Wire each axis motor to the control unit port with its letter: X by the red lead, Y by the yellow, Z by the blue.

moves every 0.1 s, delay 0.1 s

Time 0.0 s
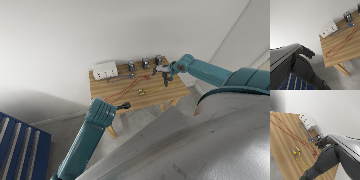C553 R538634374500600500439500579096t515488623i521606624m504606625e602573303 L462619310500600500561500421096t515512623i521394624m504394625e443601232 E463554

hold
R500502500 L500502500e496501502
R500506500e500506500 L500506500e489502505
R500512500e500512500 L500512500e484507507
R500518500e500518500 L500518500e483511508
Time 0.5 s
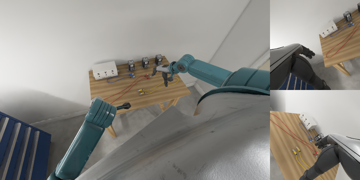C553 R538634374500600500439500579096t515488623i521606624m504606625e602573304 L462620310500600500561500421096t515512623i521394624m504394625e441600233 E463554

R500524500e499522500 L500524500e483514507
R500527500e498523500 L500527500e484515506
R500525500e499522500 L500524500e487515506
R500522500e500521500 L499521500e490516505
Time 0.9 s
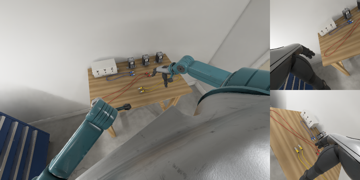C553 R538636374500600500439500579096t515488623i521606624m504606625e602573303 L462621309500600500561500421096t515512623i521394624m504394625e434597236 E463554

R500521500e500520500 L500521500e494518504
R500521500e500521500 L500522500e497520502
R500521500e500521500 L500522500e499521501
R500520500e500520500 L500520500e500521501
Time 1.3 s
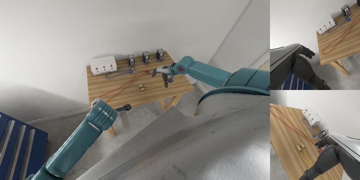C553 R538636374500600500439500579096t515488623i521606624m504606625e602574303 L463621309500600500561500421096t515512623i521394624m504394625e432596237 E463554

R500520500e500520500 L500520500e500521501
R500520500e500520501 L500520500e500521501
R500521500e500520501 L500520500e500522501
R500521500e500521501 L500520500e500522501
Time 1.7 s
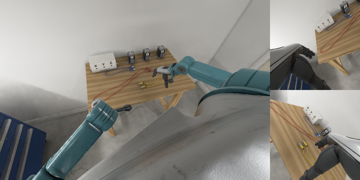C553 R539636373500600500439500579096t515488623i521606624m504606625e602572302 L463621308500600500561500421096t515512623i521394624m504394625e432595236 E463554

R500521500e500522500 L500521500e500522501
R500521500e500521500 L500521500e500522501
R500520500e500520500 L500520500e499522502
R500516500e501519501 L500516501e499521504
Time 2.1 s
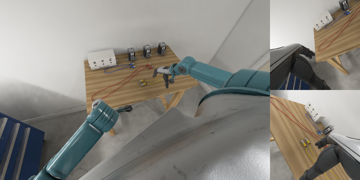C553 R540636372500600500439500579096t515488623i521606624m504606625e603572302 L464621308500600500561500421096t515512623i521394624m504394625e432596236 E463554

R500511500e501514501 L500511501e500516504
L500505500
hold
hold
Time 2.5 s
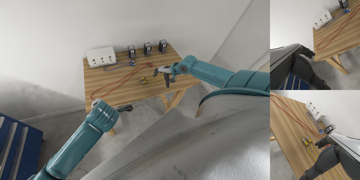C553 R540634372500600500439500579096t515488623i521606624m504606625e604572301 L464619307500600500561500421096t515512623i521394624m504394625e433597236 E463554

hold
hold
hold
B501499498
B505495493
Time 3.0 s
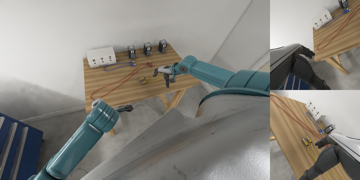C553 R540634372500600500439500579096t515488623i521606624m504606625e604572301 L464619307500600500561500421096t515512623i521394624m504394625e433597236 E463554

B511489485
B518483477
B523478470
B528472463
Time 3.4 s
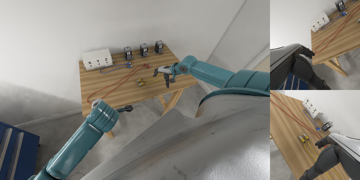C553 R540634372500600500439500579096t515488623i521606624m504606625e604572302 L464619307500600500561500421096t515512623i521394624m504394625e433597237 E463554

B532467456
B536463450
B540460446
B543456442
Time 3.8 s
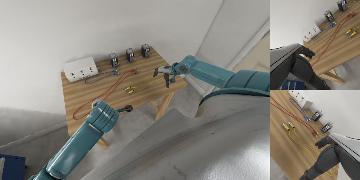C553 R540634372500600500439500579096t515488623i521606624m504606625e606572302 L464619307500600500561500421096t515512623i521394624m504394625e433597241 E463554

B545453438
B546451435
B547450434
B548449433
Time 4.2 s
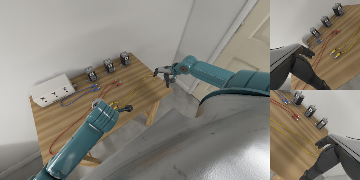C553 R540634372500600500439500579096t515488623i521606624m504606625e606572302 L464619307500600500561500421096t515512623i521394624m504394625e434597242 E463554

B548450433
B547451434
B546452437
B544454440
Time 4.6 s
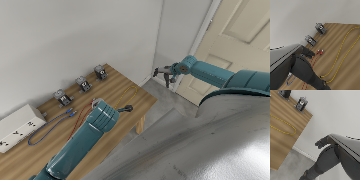C553 R540634371500600500439500579096t515488623i521606624m504606625e604572301 L464619307500600500561500421096t515512623i521394624m504394625e433597236 E463554

B540458443
B537462448
B534466454
B530470460
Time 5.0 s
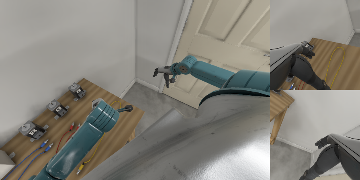C553 R540634371500600500439500579096t515488623i521606624m504606625e604572301 L464619307500600500561500421096t515512623i521394624m504394625e433597236 E463554

B525475466
B519481474
B514487481
B508493489
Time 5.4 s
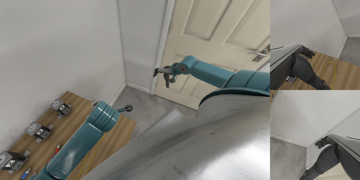C553 R540634371500600500439500579096t515488623i521606624m504606625e604572300 L464620307500600500561500421096t515512623i521394624m504394625e433597236 E463554

hold
hold
hold
hold
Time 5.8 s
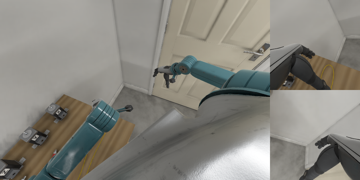C553 R540634372500600500439500579096t515488623i521606624m504606625e604572301 L464619307500600500561500421096t515512623i521394624m504394625e433597236 E463554

hold
E503500
E518499
E545499
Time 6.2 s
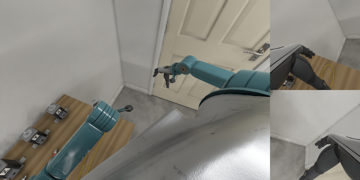C553 R540634371500600500439500579096t515488623i521606624m504606625e604572301 L464619307500600500561500421096t515512623i521394624m504394625e433597236 E463554

E577498
E607497
E631496
E648496
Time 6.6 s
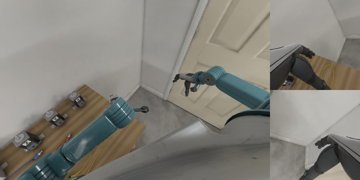C553 R576634355500600500463500593096t515488623i521606624m504606625e618572269 L485620314500600500537500407096t515512623i521394624m504394625e436597254 E479554

E655495
E653495
E641496
E620497
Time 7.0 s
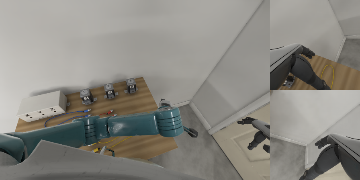C552 R634635282500600500528500596096t515488623i521606624m504606625e615573189 L537620305500600500472500404096t515512623i521394624m504394625e462597289 E516552

E592498
E558498
hold
hold
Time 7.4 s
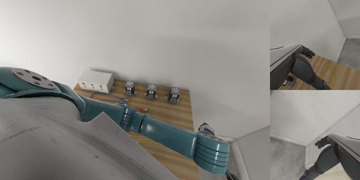C551 R642635218500600500567500574096t515488623i521606624m504606625e584573143 L564620281500600500433500426096t515512623i521394624m504394625e489597299 E542552

hold
hold
hold
hold
L493502506500499500500t500499500i500501500m500501500
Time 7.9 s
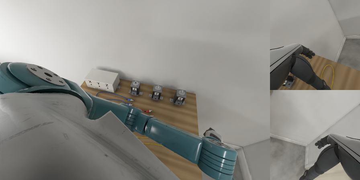C551 R641635212500600500570500572096t515488623i521606624m504606625e580573139 L566620279500600500430500428096t515512623i521394624m504394625e492597300 E545552

L485504513t500494501i500506501m500507500
L474508523500498500500t500488501i500511501m500512500
L466510529500497500500t500485501i500514501m500512500
L460512534500496500500t500487500i500512500m500512500e456504525
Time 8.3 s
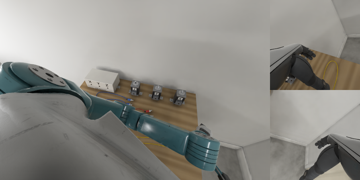C551 R641635212500600500570500572096t515488623i521606624m504606625e580573139 L560622284500600500431500427090t515506624i521401625m504401625e485599303 E545552

L459512535500496500500t500488500i500511500m500512500e453500526
L458512536500496501500t500487500i500511500m500512500e451497524
L458512536500496501500t500487500i500512500m500512500e449494521
L458512535500496500500t500489500i500512500m500512500e448489520
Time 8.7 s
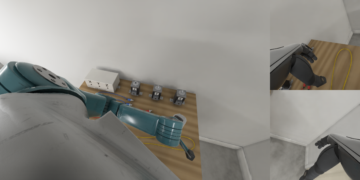C551 R641635212500600500570500572096t515488623i521606624m504606625e580573139 L541627300500600500436500423054t515487625i521419626m504418625e465600314 E545552

L459512535500496500500t500491500i500512500m500512500e448484519
L459512536500496500500t500491500i500513500m500512500e448480517
L459513536500496501500t500490500i500506500m500505500e449475515
L458512536500496500500t500497500i500505500m500505500e451470514
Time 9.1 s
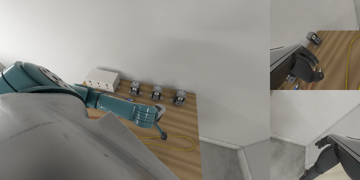C551 R641635212500600500570500572096t515488623i521606624m504606625e580573139 L524632315500600500440500420027t515475625i521434626m504433626e443593321 E545552

L458512536501496500500t500496500m500504500e454466513
L458512536501496500500t500497499i500504499m500502499
L459512535500496500500t501488496i500509497m500504498
L458512535500496500500t500498500i500501500m500501500
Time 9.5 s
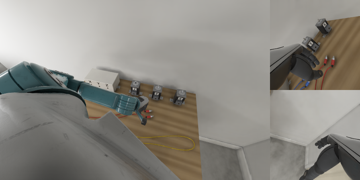C551 R641635212500600500570500572096t515488623i521606624m504606625e580573139 L506637330500600500445500416017t515470624i521438625m504436625e423580327 E545552

L458512536500495500500t500494499i500503499m500503500
L459512536500495500500t501491497i499505498m500504499
L460512536500496500500t499504501i500496501m500499501
L466513538500497501500t499507502
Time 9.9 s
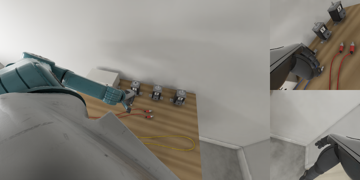C551 R641635212500600500570500572096t515488623i521606624m504606625e580573139 L488643345500600500451500413003t516460622i521444623m504440624e411563329 E545552

L473515540500497501500m500497501
L481516541500496500500
L488516540500496500500
L494512531
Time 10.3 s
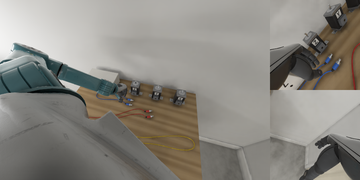C551 R641635212500600500570500572096t515488623i521606624m504606625e580573139 L478649361500600499455499411017t515469624i521437626m504437625e409556331 E545552

L496508521501499500500
L498504510501499500500
hold
hold
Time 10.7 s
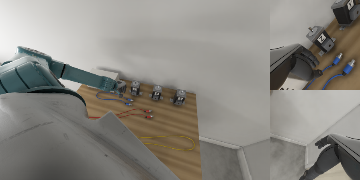C551 R641635212500600500570500572096t515488623i521606624m504606625e580573139 L476652369500600500457500410017t515469624i521437626m504437625e410559331 E545552

L500500500
hold
L500503501
L501508501
L502513501
L503517501500501500500e506512499
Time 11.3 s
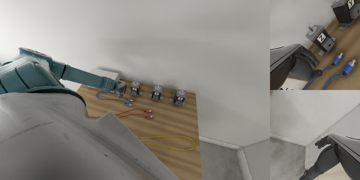C551 R641635212500600500570500572096t515488623i521606624m504606625e580573139 L476653369500600500457500410017t515469624i521437626m504437625e411560330 E545552

L502516501
L501512501
L500508500
L500504500
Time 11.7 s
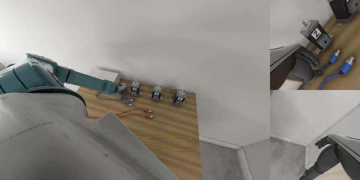C551 R641635212500600500570500572096t515488623i521606624m504606625e580573139 L477660370500600500456500410017t515469624i521437626m504437625e413565330 E545552

hold
hold
Lt500497500i500503500m500503500
Lt500495500i500505500m500505500
Lt500494500i500505500m500505500
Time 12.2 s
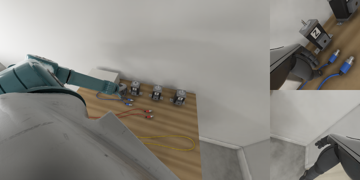C551 R641635212500600500570500572096t515488623i521606624m504606625e580573140 L477660370500600500456500410016t515469625i521438626m504439625e413565330 E545552

Lt501494500i500506500m500505500
Lt501493500i500506500m500505500
Lt501492499i500506500m500505500
Lt501491499i500506499m500505500
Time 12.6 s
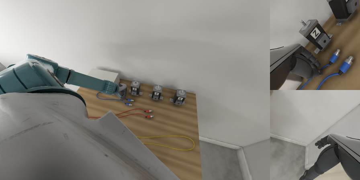C551 R641635213500600500570500572096t515488623i521606624m504606625e580573140 L477660370500600500456500410006t514467626i521446626m504445625e413565330 E545552

Lt501490499i500506499m500505500
L499503502t501491499i500505499m500505500
L494503503t501490499m500505500
L488504505t501491498m500501499
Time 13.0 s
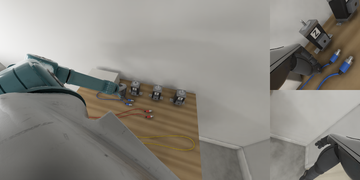C551 R641635213500600500570500572096t515488623i521606624m504606625e580573140 L477660370500600500456499410000t515462626i521451625m504450626e413565330 E545552

L482504506t501486496i499507498m500503498
L479503506t501479493i498512495m500507497
L480503505t501478492i498514494m501508497
L484503504
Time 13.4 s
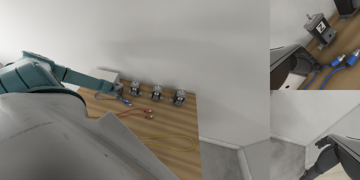C551 R641635212500600500570500572096t515488623i521606624m504606625e580573139 L471660372500600500456500410000t515457625i520450625m504453625e411562330 E545552

L490503502
hold
hold
hold
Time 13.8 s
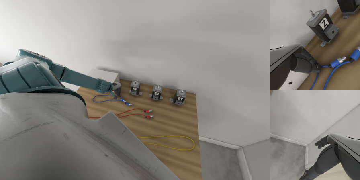C551 R641635212500600500570500572096t515488623i521606624m504606625e580573140 L468660372500600500456500410000t515457625i519450626m505454625e410561330 E545552

hold
hold
hold
hold
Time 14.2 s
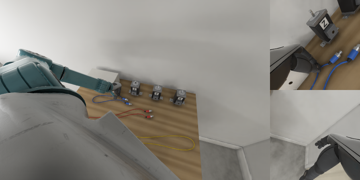C551 R641635212500600500570500572096t515488623i521606624m504606625e580573139 L468660372500600500456500410000t515457625i519450626m505454625e410561330 E545552

hold
hold
hold
hold
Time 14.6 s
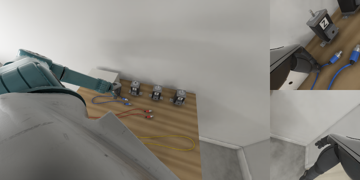C551 R641635212500600500570500572096t515488623i521606624m504606625e580573139 L468660372500600500456500410000t515457625i519450626m505454625e410561330 E545552

hold
hold
hold
hold
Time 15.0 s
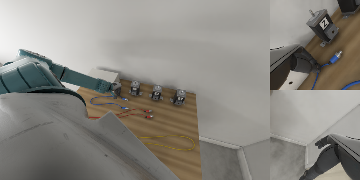C551 R641635212500600500570500572096t515488623i521606624m504606625e580573139 L468660372500600500456500410000t515457625i519450626m505454625e410561330 E545552

hold
hold
hold
hold
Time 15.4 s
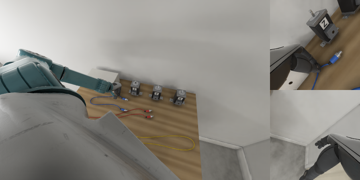C551 R641635212500600500570500572096t515488623i521606624m504606625e580573139 L468660372500600500456500410000t515457625i519450626m505454625e410561330 E545552

hold
hold
hold
hold
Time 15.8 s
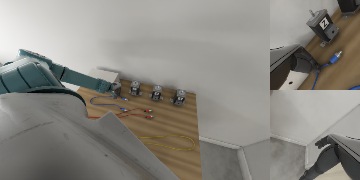C551 R641635212500600500570500572096t515488623i521606624m504606625e580573139 L468660372500600500456500410000t515457625i519450626m505454625e410561330 E545552

hold
hold
hold
hold
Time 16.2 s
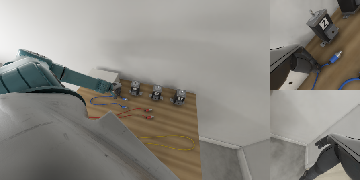C551 R641635212500600500570500572096t515488623i521606624m504606625e580573139 L468660372500600500456500410000t515457625i519450626m505454625e410561330 E545552

hold
hold
hold
hold
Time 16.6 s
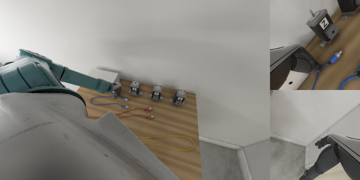C551 R641635212500600500570500572096t515488623i521606624m504606625e580573139 L468660372500600500456500410000t515457625i519450626m505454625e410561330 E545552

hold
hold
hold
hold
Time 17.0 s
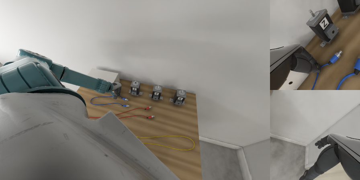C551 R641635212500600500570500572096t515488623i521606624m504606625e580573139 L468660372500600500456500410000t515457625i519450626m505454625e410561330 E545552

hold
hold
hold
hold
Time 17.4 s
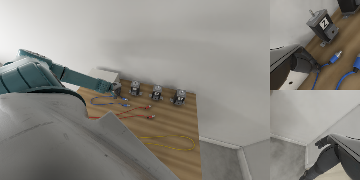C551 R641635212500600500570500572096t515488623i521606624m504606625e580573139 L468660372500600500456500410000t515457625i519450626m505454625e410561330 E545552

hold
hold
hold
hold
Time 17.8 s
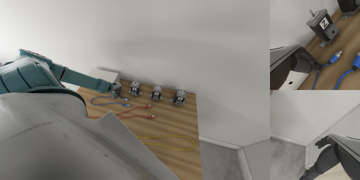C551 R641635212500600500570500572096t515488623i521606624m504606625e580573139 L468660372500600500456500410000t515457625i519450626m505454625e410561330 E545552

hold
hold
hold
hold
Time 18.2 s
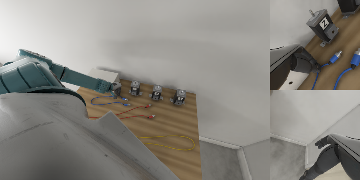C551 R641635212500600500570500572096t515488623i521606624m504606625e580573139 L468660372500600500456500410000t515457625i519450626m505454625e410561330 E545552

hold
hold
hold
hold
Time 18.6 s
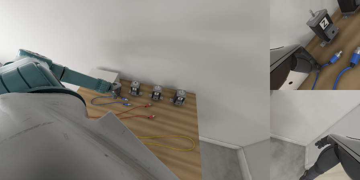C551 R641635212500600500570500572096t515488623i521606624m504606625e580573139 L468660372500600500456500410000t515457625i519450626m505454625e410561330 E545552

hold
hold
hold
hold
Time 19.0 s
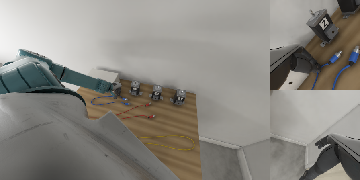C551 R641635212500600500570500572096t515488623i521606624m504606625e580573139 L468660372500600500456500410000t515457625i519450626m505454625e410561330 E545552

hold
hold
hold
hold
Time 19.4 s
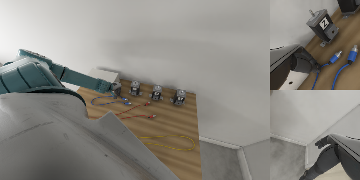C551 R641635212500600500570500572096t515488623i521606624m504606625e580573139 L468660372500600500456500410000t515457625i519450626m505454625e410561330 E545552

hold
hold
hold
hold
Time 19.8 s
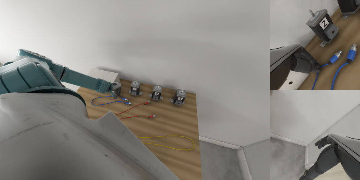C551 R641635212500600500570500572096t515488623i521606624m504606625e580573139 L468660372500600500456500410000t515457625i519450626m505454625e410561330 E545552

hold
hold
hold
hold
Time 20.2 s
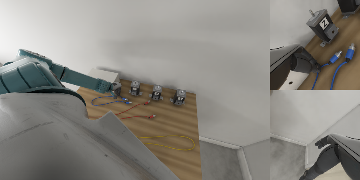C551 R641635212500600500570500572096t515488623i521606624m504606625e580573139 L468660372500600500456500410000t515457625i519450626m505454625e410561330 E545552

hold
hold
hold
hold
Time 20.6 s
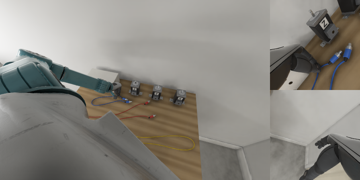C551 R641635212500600500570500572096t515488623i521606624m504606625e580573139 L468660372500600500456500410000t515457625i519450626m505454625e410561330 E545552

hold
hold
hold
hold
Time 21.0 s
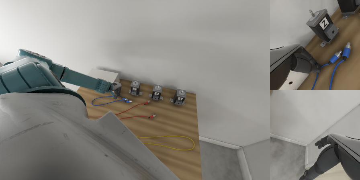C551 R641635212500600500570500572096t515488623i521606624m504606625e580573139 L468660372500600500456500410000t515457625i519450626m505454625e410561330 E545552

hold
hold
hold
hold
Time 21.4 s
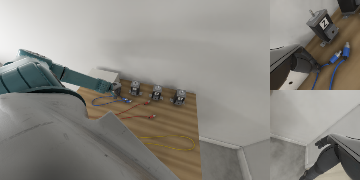C551 R641635212500600500570500572096t515488623i521606624m504606625e580573139 L468660372500600500456500410000t515457625i519450626m505454625e410561330 E545552

hold
hold
hold
hold
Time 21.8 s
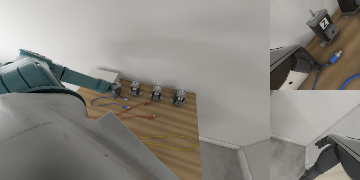C551 R641635212500600500570500572096t515488623i521606624m504606625e580573139 L468660372500600500456500410000t515457625i519450626m505454625e410561330 E545552

hold
hold
hold
hold
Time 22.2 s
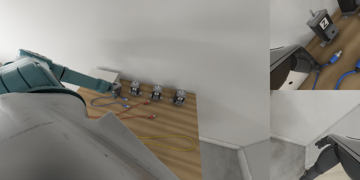C551 R641635212500600500570500572096t515488623i521606624m504606625e580573139 L468660372500600500456500410000t515457625i519450626m505454625e410561330 E545552

hold
hold
hold
hold
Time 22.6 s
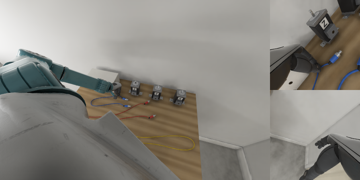C551 R641635212500600500570500572096t515488623i521606624m504606625e580573139 L468660373500600500456500410000t515457625i519450626m505454625e410561330 E545552

hold
hold
hold
hold
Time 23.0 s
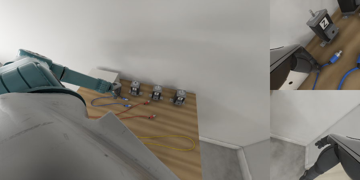C551 R641635212500600500570500572096t515488623i521606624m504606625e580573139 L468660372500600500456500410000t515457625i519450626m505454625e410561330 E545552

hold
hold
hold
hold
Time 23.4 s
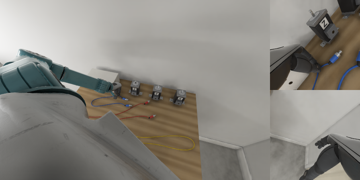C551 R641635212500600500570500572096t515488623i521606624m504606625e580573139 L468660372500600500456500410000t515457625i519450626m505454625e410561330 E545552

hold
hold
hold
hold
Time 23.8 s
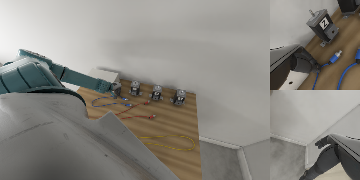C551 R641635212500600500570500572096t515488623i521606624m504606625e580573139 L468660372500600500456500410000t515457625i519450626m505454625e410561330 E545552

hold
hold
hold
hold
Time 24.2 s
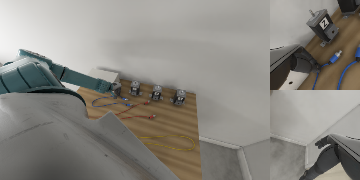C551 R641635212500600500570500572096t515488623i521606624m504606625e580573139 L468660373500600500456500410000t515457625i519450626m505454625e410561330 E545552

hold
hold
hold
hold
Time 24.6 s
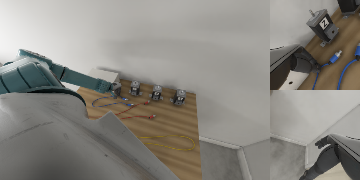C551 R641635212500600500570500572096t515488623i521606624m504606625e580573139 L468660373500600500456500410000t515457625i519450626m505454625e410561330 E545552

hold
hold
hold
hold
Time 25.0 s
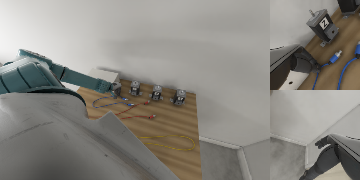C551 R641635212500600500570500572096t515488623i521606624m504606625e580573139 L468660373500600500456500410000t515457625i519450626m505454625e410561330 E545552

hold
hold
hold
hold
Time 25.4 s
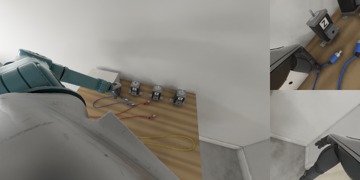C551 R641635212500600500570500572096t515488623i521606624m504606625e580573139 L468660373500600500456500410000t515457625i519450626m505454625e410561330 E545552

hold
hold
hold
hold
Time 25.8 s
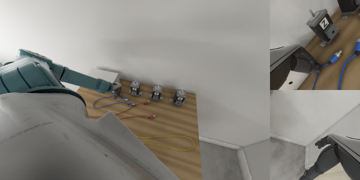C551 R641635212500600500570500572096t515488623i521606624m504606625e580573139 L468660373500600500456500410000t515457625i519450626m505454625e410561330 E545552

hold
hold
hold
hold
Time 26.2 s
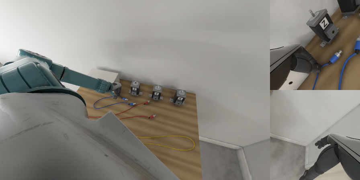C551 R641635212500600500570500572096t515488623i521606624m504606625e580573139 L468660373500600500456500410000t515457625i519450626m505454625e410561330 E545552

hold
hold
hold
hold
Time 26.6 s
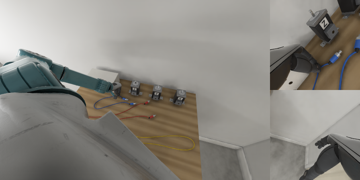C551 R641635212500600500570500572096t515488623i521606624m504606625e580573139 L468660373500600500456500410000t515457625i519450626m505454625e410561330 E545552

hold
hold
hold
hold
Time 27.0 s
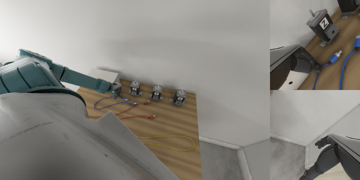C551 R641635212500600500570500572096t515488623i521606624m504606625e580573139 L468660373500600500456500410000t515457625i519450626m505454625e410561330 E545552

hold
hold
hold
hold
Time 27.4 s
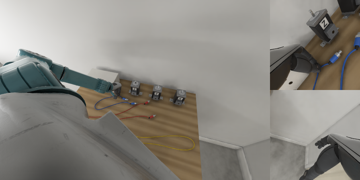C551 R641635212500600500570500572096t515488623i521606624m504606625e580573139 L468660373500600500456500410000t515457625i519450626m505454625e410561330 E545552

hold
hold
hold
L497502500t502485495i501510496m499501498
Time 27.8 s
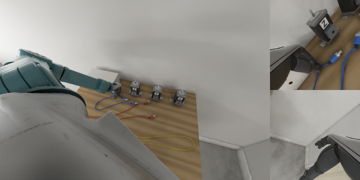C551 R641635212500600500570500572096t515488623i521606624m504606625e580573139 L468660373500600500456500410000t515457625i519450626m505454625e410561330 E545552

Lt501500498i501495500m499490501
L498501500t501511499i501487500m499486501
L499496500500499500500t500514499i501485500m500483501
L500489500500498500500t500517499i500485499m500488499
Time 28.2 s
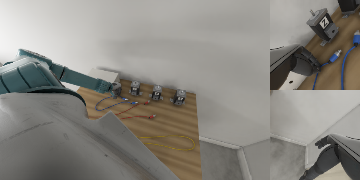C551 R641635212500600500570500572096t515488623i521606624m504606625e580573139 L468660372500600500456500410003t516461624i521442625m504444626e410560330 E545552

L505482497500497500500t499509500i500494500m500493500
L510480493500497500500t500503500i499499500m500497500
L516486488500497500500
L519493486500497500500
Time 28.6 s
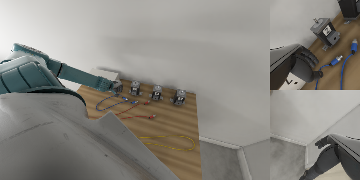C551 R641635212500600500570500572096t515488623i521606624m504606625e580573139 L470653370500600500460500408024t515473624i521433625m504434625e409556331 E545552

L517498488500497500500i500501500
L512500492
L506501496
L503500498
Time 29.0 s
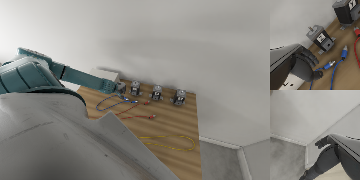C551 R641635212500600500570500572096t515488623i521606624m504606625e580573139 L477652366500600500463500407023t515472624i521434625m504434625e410560330 E545552

hold
hold
hold
hold
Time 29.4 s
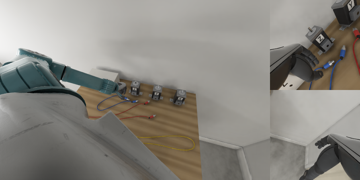C551 R641635212500600500570500572096t515488623i521606624m504606625e580573139 L477652366500600500463500407023t515472624i521434625m504434625e410560330 E545552

hold
L499501500
hold
hold
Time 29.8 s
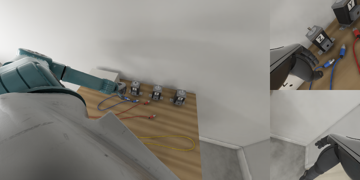C551 R641635212500600500570500572096t515488623i521606624m504606625e580573139 L477652366500600500463500407023t515472624i521434625m504434625e410560330 E545552

hold
hold
hold
hold
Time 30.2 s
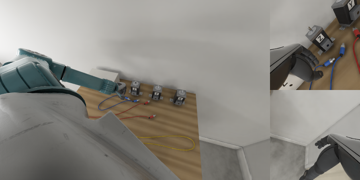C551 R641635212500600500570500572096t515488623i521606624m504606625e580573139 L477652366500600500463500407023t515472624i521434625m504434625e410560330 E545552

hold
hold
hold
hold
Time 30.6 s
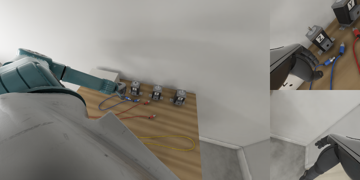C551 R641635212500600500570500572096t515488623i521606624m504606625e580573139 L477652366500600500463500407023t515472624i521434625m504434625e410560330 E545552

hold
hold
hold
hold
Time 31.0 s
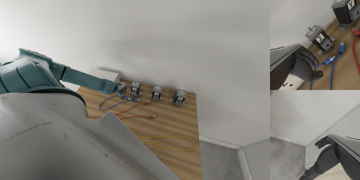C551 R641635212500600500570500572096t515488623i521606624m504606625e580573139 L477652366500600500463500407023t515472624i521434625m504434625e410560330 E545552

hold
hold
hold
hold
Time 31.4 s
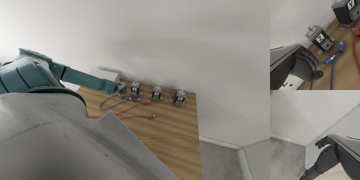C551 R641635212500600500570500572096t515488623i521606624m504606625e580573139 L477652366500600500463500407023t515472624i521434625m504434625e410560330 E545552

hold
hold
hold
hold
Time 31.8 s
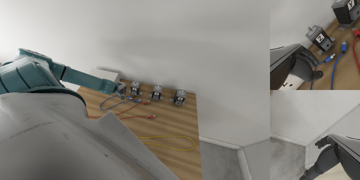C551 R641635212500600500570500572096t515488623i521606624m504606625e580573139 L477652366500600500463500407023t515472624i521434625m504434625e410560330 E545552

hold
hold
hold
hold
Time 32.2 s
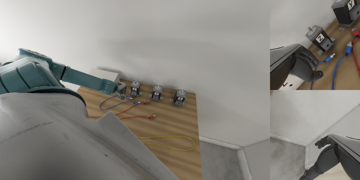C551 R641635212500600500570500572096t515488623i521606624m504606625e580573139 L477652366500600500463500407023t515472624i521434625m504434625e410560330 E545552

hold
hold
hold
hold
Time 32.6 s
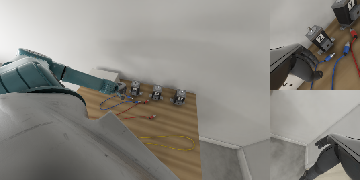C551 R641635212500600500570500572096t515488623i521606624m504606625e580573139 L477652366500600500463500407023t515472624i521434625m504434625e410560330 E545552

hold
hold
hold
hold
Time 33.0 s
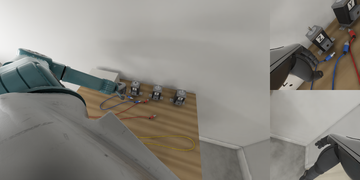C551 R641635212500600500570500572096t515488623i521606624m504606625e580573139 L477652366500600500463500407023t515472624i521434625m504434625e410560330 E545552

hold
hold
hold
hold
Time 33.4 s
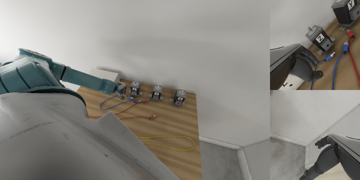C551 R641635212500600500570500572096t515488623i521606624m504606625e580573139 L477652366500600500463500407023t515472624i521434625m504434625e410560330 E545552

hold
hold
hold
hold
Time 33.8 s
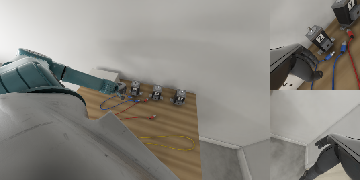C551 R641635212500600500570500572096t515488623i521606624m504606625e580573139 L477652366500600500463500407023t515472624i521434625m504434625e410560330 E545552

hold
hold
hold
hold
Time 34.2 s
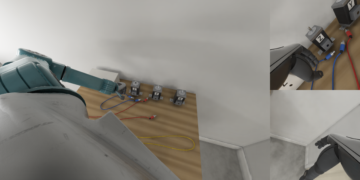C551 R641635212500600500570500572096t515488623i521606624m504606625e580573139 L477652366500600500463500407023t515472624i521434625m504434625e410560330 E545552

hold
hold
hold
hold
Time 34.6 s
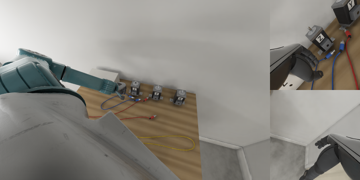C551 R641635212500600500570500572096t515488623i521606624m504606625e580573139 L477652366500600500463500407023t515472624i521434625m504434625e410560330 E545552

hold
hold
hold
hold
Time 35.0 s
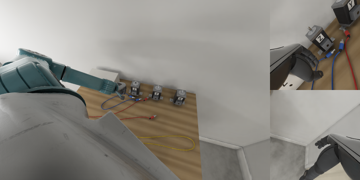C551 R641635212500600500570500572096t515488623i521606624m504606625e580573139 L477652366500600500463500407023t515472624i521434625m504434625e410560330 E545552

hold
hold
hold
hold
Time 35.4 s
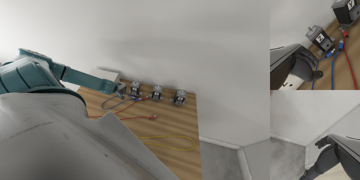C551 R641635212500600500570500572096t515488623i521606624m504606625e580573139 L477652366500600500463500407023t515472624i521434625m504434625e410560330 E545552

L497499498500497500500t500501500i500498500m500498500
L493497494500493500500
L489495490500489500500i500499500m500499500
L486494486500486500500
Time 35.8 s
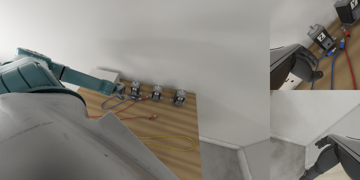C551 R641635212500600500570500572096t515488623i521606624m504606625e580573139 L475651364500600500469500405026t515473624i521433625m504433625e410559330 E545552

L483493484500484500500
L482493483500483500500
L482494483500483500500
L481497483500482500500
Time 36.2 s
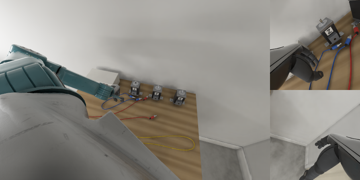C551 R641635212500600500570500572096t515488623i521606624m504606625e580573139 L468648357500600500492500400026t515473624i521433625m504433625e407557329 E545552

L481502482500482501500
L482507482499483501500
L484510484499484500500e501509496
L487511487500485500500
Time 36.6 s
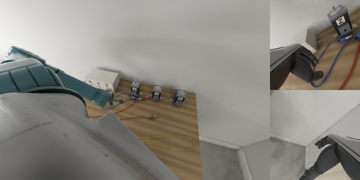C551 R641635212500600500570500572096t515488623i521606624m504606625e580573139 L460650350500600500517500402026t515473624i521433625m504433625e406557327 E545552

L491509491500489500500
L494507494500493501500
hold
L499501500500499500500
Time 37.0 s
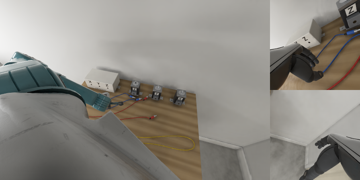C551 R641635212500600500570500572096t515488623i521606624m504606625e580573139 L457653346500600500531500405026t515473624i521433625m504433625e406561326 E545552

hold
L500500500
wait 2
L500503500500498500500
L500506500500495500500
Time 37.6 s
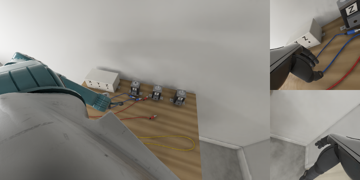C551 R641635212500600500570500572096t515488623i521606624m504606625e580573139 L457653346500600500532500405026t515473624i521433625m504433625e406562326 E545552

L500510500500493500500
L500513500500494500500
L500514500500496500500
L500512500
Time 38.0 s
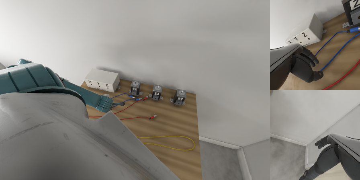C551 R641635212500600500570500572096t515488623i521606624m504606625e580573139 L457658347500600500540500408026t515473624i521433625m504433625e408566324 E545552

L500507499
hold
hold
Lt500498500i500503500m500503500
Lt500496500i500505500m500505500
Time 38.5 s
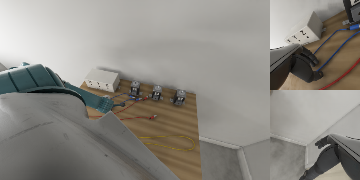C551 R641635212500600500570500572096t515488623i521606624m504606625e580573139 L457660347500600500541500409025t515473624i521433625m504433625e408569323 E545552

Lm500505500
Lt500496500i500506500m500505500
Lt500497500i500506500m500505500
Lt500497500i500506500m500505500
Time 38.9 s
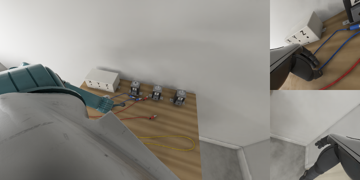C551 R641635212500600500570500572096t515488623i521606624m504606625e580573139 L457660347500600500541500409016t516469624i521438626m504439625e408569323 E545552

L500502499t500497500i500507499m500505500
Lt500496500i500507499m500505500
Li500507499m500505500
Lt500496500i500505500m500505500
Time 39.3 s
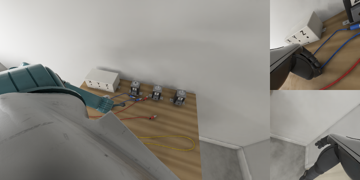C551 R641635212500600500570500572096t515488623i521606624m504606625e580573139 L457660347500600500541500409005t516465624i521445625m504445625e408569323 E545552

Lt499496500
Lt499496500i500505499m500505500
L498502500t499495500i500505499m500505500
L491502500t500494500
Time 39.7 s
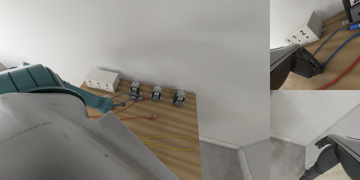C551 R641635212500600500570500572096t515488623i521606624m504606625e580573140 L457660346500600500541500409000t515463625i521450625m504450626e408569323 E545552

L482502500t500492499
L474502500500501501500t499491499
L470502499500502501500i500501500
L469502498t499490496i499505498m500503498
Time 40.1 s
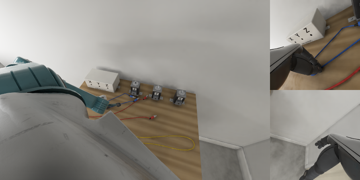C551 R641635212500600500570500572096t515488623i521606624m504606625e580573139 L450660347500600500540500408000t516460626i521451625m504452626e406564324 E545552

L469502499500501500500t500484494i499510496m501505497
L469502499500502500500t501480491i498513494m501507496
L468502499
L468502499499501501500
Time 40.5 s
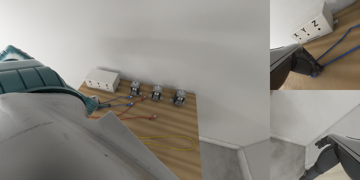C551 R641635212500600500570500572096t515488623i521606624m504606625e580573139 L437660346501600500537500407000t514459625i519452625m504455625e403556325 E545552

L468502499499501501500
L469502499
L469502499500501500500
L468502499500502500500
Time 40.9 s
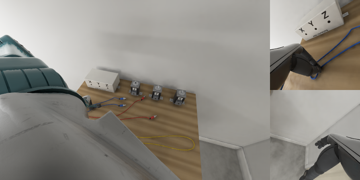C551 R641635212500600500570500572096t515488623i521606624m504606625e580573139 L425660346501600500536499407000t514460625i518453624m504456624e402549327 E545552

L469502499
L473502499500501501500
L479502499
L487502499
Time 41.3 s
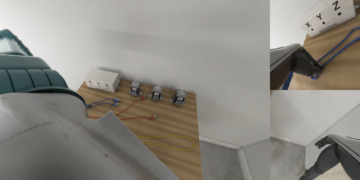C551 R641635212500600500570500572096t515488623i521606624m504606625e580573139 L414660345501600500534500406000t514460625i518453624m504456624e403544328 E545552

hold
hold
hold
hold
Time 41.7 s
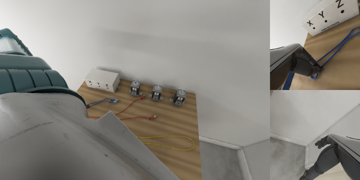C551 R641635212500600500570500572096t515488623i521606624m504606625e580573139 L412660345500600500534500406000t514460625i518453624m504456624e403544328 E545552

hold
hold
hold
hold
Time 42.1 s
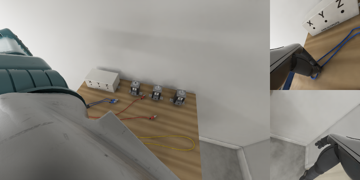C551 R641635212500600500570500572096t515488623i521606624m504606625e580573139 L412660345500600500534500406000t514460625i518453624m504456624e403544328 E545552

hold
hold
hold
hold
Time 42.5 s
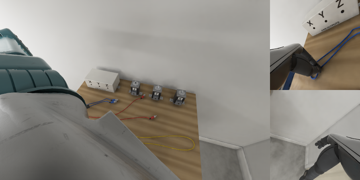C551 R641635212500600500570500572096t515488623i521606624m504606625e580573139 L412660345500600500534500406000t514460625i518453624m504456624e403544328 E545552

L498501500t503480493i501510496m500502498
Lt502489496i502503499m500496500
Lt501501499i501492501m500487501
L499500500t501507499i501488501m500487501
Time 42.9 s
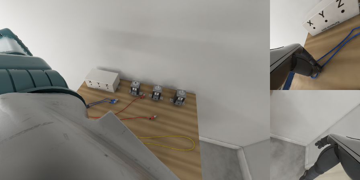C551 R641635212500600500570500572096t515488623i521606624m504606625e580573139 L412660345500600500534500406000t514460625i520452625m504454624e403544328 E545552

L500493500500501500500t501508499i501484501m500487501
L501485501500502500500i502482501
L511479503500503500500t500503500i501492499
L522477506500503500500i500500499
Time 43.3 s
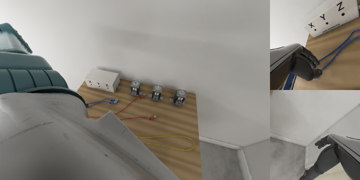C551 R641635212500600500570500572096t515488623i521606624m504606625e580573139 L413656345500600500532500405015t515468624i521436626m504439625e404540330 E545552

L535485509500504500500
L543496511500504500500t500499500i500503500
L548501513500505500500
L549502513500505500500
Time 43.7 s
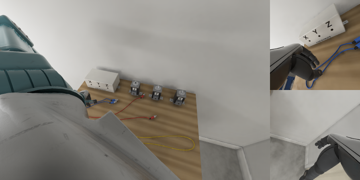C551 R641635212500600500570500572096t515488623i521606624m504606625e580573139 L428651349500600500527500404015t515468624i521438625m504439625e406537332 E545552

L549502513500504500500
L548502513500504500500
L544502513500504500500
L539501511500504499500
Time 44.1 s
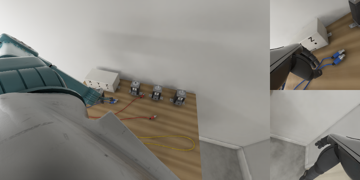C551 R641635212500600500570500572096t515488623i521606624m504606625e580573139 L448652355499600500521500402014t515467624i521439625m504439625e404549329 E545552

L529501508500503499500
L519501505501502500500
L509501502
L503500500500501500500
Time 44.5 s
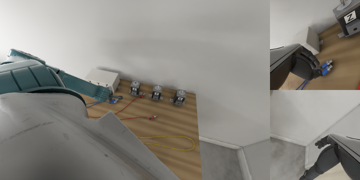C551 R641635212500600500570500572096t515488623i521606624m504606625e580573139 L458652358500600500518500402014t515467624i521439625m504439625e406559326 E545552

hold
L500500500
hold
hold
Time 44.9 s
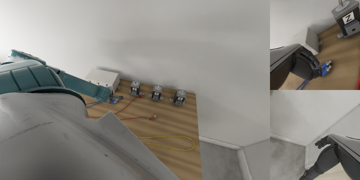C551 R641635212500600500570500572096t515488623i521606624m504606625e580573139 L459652358500600500517500401014t515467624i521439625m504439625e406559326 E545552

L501507499500498500500t500496500i500504500m500505500
L502513497500496500500
L503514497t500496500i500504500m500505500
L502512498t500496500i500504500m500505500
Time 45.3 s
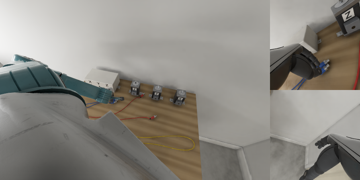C551 R641635212500600500570500572096t515488623i521606624m504606625e580573139 L460656357500600500520500402007t515464624i521442625m504443625e407563325 E545552

L501507494500499500500i500504500m500505500e502506499
L502502489t500496500i500504500m500505500
L503501485t501495499i500503499m500502499
L503501484t501494498
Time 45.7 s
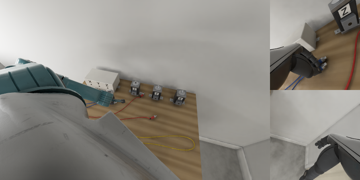C551 R641635212500600500570500572096t515488623i521606624m504606625e580573139 L461657354500600500521500402000t515462625i521446625m504447626e408566324 E545552

L503501485t501493498i499504499m500504498
L502501487
L501501491
hold
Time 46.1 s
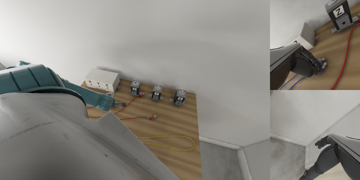C551 R641635212500600500570500572096t515488623i521606624m504606625e580573139 L462657349500600500521500402000t516459624i521447625m504448625e407567323 E545552

L500502498
hold
hold
hold
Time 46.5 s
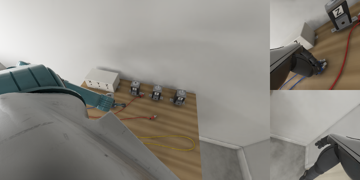C551 R641635212500600500570500572096t515488623i521606624m504606625e580573139 L462657349500600500521500402000t515459624i521448625m504448625e407568323 E545552

hold
hold
L500501499
L500500499t500500499i500499499m500499500
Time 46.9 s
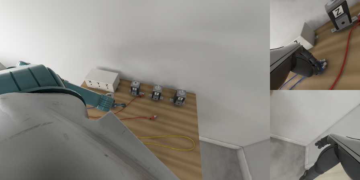C551 R641635212500600500570500572096t515488623i521606624m504606625e580573139 L462657349500600500521500402000t515459624i521448625m504448625e407568323 E545552

L500500499t500507500i501493500m500492500
Lt500513500i501487500m500490500
Lt500512501m500488501
hold
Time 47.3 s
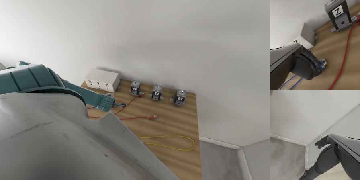C551 R641635212500600500570500572096t515488623i521606624m504606625e580573139 L462657349500600500521500402008t515464624i521441625m504442625e407567323 E545552

hold
Li500498501
Lt500501500
hold
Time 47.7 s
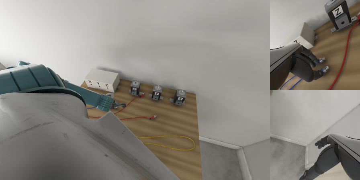C551 R641635212500600500570500572096t515488623i521606624m504606625e580573139 L462657349500600500521500402022t515472624i521435625m504435626e407567323 E545552

Lt500501500i499498500m500499499
L501502502500498500500t500503500i499495500m500497500
L503504505500496500500
L504507505i500497500m500498500
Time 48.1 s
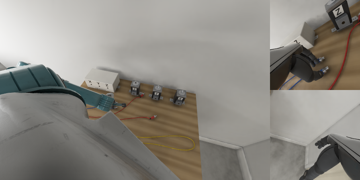C551 R641635212500600500570500572096t515488623i521606624m504606625e580573139 L462657349500600500522500402024t515473624i521433625m504433625e407568322 E545552

L502510502i501500500
L501508500
hold
hold
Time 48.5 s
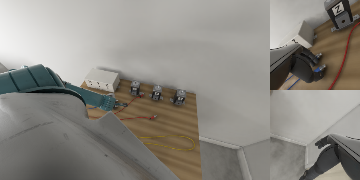C551 R641635212500600500570500572096t515488623i521606624m504606625e580573140 L463660350500600500525500403029t515475624i521431625m504432625e409571322 E545552

Li500501500
hold
L500503499500501500500t500496500i500504500m500504500
L501503498500504500500i500505500m500505500
L502503497499507500500i500505500m500505500
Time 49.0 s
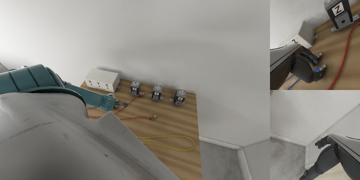C551 R641635212500600500570500572096t515488623i521606624m504606625e580573139 L463660350500600500524500403028t515475624i521432625m504432625e409571322 E545552

L503503497499508500500t501495500i500505500m500505500
L502503497500506500500i500505500m500505500
Lt501496500i500505500m500505500
Lt500496500i500506500m500505500
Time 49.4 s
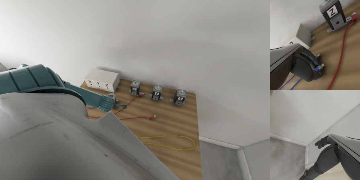C551 R641635212500600500570500572096t515488623i521606624m504606625e580573139 L464660350500600500515500401017t515470624i521437626m504439625e408570322 E545552

L500503499499501500500t500495500i500506500m500505500
Lt500495500i500507499m500505500
Lt500498500i500504499m500501500
Lt501491497i500507497m500502498
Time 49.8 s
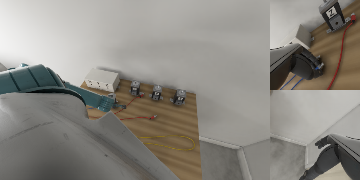C551 R641635212500600500570500572096t515488623i521606624m504606625e580573139 L464660350500600500514500401011t515468625i521441626m504444626e408569322 E545552

Lt502485495i499510496m501505497
L500496498t502482493i499512495m501506496
L499487499m501506497
L495474501500499500500t502483494i499512496m500507497
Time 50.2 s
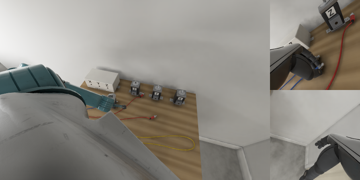C551 R641635212500600500570500572096t515488623i521606624m504606625e580573139 L464659349500600500514500401009t515467624i521442626m504444625e408569322 E545552

L490466501500498500500
L489472502499493500500
L490485502497487500500
L491493503496483499500
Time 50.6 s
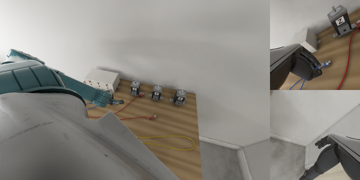C551 R641635212500600500570500572096t515488623i521606624m504606625e580573139 L461648350500600499518499402009t515467624i520443626m504444625e405558326 E545552

L491495503496482499500
L490496503496481499500
L489497502496481498500
L489499502496482498500
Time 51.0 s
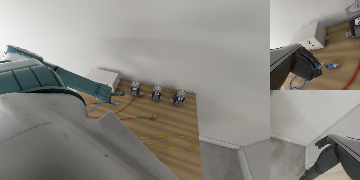C551 R641635212500600500570500572096t515488623i521606624m504606625e580573139 L457645350503600494543493410009t515467624i520443626m504444625e406556328 E545552

L489499502496482498500
L489499502497482498500
L489499502497482498500
L489500502497482498500
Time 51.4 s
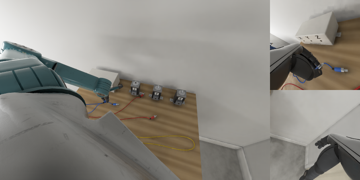C551 R641635212500600500570500572096t515488623i521606624m504606625e580573139 L453645351509599490565487425009t515467624i520443626m504444625e405553329 E545552

L489500502497482497500
L489500502498482497500
L489501503498481497500
L489502502498481496500
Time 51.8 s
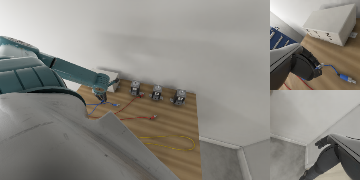C551 R641635212500600500570500572096t515488623i521606624m504606625e580573139 L449645352515598489580482442009t515467624i520443626m504444625e405549330 E545552

L489502503498482496500
L489506505498485497500
L489511508499488498500
L493514508499492498500
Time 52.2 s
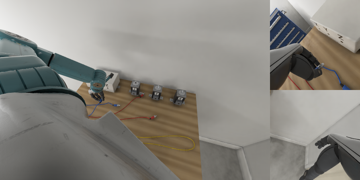C551 R641635212500600500570500572096t515488623i521606624m504606625e580573139 L444646353523597492592476468009t515467624i520443626m504444625e405546331 E545552

L497514508e501516496
L500510505e502512498
hold
L500501500
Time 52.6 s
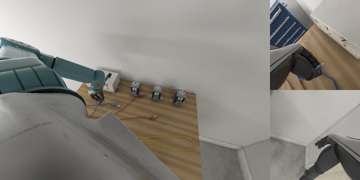C551 R641635212500600500570500572096t515488623i521606624m504606625e580573139 L442652356525596492593473475009t515467624i520443626m504444625e406551329 E545552

hold
hold
hold
hold
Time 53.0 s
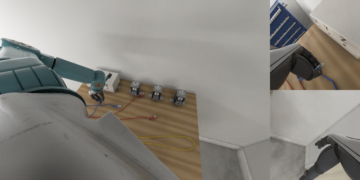C551 R641635212500600500570500572096t515488623i521606624m504606625e580573139 L442652356525596493593474475009t515467624i520443626m504444625e406551329 E545552

hold
hold
hold
hold
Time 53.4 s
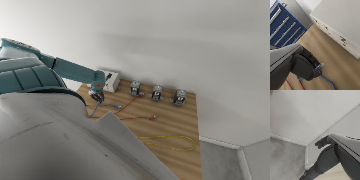C551 R641635212500600500570500572096t515488623i521606624m504606625e580573139 L442652356525596493593474475009t515467624i520443626m504444625e406551329 E545552

hold
hold
hold
hold
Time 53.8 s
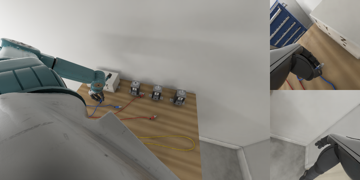C551 R641635212500600500570500572096t515488623i521606624m504606625e580573139 L442652356525596493593474475009t515467624i520443626m504444625e406551329 E545552

hold
hold
hold
hold
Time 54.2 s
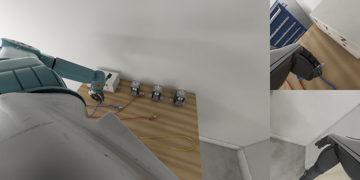C551 R641635212500600500570500572096t515488623i521606624m504606625e580573139 L442652356525596493593474475009t515467624i520443626m504444625e406551329 E545552

hold
hold
hold
hold
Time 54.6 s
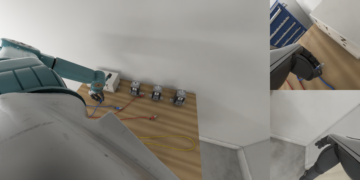C551 R641635212500600500570500572096t515488623i521606624m504606625e580573139 L442652356525596493593474475009t515467624i520443626m504444625e406551329 E545552

hold
hold
hold
hold
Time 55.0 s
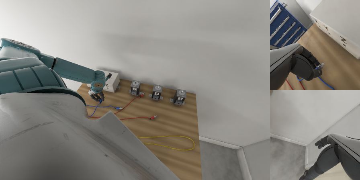C551 R641635212500600500570500572096t515488623i521606624m504606625e580573139 L442652356525596493593474475009t515467624i520443626m504444625e406551329 E545552

hold
hold
hold
hold
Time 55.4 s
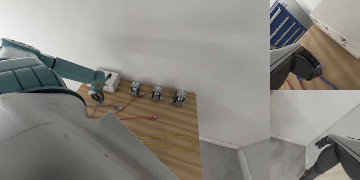C551 R641635212500600500570500572096t515488623i521606624m504606625e580573139 L442652356525596493593474475009t515467624i520443626m504444625e406551329 E545552

L502499509500501500500
L504499518
L506499525499502500500
L507500528499502501500
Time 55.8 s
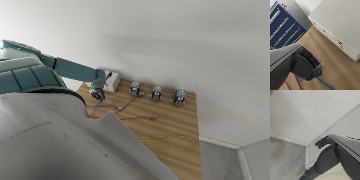C551 R641635212500600500570500572096t515488623i521606624m504606625e580573139 L443652360525596492593474474009t515467624i520443626m504444625e406553329 E545552

L508500530
L508500527
L506500520
L503500512
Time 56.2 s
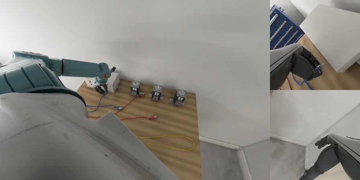C551 R641635212500600500570500572096t515488623i521606624m504606625e580573139 L446652372524597491593474473009t515467624i520443626m504444625e410561329 E545552

L502500508
L502500507
L502500507
L501500506
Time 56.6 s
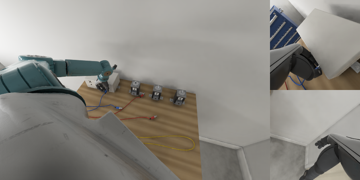C551 R641635212500600500570500572096t515488623i521606624m504606625e580573139 L447652376524597491593474473009t515467624i520443626m504444625e412564330 E545552

L501500504
hold
hold
L502500503504498498500t504476491i500515494m500508497
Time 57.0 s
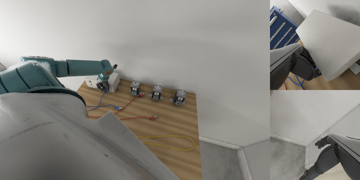C551 R641635212500600500570500572096t515488623i521606624m504606625e580573140 L447652377524597491593474473009t514467624i520443626m504444625e413565330 E545552

L502499503507496497500t504474490i500516493m501509496
L502499504505497498500m501509496
L503499505
L503498505
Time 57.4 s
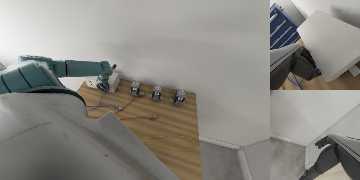C551 R641635212500600500570500572096t515488623i521606624m504606625e580573140 L448652378526596497593474475008t514467624i522444626m504444626e412564329 E545552

L503498505
hold
Lt506474489m500510495
hold
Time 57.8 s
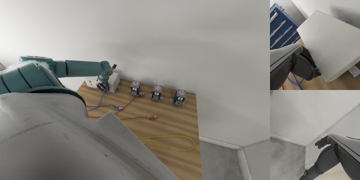C551 R641635212500600500570500572096t515488623i521606624m504606625e580573140 L448652378526597497593474475008t513467624i522444625m504444626e412564330 E545552

hold
L503496505
L503496506
L504497507
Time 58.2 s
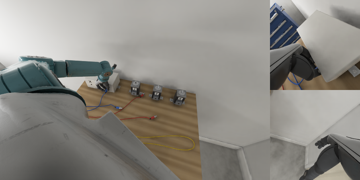C551 R641635212500600500570500572096t515488623i521606624m504606625e580573140 L448652378526597497593474475008t514466624i522443626m503444626e412564330 E545552

L504497508
L504497509
L504497510
L505497511t507474490
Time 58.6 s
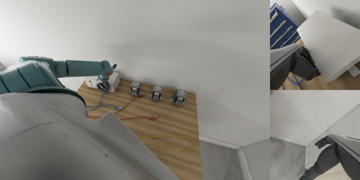C551 R641635213500600500570500572096t515488623i521606624m504606625e580573140 L448652378526597497593474475008t514466624i522443626m503444626e413565330 E545552

L505497512t504475490i498517492m501509495
hold
hold
hold
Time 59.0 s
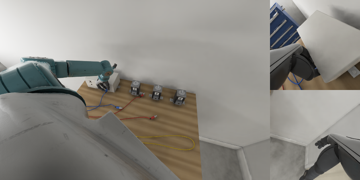C551 R641635213500600500570500572096t515488623i521606624m504606625e580573140 L448652379526597497594474476008t513466624i522444625m504443625e413565330 E545552

L504497509
L503498506
L502498504
L501499502
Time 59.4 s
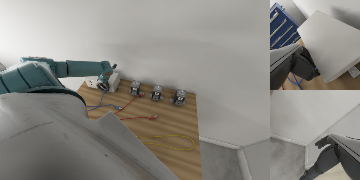C551 R641635213500600500570500572096t515488623i521606624m504606625e580573140 L448652379526597498594474476008t513466624i522443625m504443625e413565330 E545552

L501499501
hold
hold
Lt502480493i497513495m501507497
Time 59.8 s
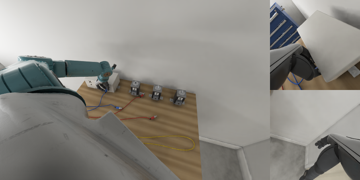C551 R641635212500600500570500572096t515488623i521606624m504606625e580573139 L448652378526596498593474475008t514466624i522443625m504443625e412564329 E545552

Lt501493498i499504498m500502499
Lt500501500i501500500m500499500
Lt500501500i501499500
Lt500502500i501499500m500498500
Lt500502500i500498500m500498500
Lt500503500i501497500m500497500
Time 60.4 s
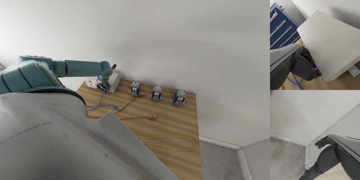C551 R641635212500600500570500572096t515488623i521606624m504606625e580573139 L448652378526596498593474475012t514469624i523441626m504441625e412564329 E545552

Lt500502500
Lt500501500i501497500
Lt500499500i501497500
hold
Li501497500
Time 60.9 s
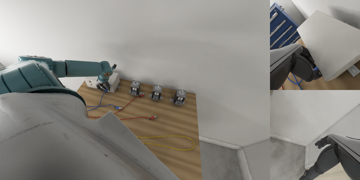C551 R641635212500600500570500572096t515488623i521606624m504606625e580573140 L448652378526596498593474475017t514470624i523439625m504438625e412564329 E545552

hold
L499500500
L499501498
L499501497
L499501496
Li499500500m500499500
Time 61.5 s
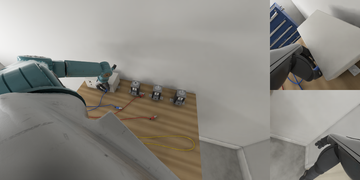C551 R641635212500600500570500572096t515488623i521606624m504606625e580573139 L448652377526596498593474475018t514470624i524436625m504438625e411564329 E545552

Lt501500500i498501500
Li498501500
Lt501499500i498501500
hold
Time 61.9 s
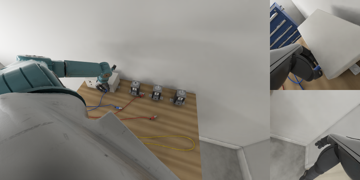C551 R641635212500600500570500572096t515488623i521606624m504606625e580573139 L448652376527596498593474475018t515470624i522437625m504437625e411563329 E545552

Lt500495500i499505500m500506500
hold
Lt500496500i500506500m500506500
Lt500499500i500502500m500502500
Lt501490497i500506498m500504498
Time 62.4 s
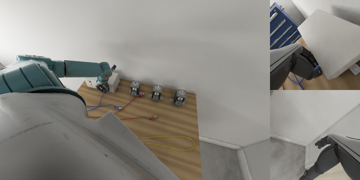C551 R641635212500600500570500572096t515488623i521606624m504606625e580573139 L448652376527596498593474475011t515468625i521441626m504442626e411563329 E545552

Lt502480493i499512495m501507496
Lt503473489i499516493m501509495
hold
Li499516493m500510495
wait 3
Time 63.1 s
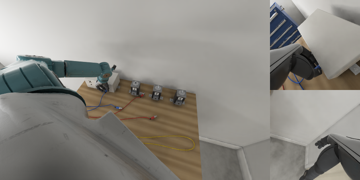C551 R641635212500600500570500572096t515488623i521606624m504606625e580573139 L448652376527596498593474475008t515466624i522443625m504442625e411563329 E545552

hold
L501499502
L502499504
L502499505
L502499506
hold
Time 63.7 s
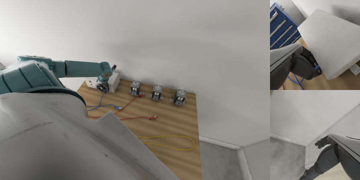C551 R641635212500600500570500572096t515488623i521606624m504606625e580573140 L448652376526596497593474475008t514466624i522443625m503442625e411564329 E545552

hold
L502498505
hold
L503497506
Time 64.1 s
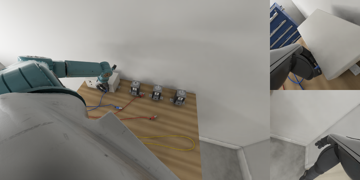C551 R641635212500600500570500572096t515488623i521606624m504606625e580573140 L448652377526596497593474475008t514465624i522443625m503442625e412564329 E545552

L503497508
L503498509
L504498509
L504498508t505474489i498516493
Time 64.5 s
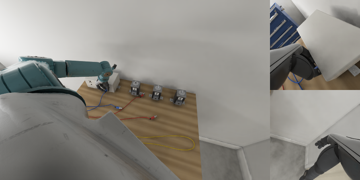C551 R641635212500600500570500572096t515488623i521606624m504606625e580573140 L448652378526597497593474475008t514465624i522443625m503442625e412564329 E545552

L504498508
L503498508
hold
hold
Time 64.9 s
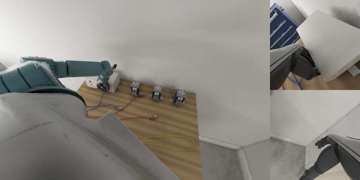C551 R641635213500600500570500572096t515488623i521606624m504606625e580573140 L448652378526597497593474475008t513465624i520443625m503442625e413565330 E545552

hold
L502499504
L501500501
L500500498t507474489
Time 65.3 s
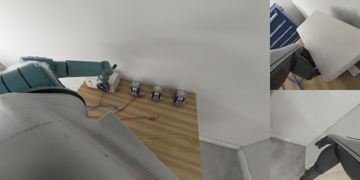C551 R641635212500600500570500572096t515488623i521606624m504606625e580573140 L448652378526596497593474475008t513465624i520443625m503442625e412565330 E545552

L500500497
hold
L500501498
hold
hold
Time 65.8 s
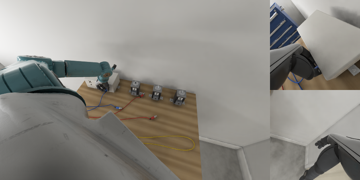C551 R641635212500600500570500572096t515488623i521606624m504606625e580573139 L448652377527596498593474474008t515465624i520442625m503442625e411564329 E545552

L500500499t503481493i500513495m501507497
L500500500t501493498i500504499m500503499
Lt500501500i500499500m500499500
L499499500t500501500i499499500m500499500
L497492498t500501500i499498500m500498500
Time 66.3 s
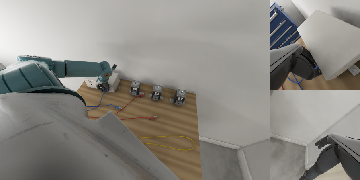C551 R641635212500600500570500572096t515488623i521606624m504606625e580573139 L448652377527596498593474474010t515467624i521441626m503442626e411564329 E545552

L496484496t500502500i500498500m500498500
L503477493500502501500t500505500i500495500m500494500
L514476490500505503500t500504500i501495500
L531486488501509505500
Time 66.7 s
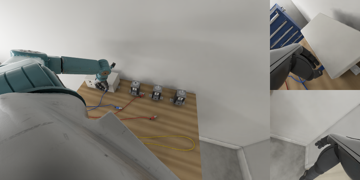C551 R641635212500600500570500572096t515488623i521606624m504606625e580573139 L448646375526597498593474474016t515469624i520438626m504438626e409558330 E545552

L545499486501513507500
L553506485501515508500
L554507485502516508500
L553508485503515508500e541534502
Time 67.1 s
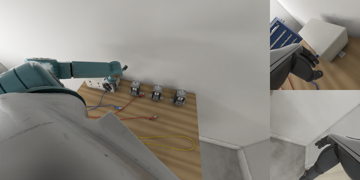C551 R641635212500600500570500572096t515488623i521606624m504606625e580573139 L464644369516599496589483458022t515472624i521435626m504435626e417569330 E545552

L551510485503515507500
L547514487503514506500
L540518488503513506500
L529516491503509504500
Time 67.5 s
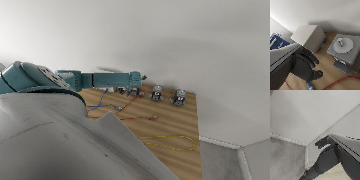C551 R641635212500600500570500572096t515488623i521606624m504606625e580573139 L484648364505600497579494439022t515472624i521435626m504435626e434582330 E545552

L518512494502506502500
L508507497501503501500
hold
hold
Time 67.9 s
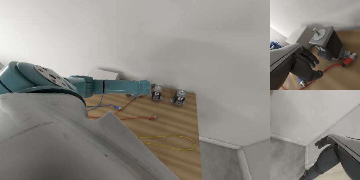C551 R641635212500600500570500572096t515488623i521606624m504606625e580573139 L493653361500600500573500431022t515472624i521435626m504435626e443587329 E545552

hold
L499508500500502500500
L499516500500503500500
L499518500
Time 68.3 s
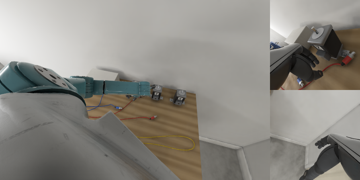C551 R641635212500600500570500572096t515488623i521606624m504606625e580573139 L493655361500600500571500430022t515472624i521435626m504435626e443587329 E545552

L500515500
L500509499
hold
L500502500
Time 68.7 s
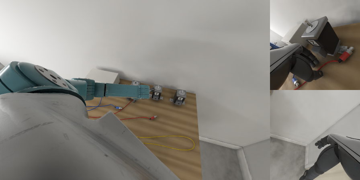C551 R641635212500600500570500572096t515488623i521606624m504606625e580573139 L493660361500600500571500430022t515472624i521435626m504435626e444589327 E545552

hold
Lm501500500
Lt500495500i500506500m501506500
hold
Lt500495500i500506500m500506500
Lt500496500i500508499m500506499
Lt500496500i500508499m500506500
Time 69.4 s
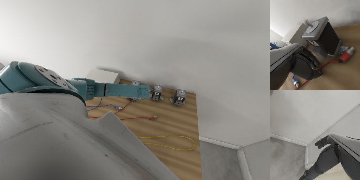C551 R641635212500600500570500572096t515488623i521606624m504606625e580573139 L493660362500600501571501430014t515468624i521438626m505440626e444589327 E545552

Lt500496500i500508499m500505500
Lt500496500i500506500m500505500
Lt500496500i500505500
Lt500495500m500503500
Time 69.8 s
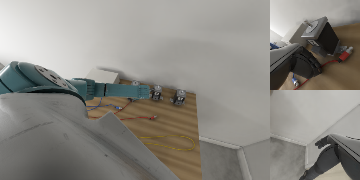C551 R641635212500600500570500572096t515488623i521606624m504606625e580573139 L493660361500600500571500429002t515463624i521446625m504446626e444589327 E545552

Lt500494500i500506499m500505500
L498502496500501500500t500493500
L498502488500504500500t500492499
L497502479499506501500i500501500e492499498
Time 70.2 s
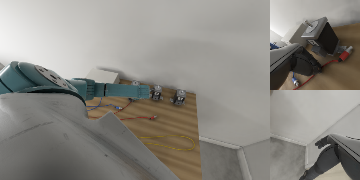C551 R641635212500600500570500572096t515488623i521606624m504606625e580573139 L493660361501600500571500429000t515460626i521452625m504451626e443589327 E545552

L498503472499508501500t500490496i499505498m500504498
L498503469500508500500t501484494i499510496m500506497
L498502468500509500500t502480492i498514494m500508496
L497502469499509500500
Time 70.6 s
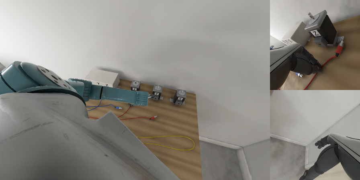C551 R641635212500600500570500572096t515488623i521606624m504606625e580573139 L493660351500600500563500422000t515458625i522451625m504452626e440589325 E545552

L498502469499509500500
L498502471499508501500
L498502476499506501500
L499502484499504500500
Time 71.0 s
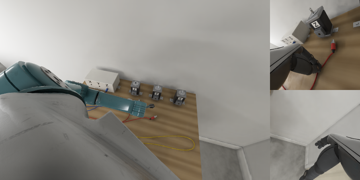C551 R641635212500600500570500572096t515488623i521606624m504606625e580573139 L492660339500600500553500415000t515457625i522452625m503454625e436590323 E545552

L499502491
hold
hold
hold
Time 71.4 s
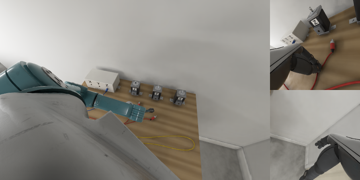C551 R641635212500600500570500572096t515488623i521606624m504606625e580573139 L492660335501600500550500413000t515457625i522452625m503455625e435591322 E545552

hold
Lt502484494i498510496m501502498
L500501498t501496497i499499499m500493500
Lt501510499i500488500m500487500
L500501499t501515500i499483500m500482501
L499498500500497501500i499482499m501485501
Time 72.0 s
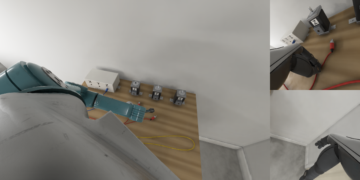C551 R641635212500600500570500572096t515488623i521606624m504606625e580573139 L492660335501600500550500413000t515461624i522448625m503446624e435591322 E545552

L499493500500493501500i498486500
L501486501500488500500i499496500e506501502
L502483502500485500500i500501500m500499500e509502502
L506484506500482500500e514504501
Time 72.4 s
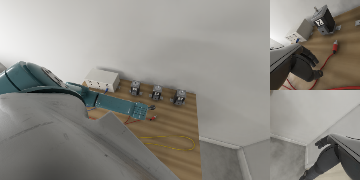C551 R641635212500600500570500572096t515488623i521606624m504606625e580573139 L492656335500600500560500420024t516472624i521432625m504434625e437591322 E545552

L511488510500481500500e523494515
L513493514500480500500e529487524
L514497517500480501500e529487521
L515499516500481500500e528492513
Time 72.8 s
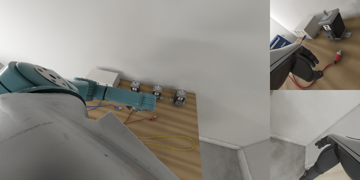C551 R641635212500600500570500572096t515488623i521606624m504606625e580573139 L495652339500600500578500437023t516472625i521434625m504434625e445589327 E545552

L515500515500481500500e526495508
L514500514500482500500e524496505
L513500513500483500500e522497503
L510500510500488500500
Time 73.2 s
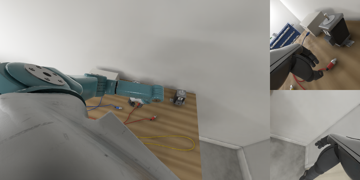C551 R641635212500600500570500572096t515488623i521606624m504606625e580573139 L502652346500600500593500464023t516472625i521434625m504434625e456587331 E545552

L506501507500492500500
L503500503
hold
hold
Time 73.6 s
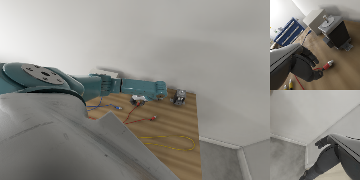C551 R641635212500600500570500572096t515488623i521606624m504606625e580573139 L504652348500600500596500474023t516472625i521434625m504434625e461586331 E545552

hold
hold
hold
hold
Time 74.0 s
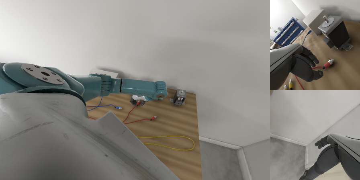C551 R641635212500600500570500572096t515488623i521606624m504606625e580573139 L504652348500600500596500473023t516472625i521434625m504434625e461586331 E545552

hold
hold
hold
hold
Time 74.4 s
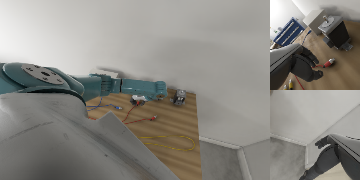C551 R641635212500600500570500572096t515488623i521606624m504606625e580573139 L504652348500600500596500473023t516472625i521434625m504434625e461586331 E545552

hold
hold
hold
hold
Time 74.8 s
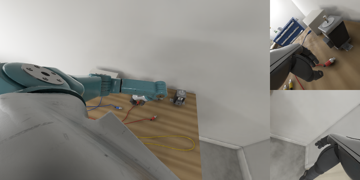C551 R641635212500600500570500572096t515488623i521606624m504606625e580573139 L504652348500600500596500473023t516472625i521434625m504434625e461586331 E545552

hold
hold
hold
hold
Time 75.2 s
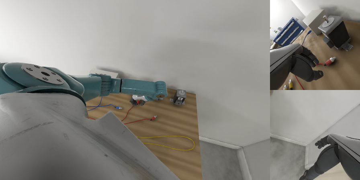C551 R641635212500600500570500572096t515488623i521606624m504606625e580573139 L504652348500600500596500473023t516472625i521434625m504434625e461586331 E545552

hold
hold
hold
hold
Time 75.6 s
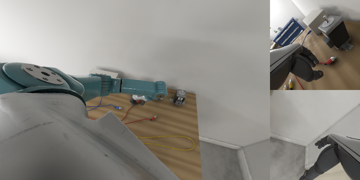C551 R641635212500600500570500572096t515488623i521606624m504606625e580573139 L504652348500600500596500473023t516472625i521434625m504434625e461586331 E545552

hold
hold
hold
hold
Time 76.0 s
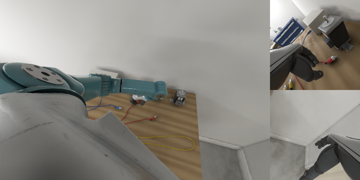C551 R641635212500600500570500572096t515488623i521606624m504606625e580573139 L504652348500600500596500473023t516472625i521434625m504434625e461586331 E545552

hold
hold
hold
hold
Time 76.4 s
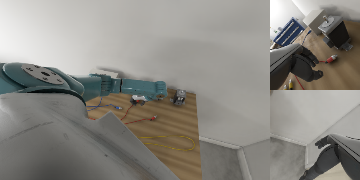C551 R641635212500600500570500572096t515488623i521606624m504606625e580573139 L504652348500600500596500473023t516472625i521434625m504434625e461586331 E545552

hold
hold
hold
hold
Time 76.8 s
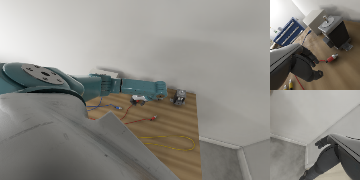C551 R641635212500600500570500572096t515488623i521606624m504606625e580573139 L504652348500600500596500473023t516472625i521434625m504434625e461586331 E545552

hold
hold
hold
hold
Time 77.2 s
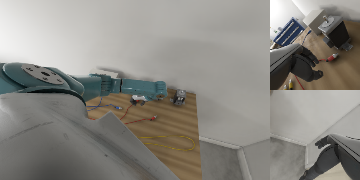C551 R641635212500600500570500572096t515488623i521606624m504606625e580573139 L504652348500600500596500473023t516472625i521434625m504434625e461586331 E545552

hold
hold
hold
hold
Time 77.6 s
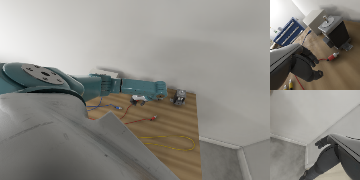C551 R641635212500600500570500572096t515488623i521606624m504606625e580573139 L504652348500600500596500473023t516472625i521434625m504434625e461586331 E545552

hold
hold
hold
hold
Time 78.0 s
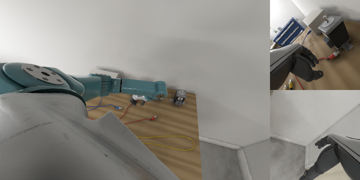C551 R641635212500600500570500572096t515488623i521606624m504606625e580573139 L504652348500600500596500473023t516472625i521434625m504434625e461586331 E545552

hold
hold
hold
hold
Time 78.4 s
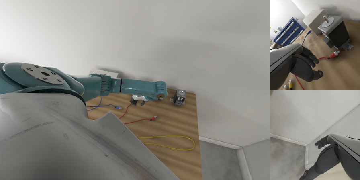C551 R641635212500600500570500572096t515488623i521606624m504606625e580573139 L504652348500600500596500473023t516472625i521434625m504434625e461586331 E545552

hold
hold
hold
hold
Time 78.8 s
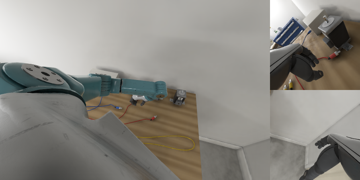C551 R641635212500600500570500572096t515488623i521606624m504606625e580573139 L504652348500600500596500473023t516472625i521434625m504434625e461586331 E545552

hold
hold
hold
hold
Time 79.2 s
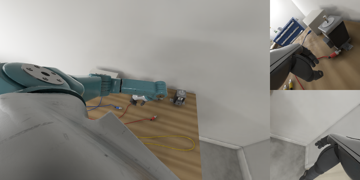C551 R641635212500600500570500572096t515488623i521606624m504606625e580573139 L504652348500600500596500473023t516472625i521434625m504434625e461586331 E545552

hold
hold
hold
hold
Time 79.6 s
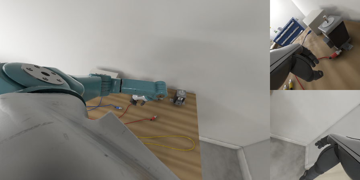C551 R641635212500600500570500572096t515488623i521606624m504606625e580573139 L504652348500600500596500473023t516472625i521434625m504434625e461586331 E545552

hold
hold
hold
hold
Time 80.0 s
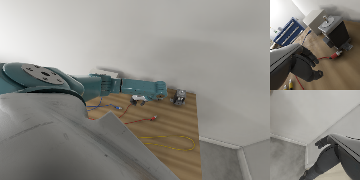C551 R641635212500600500570500572096t515488623i521606624m504606625e580573139 L504652348500600500596500473023t516472625i521434625m504434625e461586331 E545552

hold
hold
hold
hold
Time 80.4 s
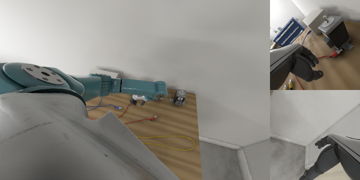C551 R641635212500600500570500572096t515488623i521606624m504606625e580573139 L504652348500600500596500473023t516472625i521434625m504434625e461586331 E545552

hold
hold
hold
hold
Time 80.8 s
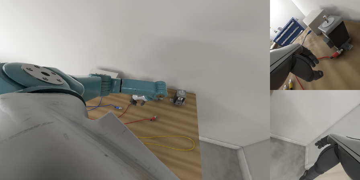C551 R641635212500600500570500572096t515488623i521606624m504606625e580573139 L504652348500600500596500473023t516472625i521434625m504434625e461586331 E545552

hold
hold
hold
hold
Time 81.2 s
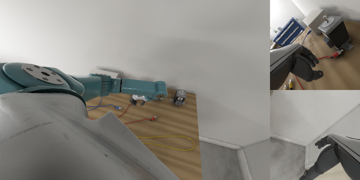C551 R641635212500600500570500572096t515488623i521606624m504606625e580573139 L504652348500600500596500473023t516472625i521434625m504434625e461586331 E545552

hold
hold
hold
hold
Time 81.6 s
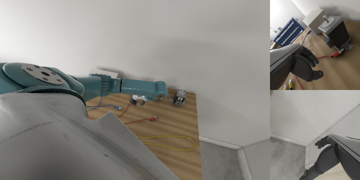C551 R641635212500600500570500572096t515488623i521606624m504606625e580573139 L504652348500600500596500473023t516472625i521434625m504434625e461586331 E545552

hold
hold
hold
hold
L499499502500502500500i500501501
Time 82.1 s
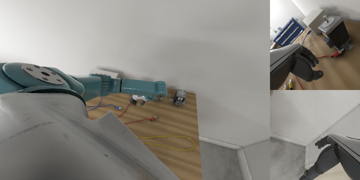C551 R641635212500600500570500572096t515488623i521606624m504606625e580573139 L504652348500600500596500473023t516472625i521434625m504434625e461586331 E545552

L497497504500505500500
L494494507500510500500
L491493510500513500500
L490494511500516500500
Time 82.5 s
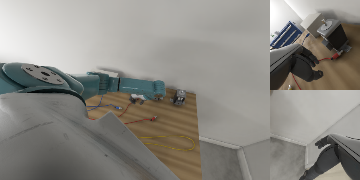C551 R641635212500600500570500572096t515488623i521606624m504606625e580573139 L503651350500600500594500466023t516472625i521435626m504434625e459585332 E545552

L489497512500517500500
L489500513500517500500
L489504512499517500500
L490507511500516500500
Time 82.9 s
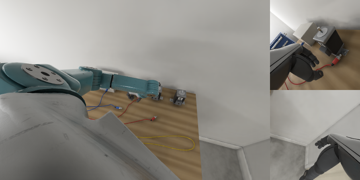C551 R641635212500600500570500572096t515488623i521606624m504606625e580573139 L498650356500600500582500442023t516472625i521435626m504434625e451581335 E545552

L492509509500514500500
L495508506500510500500e492494503
L497505503500506500500
L498502502500503500500
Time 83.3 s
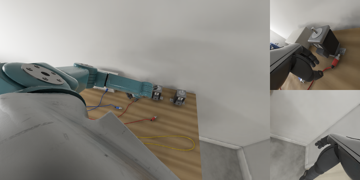C551 R641635212500600500570500572096t515488623i521606624m504606625e580573139 L495653359499600500570500429023t516472625i521435626m504434625e446579337 E545552

hold
hold
hold
L500504500500502500500
L500508500500504500500
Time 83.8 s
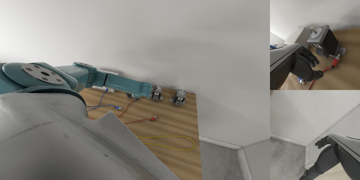C551 R641635212500600500570500572096t515488623i521606624m504606625e580573139 L495653359500600500568500427023t516472625i521435626m504434625e445578337 E545552

L500512499500505499500
L500513500500505499500
L500513500500504500500
L500511500
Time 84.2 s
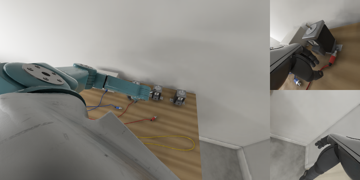C551 R641635212500600500570500572096t515488623i521606624m504606625e580573139 L495658359500600500563500423023t516472625i521435626m504434625e445579336 E545552

L500507500
hold
Li500499500
Lt499499500
hold
Lt500495500i500505500m500505500
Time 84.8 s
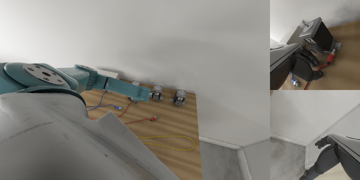C551 R641635212500600500570500572096t515488623i521606624m504606625e580573139 L495660359500600500562500422022t515472624i521435625m504434625e446580336 E545552

Lt500495500
Lt500494500i500506500m500505500
Lt500494500i500507500m500505500
Lt500494500i500507500m500505500
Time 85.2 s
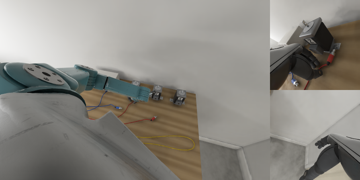C551 R641635212500600500570500572096t515488623i521606624m504606625e580573139 L495660359500600500562500422015t515469625i521439626m504439625e446580336 E545552

Lt500493499i500507499m500505500
Lt500492499i500507499m500505500
Lt500492499m500505500
Li500505500m500505500
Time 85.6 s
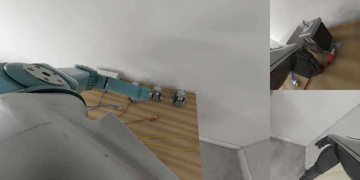C551 R641635212500600500570500572096t515488623i521606624m504606625e580573140 L495660359500600500562499422001t515463625i521448625m504446625e446580336 E545552

Lt500493500i500505499m500505500
Lt500492499m500505500
Lt500492499
L499503496t501492497i500503499m500502499
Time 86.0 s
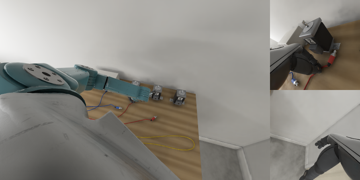C551 R641635212500600500570500572096t515488623i521606624m504606625e580573140 L495660359500600500562499422000t515461626i521452625m504451626e446580336 E545552

L501503487500502500500t501485495i499508497m500504497
L503503477500504500500t502480492i498512495m500506496
L505502470500505501500t502480492m501507496
L504502468500505501500
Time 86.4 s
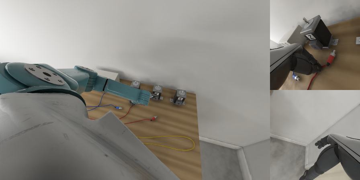C551 R641635212500600500570500572096t515488623i521606624m504606625e580573139 L496660355501600500560500420000t514457625i521451625m504452625e445581335 E545552

L501502468500506500500e500505496
L495502469499506500500i500514494
L487502471499505500500
L480502474499505500500
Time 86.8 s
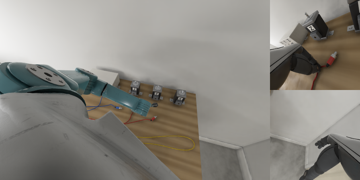C551 R641635212500600500570500572096t515488623i521606624m504606625e580573139 L496660341501600500553500415000t513457625i518450625m505452625e445583333 E545552

L476502477499506501500
L475502481499505501500
L478502485500504501500
L485502490
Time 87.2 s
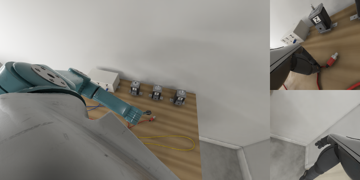C551 R641635212500600500570500572096t515488623i521606624m504606625e580573139 L487660332500600500546500411000t513457625i518450625m505453625e437583331 E545552

L492502495499501500500
hold
hold
hold
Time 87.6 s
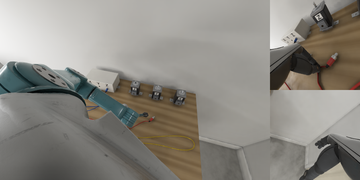C551 R641635212500600500570500572096t515488623i521606624m504606625e580573139 L485660331501600500545500411000t513457625i518450625m505453625e434582331 E545552

hold
L498502498500500501500
hold
hold
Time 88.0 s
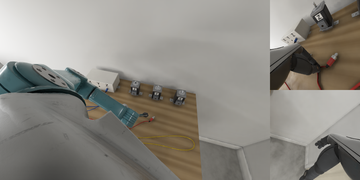C551 R641635212500600500570500572096t515488623i521606624m504606625e580573139 L485660331500600500545500411000t513457625i518450625m505453625e434582331 E545552

hold
hold
hold
L498501499
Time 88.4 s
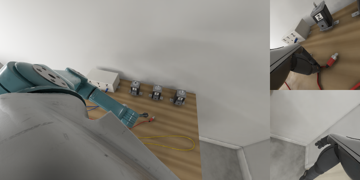C551 R641635212500600500570500572096t515488623i521606624m504606625e580573139 L485660331500600500545500411000t513457625i518450625m505453625e435582331 E545552

L498499499t503486495i502511496m500501499
L499492499499497500500t502502499i503498500m499491500e501496504
L503486501500494500500t502517500i501483501m499478503
L516486507500491500500t502519500i501480500m500483501
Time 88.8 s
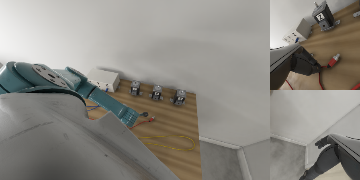C551 R641635212500600500570500572096t515488623i521606624m504606625e580573139 L485658330500600500547499412000t513459624i520450626m504448625e435581331 E545552

L528492512500488500500m500486500
L531502513500489500500
L526510511500491500500i501497500
L515514506
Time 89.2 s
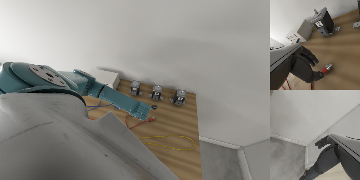C551 R641635212500600500570500572096t515488623i521606624m504606625e580573139 L493656334500600500559500419030t515476625i520431625m504431626e443584332 E545552

L506513502
L500509500500500500500
hold
hold
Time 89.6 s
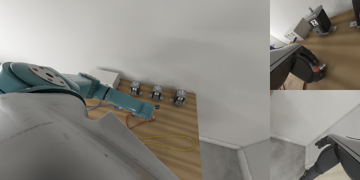C551 R641635212500600500570500572096t515488623i521606624m504606625e580573140 L498660336500600500562500422032t515477625i521430626m504430626e447587330 E545552

hold
hold
Li500499500
hold
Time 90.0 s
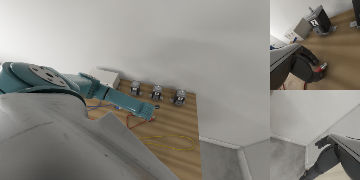C551 R641635212500600500570500572096t515488623i521606624m504606625e580573139 L497660336500600500562500422032t515477625i521430626m504430626e447587330 E545552

L501503500t500495500i500504500m500504500
L504503502t500495499i500503499m500502499
L507503503t501488498i500507499m500504499
L508503503500501500500t503482495i500511497m500505498
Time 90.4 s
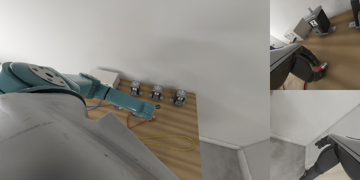C551 R641635212500600500570500572096t515488623i521606624m504606625e580573140 L499660337500600500562500422027t513474624i521433625m504432625e448587330 E545552

L507502503t503484496
Li500507498m500504499
L502501500m500503500
Li499506499
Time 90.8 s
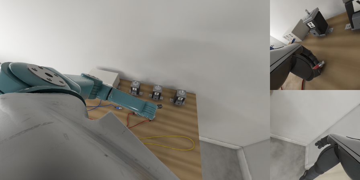C551 R641635212500600500570500572096t515488623i521606624m504606625e580573139 L501660337500600500562500421010t515463622i521439624m504436624e450588330 E545552

Lt501495499i499505499
Lt501498500i500503500m500501500
Lt501500500i500502500
Lt501501500i500500501m500499500
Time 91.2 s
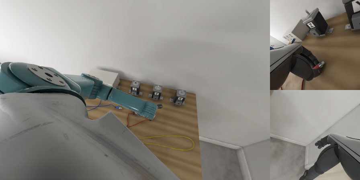C551 R641635212500600500570500572096t515488623i521606624m504606625e580573139 L501660337500600500562500421011t515464623i521439624m504437624e450588330 E545552

Lt501502501m500499501
Lt501500500
L501502502500501500500t501494499i500503499m500502500e502497503
L502502504500503500500t501488496i500507497m500504498
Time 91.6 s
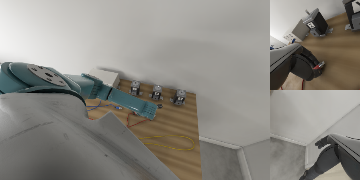C551 R641635212500600500570500572096t515488623i521606624m504606625e580573139 L501660337500600500562500421013t515466623i521439625m504436625e450588330 E545552

L503502506499503500500
L502502505499503500500t502488497i500508498m500504499
hold
Lt503489496
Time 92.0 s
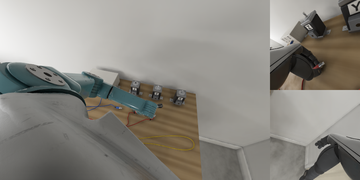C551 R641635212500600500570500572096t515488623i521606624m504606625e580573140 L502660339500600500559500419009t514464623i521440624m504438624e451586331 E545552

L500502501t503488496m501504499
hold
hold
hold
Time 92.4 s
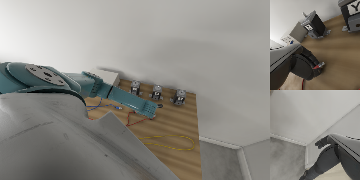C551 R641635212500600500570500572096t515488623i521606624m504606625e580573140 L502660339500600500558500419009t515464623i521441624m505439625e451586331 E545552

hold
L501493504
L500484509
L493474515500499500500t502487496i499509497m500505498
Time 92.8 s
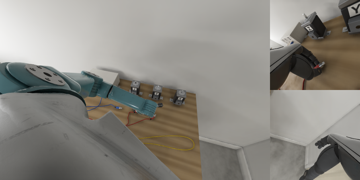C551 R641635212500600500570500572096t515488623i521606624m504606625e580573139 L502658340500600500558500419009t515464623i521440625m505439625e450586331 E545552

L482470519500497500500
L467477521498495499500
L456487521497492498500e459473509
L449494519497491498500e457471505
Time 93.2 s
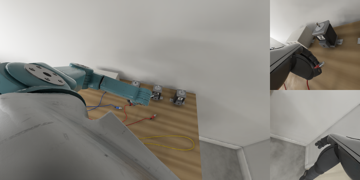C551 R641635212500600500570500572096t515488623i521606624m504606625e580573139 L492648348501600498563498422009t516463623i520440625m505439625e442579336 E545552

L447497517498490498500e458469502
L446498514497490498500
L445498512497489497500
L445497511497488496500
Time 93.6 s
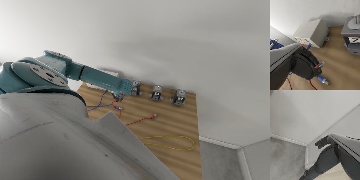C551 R641635212500600500570500572096t515488623i521606624m504606625e580573139 L473647354505600495572493431009t516463623i520440625m505439625e424566337 E545552

L445498510497488496500
L445498508497487496500
L444498507497487496500
L444497506497487496500
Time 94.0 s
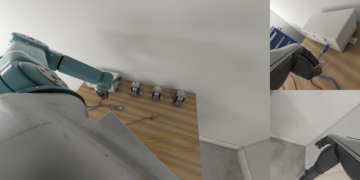C551 R641635212500600500570500572096t515488623i521606624m504606625e580573139 L447646358513599492584485447009t516463623i520440625m505439625e411550334 E545552

L444497505498487496500
L444498505498487496500
L445499506498487496500
L452505509498489496500
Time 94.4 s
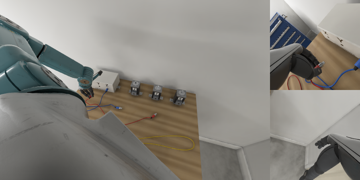C551 R641635212500600500570500572096t515488623i521606624m504606625e580573139 L424646360521597492591478464009t516463623i520440625m505439625e405534332 E545552

L461511511499491497500
L477515510
L492515508
L500510505
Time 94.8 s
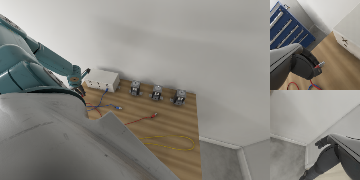C551 R641635212500600500570500572096t515488623i521606624m504606625e580573139 L411650364525596493593474474009t516463623i520440625m505439625e404533331 E545552

hold
hold
hold
hold
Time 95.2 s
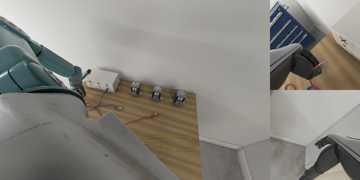C551 R641635212500600500570500572096t515488623i521606624m504606625e580573139 L411652365525597493593474474009t516463623i520440625m505439625e405536331 E545552

hold
hold
hold
hold
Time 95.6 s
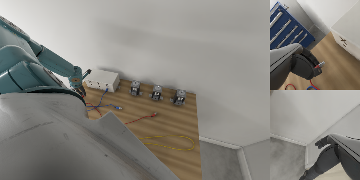C551 R641635212500600500570500572096t515488623i521606624m504606625e580573139 L411652365525597493593474474009t516463623i520440625m505439625e405536331 E545552

hold
hold
hold
hold
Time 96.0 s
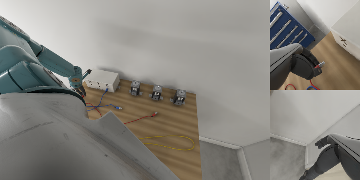C551 R641635212500600500570500572096t515488623i521606624m504606625e580573139 L411652365525597493593474474009t516463623i520440625m505439625e405536331 E545552

Lt501486495i500510497m500504499
hold
hold
hold
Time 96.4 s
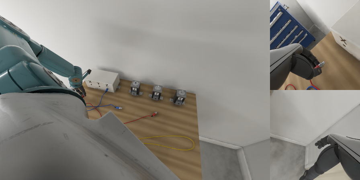C551 R641635212500600500570500572096t515488623i521606624m504606625e580573139 L411652365525597493593474474009t516463623i521440625m505439625e405536331 E545552

hold
hold
hold
hold
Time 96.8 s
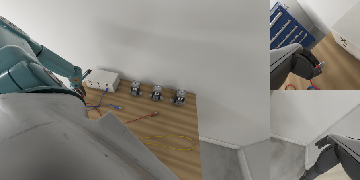C551 R641635212500600500570500572096t515488623i521606624m504606625e580573139 L411652365525597493593474474009t516463623i521440625m505439625e405536331 E545552

hold
hold
hold
hold
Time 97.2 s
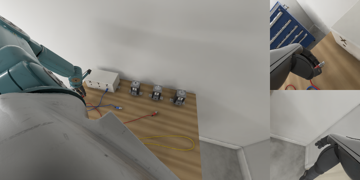C551 R641635212500600500570500572096t515488623i521606624m504606625e580573139 L411652365525597493593474474009t516463623i521440625m505439625e405536331 E545552

hold
hold
hold
hold
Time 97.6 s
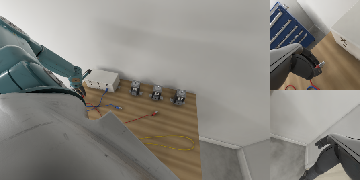C551 R641635212500600500570500572096t515488623i521606624m504606625e580573139 L411652365525597493593474474009t516463623i521440625m505439625e405536331 E545552

hold
L500500501
L502500508499499500500
L505499516
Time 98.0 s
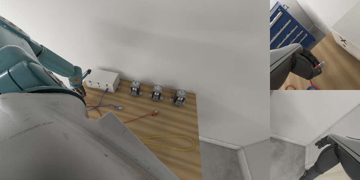C551 R641635212500600500570500572096t515488623i521606624m504606625e580573139 L411652365525597493593474474009t516463623i521440625m505439625e405536331 E545552

L508499523
L509499527500499500500
L508500527
L507500524
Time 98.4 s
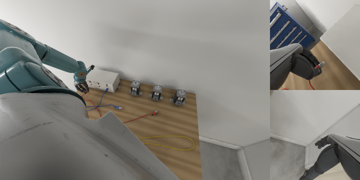C551 R641635212500600500570500572096t515488623i521606624m504606625e580573139 L414651375525597493594474476009t516463623i521440625m505439625e406540332 E545552

L505500518
L503500512
L502500508
L501500506
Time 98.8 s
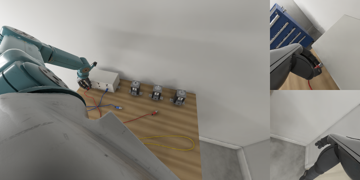C551 R641635212500600500570500572096t515488623i521606624m504606625e580573139 L416652382525596493593474476009t516463623i521440625m505439625e408545333 E545552

L502500506
L502500506
hold
hold
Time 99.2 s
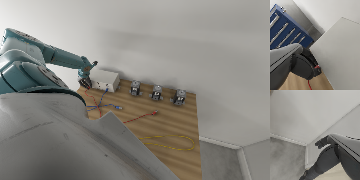C551 R641635212500600500570500572096t515488623i521606624m504606625e580573139 L416652384525597492594474476009t515463623i521440625m504439625e409547334 E545552

hold
hold
hold
L502499503504500499500t503484494i500512496m500505498
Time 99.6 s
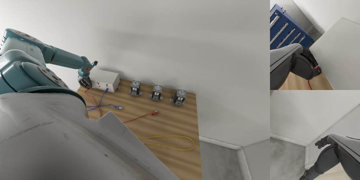C551 R641635212500600500570500572096t515488623i521606624m504606625e580573139 L416652384525597492594474476009t515463623i521440625m504439625e409547334 E545552

L503499504506500498500t504479491i499515494m500507497
L503499504505500498500t504478491
L503499505t504478491i499516494m500508497
L503499505i500517493
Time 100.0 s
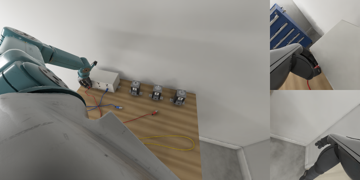C551 R641635212500600500570500572096t515488623i521606624m504606625e580573140 L417652385526596498593474475008t515462623i520440625m504439625e409546334 E545552

hold
hold
hold
hold
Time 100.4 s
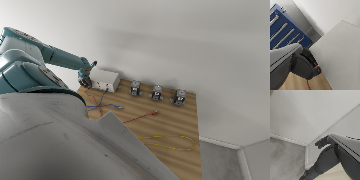C551 R641635212500600500570500572096t515488623i521606624m504606625e580573140 L417652385526596498593474475008t514462623i520441625m504439625e409546334 E545552

hold
hold
hold
hold
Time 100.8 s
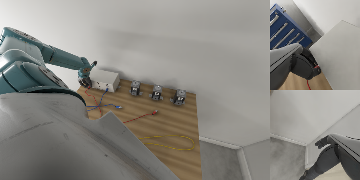C551 R641635212500600500570500572096t515488623i521606624m504606625e580573140 L417652385526596498593474475008t514462623i520440625m504439625e409546334 E545552

hold
hold
L504498504
L506497504
L506497506
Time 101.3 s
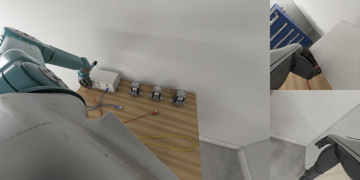C551 R641635212500600500570500572096t515488623i521606624m504606625e580573140 L417652385526597498593474475008t514462623i520440625m504439625e409546334 E545552

L506498508
L506498509
L506498510
hold
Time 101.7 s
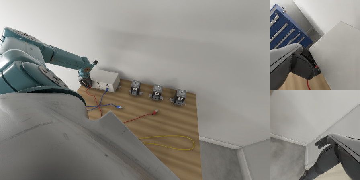C551 R641635213500600500570500572096t515488623i521606624m504606625e580573140 L417651386526597497593474475007t515462623i520440625m504440625e409546334 E545552

hold
hold
L505498506
L504499503
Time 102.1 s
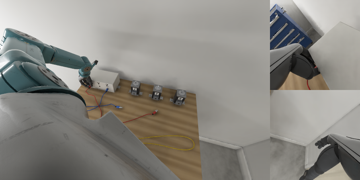C551 R641635213500600500570500572096t515488623i521606624m504606625e580573140 L417651386526597497594474476008t515462623i520440625m504439625e409547334 E545552

L502500500
L501500498
L500501497
hold
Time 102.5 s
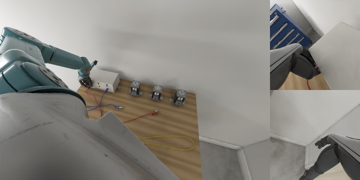C551 R641635212500600500570500572096t515488623i521606624m504606625e580573139 L417651386526596498593474475008t515462623i520440625m504439625e409546334 E545552

hold
L501500498
hold
hold
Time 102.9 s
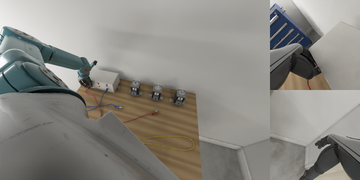C551 R641635212500600500570500572096t515488623i521606624m504606625e580573139 L417651385527596498593474475007t516462623i521440625m504440625e408545333 E545552

hold
hold
hold
hold
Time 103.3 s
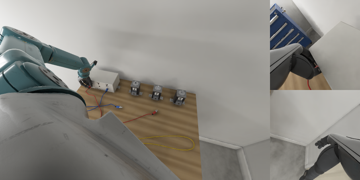C551 R641635212500600500570500572096t515488623i521606624m504606625e580573139 L417651385527596498593474475007t516462623i521440625m504440625e408545333 E545552

hold
hold
hold
hold
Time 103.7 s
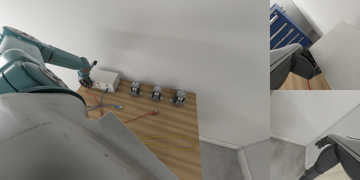C551 R641635212500600500570500572096t515488623i521606624m504606625e580573139 L417651385527596498593474475007t516462623i521440625m504440625e408545333 E545552

hold
hold
hold
hold
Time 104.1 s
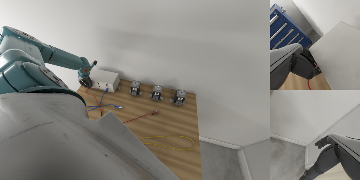C551 R641635212500600500570500572096t515488623i521606624m504606625e580573139 L417651385527596498593474475007t516462623i521440625m504440625e408545333 E545552

hold
hold
hold
hold
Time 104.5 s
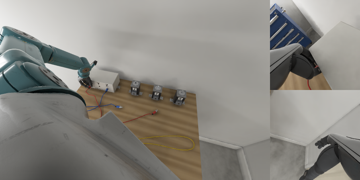C551 R641635212500600500570500572096t515488623i521606624m504606625e580573139 L417651385527596498593474475007t517462623i521440625m504440625e408545333 E545552

Lt501479491
hold
hold
hold
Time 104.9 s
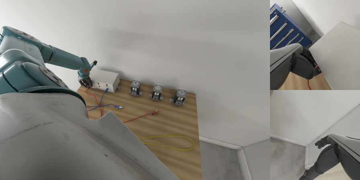C551 R641635212500600500570500572096t515488623i521606624m504606625e580573139 L417651385527596498593474475007t516462623i521440625m504440625e408545333 E545552

hold
hold
hold
hold
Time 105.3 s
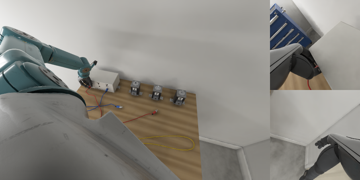C551 R641635212500600500570500572096t515488623i521606624m504606625e580573139 L417651385527596498593474475007t516462623i521440625m504440625e408545333 E545552

hold
hold
hold
hold
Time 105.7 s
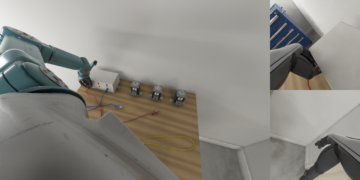C551 R641635212500600500570500572096t515488623i521606624m504606625e580573139 L417651385527596498593474475007t516462623i521440625m504440625e408545333 E545552

hold
L500501499t500488496i500510497m500504499
L501501500t500499500i500501500m500501500
L501500500t500501500i500499500m500499500
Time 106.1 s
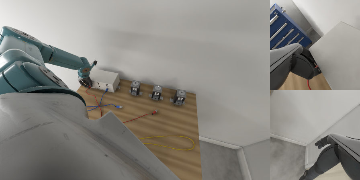C551 R641635212500600500570500572096t515488623i521606624m504606625e580573139 L417651385527596498593474475008t516463623i521440625m504440625e408545333 E545552

L500499500t500501500i500499500m500498500
L498492498t500502499i500498499m500498499
L496483495t500502500i500498500m500498500
L502475491500502501500t500506500i500496500m500497500
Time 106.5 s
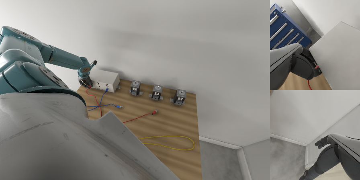C551 R641635212500600500570500572096t515488623i521606624m504606625e580573139 L417650385527596498593474475012t516465624i521438625m504437625e408544333 E545552

L514474487500504502500t499506501i500497500
L531483483500506503500
L545495481500509504500t499503501
L551502479500510504500
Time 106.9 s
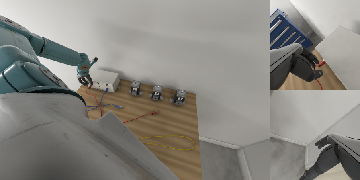C551 R641635212500600500570500572096t515488623i521606624m504606625e580573139 L423641380524597497592476470021t515470624i521434625m504435625e406536332 E545552

L553503479501510504500t500501500
L552503478501510504500
L552503478501510504500
L552503478501510504500e520531508
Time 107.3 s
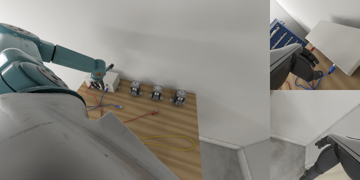C551 R641635212500600500570500572096t515488623i521606624m504606625e580573139 L441642372518598496589482458023t515472624i521434625m504434625e409544334 E545552

L553503479501510504500
L552502479502511504500
L551503478502510504500
L551503478502509503500
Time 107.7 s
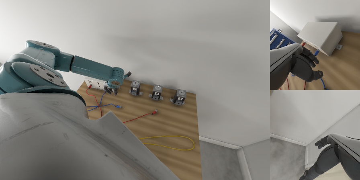C551 R641635212500600500570500572096t515488623i521606624m504606625e580573139 L466643362510599495582489443023t515472624i521434625m504434625e419558337 E545552

L552503478501507503500
L552503478501506503500
L552502478501505502500e546526499
L551502478501505501500e548522497
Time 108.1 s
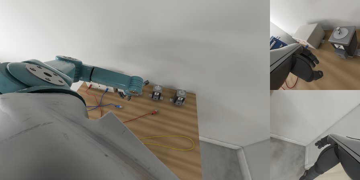C551 R641635212500600500570500572096t515488623i521606624m504606625e580573139 L487644353505600497575494434023t515472624i521434625m504434625e435573338 E545552

L551503478501505501500e549520494
L551504478501505502500e550519491
L550506478501505502500e550516488
L545511480501505501500e546513485
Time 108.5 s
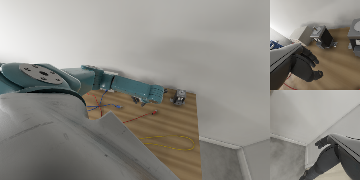C551 R641635212500600500570500572096t515488623i521606624m504606625e580573139 L509645344502600498570497429023t515472624i521434625m504434625e456582336 E545552

L539515483501504501500e540510484
L528516488501503501500
L518512493501502500500
L508507497
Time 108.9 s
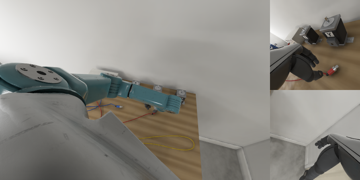C551 R641635212500600500570500572096t515488623i521606624m504606625e580573139 L525650337500600499566500425023t515472624i521434625m504434625e473586329 E545552

hold
hold
hold
L503504502
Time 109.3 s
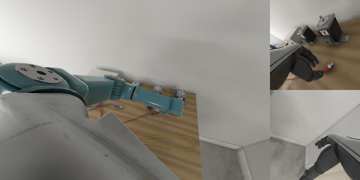C551 R641635212500600500570500572096t515488623i521606624m504606625e580573139 L527652336500600500566500424023t515472624i521434625m504434625e475587328 E545552

L506507504500499500500
L506508505
L505507504500499500500
L503504502
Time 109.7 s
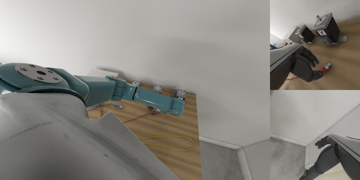C551 R641635212500600500570500572096t515488623i521606624m504606625e580573139 L529654338500600500566500425023t515472624i521434625m504434625e477587327 E545552

hold
L500500501
hold
hold
L500505500
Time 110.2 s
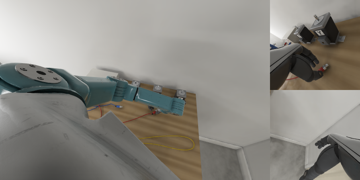C551 R641635212500600500570500572096t515488623i521606624m504606625e580573139 L530655338500600500567500425023t515472624i521434625m504434625e478587327 E545552

L500511500
L500513500500499500500
L500511500
L500506500
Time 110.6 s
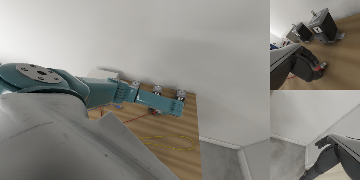C551 R641635212500600500570500572096t515488623i521606624m504606625e580573139 L530660338500600500567500426023t515472624i521434625m504434625e478588325 E545552

L500502500
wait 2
Lt500495500i500504500m500505500
hold
Li500504500m500505500
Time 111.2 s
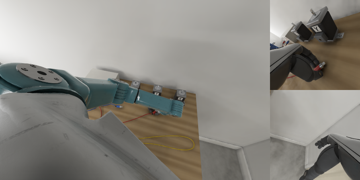C551 R641635212500600500570500572096t515488623i521606624m504606625e580573139 L530660338500600500567500426020t515471624i521436625m504437625e479589325 E545552

Lt500495500i500504500m500505500
Lt501494500i500504500m500505500
Li500505500m500506500
L498503501t501492499i500505500m500503500
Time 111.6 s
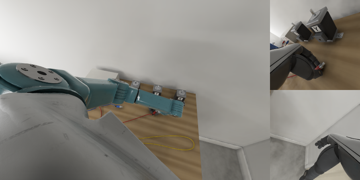C551 R641635212500600500570500572096t515488623i521606624m504606625e580573140 L530660338501600499567499426012t515469625i521441625m504443626e479589325 E545552

Lt500496499i500501500
Lt501489497i500503498m500503498
Lt502483495i499507497m500505498
Lt502478493i499510496m501506497
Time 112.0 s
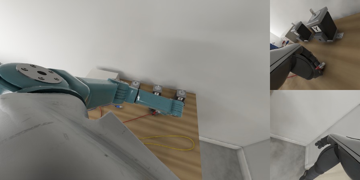C551 R641635212500600500570500572096t515488623i521606624m504606625e580573139 L530660338501600499567499426010t515468625i521442625m504444626e479589325 E545552

Lt502479493
Lm501507497
hold
hold
L500495506
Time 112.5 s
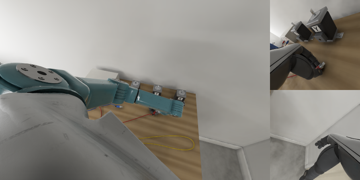C551 R641635212500600500570500572096t515488623i521606624m504606625e580573140 L530660338501600499567499426009t515467625i520443625m505444626e479589325 E545552

L502487511
L507479513498498498500
L510477510496496496500
L510481505493493493500e498491510
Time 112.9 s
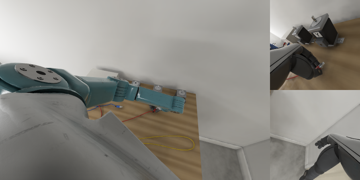C551 R641635212500600500570500572096t515488623i521606624m504606625e580573139 L531655341501600499568498427008t515467625i520443625m505444626e479587327 E545552

L509488501491490490500
L507495497489489489500
L507498494489489488500
L507498493491489488500
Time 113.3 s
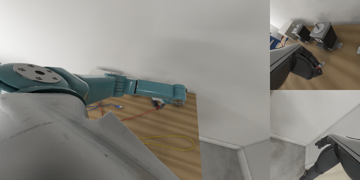C551 R641635212500600500570500572096t515488623i521606624m504606625e580573139 L535650342513599489574483435008t515467625i520443625m505444626e477585330 E545552

L507498493491488487500
L507499492491489487500
L507500493492489486500
L509499490493489486500
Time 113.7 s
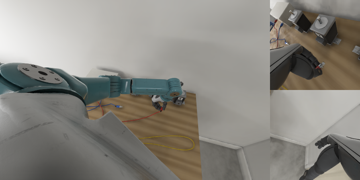C551 R641635212500600500570500572096t515488623i521606624m504606625e580573139 L539649338535591479579459454008t515467625i520443625m505444626e471587329 E545552

L513499486494489486500
L523497477494489487500e499508491
L533497470495490487500m500508496e509509487
L537501470496492489500e516512481
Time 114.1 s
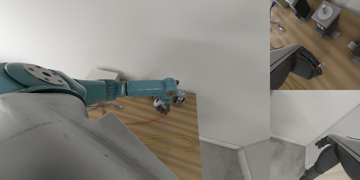C551 R641635212500600500570500572096t515488623i521606624m504606625e580573139 L547648332556580478574440471008t515466625i520443625m505444626e468590326 E545552

L533508477497493491500e517515474
L521513489e513514476
L509514500500498498500e508509482
L503510504e503505491
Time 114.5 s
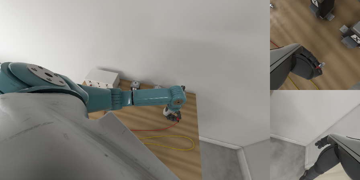C551 R641635212500600500570500572096t515488623i521606624m504606625e580573139 L560650323568571481569430481008t515467625i520443625m504444626e474596317 E545552

hold
hold
hold
hold
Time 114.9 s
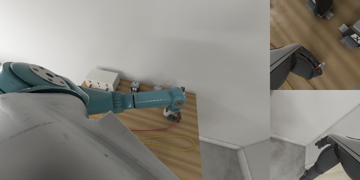C551 R641635212500600500570500572096t515488623i521606624m504606625e580573139 L561652324568571482568429482008t515467625i520443625m504444626e475597315 E545552

L502500509500502500500
L505499518500503500500
L507499525500503500500
L508500528500503500500t500481494
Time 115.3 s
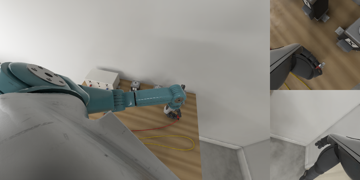C551 R641635212500600500570500572096t515488623i521606624m504606625e580573139 L562652329568571480568429480008t515467625i520443625m504444626e476596316 E545552

L507500528
L507499527
L505499520
L503500512
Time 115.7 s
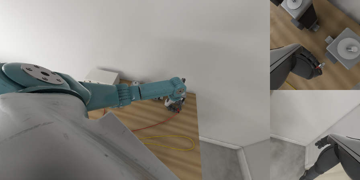C551 R641635212500600500570500572096t515488623i521606624m504606625e580573139 L565652340567571478567429478008t515466625i520443625m504444626e482591320 E545552

L502500507
L502500507
L502500507
L501500506
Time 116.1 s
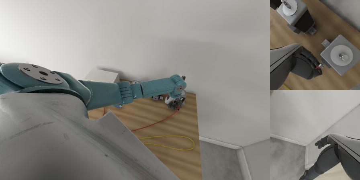C551 R641635212500600500570500572096t515488623i521606624m504606625e580573139 L566652344567571478567429478008t514466625i520443625m504444626e484589321 E545552

L501500504
hold
hold
hold
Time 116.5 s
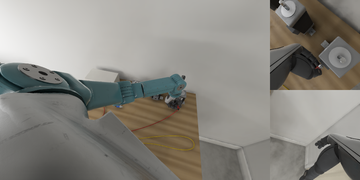C551 R641635212500600500570500572096t515488623i521606624m504606625e580573139 L566652344567571478567429478008t513466625i520443625m504443626e485589321 E545552

L501499502501497499500t504475490i500513495m500512494
L502499503501494499500t504473489i500514494
L502499505i500515494
L502499505500498500500m502512494
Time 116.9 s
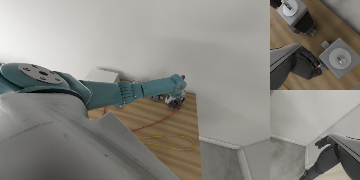C551 R641635212500600500570500572096t515488623i521606624m504606625e580573139 L567652345569570482568429481008t514466625i521443625m503443626e485589321 E545552

hold
hold
L501498505
hold
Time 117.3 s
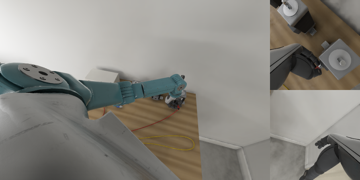C551 R641635212500600500570500572096t515488623i521606624m504606625e580573140 L566652345568571482568429482008t513466625i522443625m504443626e486589321 E545552

L501497506
L502498507
L502498508
L503498509t506473489
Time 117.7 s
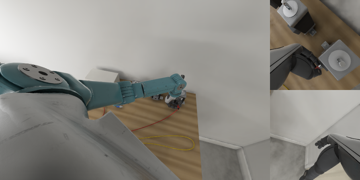C551 R641635212500600500570500572096t515488623i521606624m504606625e580573140 L566652346568571481568429482008t513466625i522443625m504443626e486589321 E545552

L503498510
L503498509
hold
hold
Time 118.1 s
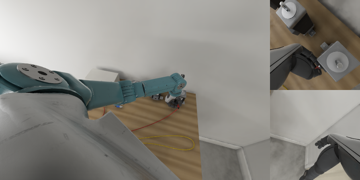C551 R641635213500600500570500572096t515488623i521606624m504606625e580573140 L567652347568571481568429482008t513466625i522443625m504443626e487588322 E545552

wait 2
L502499504t507473489m501513493
L501499501
L500499499
L500500498
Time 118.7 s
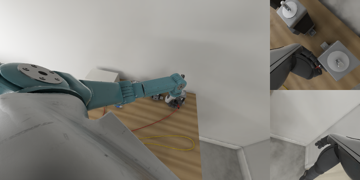C551 R641635212500600500570500572096t515488623i521606624m504606625e580573139 L567652346568571482568429482008t515466625i523443625m505443626e486588321 E545552

hold
L501500499
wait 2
L501500500t502486496i498508497m499507497
L501500501t499500500i500501500m500501500
Lt500501500i500499500m500499500
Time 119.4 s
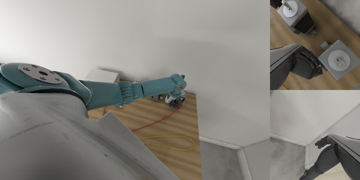C551 R641635212500600500570500572096t515488623i521606624m504606625e580573139 L567652345569570482568429482008t516466625i523443625m506443626e485589321 E545552

L500499500t500501500i501498500m501498500
L494493500t501501500i500498500m500498500
L485487500t501502500i500498500m500498500
L474483501500502502500t500506499i500494499m500493499e472502511
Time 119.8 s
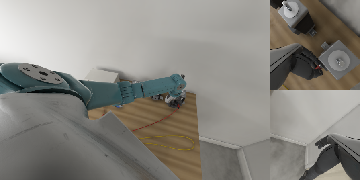C551 R641635212500600500570500572096t515488623i521606624m504606625e580573139 L566651346569570482568429482013t516468625i523440625m506441626e484589321 E545552

L467482502501506503500t499504499i499495500m499494499
L464488502502511506500i499496500
L464495503502515508500
L464499503503517509500i499499500
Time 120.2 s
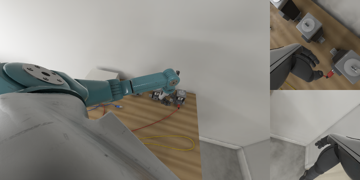C551 R641635212500600500570500572096t515488623i521606624m504606625e580573139 L553644346564574479569432475023t515473624i522435625m505435625e472590326 E545552

L464500503504518508500
L464500502504518508500
L464500502505517508500
L464500502505517508500
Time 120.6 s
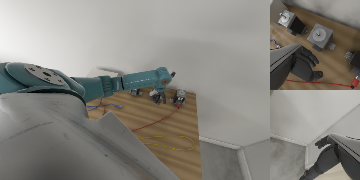C551 R641635212500600500570500572096t515488623i521606624m504606625e580573139 L537644347548582469568443454023t515473624i521434625m505434625e462588330 E545552

L464500502506518507500
L464500502506518506500e471488508
L464500501507517506500e470487508
L464500501507517506500
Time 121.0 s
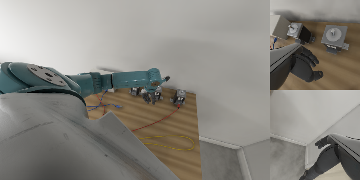C551 R641635212500600500570500572096t515488623i521606624m504606625e580573139 L523645347533588466560453435023t515473624i521434625m505434625e450585332 E545552

L464500501507517506500
L464500501508517505500
L463500500508517504500
L463500500508517504500
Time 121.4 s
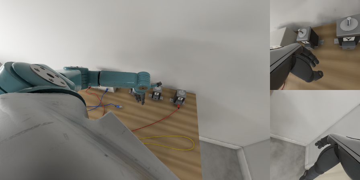C551 R641635212500600500570500572096t515488623i521606624m504606625e580573139 L507645348517594470545466418023t515473624i521434625m505434625e437579334 E545552

L463500501508518503500
L463501501509518502500
L463501500509517502500
L464504500509517502500
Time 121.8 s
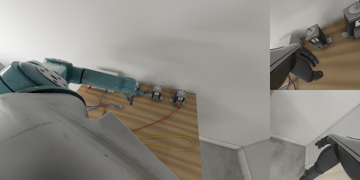C551 R641635212500600500570500572096t515488623i521606624m504606625e580573139 L489645348505598481520480404023t515473624i521434625m505434625e422569334 E545552

L464507500509517501500
L467512500509516500500
L471514500508514500500
L478513500506511500500
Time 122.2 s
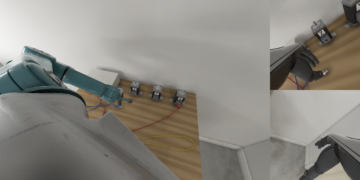C551 R641635212500600500570500572096t515488623i521606624m504606625e580573139 L474648349500600494497494400023t515473624i521434625m505434625e412559332 E545552

L486509500504508499500
L494505500
L498502500
hold
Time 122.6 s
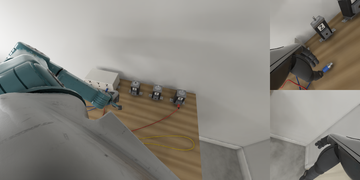C551 R641635212500600500570500572096t515488623i521606624m504606625e580573139 L468652349500600500484500401023t515473624i521434625m505434625e409556331 E545552

hold
hold
L504505500500499500500
L508511500500498500500
L508515500500498500500
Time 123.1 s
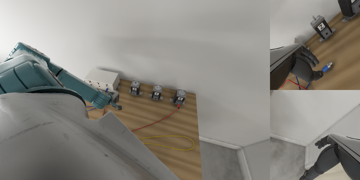C551 R641635212500600500570500572096t515488623i521606624m504606625e580573139 L468653349500600500485500401023t515473624i521434625m505434625e409557331 E545552

L506516500
L503515500500499500500
L501512500
hold
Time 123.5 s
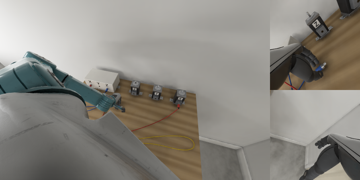C551 R641635212500600500570500572096t515488623i521606624m504606625e580573139 L471659349500600500487500401023t515473624i521434625m505434625e412564329 E545552

Lt500499500
hold
hold
Lt500495500i500504500m499505500
hold
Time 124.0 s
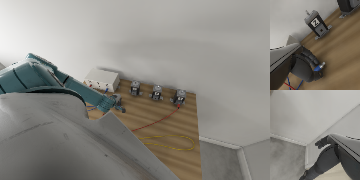C551 R641635212500600500570500572096t515488623i521606624m504606625e580573139 L471660349500600500487500401023t515473624i521434625m505434625e412565329 E545552

L499503500i500504500m500505500
Lt500494500i500504500m500505500
L499503501i500504500m500505500
Lt500494500i500505500m500505500
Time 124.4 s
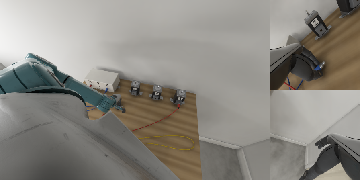C551 R641635212500600500570500572096t515488623i521606624m504606625e580573140 L471660349500600499487499401015t515471625i521439625m504441625e412565329 E545552

Lt501492499i500505500m500505500
Lt501496499i500505500m500501500
Lt501495499i500502500m500501500
Lt501488497i500504498m500503498
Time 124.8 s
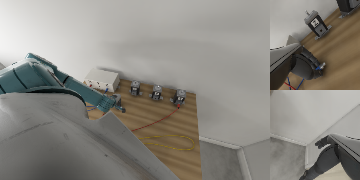C551 R641635212500600500570500572096t515488623i521606624m504606625e580573140 L471660349500600499487499401011t515470625i521444626m504444626e412564329 E545552

Lt502481495i500507497m500505498
Lt502477493i499509496m501506497
hold
Lt502478493i499509496m501507497
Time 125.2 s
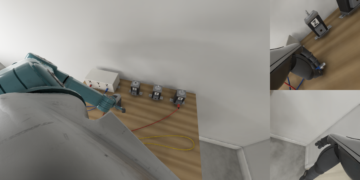C551 R641635213500600500570500572096t515488623i521606624m504606625e580573140 L471660349500600499487499401009t515469625i521445625m504445625e412565329 E545552

hold
hold
L499494502
L500484501
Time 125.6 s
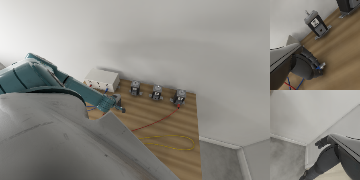C551 R641635212500600500570500572096t515488623i521606624m504606625e580573140 L471660349500600499487499401008t515468625i521445625m505445625e412565329 E545552

L505472498500499500500
L508467496499497500500
L508475497497491501500
L506488498495485501500
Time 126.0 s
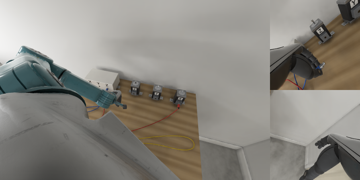C551 R641635212500600500570500572096t515488623i521606624m504606625e580573139 L473649348500600499491499400008t515468625i521444625m505445626e410559331 E545552

L506495498493482500500e509507504
L505496498493482499500e509506504
L505497498494482499500e508507503
L505498498494482499500
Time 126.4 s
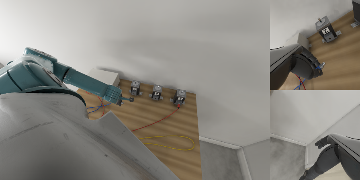C551 R641635212500600500570500572096t515488623i521606624m504606625e580573139 L475646347502600490513490401008t515468625i521444625m505445626e413561332 E545552

L506498498493482499500
L506498498493482498500
L506499498494482497500
L505499498495482497500
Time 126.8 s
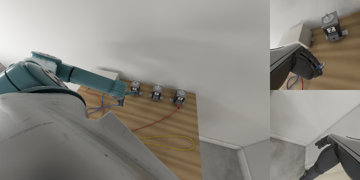C551 R641635212500600500570500572096t515488623i521606624m504606625e580573139 L478645345509598481541479411008t515468625i521444625m505445626e416564333 E545552

L505500497494482497500
L505500497494482497500
L505500497495482496500
L505500497495482496500
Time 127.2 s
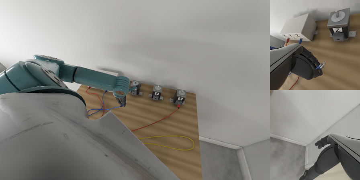C551 R641635212500600500570500572096t515488623i521606624m504606625e580573139 L480645344519595477561470427008t515468625i521444625m505445626e418567333 E545552

L505500497496482495500
L505501497496482495500
L505502497496482495500
L505502497496482494500
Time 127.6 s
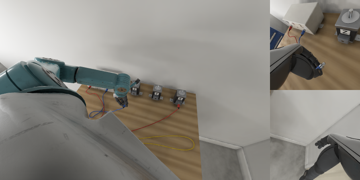C551 R641635212500600500570500572096t515488623i521606624m504606625e580573139 L483645343532592478576461447008t515468625i521444625m505445626e419568332 E545552

L505502497497482494500
L505503498497482494500
L507506499498485495500
L509511500499488496500e505507498
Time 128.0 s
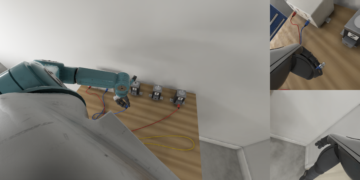C551 R641635212500600500570500572096t515488623i521606624m504606625e580573139 L486646342545588484583453470008t515468625i521444625m505445626e418570331 E545552

L508514503499493498500
L506514506500497499500
L502509505
hold
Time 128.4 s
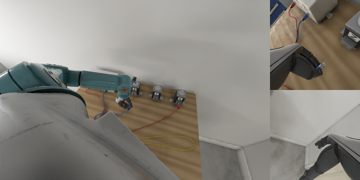C551 R641635212500600500570500572096t515488623i521606624m504606625e580573139 L489652344548587487584450478008t515468625i521444625m505445626e421574330 E545552

L500500500
hold
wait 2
L502500508499501500500
L504500517499502500500
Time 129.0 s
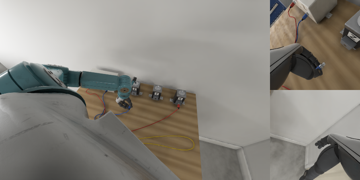C551 R641635212500600500570500572096t515488623i521606624m504606625e580573139 L489652344548587487584450478008t515468625i521444625m505445626e421574330 E545552

L506500525499502500500i500509497m500508496
L507500528
L507500528500501500500
L506500525
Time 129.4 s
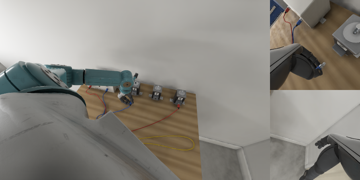C551 R641635212500600500570500572096t515488623i521606624m504606625e580573139 L491652353548586485583450476008t515468625i521444625m504445626e425575331 E545552

L505500518
L503499512
L502500508
L502500507
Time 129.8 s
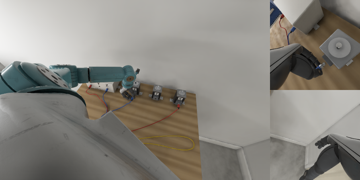C551 R641635212500600500570500572096t515488623i521606624m504606625e580573139 L493652361548586484583450476008t515468625i522444625m504445626e429576333 E545552

L502500506
L501500505
L501500504
hold
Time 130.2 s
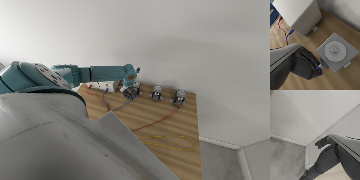C551 R641635212500600500570500572096t515488623i521606624m504606625e580573140 L494652363548586484583450476008t515467625i522444625m504444626e430576333 E545552

hold
hold
L501499502501498500500t503473489i498514494m500511494
L502499503502497499500t503472489i498515494m500512494
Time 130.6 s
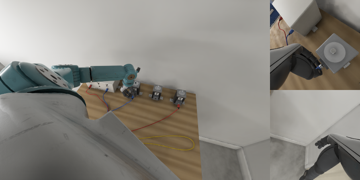C551 R641635212500600500570500572096t515488623i521606624m504606625e580573140 L494652364548587485583450476008t514467625i522444625m504444626e430576334 E545552

L502499505502497499500
L501500506t504472489i500516493
hold
L502499504
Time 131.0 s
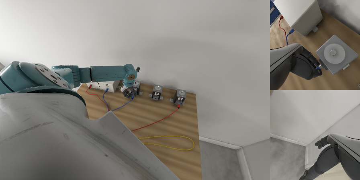C551 R641635213500600500570500572096t515488623i521606624m504606625e580573140 L494652364549586487584450478008t513467625i520445625m503445626e431577334 E545552

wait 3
L502498505
hold
L502497506
L502498507
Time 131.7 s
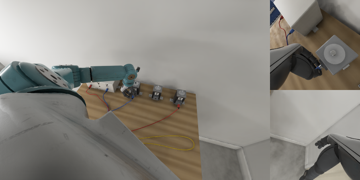C551 R641635213500600500570500572096t515488623i521606624m504606625e580573140 L494652365548587487584450478008t513467625i521445625m503445626e431577334 E545552

L503498508
L504498509
L504498509
L503498508
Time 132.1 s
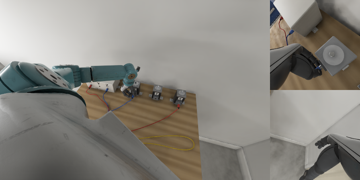C551 R641635213500600500570500572096t515488623i521606624m504606625e580573140 L494652366548587487584450478008t513467625i521445625m503445626e431577334 E545552

L503498507
hold
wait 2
L502499503
L501499500
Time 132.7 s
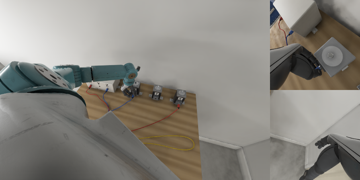C551 R641635213500600500570500572096t515488623i521606624m504606625e580573140 L494652366548587487584450478008t513467625i521445625m503445626e432577334 E545552

L501500498
L500500497
L500500497
hold
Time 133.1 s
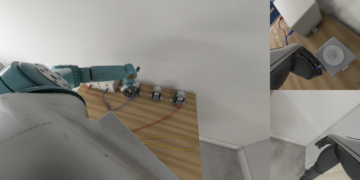C551 R641635212500600500570500572096t515488623i521606624m504606625e580573139 L494652365549586488584450478008t514467625i521445625m503445626e430577333 E545552

hold
R498500498t500505501i500495501m500494500 L501500499t502485495i499508497m501506497
R496500496500501500500t500511501i500489501m500489500 Lt499500500i500501500m500501500
R493500495t500511501i500488501m500488500 L501500500t500501500i500499500m500499500
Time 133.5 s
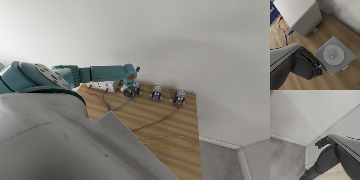C551 R641635212500600500570500572096t515488623i521605624m504606625e580573139 L494652365549586488584450478008t515467625i521445625m503445626e430577333 E545552

R491499494500502500500t500513500i500488500m500488500 L500499499t500501500i500499500m500498500
R490499491500502500500t500512500i500489500m500488500 L496493498t500501500i500498500m500498500
R488499489500502500500t500512500i500489500m500488500 L491485498500501500500t500502500i500498500m500498500
R485500488500503500500t500512500i500489500m500488500 L489477498500503501500t500506499i500492499m500491499
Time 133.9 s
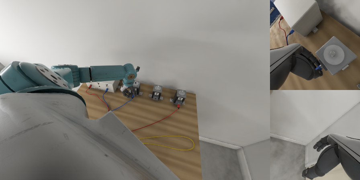C551 R637635209500600500571500570068t515505624i521588626m504589625e576573137 L494651365549586488583450478012t514469625i521442626m503442626e429576333 E545552

R483499487500503500500t500511500i500489500m500488500 L492474498500506502500t501504499m501492499
R482499486500503500500t500510500i500488500m500488500 L498478500501511503500t501501499i500495500
R482499486500503500500t500509500i500487500m500488500 L504485500501515504500
R481500486500504500500t500509500i500488500m500488500 L508490499501518504500
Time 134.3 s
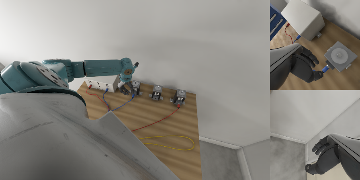C551 R631634204500600500574500567040t515519625i521574626m504574625e567573133 L491641364546588484582452470024t515473624i521435625m504434625e425570335 E545552

R481499486500504500500t500510500i500493500m500495500 L509491499502519504500
R481499485500503501500t500503500i500498500m500498500 L509492499503519504500
R482499485500503501500t501508498i500492498m500496499 L510492499503518504500
R482499485500503500500t500501500i500498500m500497500 L510492498503518503500
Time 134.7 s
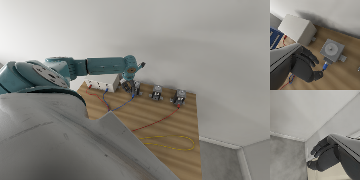C551 R623634199500600500577499563020t515528625i521563626m504564626e557572129 L493638363536590477575457450023t515473624i521435625m504434625e428570337 E545552

R482499486499503500500t500505499i500496499m500498499 L510492498503518503500
R481499486499504500500t501515496i499492497m500496498e470500498 L509492498503518503500
R481499485500504500500t500501500i500501500m500499500e465505502 L510492498503518503500
R481499485500503500500t500505498i500498499m500498499e463506505 L510492499504518503500e505495505
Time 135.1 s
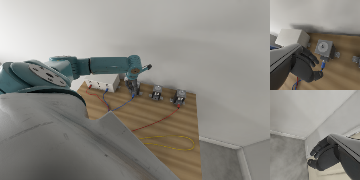C551 R615633192500600500581500559008t516535623i521557624m504560624e545571127 L497634362524593473559464428023t515473624i521435625m504434625e431570338 E545552

R481499486500503500500t499493502i501507502m500502501e464505507 L510492498504519502500
R482499486500503500500m500502501e465503508 L509491498504518502500
R482499485500504501500e466502509 L509492498504518502500
R481500485500504501500e466501511 L509492498504518502500
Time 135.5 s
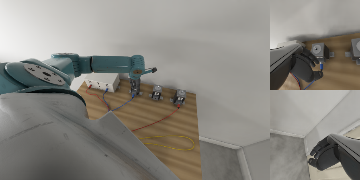C551 R608633186501600500583499556008t515536623i521559625m504560624e530573129 L500631362514595473542470414023t515473624i521435625m504434625e433568340 E545552

R481499486500503500500e467499511 L509492497504518501500
R481499486500503500500e471494508 L509492497504518501500
R482499485500503500500 L509492498504519500500
R482499485500503500500 L509492498505519500500
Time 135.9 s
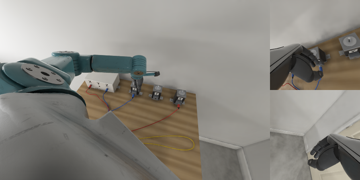C551 R600632180500600500586500551014t515533624i521561625m504561625e516572133 L504628361505597476518476405023t515473624i521435625m504434625e433567341 E545552

R482499485500504500500 L509492497505518500500
R481499486500504500500e473491512 L509492497505518500500
R481499486500503500500e470499521 L509492497504518499500
R481499486500503500500e470501524 L509492498504518499500
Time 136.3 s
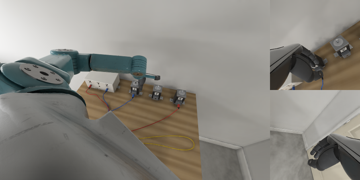C551 R591632173500600500589500546014t515533624i521561625m504561625e506566135 L508624360498599484488484402023t515473624i521435625m504434625e432565341 E545552

R482499486500503500500e473501524 L508492497504518499500
R483500486500503500500e476500523 L508492497504518498500
R483500487500503501500e479500522 L508492498504518498500
R485499488500503501500e483500519 L508492498504519498500
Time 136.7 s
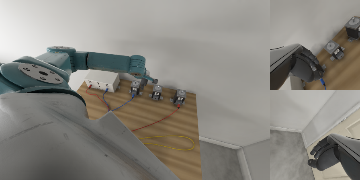C551 R584631167501600500591499542014t515533624i521561625m504561625e494566145 L511620359496600491463490408023t515473624i521435625m504434625e430562342 E545552

R488499490500503500500e486499516 L508492497504518497500
R490500492e490498512 L508492497503517497500
R491500494499501500500e492498510 L507493498503516498500
R494500495e495499507 L505495499502512498500
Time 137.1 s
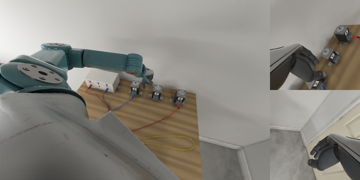C551 R579631163500600501592499539014t515533624i521561625m504561625e488566152 L514617358498600497442496419023t515473624i521435625m504434625e428559342 E545552

R497499497500501500500e497500504 L503497499501508498500
hold
R499500500
hold
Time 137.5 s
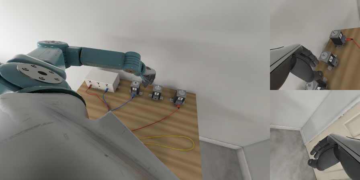C551 R577631161500600500592500538014t515533624i521561625m504561625e486565154 L516615358500600500430500429023t515473624i521435625m504434625e426558342 E545552

hold
hold
B499501502
B499504507
B499509515
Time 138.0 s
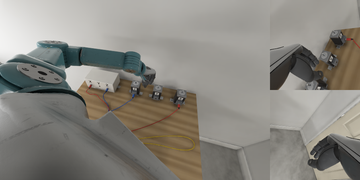C551 R576631161500600500592500538014t515533624i521561625m504561625e486565154 L516615358500600500430500429023t515473624i521435625m504434625e426557342 E545552

B499514523
B499518531
B499522539
L500500500 B498526546
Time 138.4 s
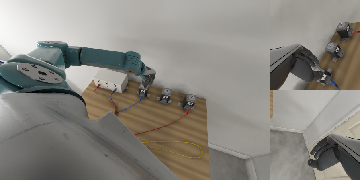C551 R576631161500600500592500538014t515533624i521561625m504561625e486565154 L516615358500600500430500429023t515473624i521435625m504434625e428557342 E545552

R500500500 B497530551
B496533557
B495536563
B495539568
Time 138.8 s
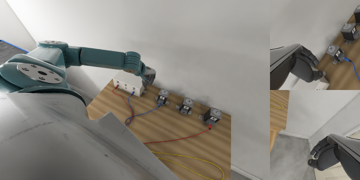C551 R576631161500600500592500538014t515533624i521561625m504561625e486565153 L516615358500600500430500429023t515473624i521435625m504434625e430557342 E545552

B495541572
B495543576
B494544578
B494545580
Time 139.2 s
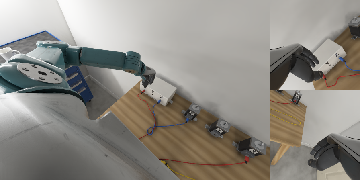C551 R576631161500600500592500538014t515533624i521561625m504561625e485565153 L516615358500600500430500429023t515473624i521435625m504434625e431557342 E545552

B494546581
B494547582
B494547582
B494546580
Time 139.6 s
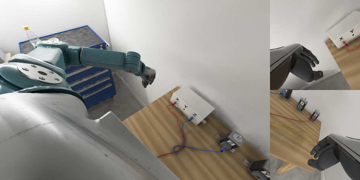C551 R576631161500600500592500538014t515533624i521561625m504561625e485565153 L516615358500600500430500429023t515473624i521435625m504434625e431557342 E545552

B494544578
B494543575
B495541572
B496538568
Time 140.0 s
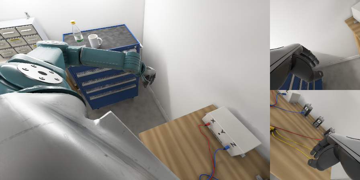C551 R576631161500600500592500538014t515533624i521561625m504561625e486565153 L516615358500600500430500429023t515473624i521435625m504434625e431557342 E545552

B496535563
B496533557
B497530551
B498526545
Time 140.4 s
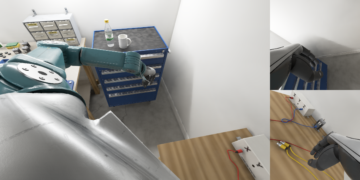C551 R577631161500600500592500538014t515533624i521561625m504561625e486565153 L516615358500600500430500429023t515473624i521435625m504434625e429557342 E545552

B498521538
B498517531
B499513523
B500509515
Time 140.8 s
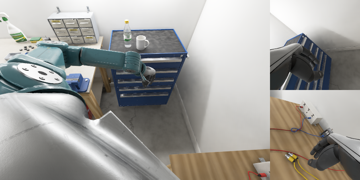C551 R577631161500600500592500538014t515533624i521561625m504561625e486565154 L516615358500600500430500429023t515473624i521435625m504434625e428557342 E545552

B500504507
hold
hold
hold
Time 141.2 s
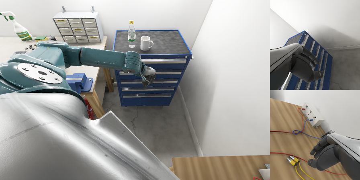C551 R576631161500600500592500538014t515533624i521561625m504561625e486565154 L516615358500600500430500429023t515473624i521435625m504434625e426557342 E545552

hold
hold
E493500
E475500
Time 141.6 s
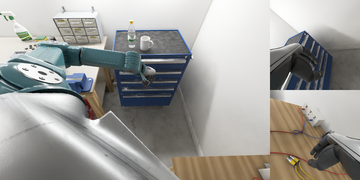C551 R577631161500600500592500538014t515533624i521561625m504561625e486565154 L516615358500600500430500428023t515473624i521435625m504434625e426557341 E545552

E449500
E421500
E395500
E372500
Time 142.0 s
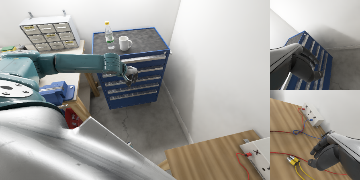C551 R591631181500600500581500559014t515533624i521561625m504561625e505565153 L487615359500600500449500414023t515473624i521435625m504434625e403557321 E531552

E353500
E340500
E332500
E331500
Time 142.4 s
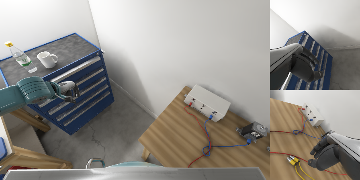C551 R604631247500600500530500596014t515533624i521561625m504561625e552565173 L414615326500600500510500401023t515473624i521435625m504434625e369557246 E494552

E336500
E348500
E365500
E386500
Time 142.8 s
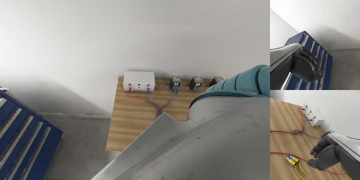C551 R570631312500600500460500592014t515533624i521561625m504561625e579565222 L374615248500600500573500431023t515473624i521435625m504434625e392557158 E454552

E412500
E442500
hold
hold
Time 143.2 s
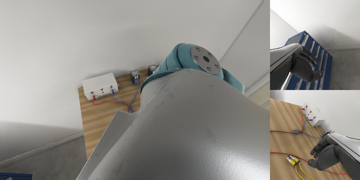C551 R538631332500600500431500572014t515533624i521561625m504561625e578565250 L377615204500600500592500461023t515473624i521435625m504434625e425557126 E433552

hold
hold
hold
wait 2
R499507499
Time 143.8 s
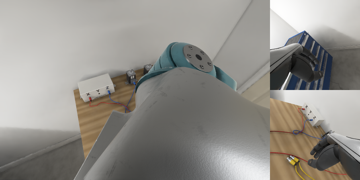C551 R534631334500600500428500569014t515533624i521561625m504561625e577565254 L378615199500600500594500465023t515473624i521435625m504434625e430557123 E431552

R498515499e501502503
R497525498e504502508
R497532497500499500500e506502512
R496535497e506504515
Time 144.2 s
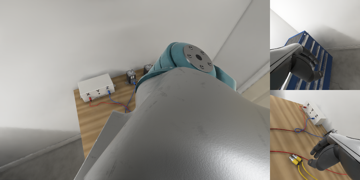C551 R533637333500600500428500569014t515533624i521561625m504561625e577566255 L378615199500600500594500465023t515473624i521435625m504434625e430558123 E431552

R496533497500499499500e506504516
R497525497e505503512
R498516498e503503510
R499507499e502501505
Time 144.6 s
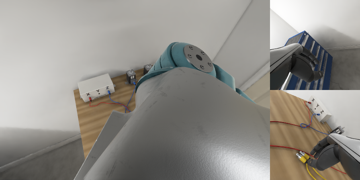C551 R531651332500600500427500568014t515533624i521561625m504561625e580568261 L378615199500600500594500465023t515473624i521435625m504434625e430557123 E431552

Re500500501
R500500500
hold
hold
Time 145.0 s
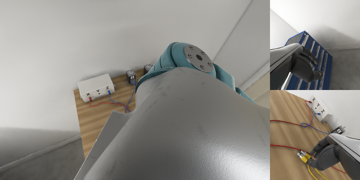C551 R531652332500600500427500568014t515533624i521561625m504561625e580568262 L378615199500600500594500465023t515473624i521435625m504434625e430558123 E431552

R497504498t500504500i500495500m500495500
R495508495e499503500
R495511495t500504500i500495500m500495500e500503503
R497511497t500504500i500494500m500495500e501502503
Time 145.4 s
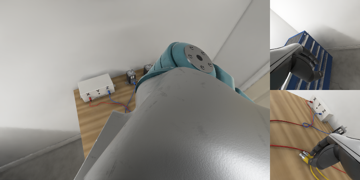C551 R530653331500600500427500568008t515535624i521558626m504558625e579569262 L378615199500600500594500465023t515473624i521435625m504434625e430558123 E431552

R498509499i500495500m500495500e501502506
R500508499t500503501i500495500m500495500e503500506
R504504496t500504501e503496502
R509502492t500504500m500499500e503492496
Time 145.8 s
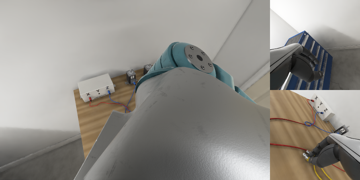C551 R529657330500600500427500568000t515539624i522552626m504552626e580570264 L378615199500600500594500465023t515473624i521435625m504434625e430557123 E431552

R512503489t501506497i499495498m500496498e499494490
R512503489e494498485
R511503489e493499485
R510502490e493499486
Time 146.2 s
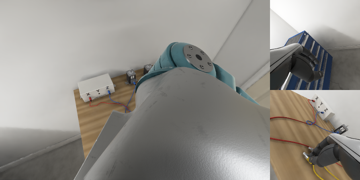C551 R533657326500600501427500568000t515541624i521551626m504551626e580567261 L378615199500600500594500465023t515473624i521435625m504434625e430558123 E431552

Re495500491
hold
hold
hold
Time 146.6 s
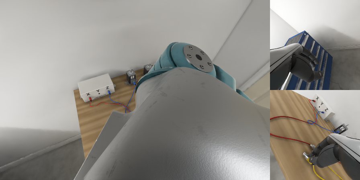C551 R535657324500600500427500568000t515541624i521551625m504551625e578567257 L378615199500600500594500465023t515473624i521435625m504434625e430558123 E431552

hold
hold
hold
Rm500499499
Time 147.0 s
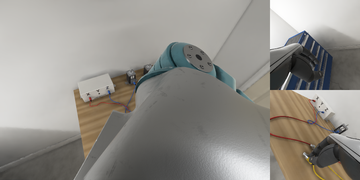C551 R535657324500600500427500568000t515541624i521551625m504551625e578567257 L378615199500600500594500465023t515473624i521435625m504434625e430558123 E431552

R502501499t500498500i500503500m500504500
Rt500491500i500511500m500510500
Rt500487501i500514500m500514500
Ri500514500
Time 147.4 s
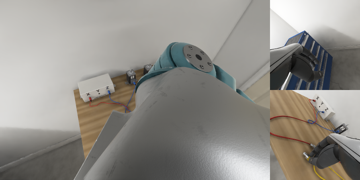C551 R535657324500600500427500568001t515538624i521554625m504555625e578567257 L378615199500600500594500465023t515473624i521435625m504434625e430558123 E431552

Ri500507500
Ri500502500
hold
hold
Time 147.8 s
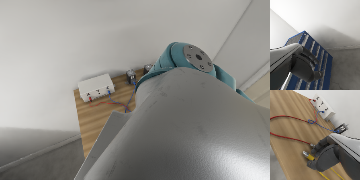C551 R535658324501600500427500568023t515528625i521566625m504566625e578567257 L378615199500600500594500465023t515473624i521435625m504434625e430558123 E431552

hold
R499501500500503500500
R499503500500505500500
R498506500500504500500e497505499
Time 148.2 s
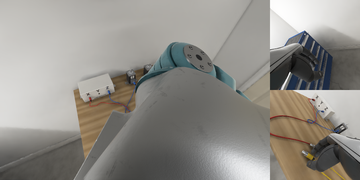C551 R535658324500600500429500570023t515528625i521566625m504566625e577567256 L378615199500600500594500465023t515473624i521435625m504434625e430558123 E431552

R499509500500502500500e501503504
R500507501e502502505
hold
hold
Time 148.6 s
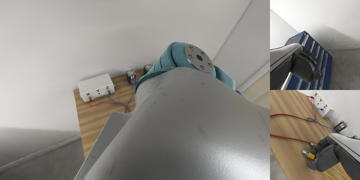C551 R535660325500600500431500572024t515527625i521566625m504566625e577569257 L378615199500600500594500465023t515473624i521435625m504434625e430557123 E431552

hold
Rt499501500
hold
hold
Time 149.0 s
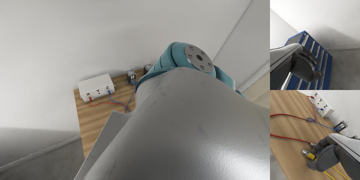C551 R535660325500600500431500572024t515527625i521566625m504566625e577569257 L378615199500600500594500465023t515473624i521435625m504434625e430557123 E431552

hold
R498502499500497500500
R496501498500493500500
R494501496500490501500e509495512
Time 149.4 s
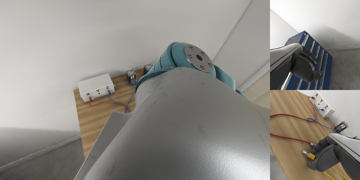C551 R535660324501600500429501570024t514527625i521566625m504566625e577568257 L378615199500600500594500465023t515473624i521435625m504434625e430557123 E431552

R493501496500488501500t501502499e507497510
R494502496500489500500e504500509
R495503497500492500500e503501508
R497503498500495500500t501500500e503500506
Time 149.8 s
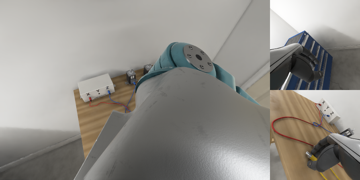C551 R532660323500600500419500559021t515529624i521565625m504566625e580568262 L378615199500600500594500465023t515473624i521435625m504434625e430558123 E431552

Re501501502
Rt501499501
hold
Ri501502501
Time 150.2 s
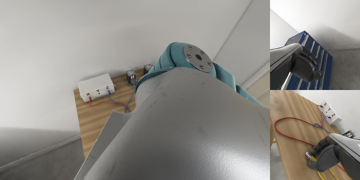C551 R532660323500600501417500556021t514529624i521565625m504566625e581567263 L378615199500600500594500465023t515473624i521435625m504434625e430557123 E431552

hold
Rt501498501
R499503499499498500500t501504500i500496500m500496500
R499503501499495500500i500495500e503501508
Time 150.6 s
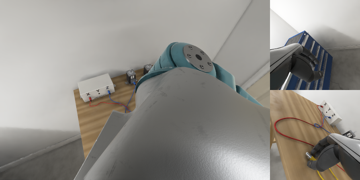C551 R532660323500600501417500556021t515529624i521565625m504566625e581567263 L378615199500600500594500465023t515473624i521435625m504434625e430557123 E431552

R499503502500493500500t501506500i500494500m500496500
R499503502500492500500t500506500i500494500m500496501e503502511
R500503502500494500500t500506500i500494500m500496501
Rt499502499i500499499m500495500
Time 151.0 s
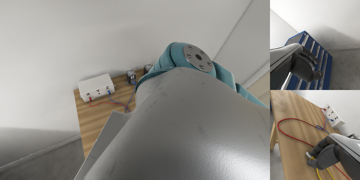C551 R531660323500600500412500548013t516532625i521560626m504560626e582567266 L378615199500600500594500465023t515473624i521435625m504434625e430557123 E431552

Rm500494499
Rm500494499
Rt499506498i499496499m500499499
Rt500513497i499492498m501499499
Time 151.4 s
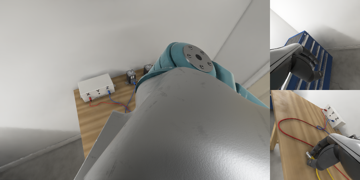C551 R531660324500600500412500547011t516531625i522560625m504555626e582567267 L378615199500600500594500465023t515473624i521435625m504434625e430558123 E431552

Rt500519494i499488496m501497498
Rt500520494i499488496m501495498
hold
hold
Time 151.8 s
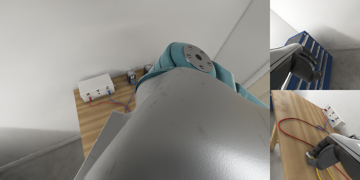C551 R531660324500600500412500547009t516533624i521558625m505556625e582567267 L378615199500600500594500465023t515473624i521435625m504434625e430558123 E431552

R500493501e496501491
R500483502e493500483
R499471506500501500500e492499481
R499466511500503500500e495497486
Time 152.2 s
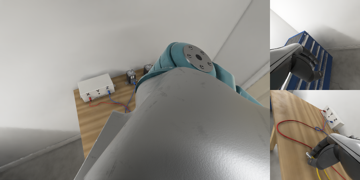C551 R531655324500600500412500547009t516534625i521558625m505556626e581567263 L378615199500600500594500465023t515473624i521435625m504434625e430557123 E431552

R499473517500509499500e498499495
R499485519499515498500e499503501
R498493521498519498500e498508504
R498496521499520499500e496511506
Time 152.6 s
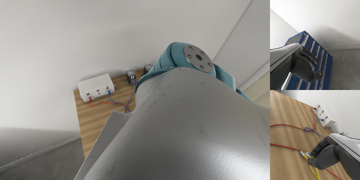C551 R531646331502600499420503560008t516534625i521558625m505556626e580567261 L378615199500600500594500465023t515473624i521435625m504434625e430557123 E431552

R498498522499519499500e496513507
R499500522499519498500e494516509
R498500522498519498500e494517511
R498500522498520499500e494516513
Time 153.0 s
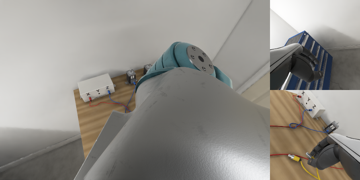C551 R530645340504600496440506580008t516534625i521558625m505556626e578572264 L378615199500600500594500465023t515473624i521435625m504434625e430557123 E431552

R498500522498520499500e495515515
R499500522498519499500e495515517
R499500522499519499500t502518494i500489496m500494497e494516518
R498499522499519499500
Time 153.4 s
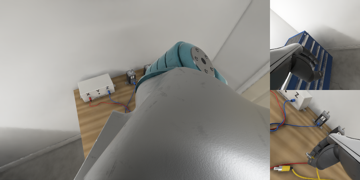C551 R530645349503600491465509593008t516534625i521558625m505556626e576579270 L378615199500600500594500465023t515473624i521435625m504434625e430557123 E431552

R498499522498519499500
R499500522498519500500
R499500522498519500500e483520519
R499500522498519500500e491512526
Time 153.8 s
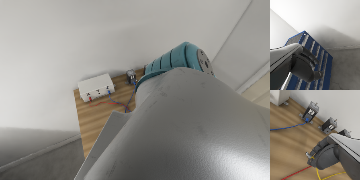C551 R529645357501599489489511599008t516534625i521558625m504556625e570588277 L378615199500600500594500465023t515473624i521435625m504434625e430557123 E431552

R499499522498519500500e499505532
R500500522498519500500e502501534
R501500522498519500500e499501533
R502500522498519500500e491506528
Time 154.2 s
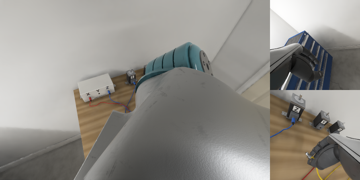C551 R529645368497599485520515597008t516534625i521558625m504556625e568591289 L378615199500600500594500465023t515473624i521435625m504434625e430557123 E431552

R502500522498519500500
R503499521498519501500
R504499519498519501500
R506500517498519501500
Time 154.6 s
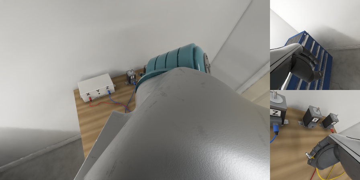C551 R529644376491598484545519587008t516534625i521558625m504556625e562595299 L378615199500600500594500465023t515473624i521435625m504434625e430557123 E431552

R507500515498519501500
R509499514498519501500
R512500511498519501500
R514500508499519501500
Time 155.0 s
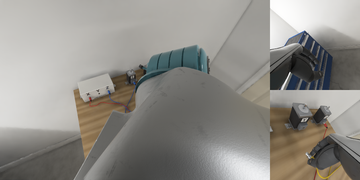C551 R532644382485598484565522573008t516534625i521558625m504556625e555598306 L378615199500600500594500465023t515473624i521435625m504434625e430557123 E431552

R515501505499519501500
R516502504499518501500
R515507506499516501500
R512512508499513501500
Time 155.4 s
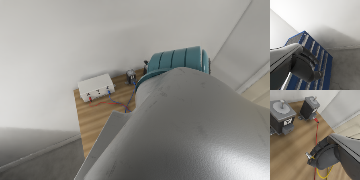C551 R539645385479597487583525550008t516534625i521558625m504556625e551600309 L378615199500600500594500465023t515473624i521435625m504434625e430557123 E431552

R507515509500508501500
R502514509
R499509506
R499503502
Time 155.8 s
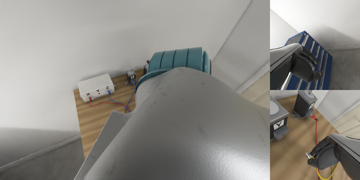C551 R541650389476596489587526541008t516534625i521558625m504556625e548600312 L378615199500600500594500465023t515473624i521435625m504434625e430557123 E431552

hold
hold
R497500508499498499500e501496509
R493500516499496499500
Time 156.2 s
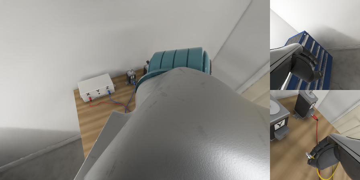C551 R541651389476597489587526541008t516534625i521558625m504556625e548600313 L378615199500600500594500465023t515473624i521435625m504434625e430557123 E431552

R490500524499495500500
R488501527499496500500
R487500528
R488499525500499499500
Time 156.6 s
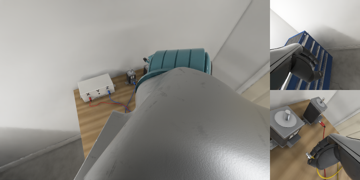C551 R536652399478596486585526546008t516534625i521558625m504556625e545597322 L378615199500600500594500465023t515473624i521435625m504434625e430557123 E431552

R492499519
R495499512
R496500507
R497500506
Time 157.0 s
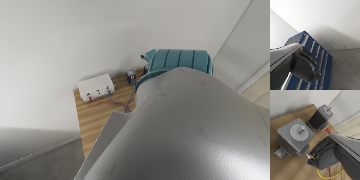C551 R533651406479597485585526547008t516534625i521558625m504556625e541595330 L378615199500600500594500465023t515473624i521435625m504434625e430557123 E431552

R497500506
R497500506
Rt503518494i499490496m500493496
hold
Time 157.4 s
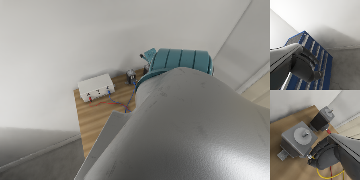C551 R532651409479597485585526546008t515534624i521558625m504557626e539594332 L378615199500600500594500465023t515473624i521435625m504434625e430557123 E431552

hold
R498500502502504501500t505525491i499486495m500491496
R498499502503507502500t505526490i499485494m500491495
R497499503
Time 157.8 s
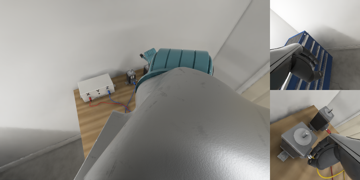C551 R532651409477597488586526544008t515534625i521557625m504556625e538594332 L378615199500600500594500465023t515473624i521435625m504434625e430557123 E431552

R497499504501502500500t505526489i499484493
R498499505
hold
hold
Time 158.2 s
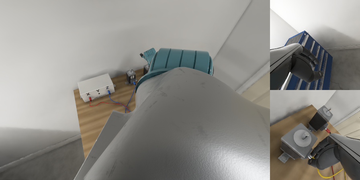C551 R531651409477597489587526541008t515534624i520557625m503556625e537594333 L378615199500600500594500465023t515473624i521435625m504434625e430557123 E431552

hold
R499500504
R500500504
R499500505
R499499506
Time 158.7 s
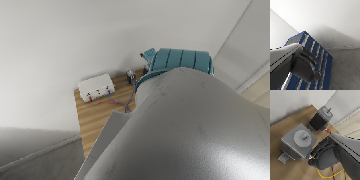C551 R532651410477597489587526541008t514534624i520557625m503556625e537594333 L378615199500600500594500465023t515473624i521435625m504434625e430557123 E431552

R498499507
R497499507
R497499508
R496499508
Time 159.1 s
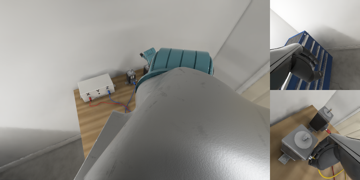C551 R531651411477597489587526541008t513534624i520557625m503557625e537593334 L378615199500600500594500465023t515473624i521435625m504434625e430557123 E431552

Rt509527489m501491496
hold
hold
hold
R499499502
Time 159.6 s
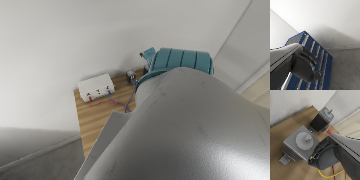C551 R531651411477597489587526541008t513534624i519557625m503557625e536593335 L378615199500600500594500465023t515473624i521435625m504434625e430557123 E431552

R500499499
R500500496
R500500495
R501500496
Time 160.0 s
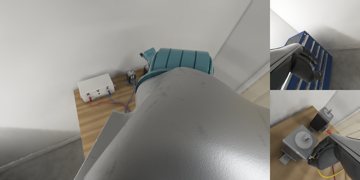C551 R531651410477597490587525542008t516534624i520557625m503556625e537594333 L378615199500600500594500465023t515473624i521435625m504434625e430557123 E431552

R501500497
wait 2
R500500499t502514495i500492497m501496498
Rt499500500i500500501m500500501
R500500499t500499500i500501500m500501500
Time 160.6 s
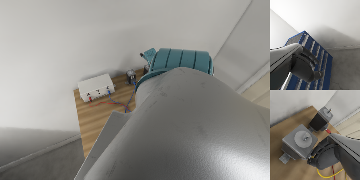C551 R531651410477597490587526542008t517534624i520557625m503556625e538594332 L378615199500600500594500465023t515473624i521435625m504434625e430557123 E431552

R501499499t500499500i500501500m500502500
R503492498t500499500i500502499m500502499
R506482497t500498499i500502499m500503499
R507476492500497500500t500495500i500506500m500507500
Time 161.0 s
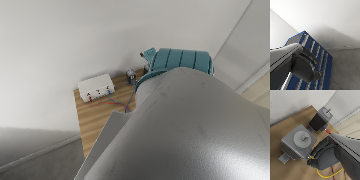C551 R532650409477597490587526542012t517532625i520560625m503558625e538594332 L378615199500600500594500465023t515473624i521435625m504434625e430557123 E431552

R507476487500493500500t499496500
R504485481500488499500i501504500m501505500e521503482
R500494478501483498500m501502500e522504477
R498500476501481498500t499500500e520504474
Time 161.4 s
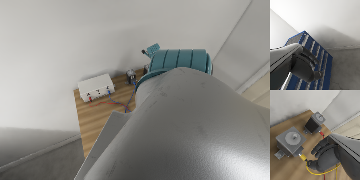C551 R534641404478597488583525550022t516528624i520565625m503565625e545595327 L378615199500600500594500465023t515473624i521435625m504434625e430557123 E431552

R497501476501481498500e519503474
R497502477501481498500
R497502477501481499500
R497502476502481499500
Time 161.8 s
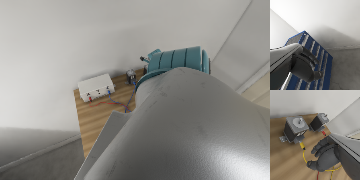C551 R534641394486598485567521571023t515528625i521566625m504566625e553596316 L378615199500600500594500465023t515473624i521435625m504434625e430557123 E431552

R498502476502481499500
R498502476502481499500
R497502476501481499500
R497502476502481499500
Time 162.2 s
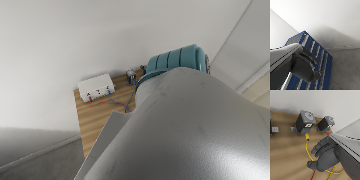C551 R533642384492599485545517588023t515528625i521566625m504566625e561595305 L378615199500600500594500465023t515473624i521435625m504434625e430557123 E431552

R498502476502481500500
R498502475502481500500
R497502475502481500500
R498502476502481500500e519482479
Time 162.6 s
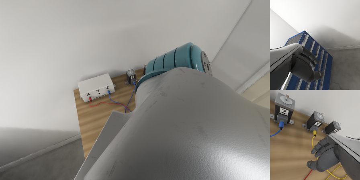C551 R532643374497599486519514597023t515528625i521566625m504566625e568591294 L378615199500600500594500465023t515473624i521435625m504434625e430557123 E431552

R498502476502481500500e519480481
R498501476502481500500
R498501475502481501500
R498502476502481501500
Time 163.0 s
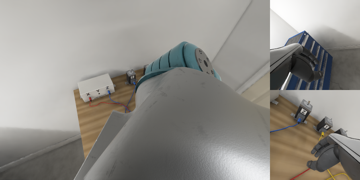C551 R531643365501599489495511599023t515528625i521566625m504566625e576583286 L378615199500600500594500465023t515473624i521435625m504434625e430558123 E431552

R498502475502481501500
R498502476502481501500
R498502476502481501500
R498505476502481501500
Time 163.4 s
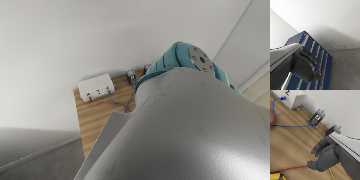C551 R531644355503600493467508594023t515528625i521566625m504566625e582574280 L378615199500600500594500465023t515473624i521435625m504434625e430558123 E431552

R498506476502481501500e507484491
R499508477502481502500e500493484
R499510478502481502500e496499483
R499512480501481502500e497500488
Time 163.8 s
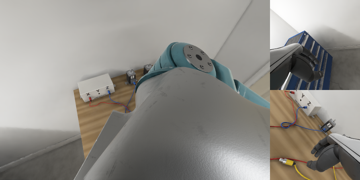C551 R530646344502600498440503580023t515528625i521566625m504566625e585567276 L378615199500600500594500465023t515473624i521435625m504434625e430557123 E431552

R498512483501483501500e498501493
R499509488501487501500e499501497
R500506492501492501500e500500499
R500503496500496500500
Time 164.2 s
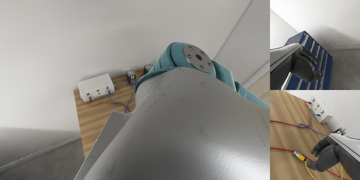C551 R529651337501600500423500563023t515528625i521566625m504566625e584567272 L378615199500600500594500465023t515473624i521435625m504434625e430558123 E431552

hold
hold
hold
R496504497500499500500t500506500i500497501m500496501
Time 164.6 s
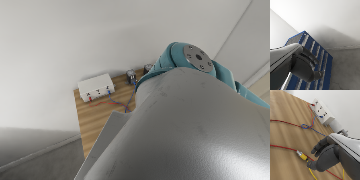C551 R529651336500600500420500561023t515528625i521566625m504566625e584567272 L378615199500600500594500465023t515473624i521435625m504434625e430557123 E431552

R492507494500498500500
R491510493i500496500m500495500
R492511495500499500500t500505500i500494500m500494500
R495510497t500505500i500494500m500494500
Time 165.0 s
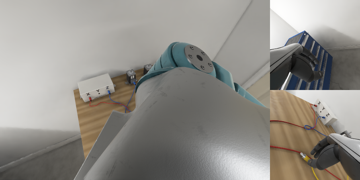C551 R526655334500600500419500559013t515533625i521562626m504561625e583569271 L378615199500600500594500465023t515473624i521435625m504434625e430557123 E431552

R499508498t500505500i500494500m500495500
R505505496t500505500i500493500m500494500
R510502493t500505500i500494500m500494500e504491498
R512501491t500506498i500495498m500497499e504490494
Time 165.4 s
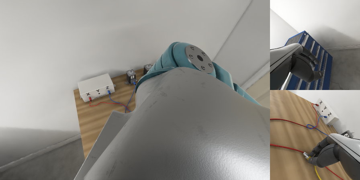C551 R527657332500600500419500559002t515538625i521555626m504555626e582571271 L378615199500600500594500465023t515473624i521435625m504434625e430557123 E431552

R512501491t500507497i500496497e502492493
R508501494t500510497i500493498m500496498e501495495
Re500498498
Rt501506499
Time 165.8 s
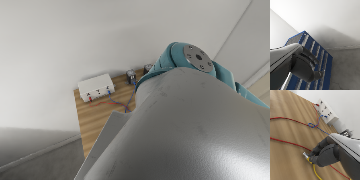C551 R530657330500600500419500559000t515542624i522552626m504553626e583567269 L378615199500600500594500465023t515473624i521435625m504434625e430558123 E431552

hold
Rt501506498i499495498
Rt501504498i499497498m501498499
Rt500497499i500506500m500505499
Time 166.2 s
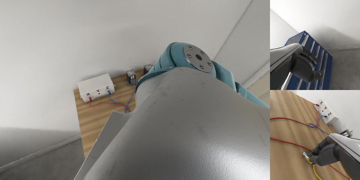C551 R530657330500600500419500559000t515542624i521551626m504552625e583567269 L378615199500600500594500465023t515473624i521435625m504434625e430558123 E431552

R501501499t500489500i500514501m500510500
Rt500486501i500513500m500513501
Rt500488501i500511500m500509501
Ri500504499
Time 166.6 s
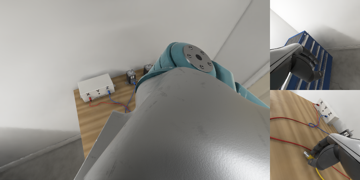C551 R530657329500600500419500559017t515531624i521564626m504563626e583567269 L378615199500600500594500465023t515473624i521435625m504434625e430558123 E431552

Rt500498500
Rt500499500m500501500
R497502501500501500500t500498500i500501500m500503500
R495505502500502500500
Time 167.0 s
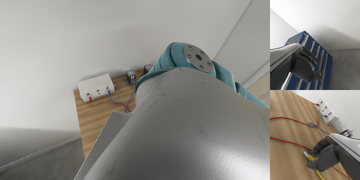C551 R530657329500600500419500559023t515528624i521566625m504566626e583567269 L378615199500600500594500465023t515473624i521435625m504434625e430558123 E431552

R496508502i500501500e498506503
R498508501e502502508
R500505500
hold
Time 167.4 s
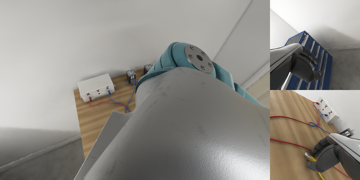C551 R529660330500600500420500560027t515526624i521567625m504568625e582570270 L378615199500600500594500465023t515473624i521435625m504434625e430557123 E431552

hold
R502503500t500505500i500496500m500495500
R503503500
Rt500505500i500496500m500495500
R501503500t499505500i500496500m500495500
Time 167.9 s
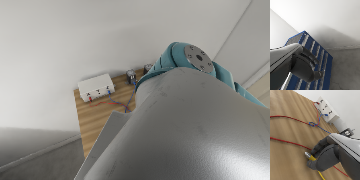C551 R529660330501600500420501560020t516529625i521564625m504564625e583569271 L378615199500600500594500465023t515473624i521435625m504434625e430557123 E431552

Rt499505500i500496500m500495500
Rt499506500i500496500m500494500
Rt499507499i500496500m500494499
Rt499508499i500496500m500494500
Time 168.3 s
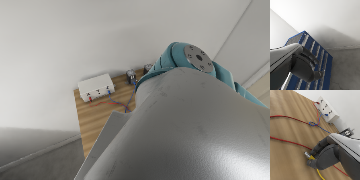C551 R530660330501600500420501560013t516531625i521559625m504558626e583569271 L378615199500600500594500465023t515473624i521435625m504434625e430557123 E431552

Rt499504499i500495500m500499500
Rt499507498i500499499m500499499
Rt500514496i499495498m501497498
R498499503t501521493i499492496m501495497
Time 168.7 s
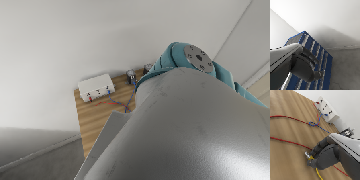C551 R530660330501600500420501560011t516531625i522557625m504556625e583569271 L378615199500600500594500465023t515473624i521435625m504434625e430557123 E431552

R495492508t501521493i499491496m501494497
R489484514500501501500i499490496m500493497
R483478519500503500500
R479479519500507500500
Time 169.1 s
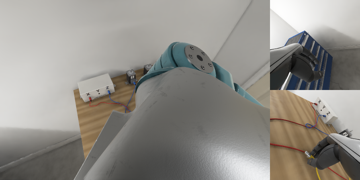C551 R526655334500600499421501561008t516534625i521557625m504556625e582570271 L378615199500600500594500465023t515473624i521435625m504434625e430557123 E431552

R478485516500513499500e478526490
R478491513499517498500e473529490
R477495512498519498500e470531493
R476497512498519498500e469531497
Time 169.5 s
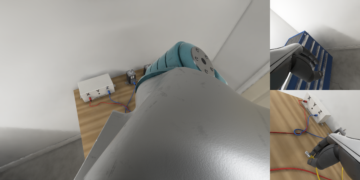C551 R517650340502600498434503575008t516534625i520557625m504556625e574580267 L378615199500600500594500465023t515473624i521435625m504434625e430558123 E431552

R475498511498519499500e469529501
R475498511498519499500e469527504
R479498509499516499500e473521505
R488499506500510499500
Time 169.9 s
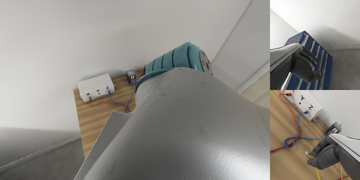C551 R507649345502600494457506590008t516534625i520557625m504556625e561592267 L378615199500600500594500465023t515473624i521435625m504434625e430557123 E431552

hold
R500500500
hold
hold
R498499504499503500500e498503505
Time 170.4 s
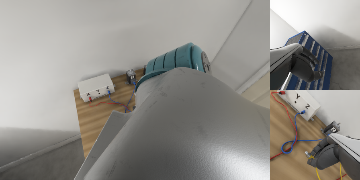C551 R505649346503600494462507592008t516534625i520557625m504556625e556595268 L378615199500600500594500465023t515473624i521435625m504434625e430557123 E431552

R496498509499507500500e495507511
R493496515499511500500e490511518
R489495520498515499500e485515524
R486494523498517499500t500518494e481516529
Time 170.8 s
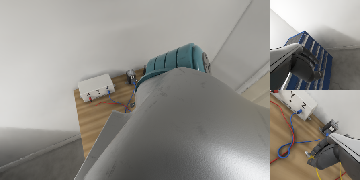C551 R504648349502600492471508595008t516534625i520557625m504556625e555598272 L378615199500600500594500465023t515473624i521435625m504434625e430557123 E431552

R483494522498518499500e478515531
R480495518497519500500e476514530
R477495514497519500500e473513527
R475496507498519500500e472510523
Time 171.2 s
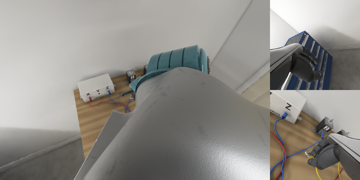C551 R497646357500599488497512599008t516534625i520557625m504556625e546604284 L378615199500600500594500465023t515473624i521435625m504434625e430557123 E431552

R473497501498519500500e473508519
R473498495498519500500e474506515
R474499492498519500500e474505512
R475500490498518501500e474504509
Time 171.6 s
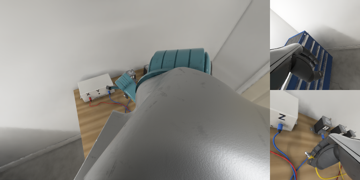C551 R486644358496599485524515596008t516534625i520557625m504556625e534608292 L378615199500600500594500465023t515473624i521435625m504434625e430557123 E431552

R475500489498518501500e470504503
R475500488497519501500e466503497
R474500487497519501500e465501495
R474500487498519502500e469500499
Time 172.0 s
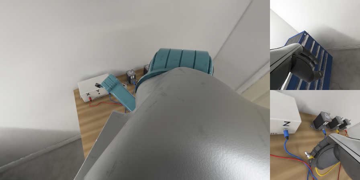C551 R475644354491598484549518585008t516534625i520557625m504556625e522609294 L378615199500600500594500465023t515473624i521435625m504434625e430557123 E431552

R475500488498519502500e474499503
R476500488498518502500e476498505
R475500488498518502500e476497504
R475501488499519502500e472495498
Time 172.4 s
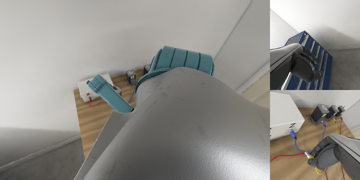C551 R464644348484597485570522568008t516534625i520557625m504556625e510609294 L378615199500600500594500465023t515473624i521435625m504434625e430557123 E431552

R475502489499518502500e468493491
R475507492498516502500e472493495
R477513496499512501500e480495505
R484516502500507500500e492498512
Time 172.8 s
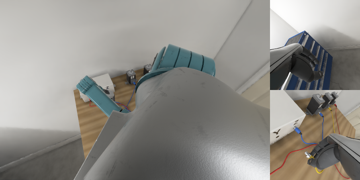C551 R453646344477597488584526547008t516534625i520557625m504556625e498607293 L378615199500600500594500465023t515473624i521435625m504434625e430558123 E431552

R492515505m501492496e500499514
R497509504e503500509
hold
hold
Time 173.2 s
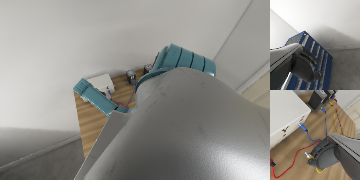C551 R449651345477597489587525542008t516534625i520557625m504556625e496606297 L378615199500600500594500465023t515473624i521435625m504434625e430557123 E431552

hold
hold
R497500508499499500500
R493500517499498500500
R489500524499497500500
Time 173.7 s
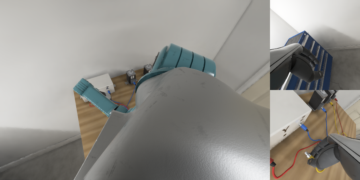C551 R448651346477597488587526542008t516534625i520557625m504556625e496606298 L378615199500600500594500465023t515473624i521435625m504434625e430557123 E431552

R488500526499497500500
R488500526
R489500525
R491500518
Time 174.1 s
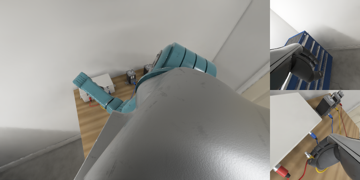C551 R444652356478597486585526545008t516534625i520557625m504556625e490602306 L378615199500600500594500465023t515473624i521435625m504434625e430557123 E431552

R495499511500500500500
R497499507
R497500506
R497500506
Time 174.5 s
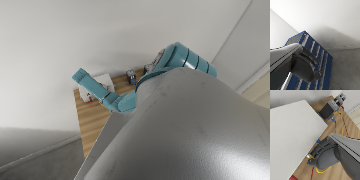C551 R441651362478597486585526545008t516534625i520557625m504556625e487599311 L378615199500600500594500465023t515473624i521435625m504434625e430557123 E431552

R497500505
hold
R498500505
hold
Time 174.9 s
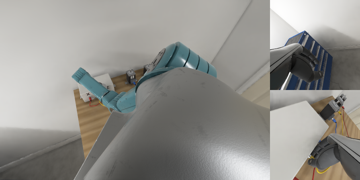C551 R440652363478597485585526545008t515534625i520557625m504556625e485598313 L378615199500600500594500465023t515473624i521435625m504434625e430557123 E431552

hold
hold
R500499500
R502499495t503517495
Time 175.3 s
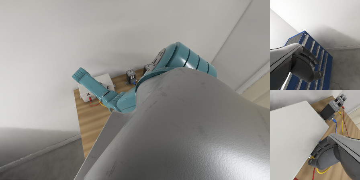C551 R440652364478596485585526545008t514534625i520557625m504556625e485598313 L378615199500600500594500465023t515473624i521435625m504434625e430557123 E431552

R503500492
R503500492
R502500495
R501500498
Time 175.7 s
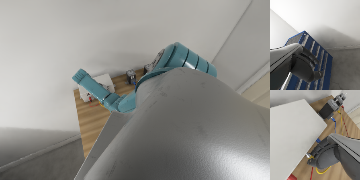C551 R442652361478596486585526545008t516533625i520557625m504556625e487600310 L378615199500600500594500465023t515473624i521435625m504434625e430557123 E431552

hold
hold
hold
R499499502500499500500
R497499504500498500500
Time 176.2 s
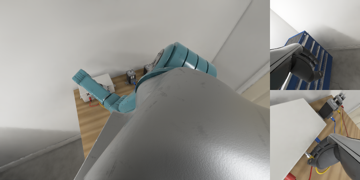C551 R442652360478597486585526545008t516533625i520557625m504556625e488600309 L378615199500600500594500465023t515473624i521435625m504434625e430557123 E431552

R496499506
R497499506
R497499506
R497500506
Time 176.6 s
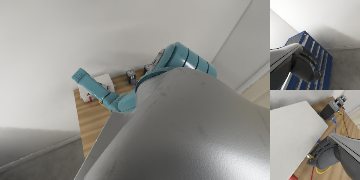C551 R441651362478597486585526547008t516533625i520557625m504556625e486599311 L378615199500600500594500465023t515473624i521435625m504434625e430557123 E431552

hold
hold
hold
R499500502504504502500t503525491i500487495m500490495
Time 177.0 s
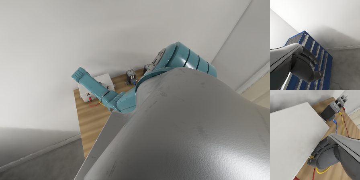C551 R440651364478597486585526546008t516533625i520557625m504556625e485598312 L378615199500600500594500465023t515473624i521435625m504434625e430557123 E431552

R499500502507507504500t503526489i500486494m500489494
R499500502505506503500t503526489
R498499504
R498499505501501500500
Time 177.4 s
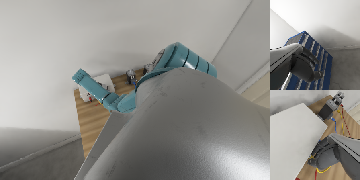C551 R440651364474596492587526542007t515534625i521557625m503556625e486600310 L378615199500600500594500465023t515473624i521435625m504434625e430557123 E431552

hold
hold
R499498504
R499497505
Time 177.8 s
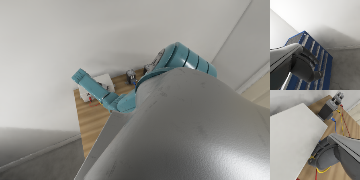C551 R440651364475596493587526542007t515534625i521556625m503556625e486599311 L378615199500600500594500465023t515473624i521435625m504434625e430557123 E431552

R499498506
R498498507
R497498508t505526490i499487495m501490495
R497498509
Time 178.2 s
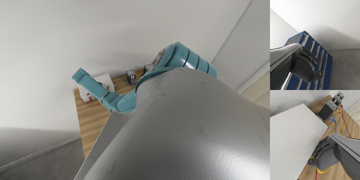C551 R440651365475596492587526542007t514534625i521556624m503556625e486599311 L378615199500600500594500465023t515473624i521435625m504434625e430557123 E431552

R497498508
hold
hold
hold
R499499502t507527490
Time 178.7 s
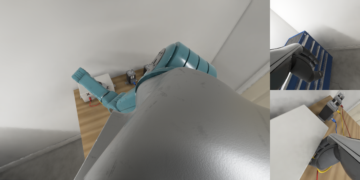C551 R439651366475596492587526542007t514534625i521556625m503556625e485599312 L378615199500600500594500465023t515473624i521435625m504434625e430557123 E431552

R500499499
R501500497
R502501496
R502501496
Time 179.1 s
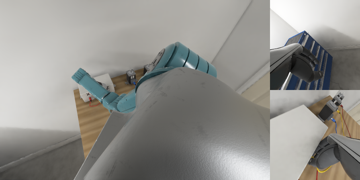C551 R440651365474596493587526542007t516534625i521556625m503556625e486599310 L378615199500600500594500465023t515473624i521435625m504434625e430557123 E431552

hold
hold
R501501498t502514496i499493498m500495498
R501501499t499500500i499500500m500500501
Rt500499500i500501500m500501500
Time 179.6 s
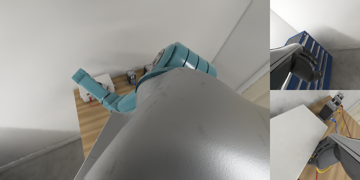C551 R440651364474596494587526542008t517534625i521557625m503556625e486600310 L378615199500600500594500465023t515473624i521435625m504434625e430557123 E431552

R501499498t500499500i500502500m500502500
R503493497t500499499m500502499
R506484497t500498500i500503500m500503500
R511475496500499500500t499494499i500507500m500507500
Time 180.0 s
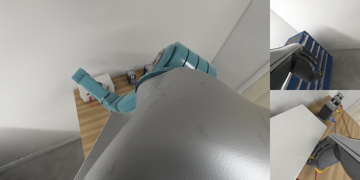C551 R440650364474596493587526542012t517531625i521559625m503558625e487600310 L378615199500600500594500465023t515473624i521435625m504434625e430557123 E431552

R516469495500496500500t499496499i500506500
R521470492500491500500m501505500e517509491
R526475489500485500500t499500500e514510479
R529478488500482499500e510510470
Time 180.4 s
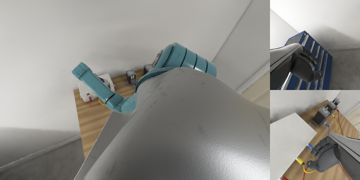C551 R446638362474596492584526547023t516527624i521565625m504565625e492603308 L378615199500600500594500465023t515473624i521435625m504434625e430557123 E431552

R530479488500482499500e509508471
R528481488500484499500e509506475
R525483489500485499500e508504480
R519488492499489499500e505502486
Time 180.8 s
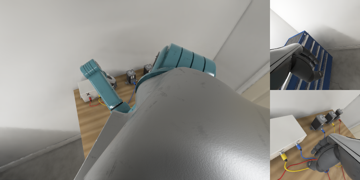C551 R459629357477596486570526567023t515527624i521565625m504566625e496606296 L378615199500600500594500465023t515473624i521435625m504434625e430557123 E431552

R512492495499493499500e503501491
R505496498500496500500
R501499499
hold
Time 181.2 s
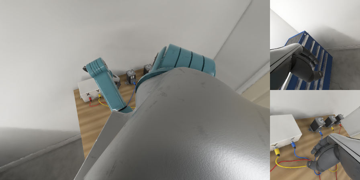C551 R464625354479596483561526575023t515527625i521565625m504566625e498607292 L378615199500600500594500465023t515473624i521435625m504434625e430557123 E431552

hold
hold
hold
hold
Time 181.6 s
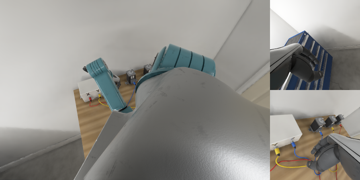C551 R464625354479596483561526575023t515527625i521565625m504566625e498607291 L378615199500600500594500465023t515473624i521435625m504434625e430558123 E431552

hold
hold
hold
hold
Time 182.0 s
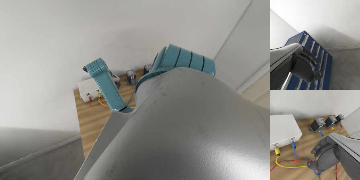C551 R464625354479596483561526575023t515527625i521565625m504566625e498607292 L378615199500600500594500465023t515473624i521435625m504434625e430558123 E431552

done
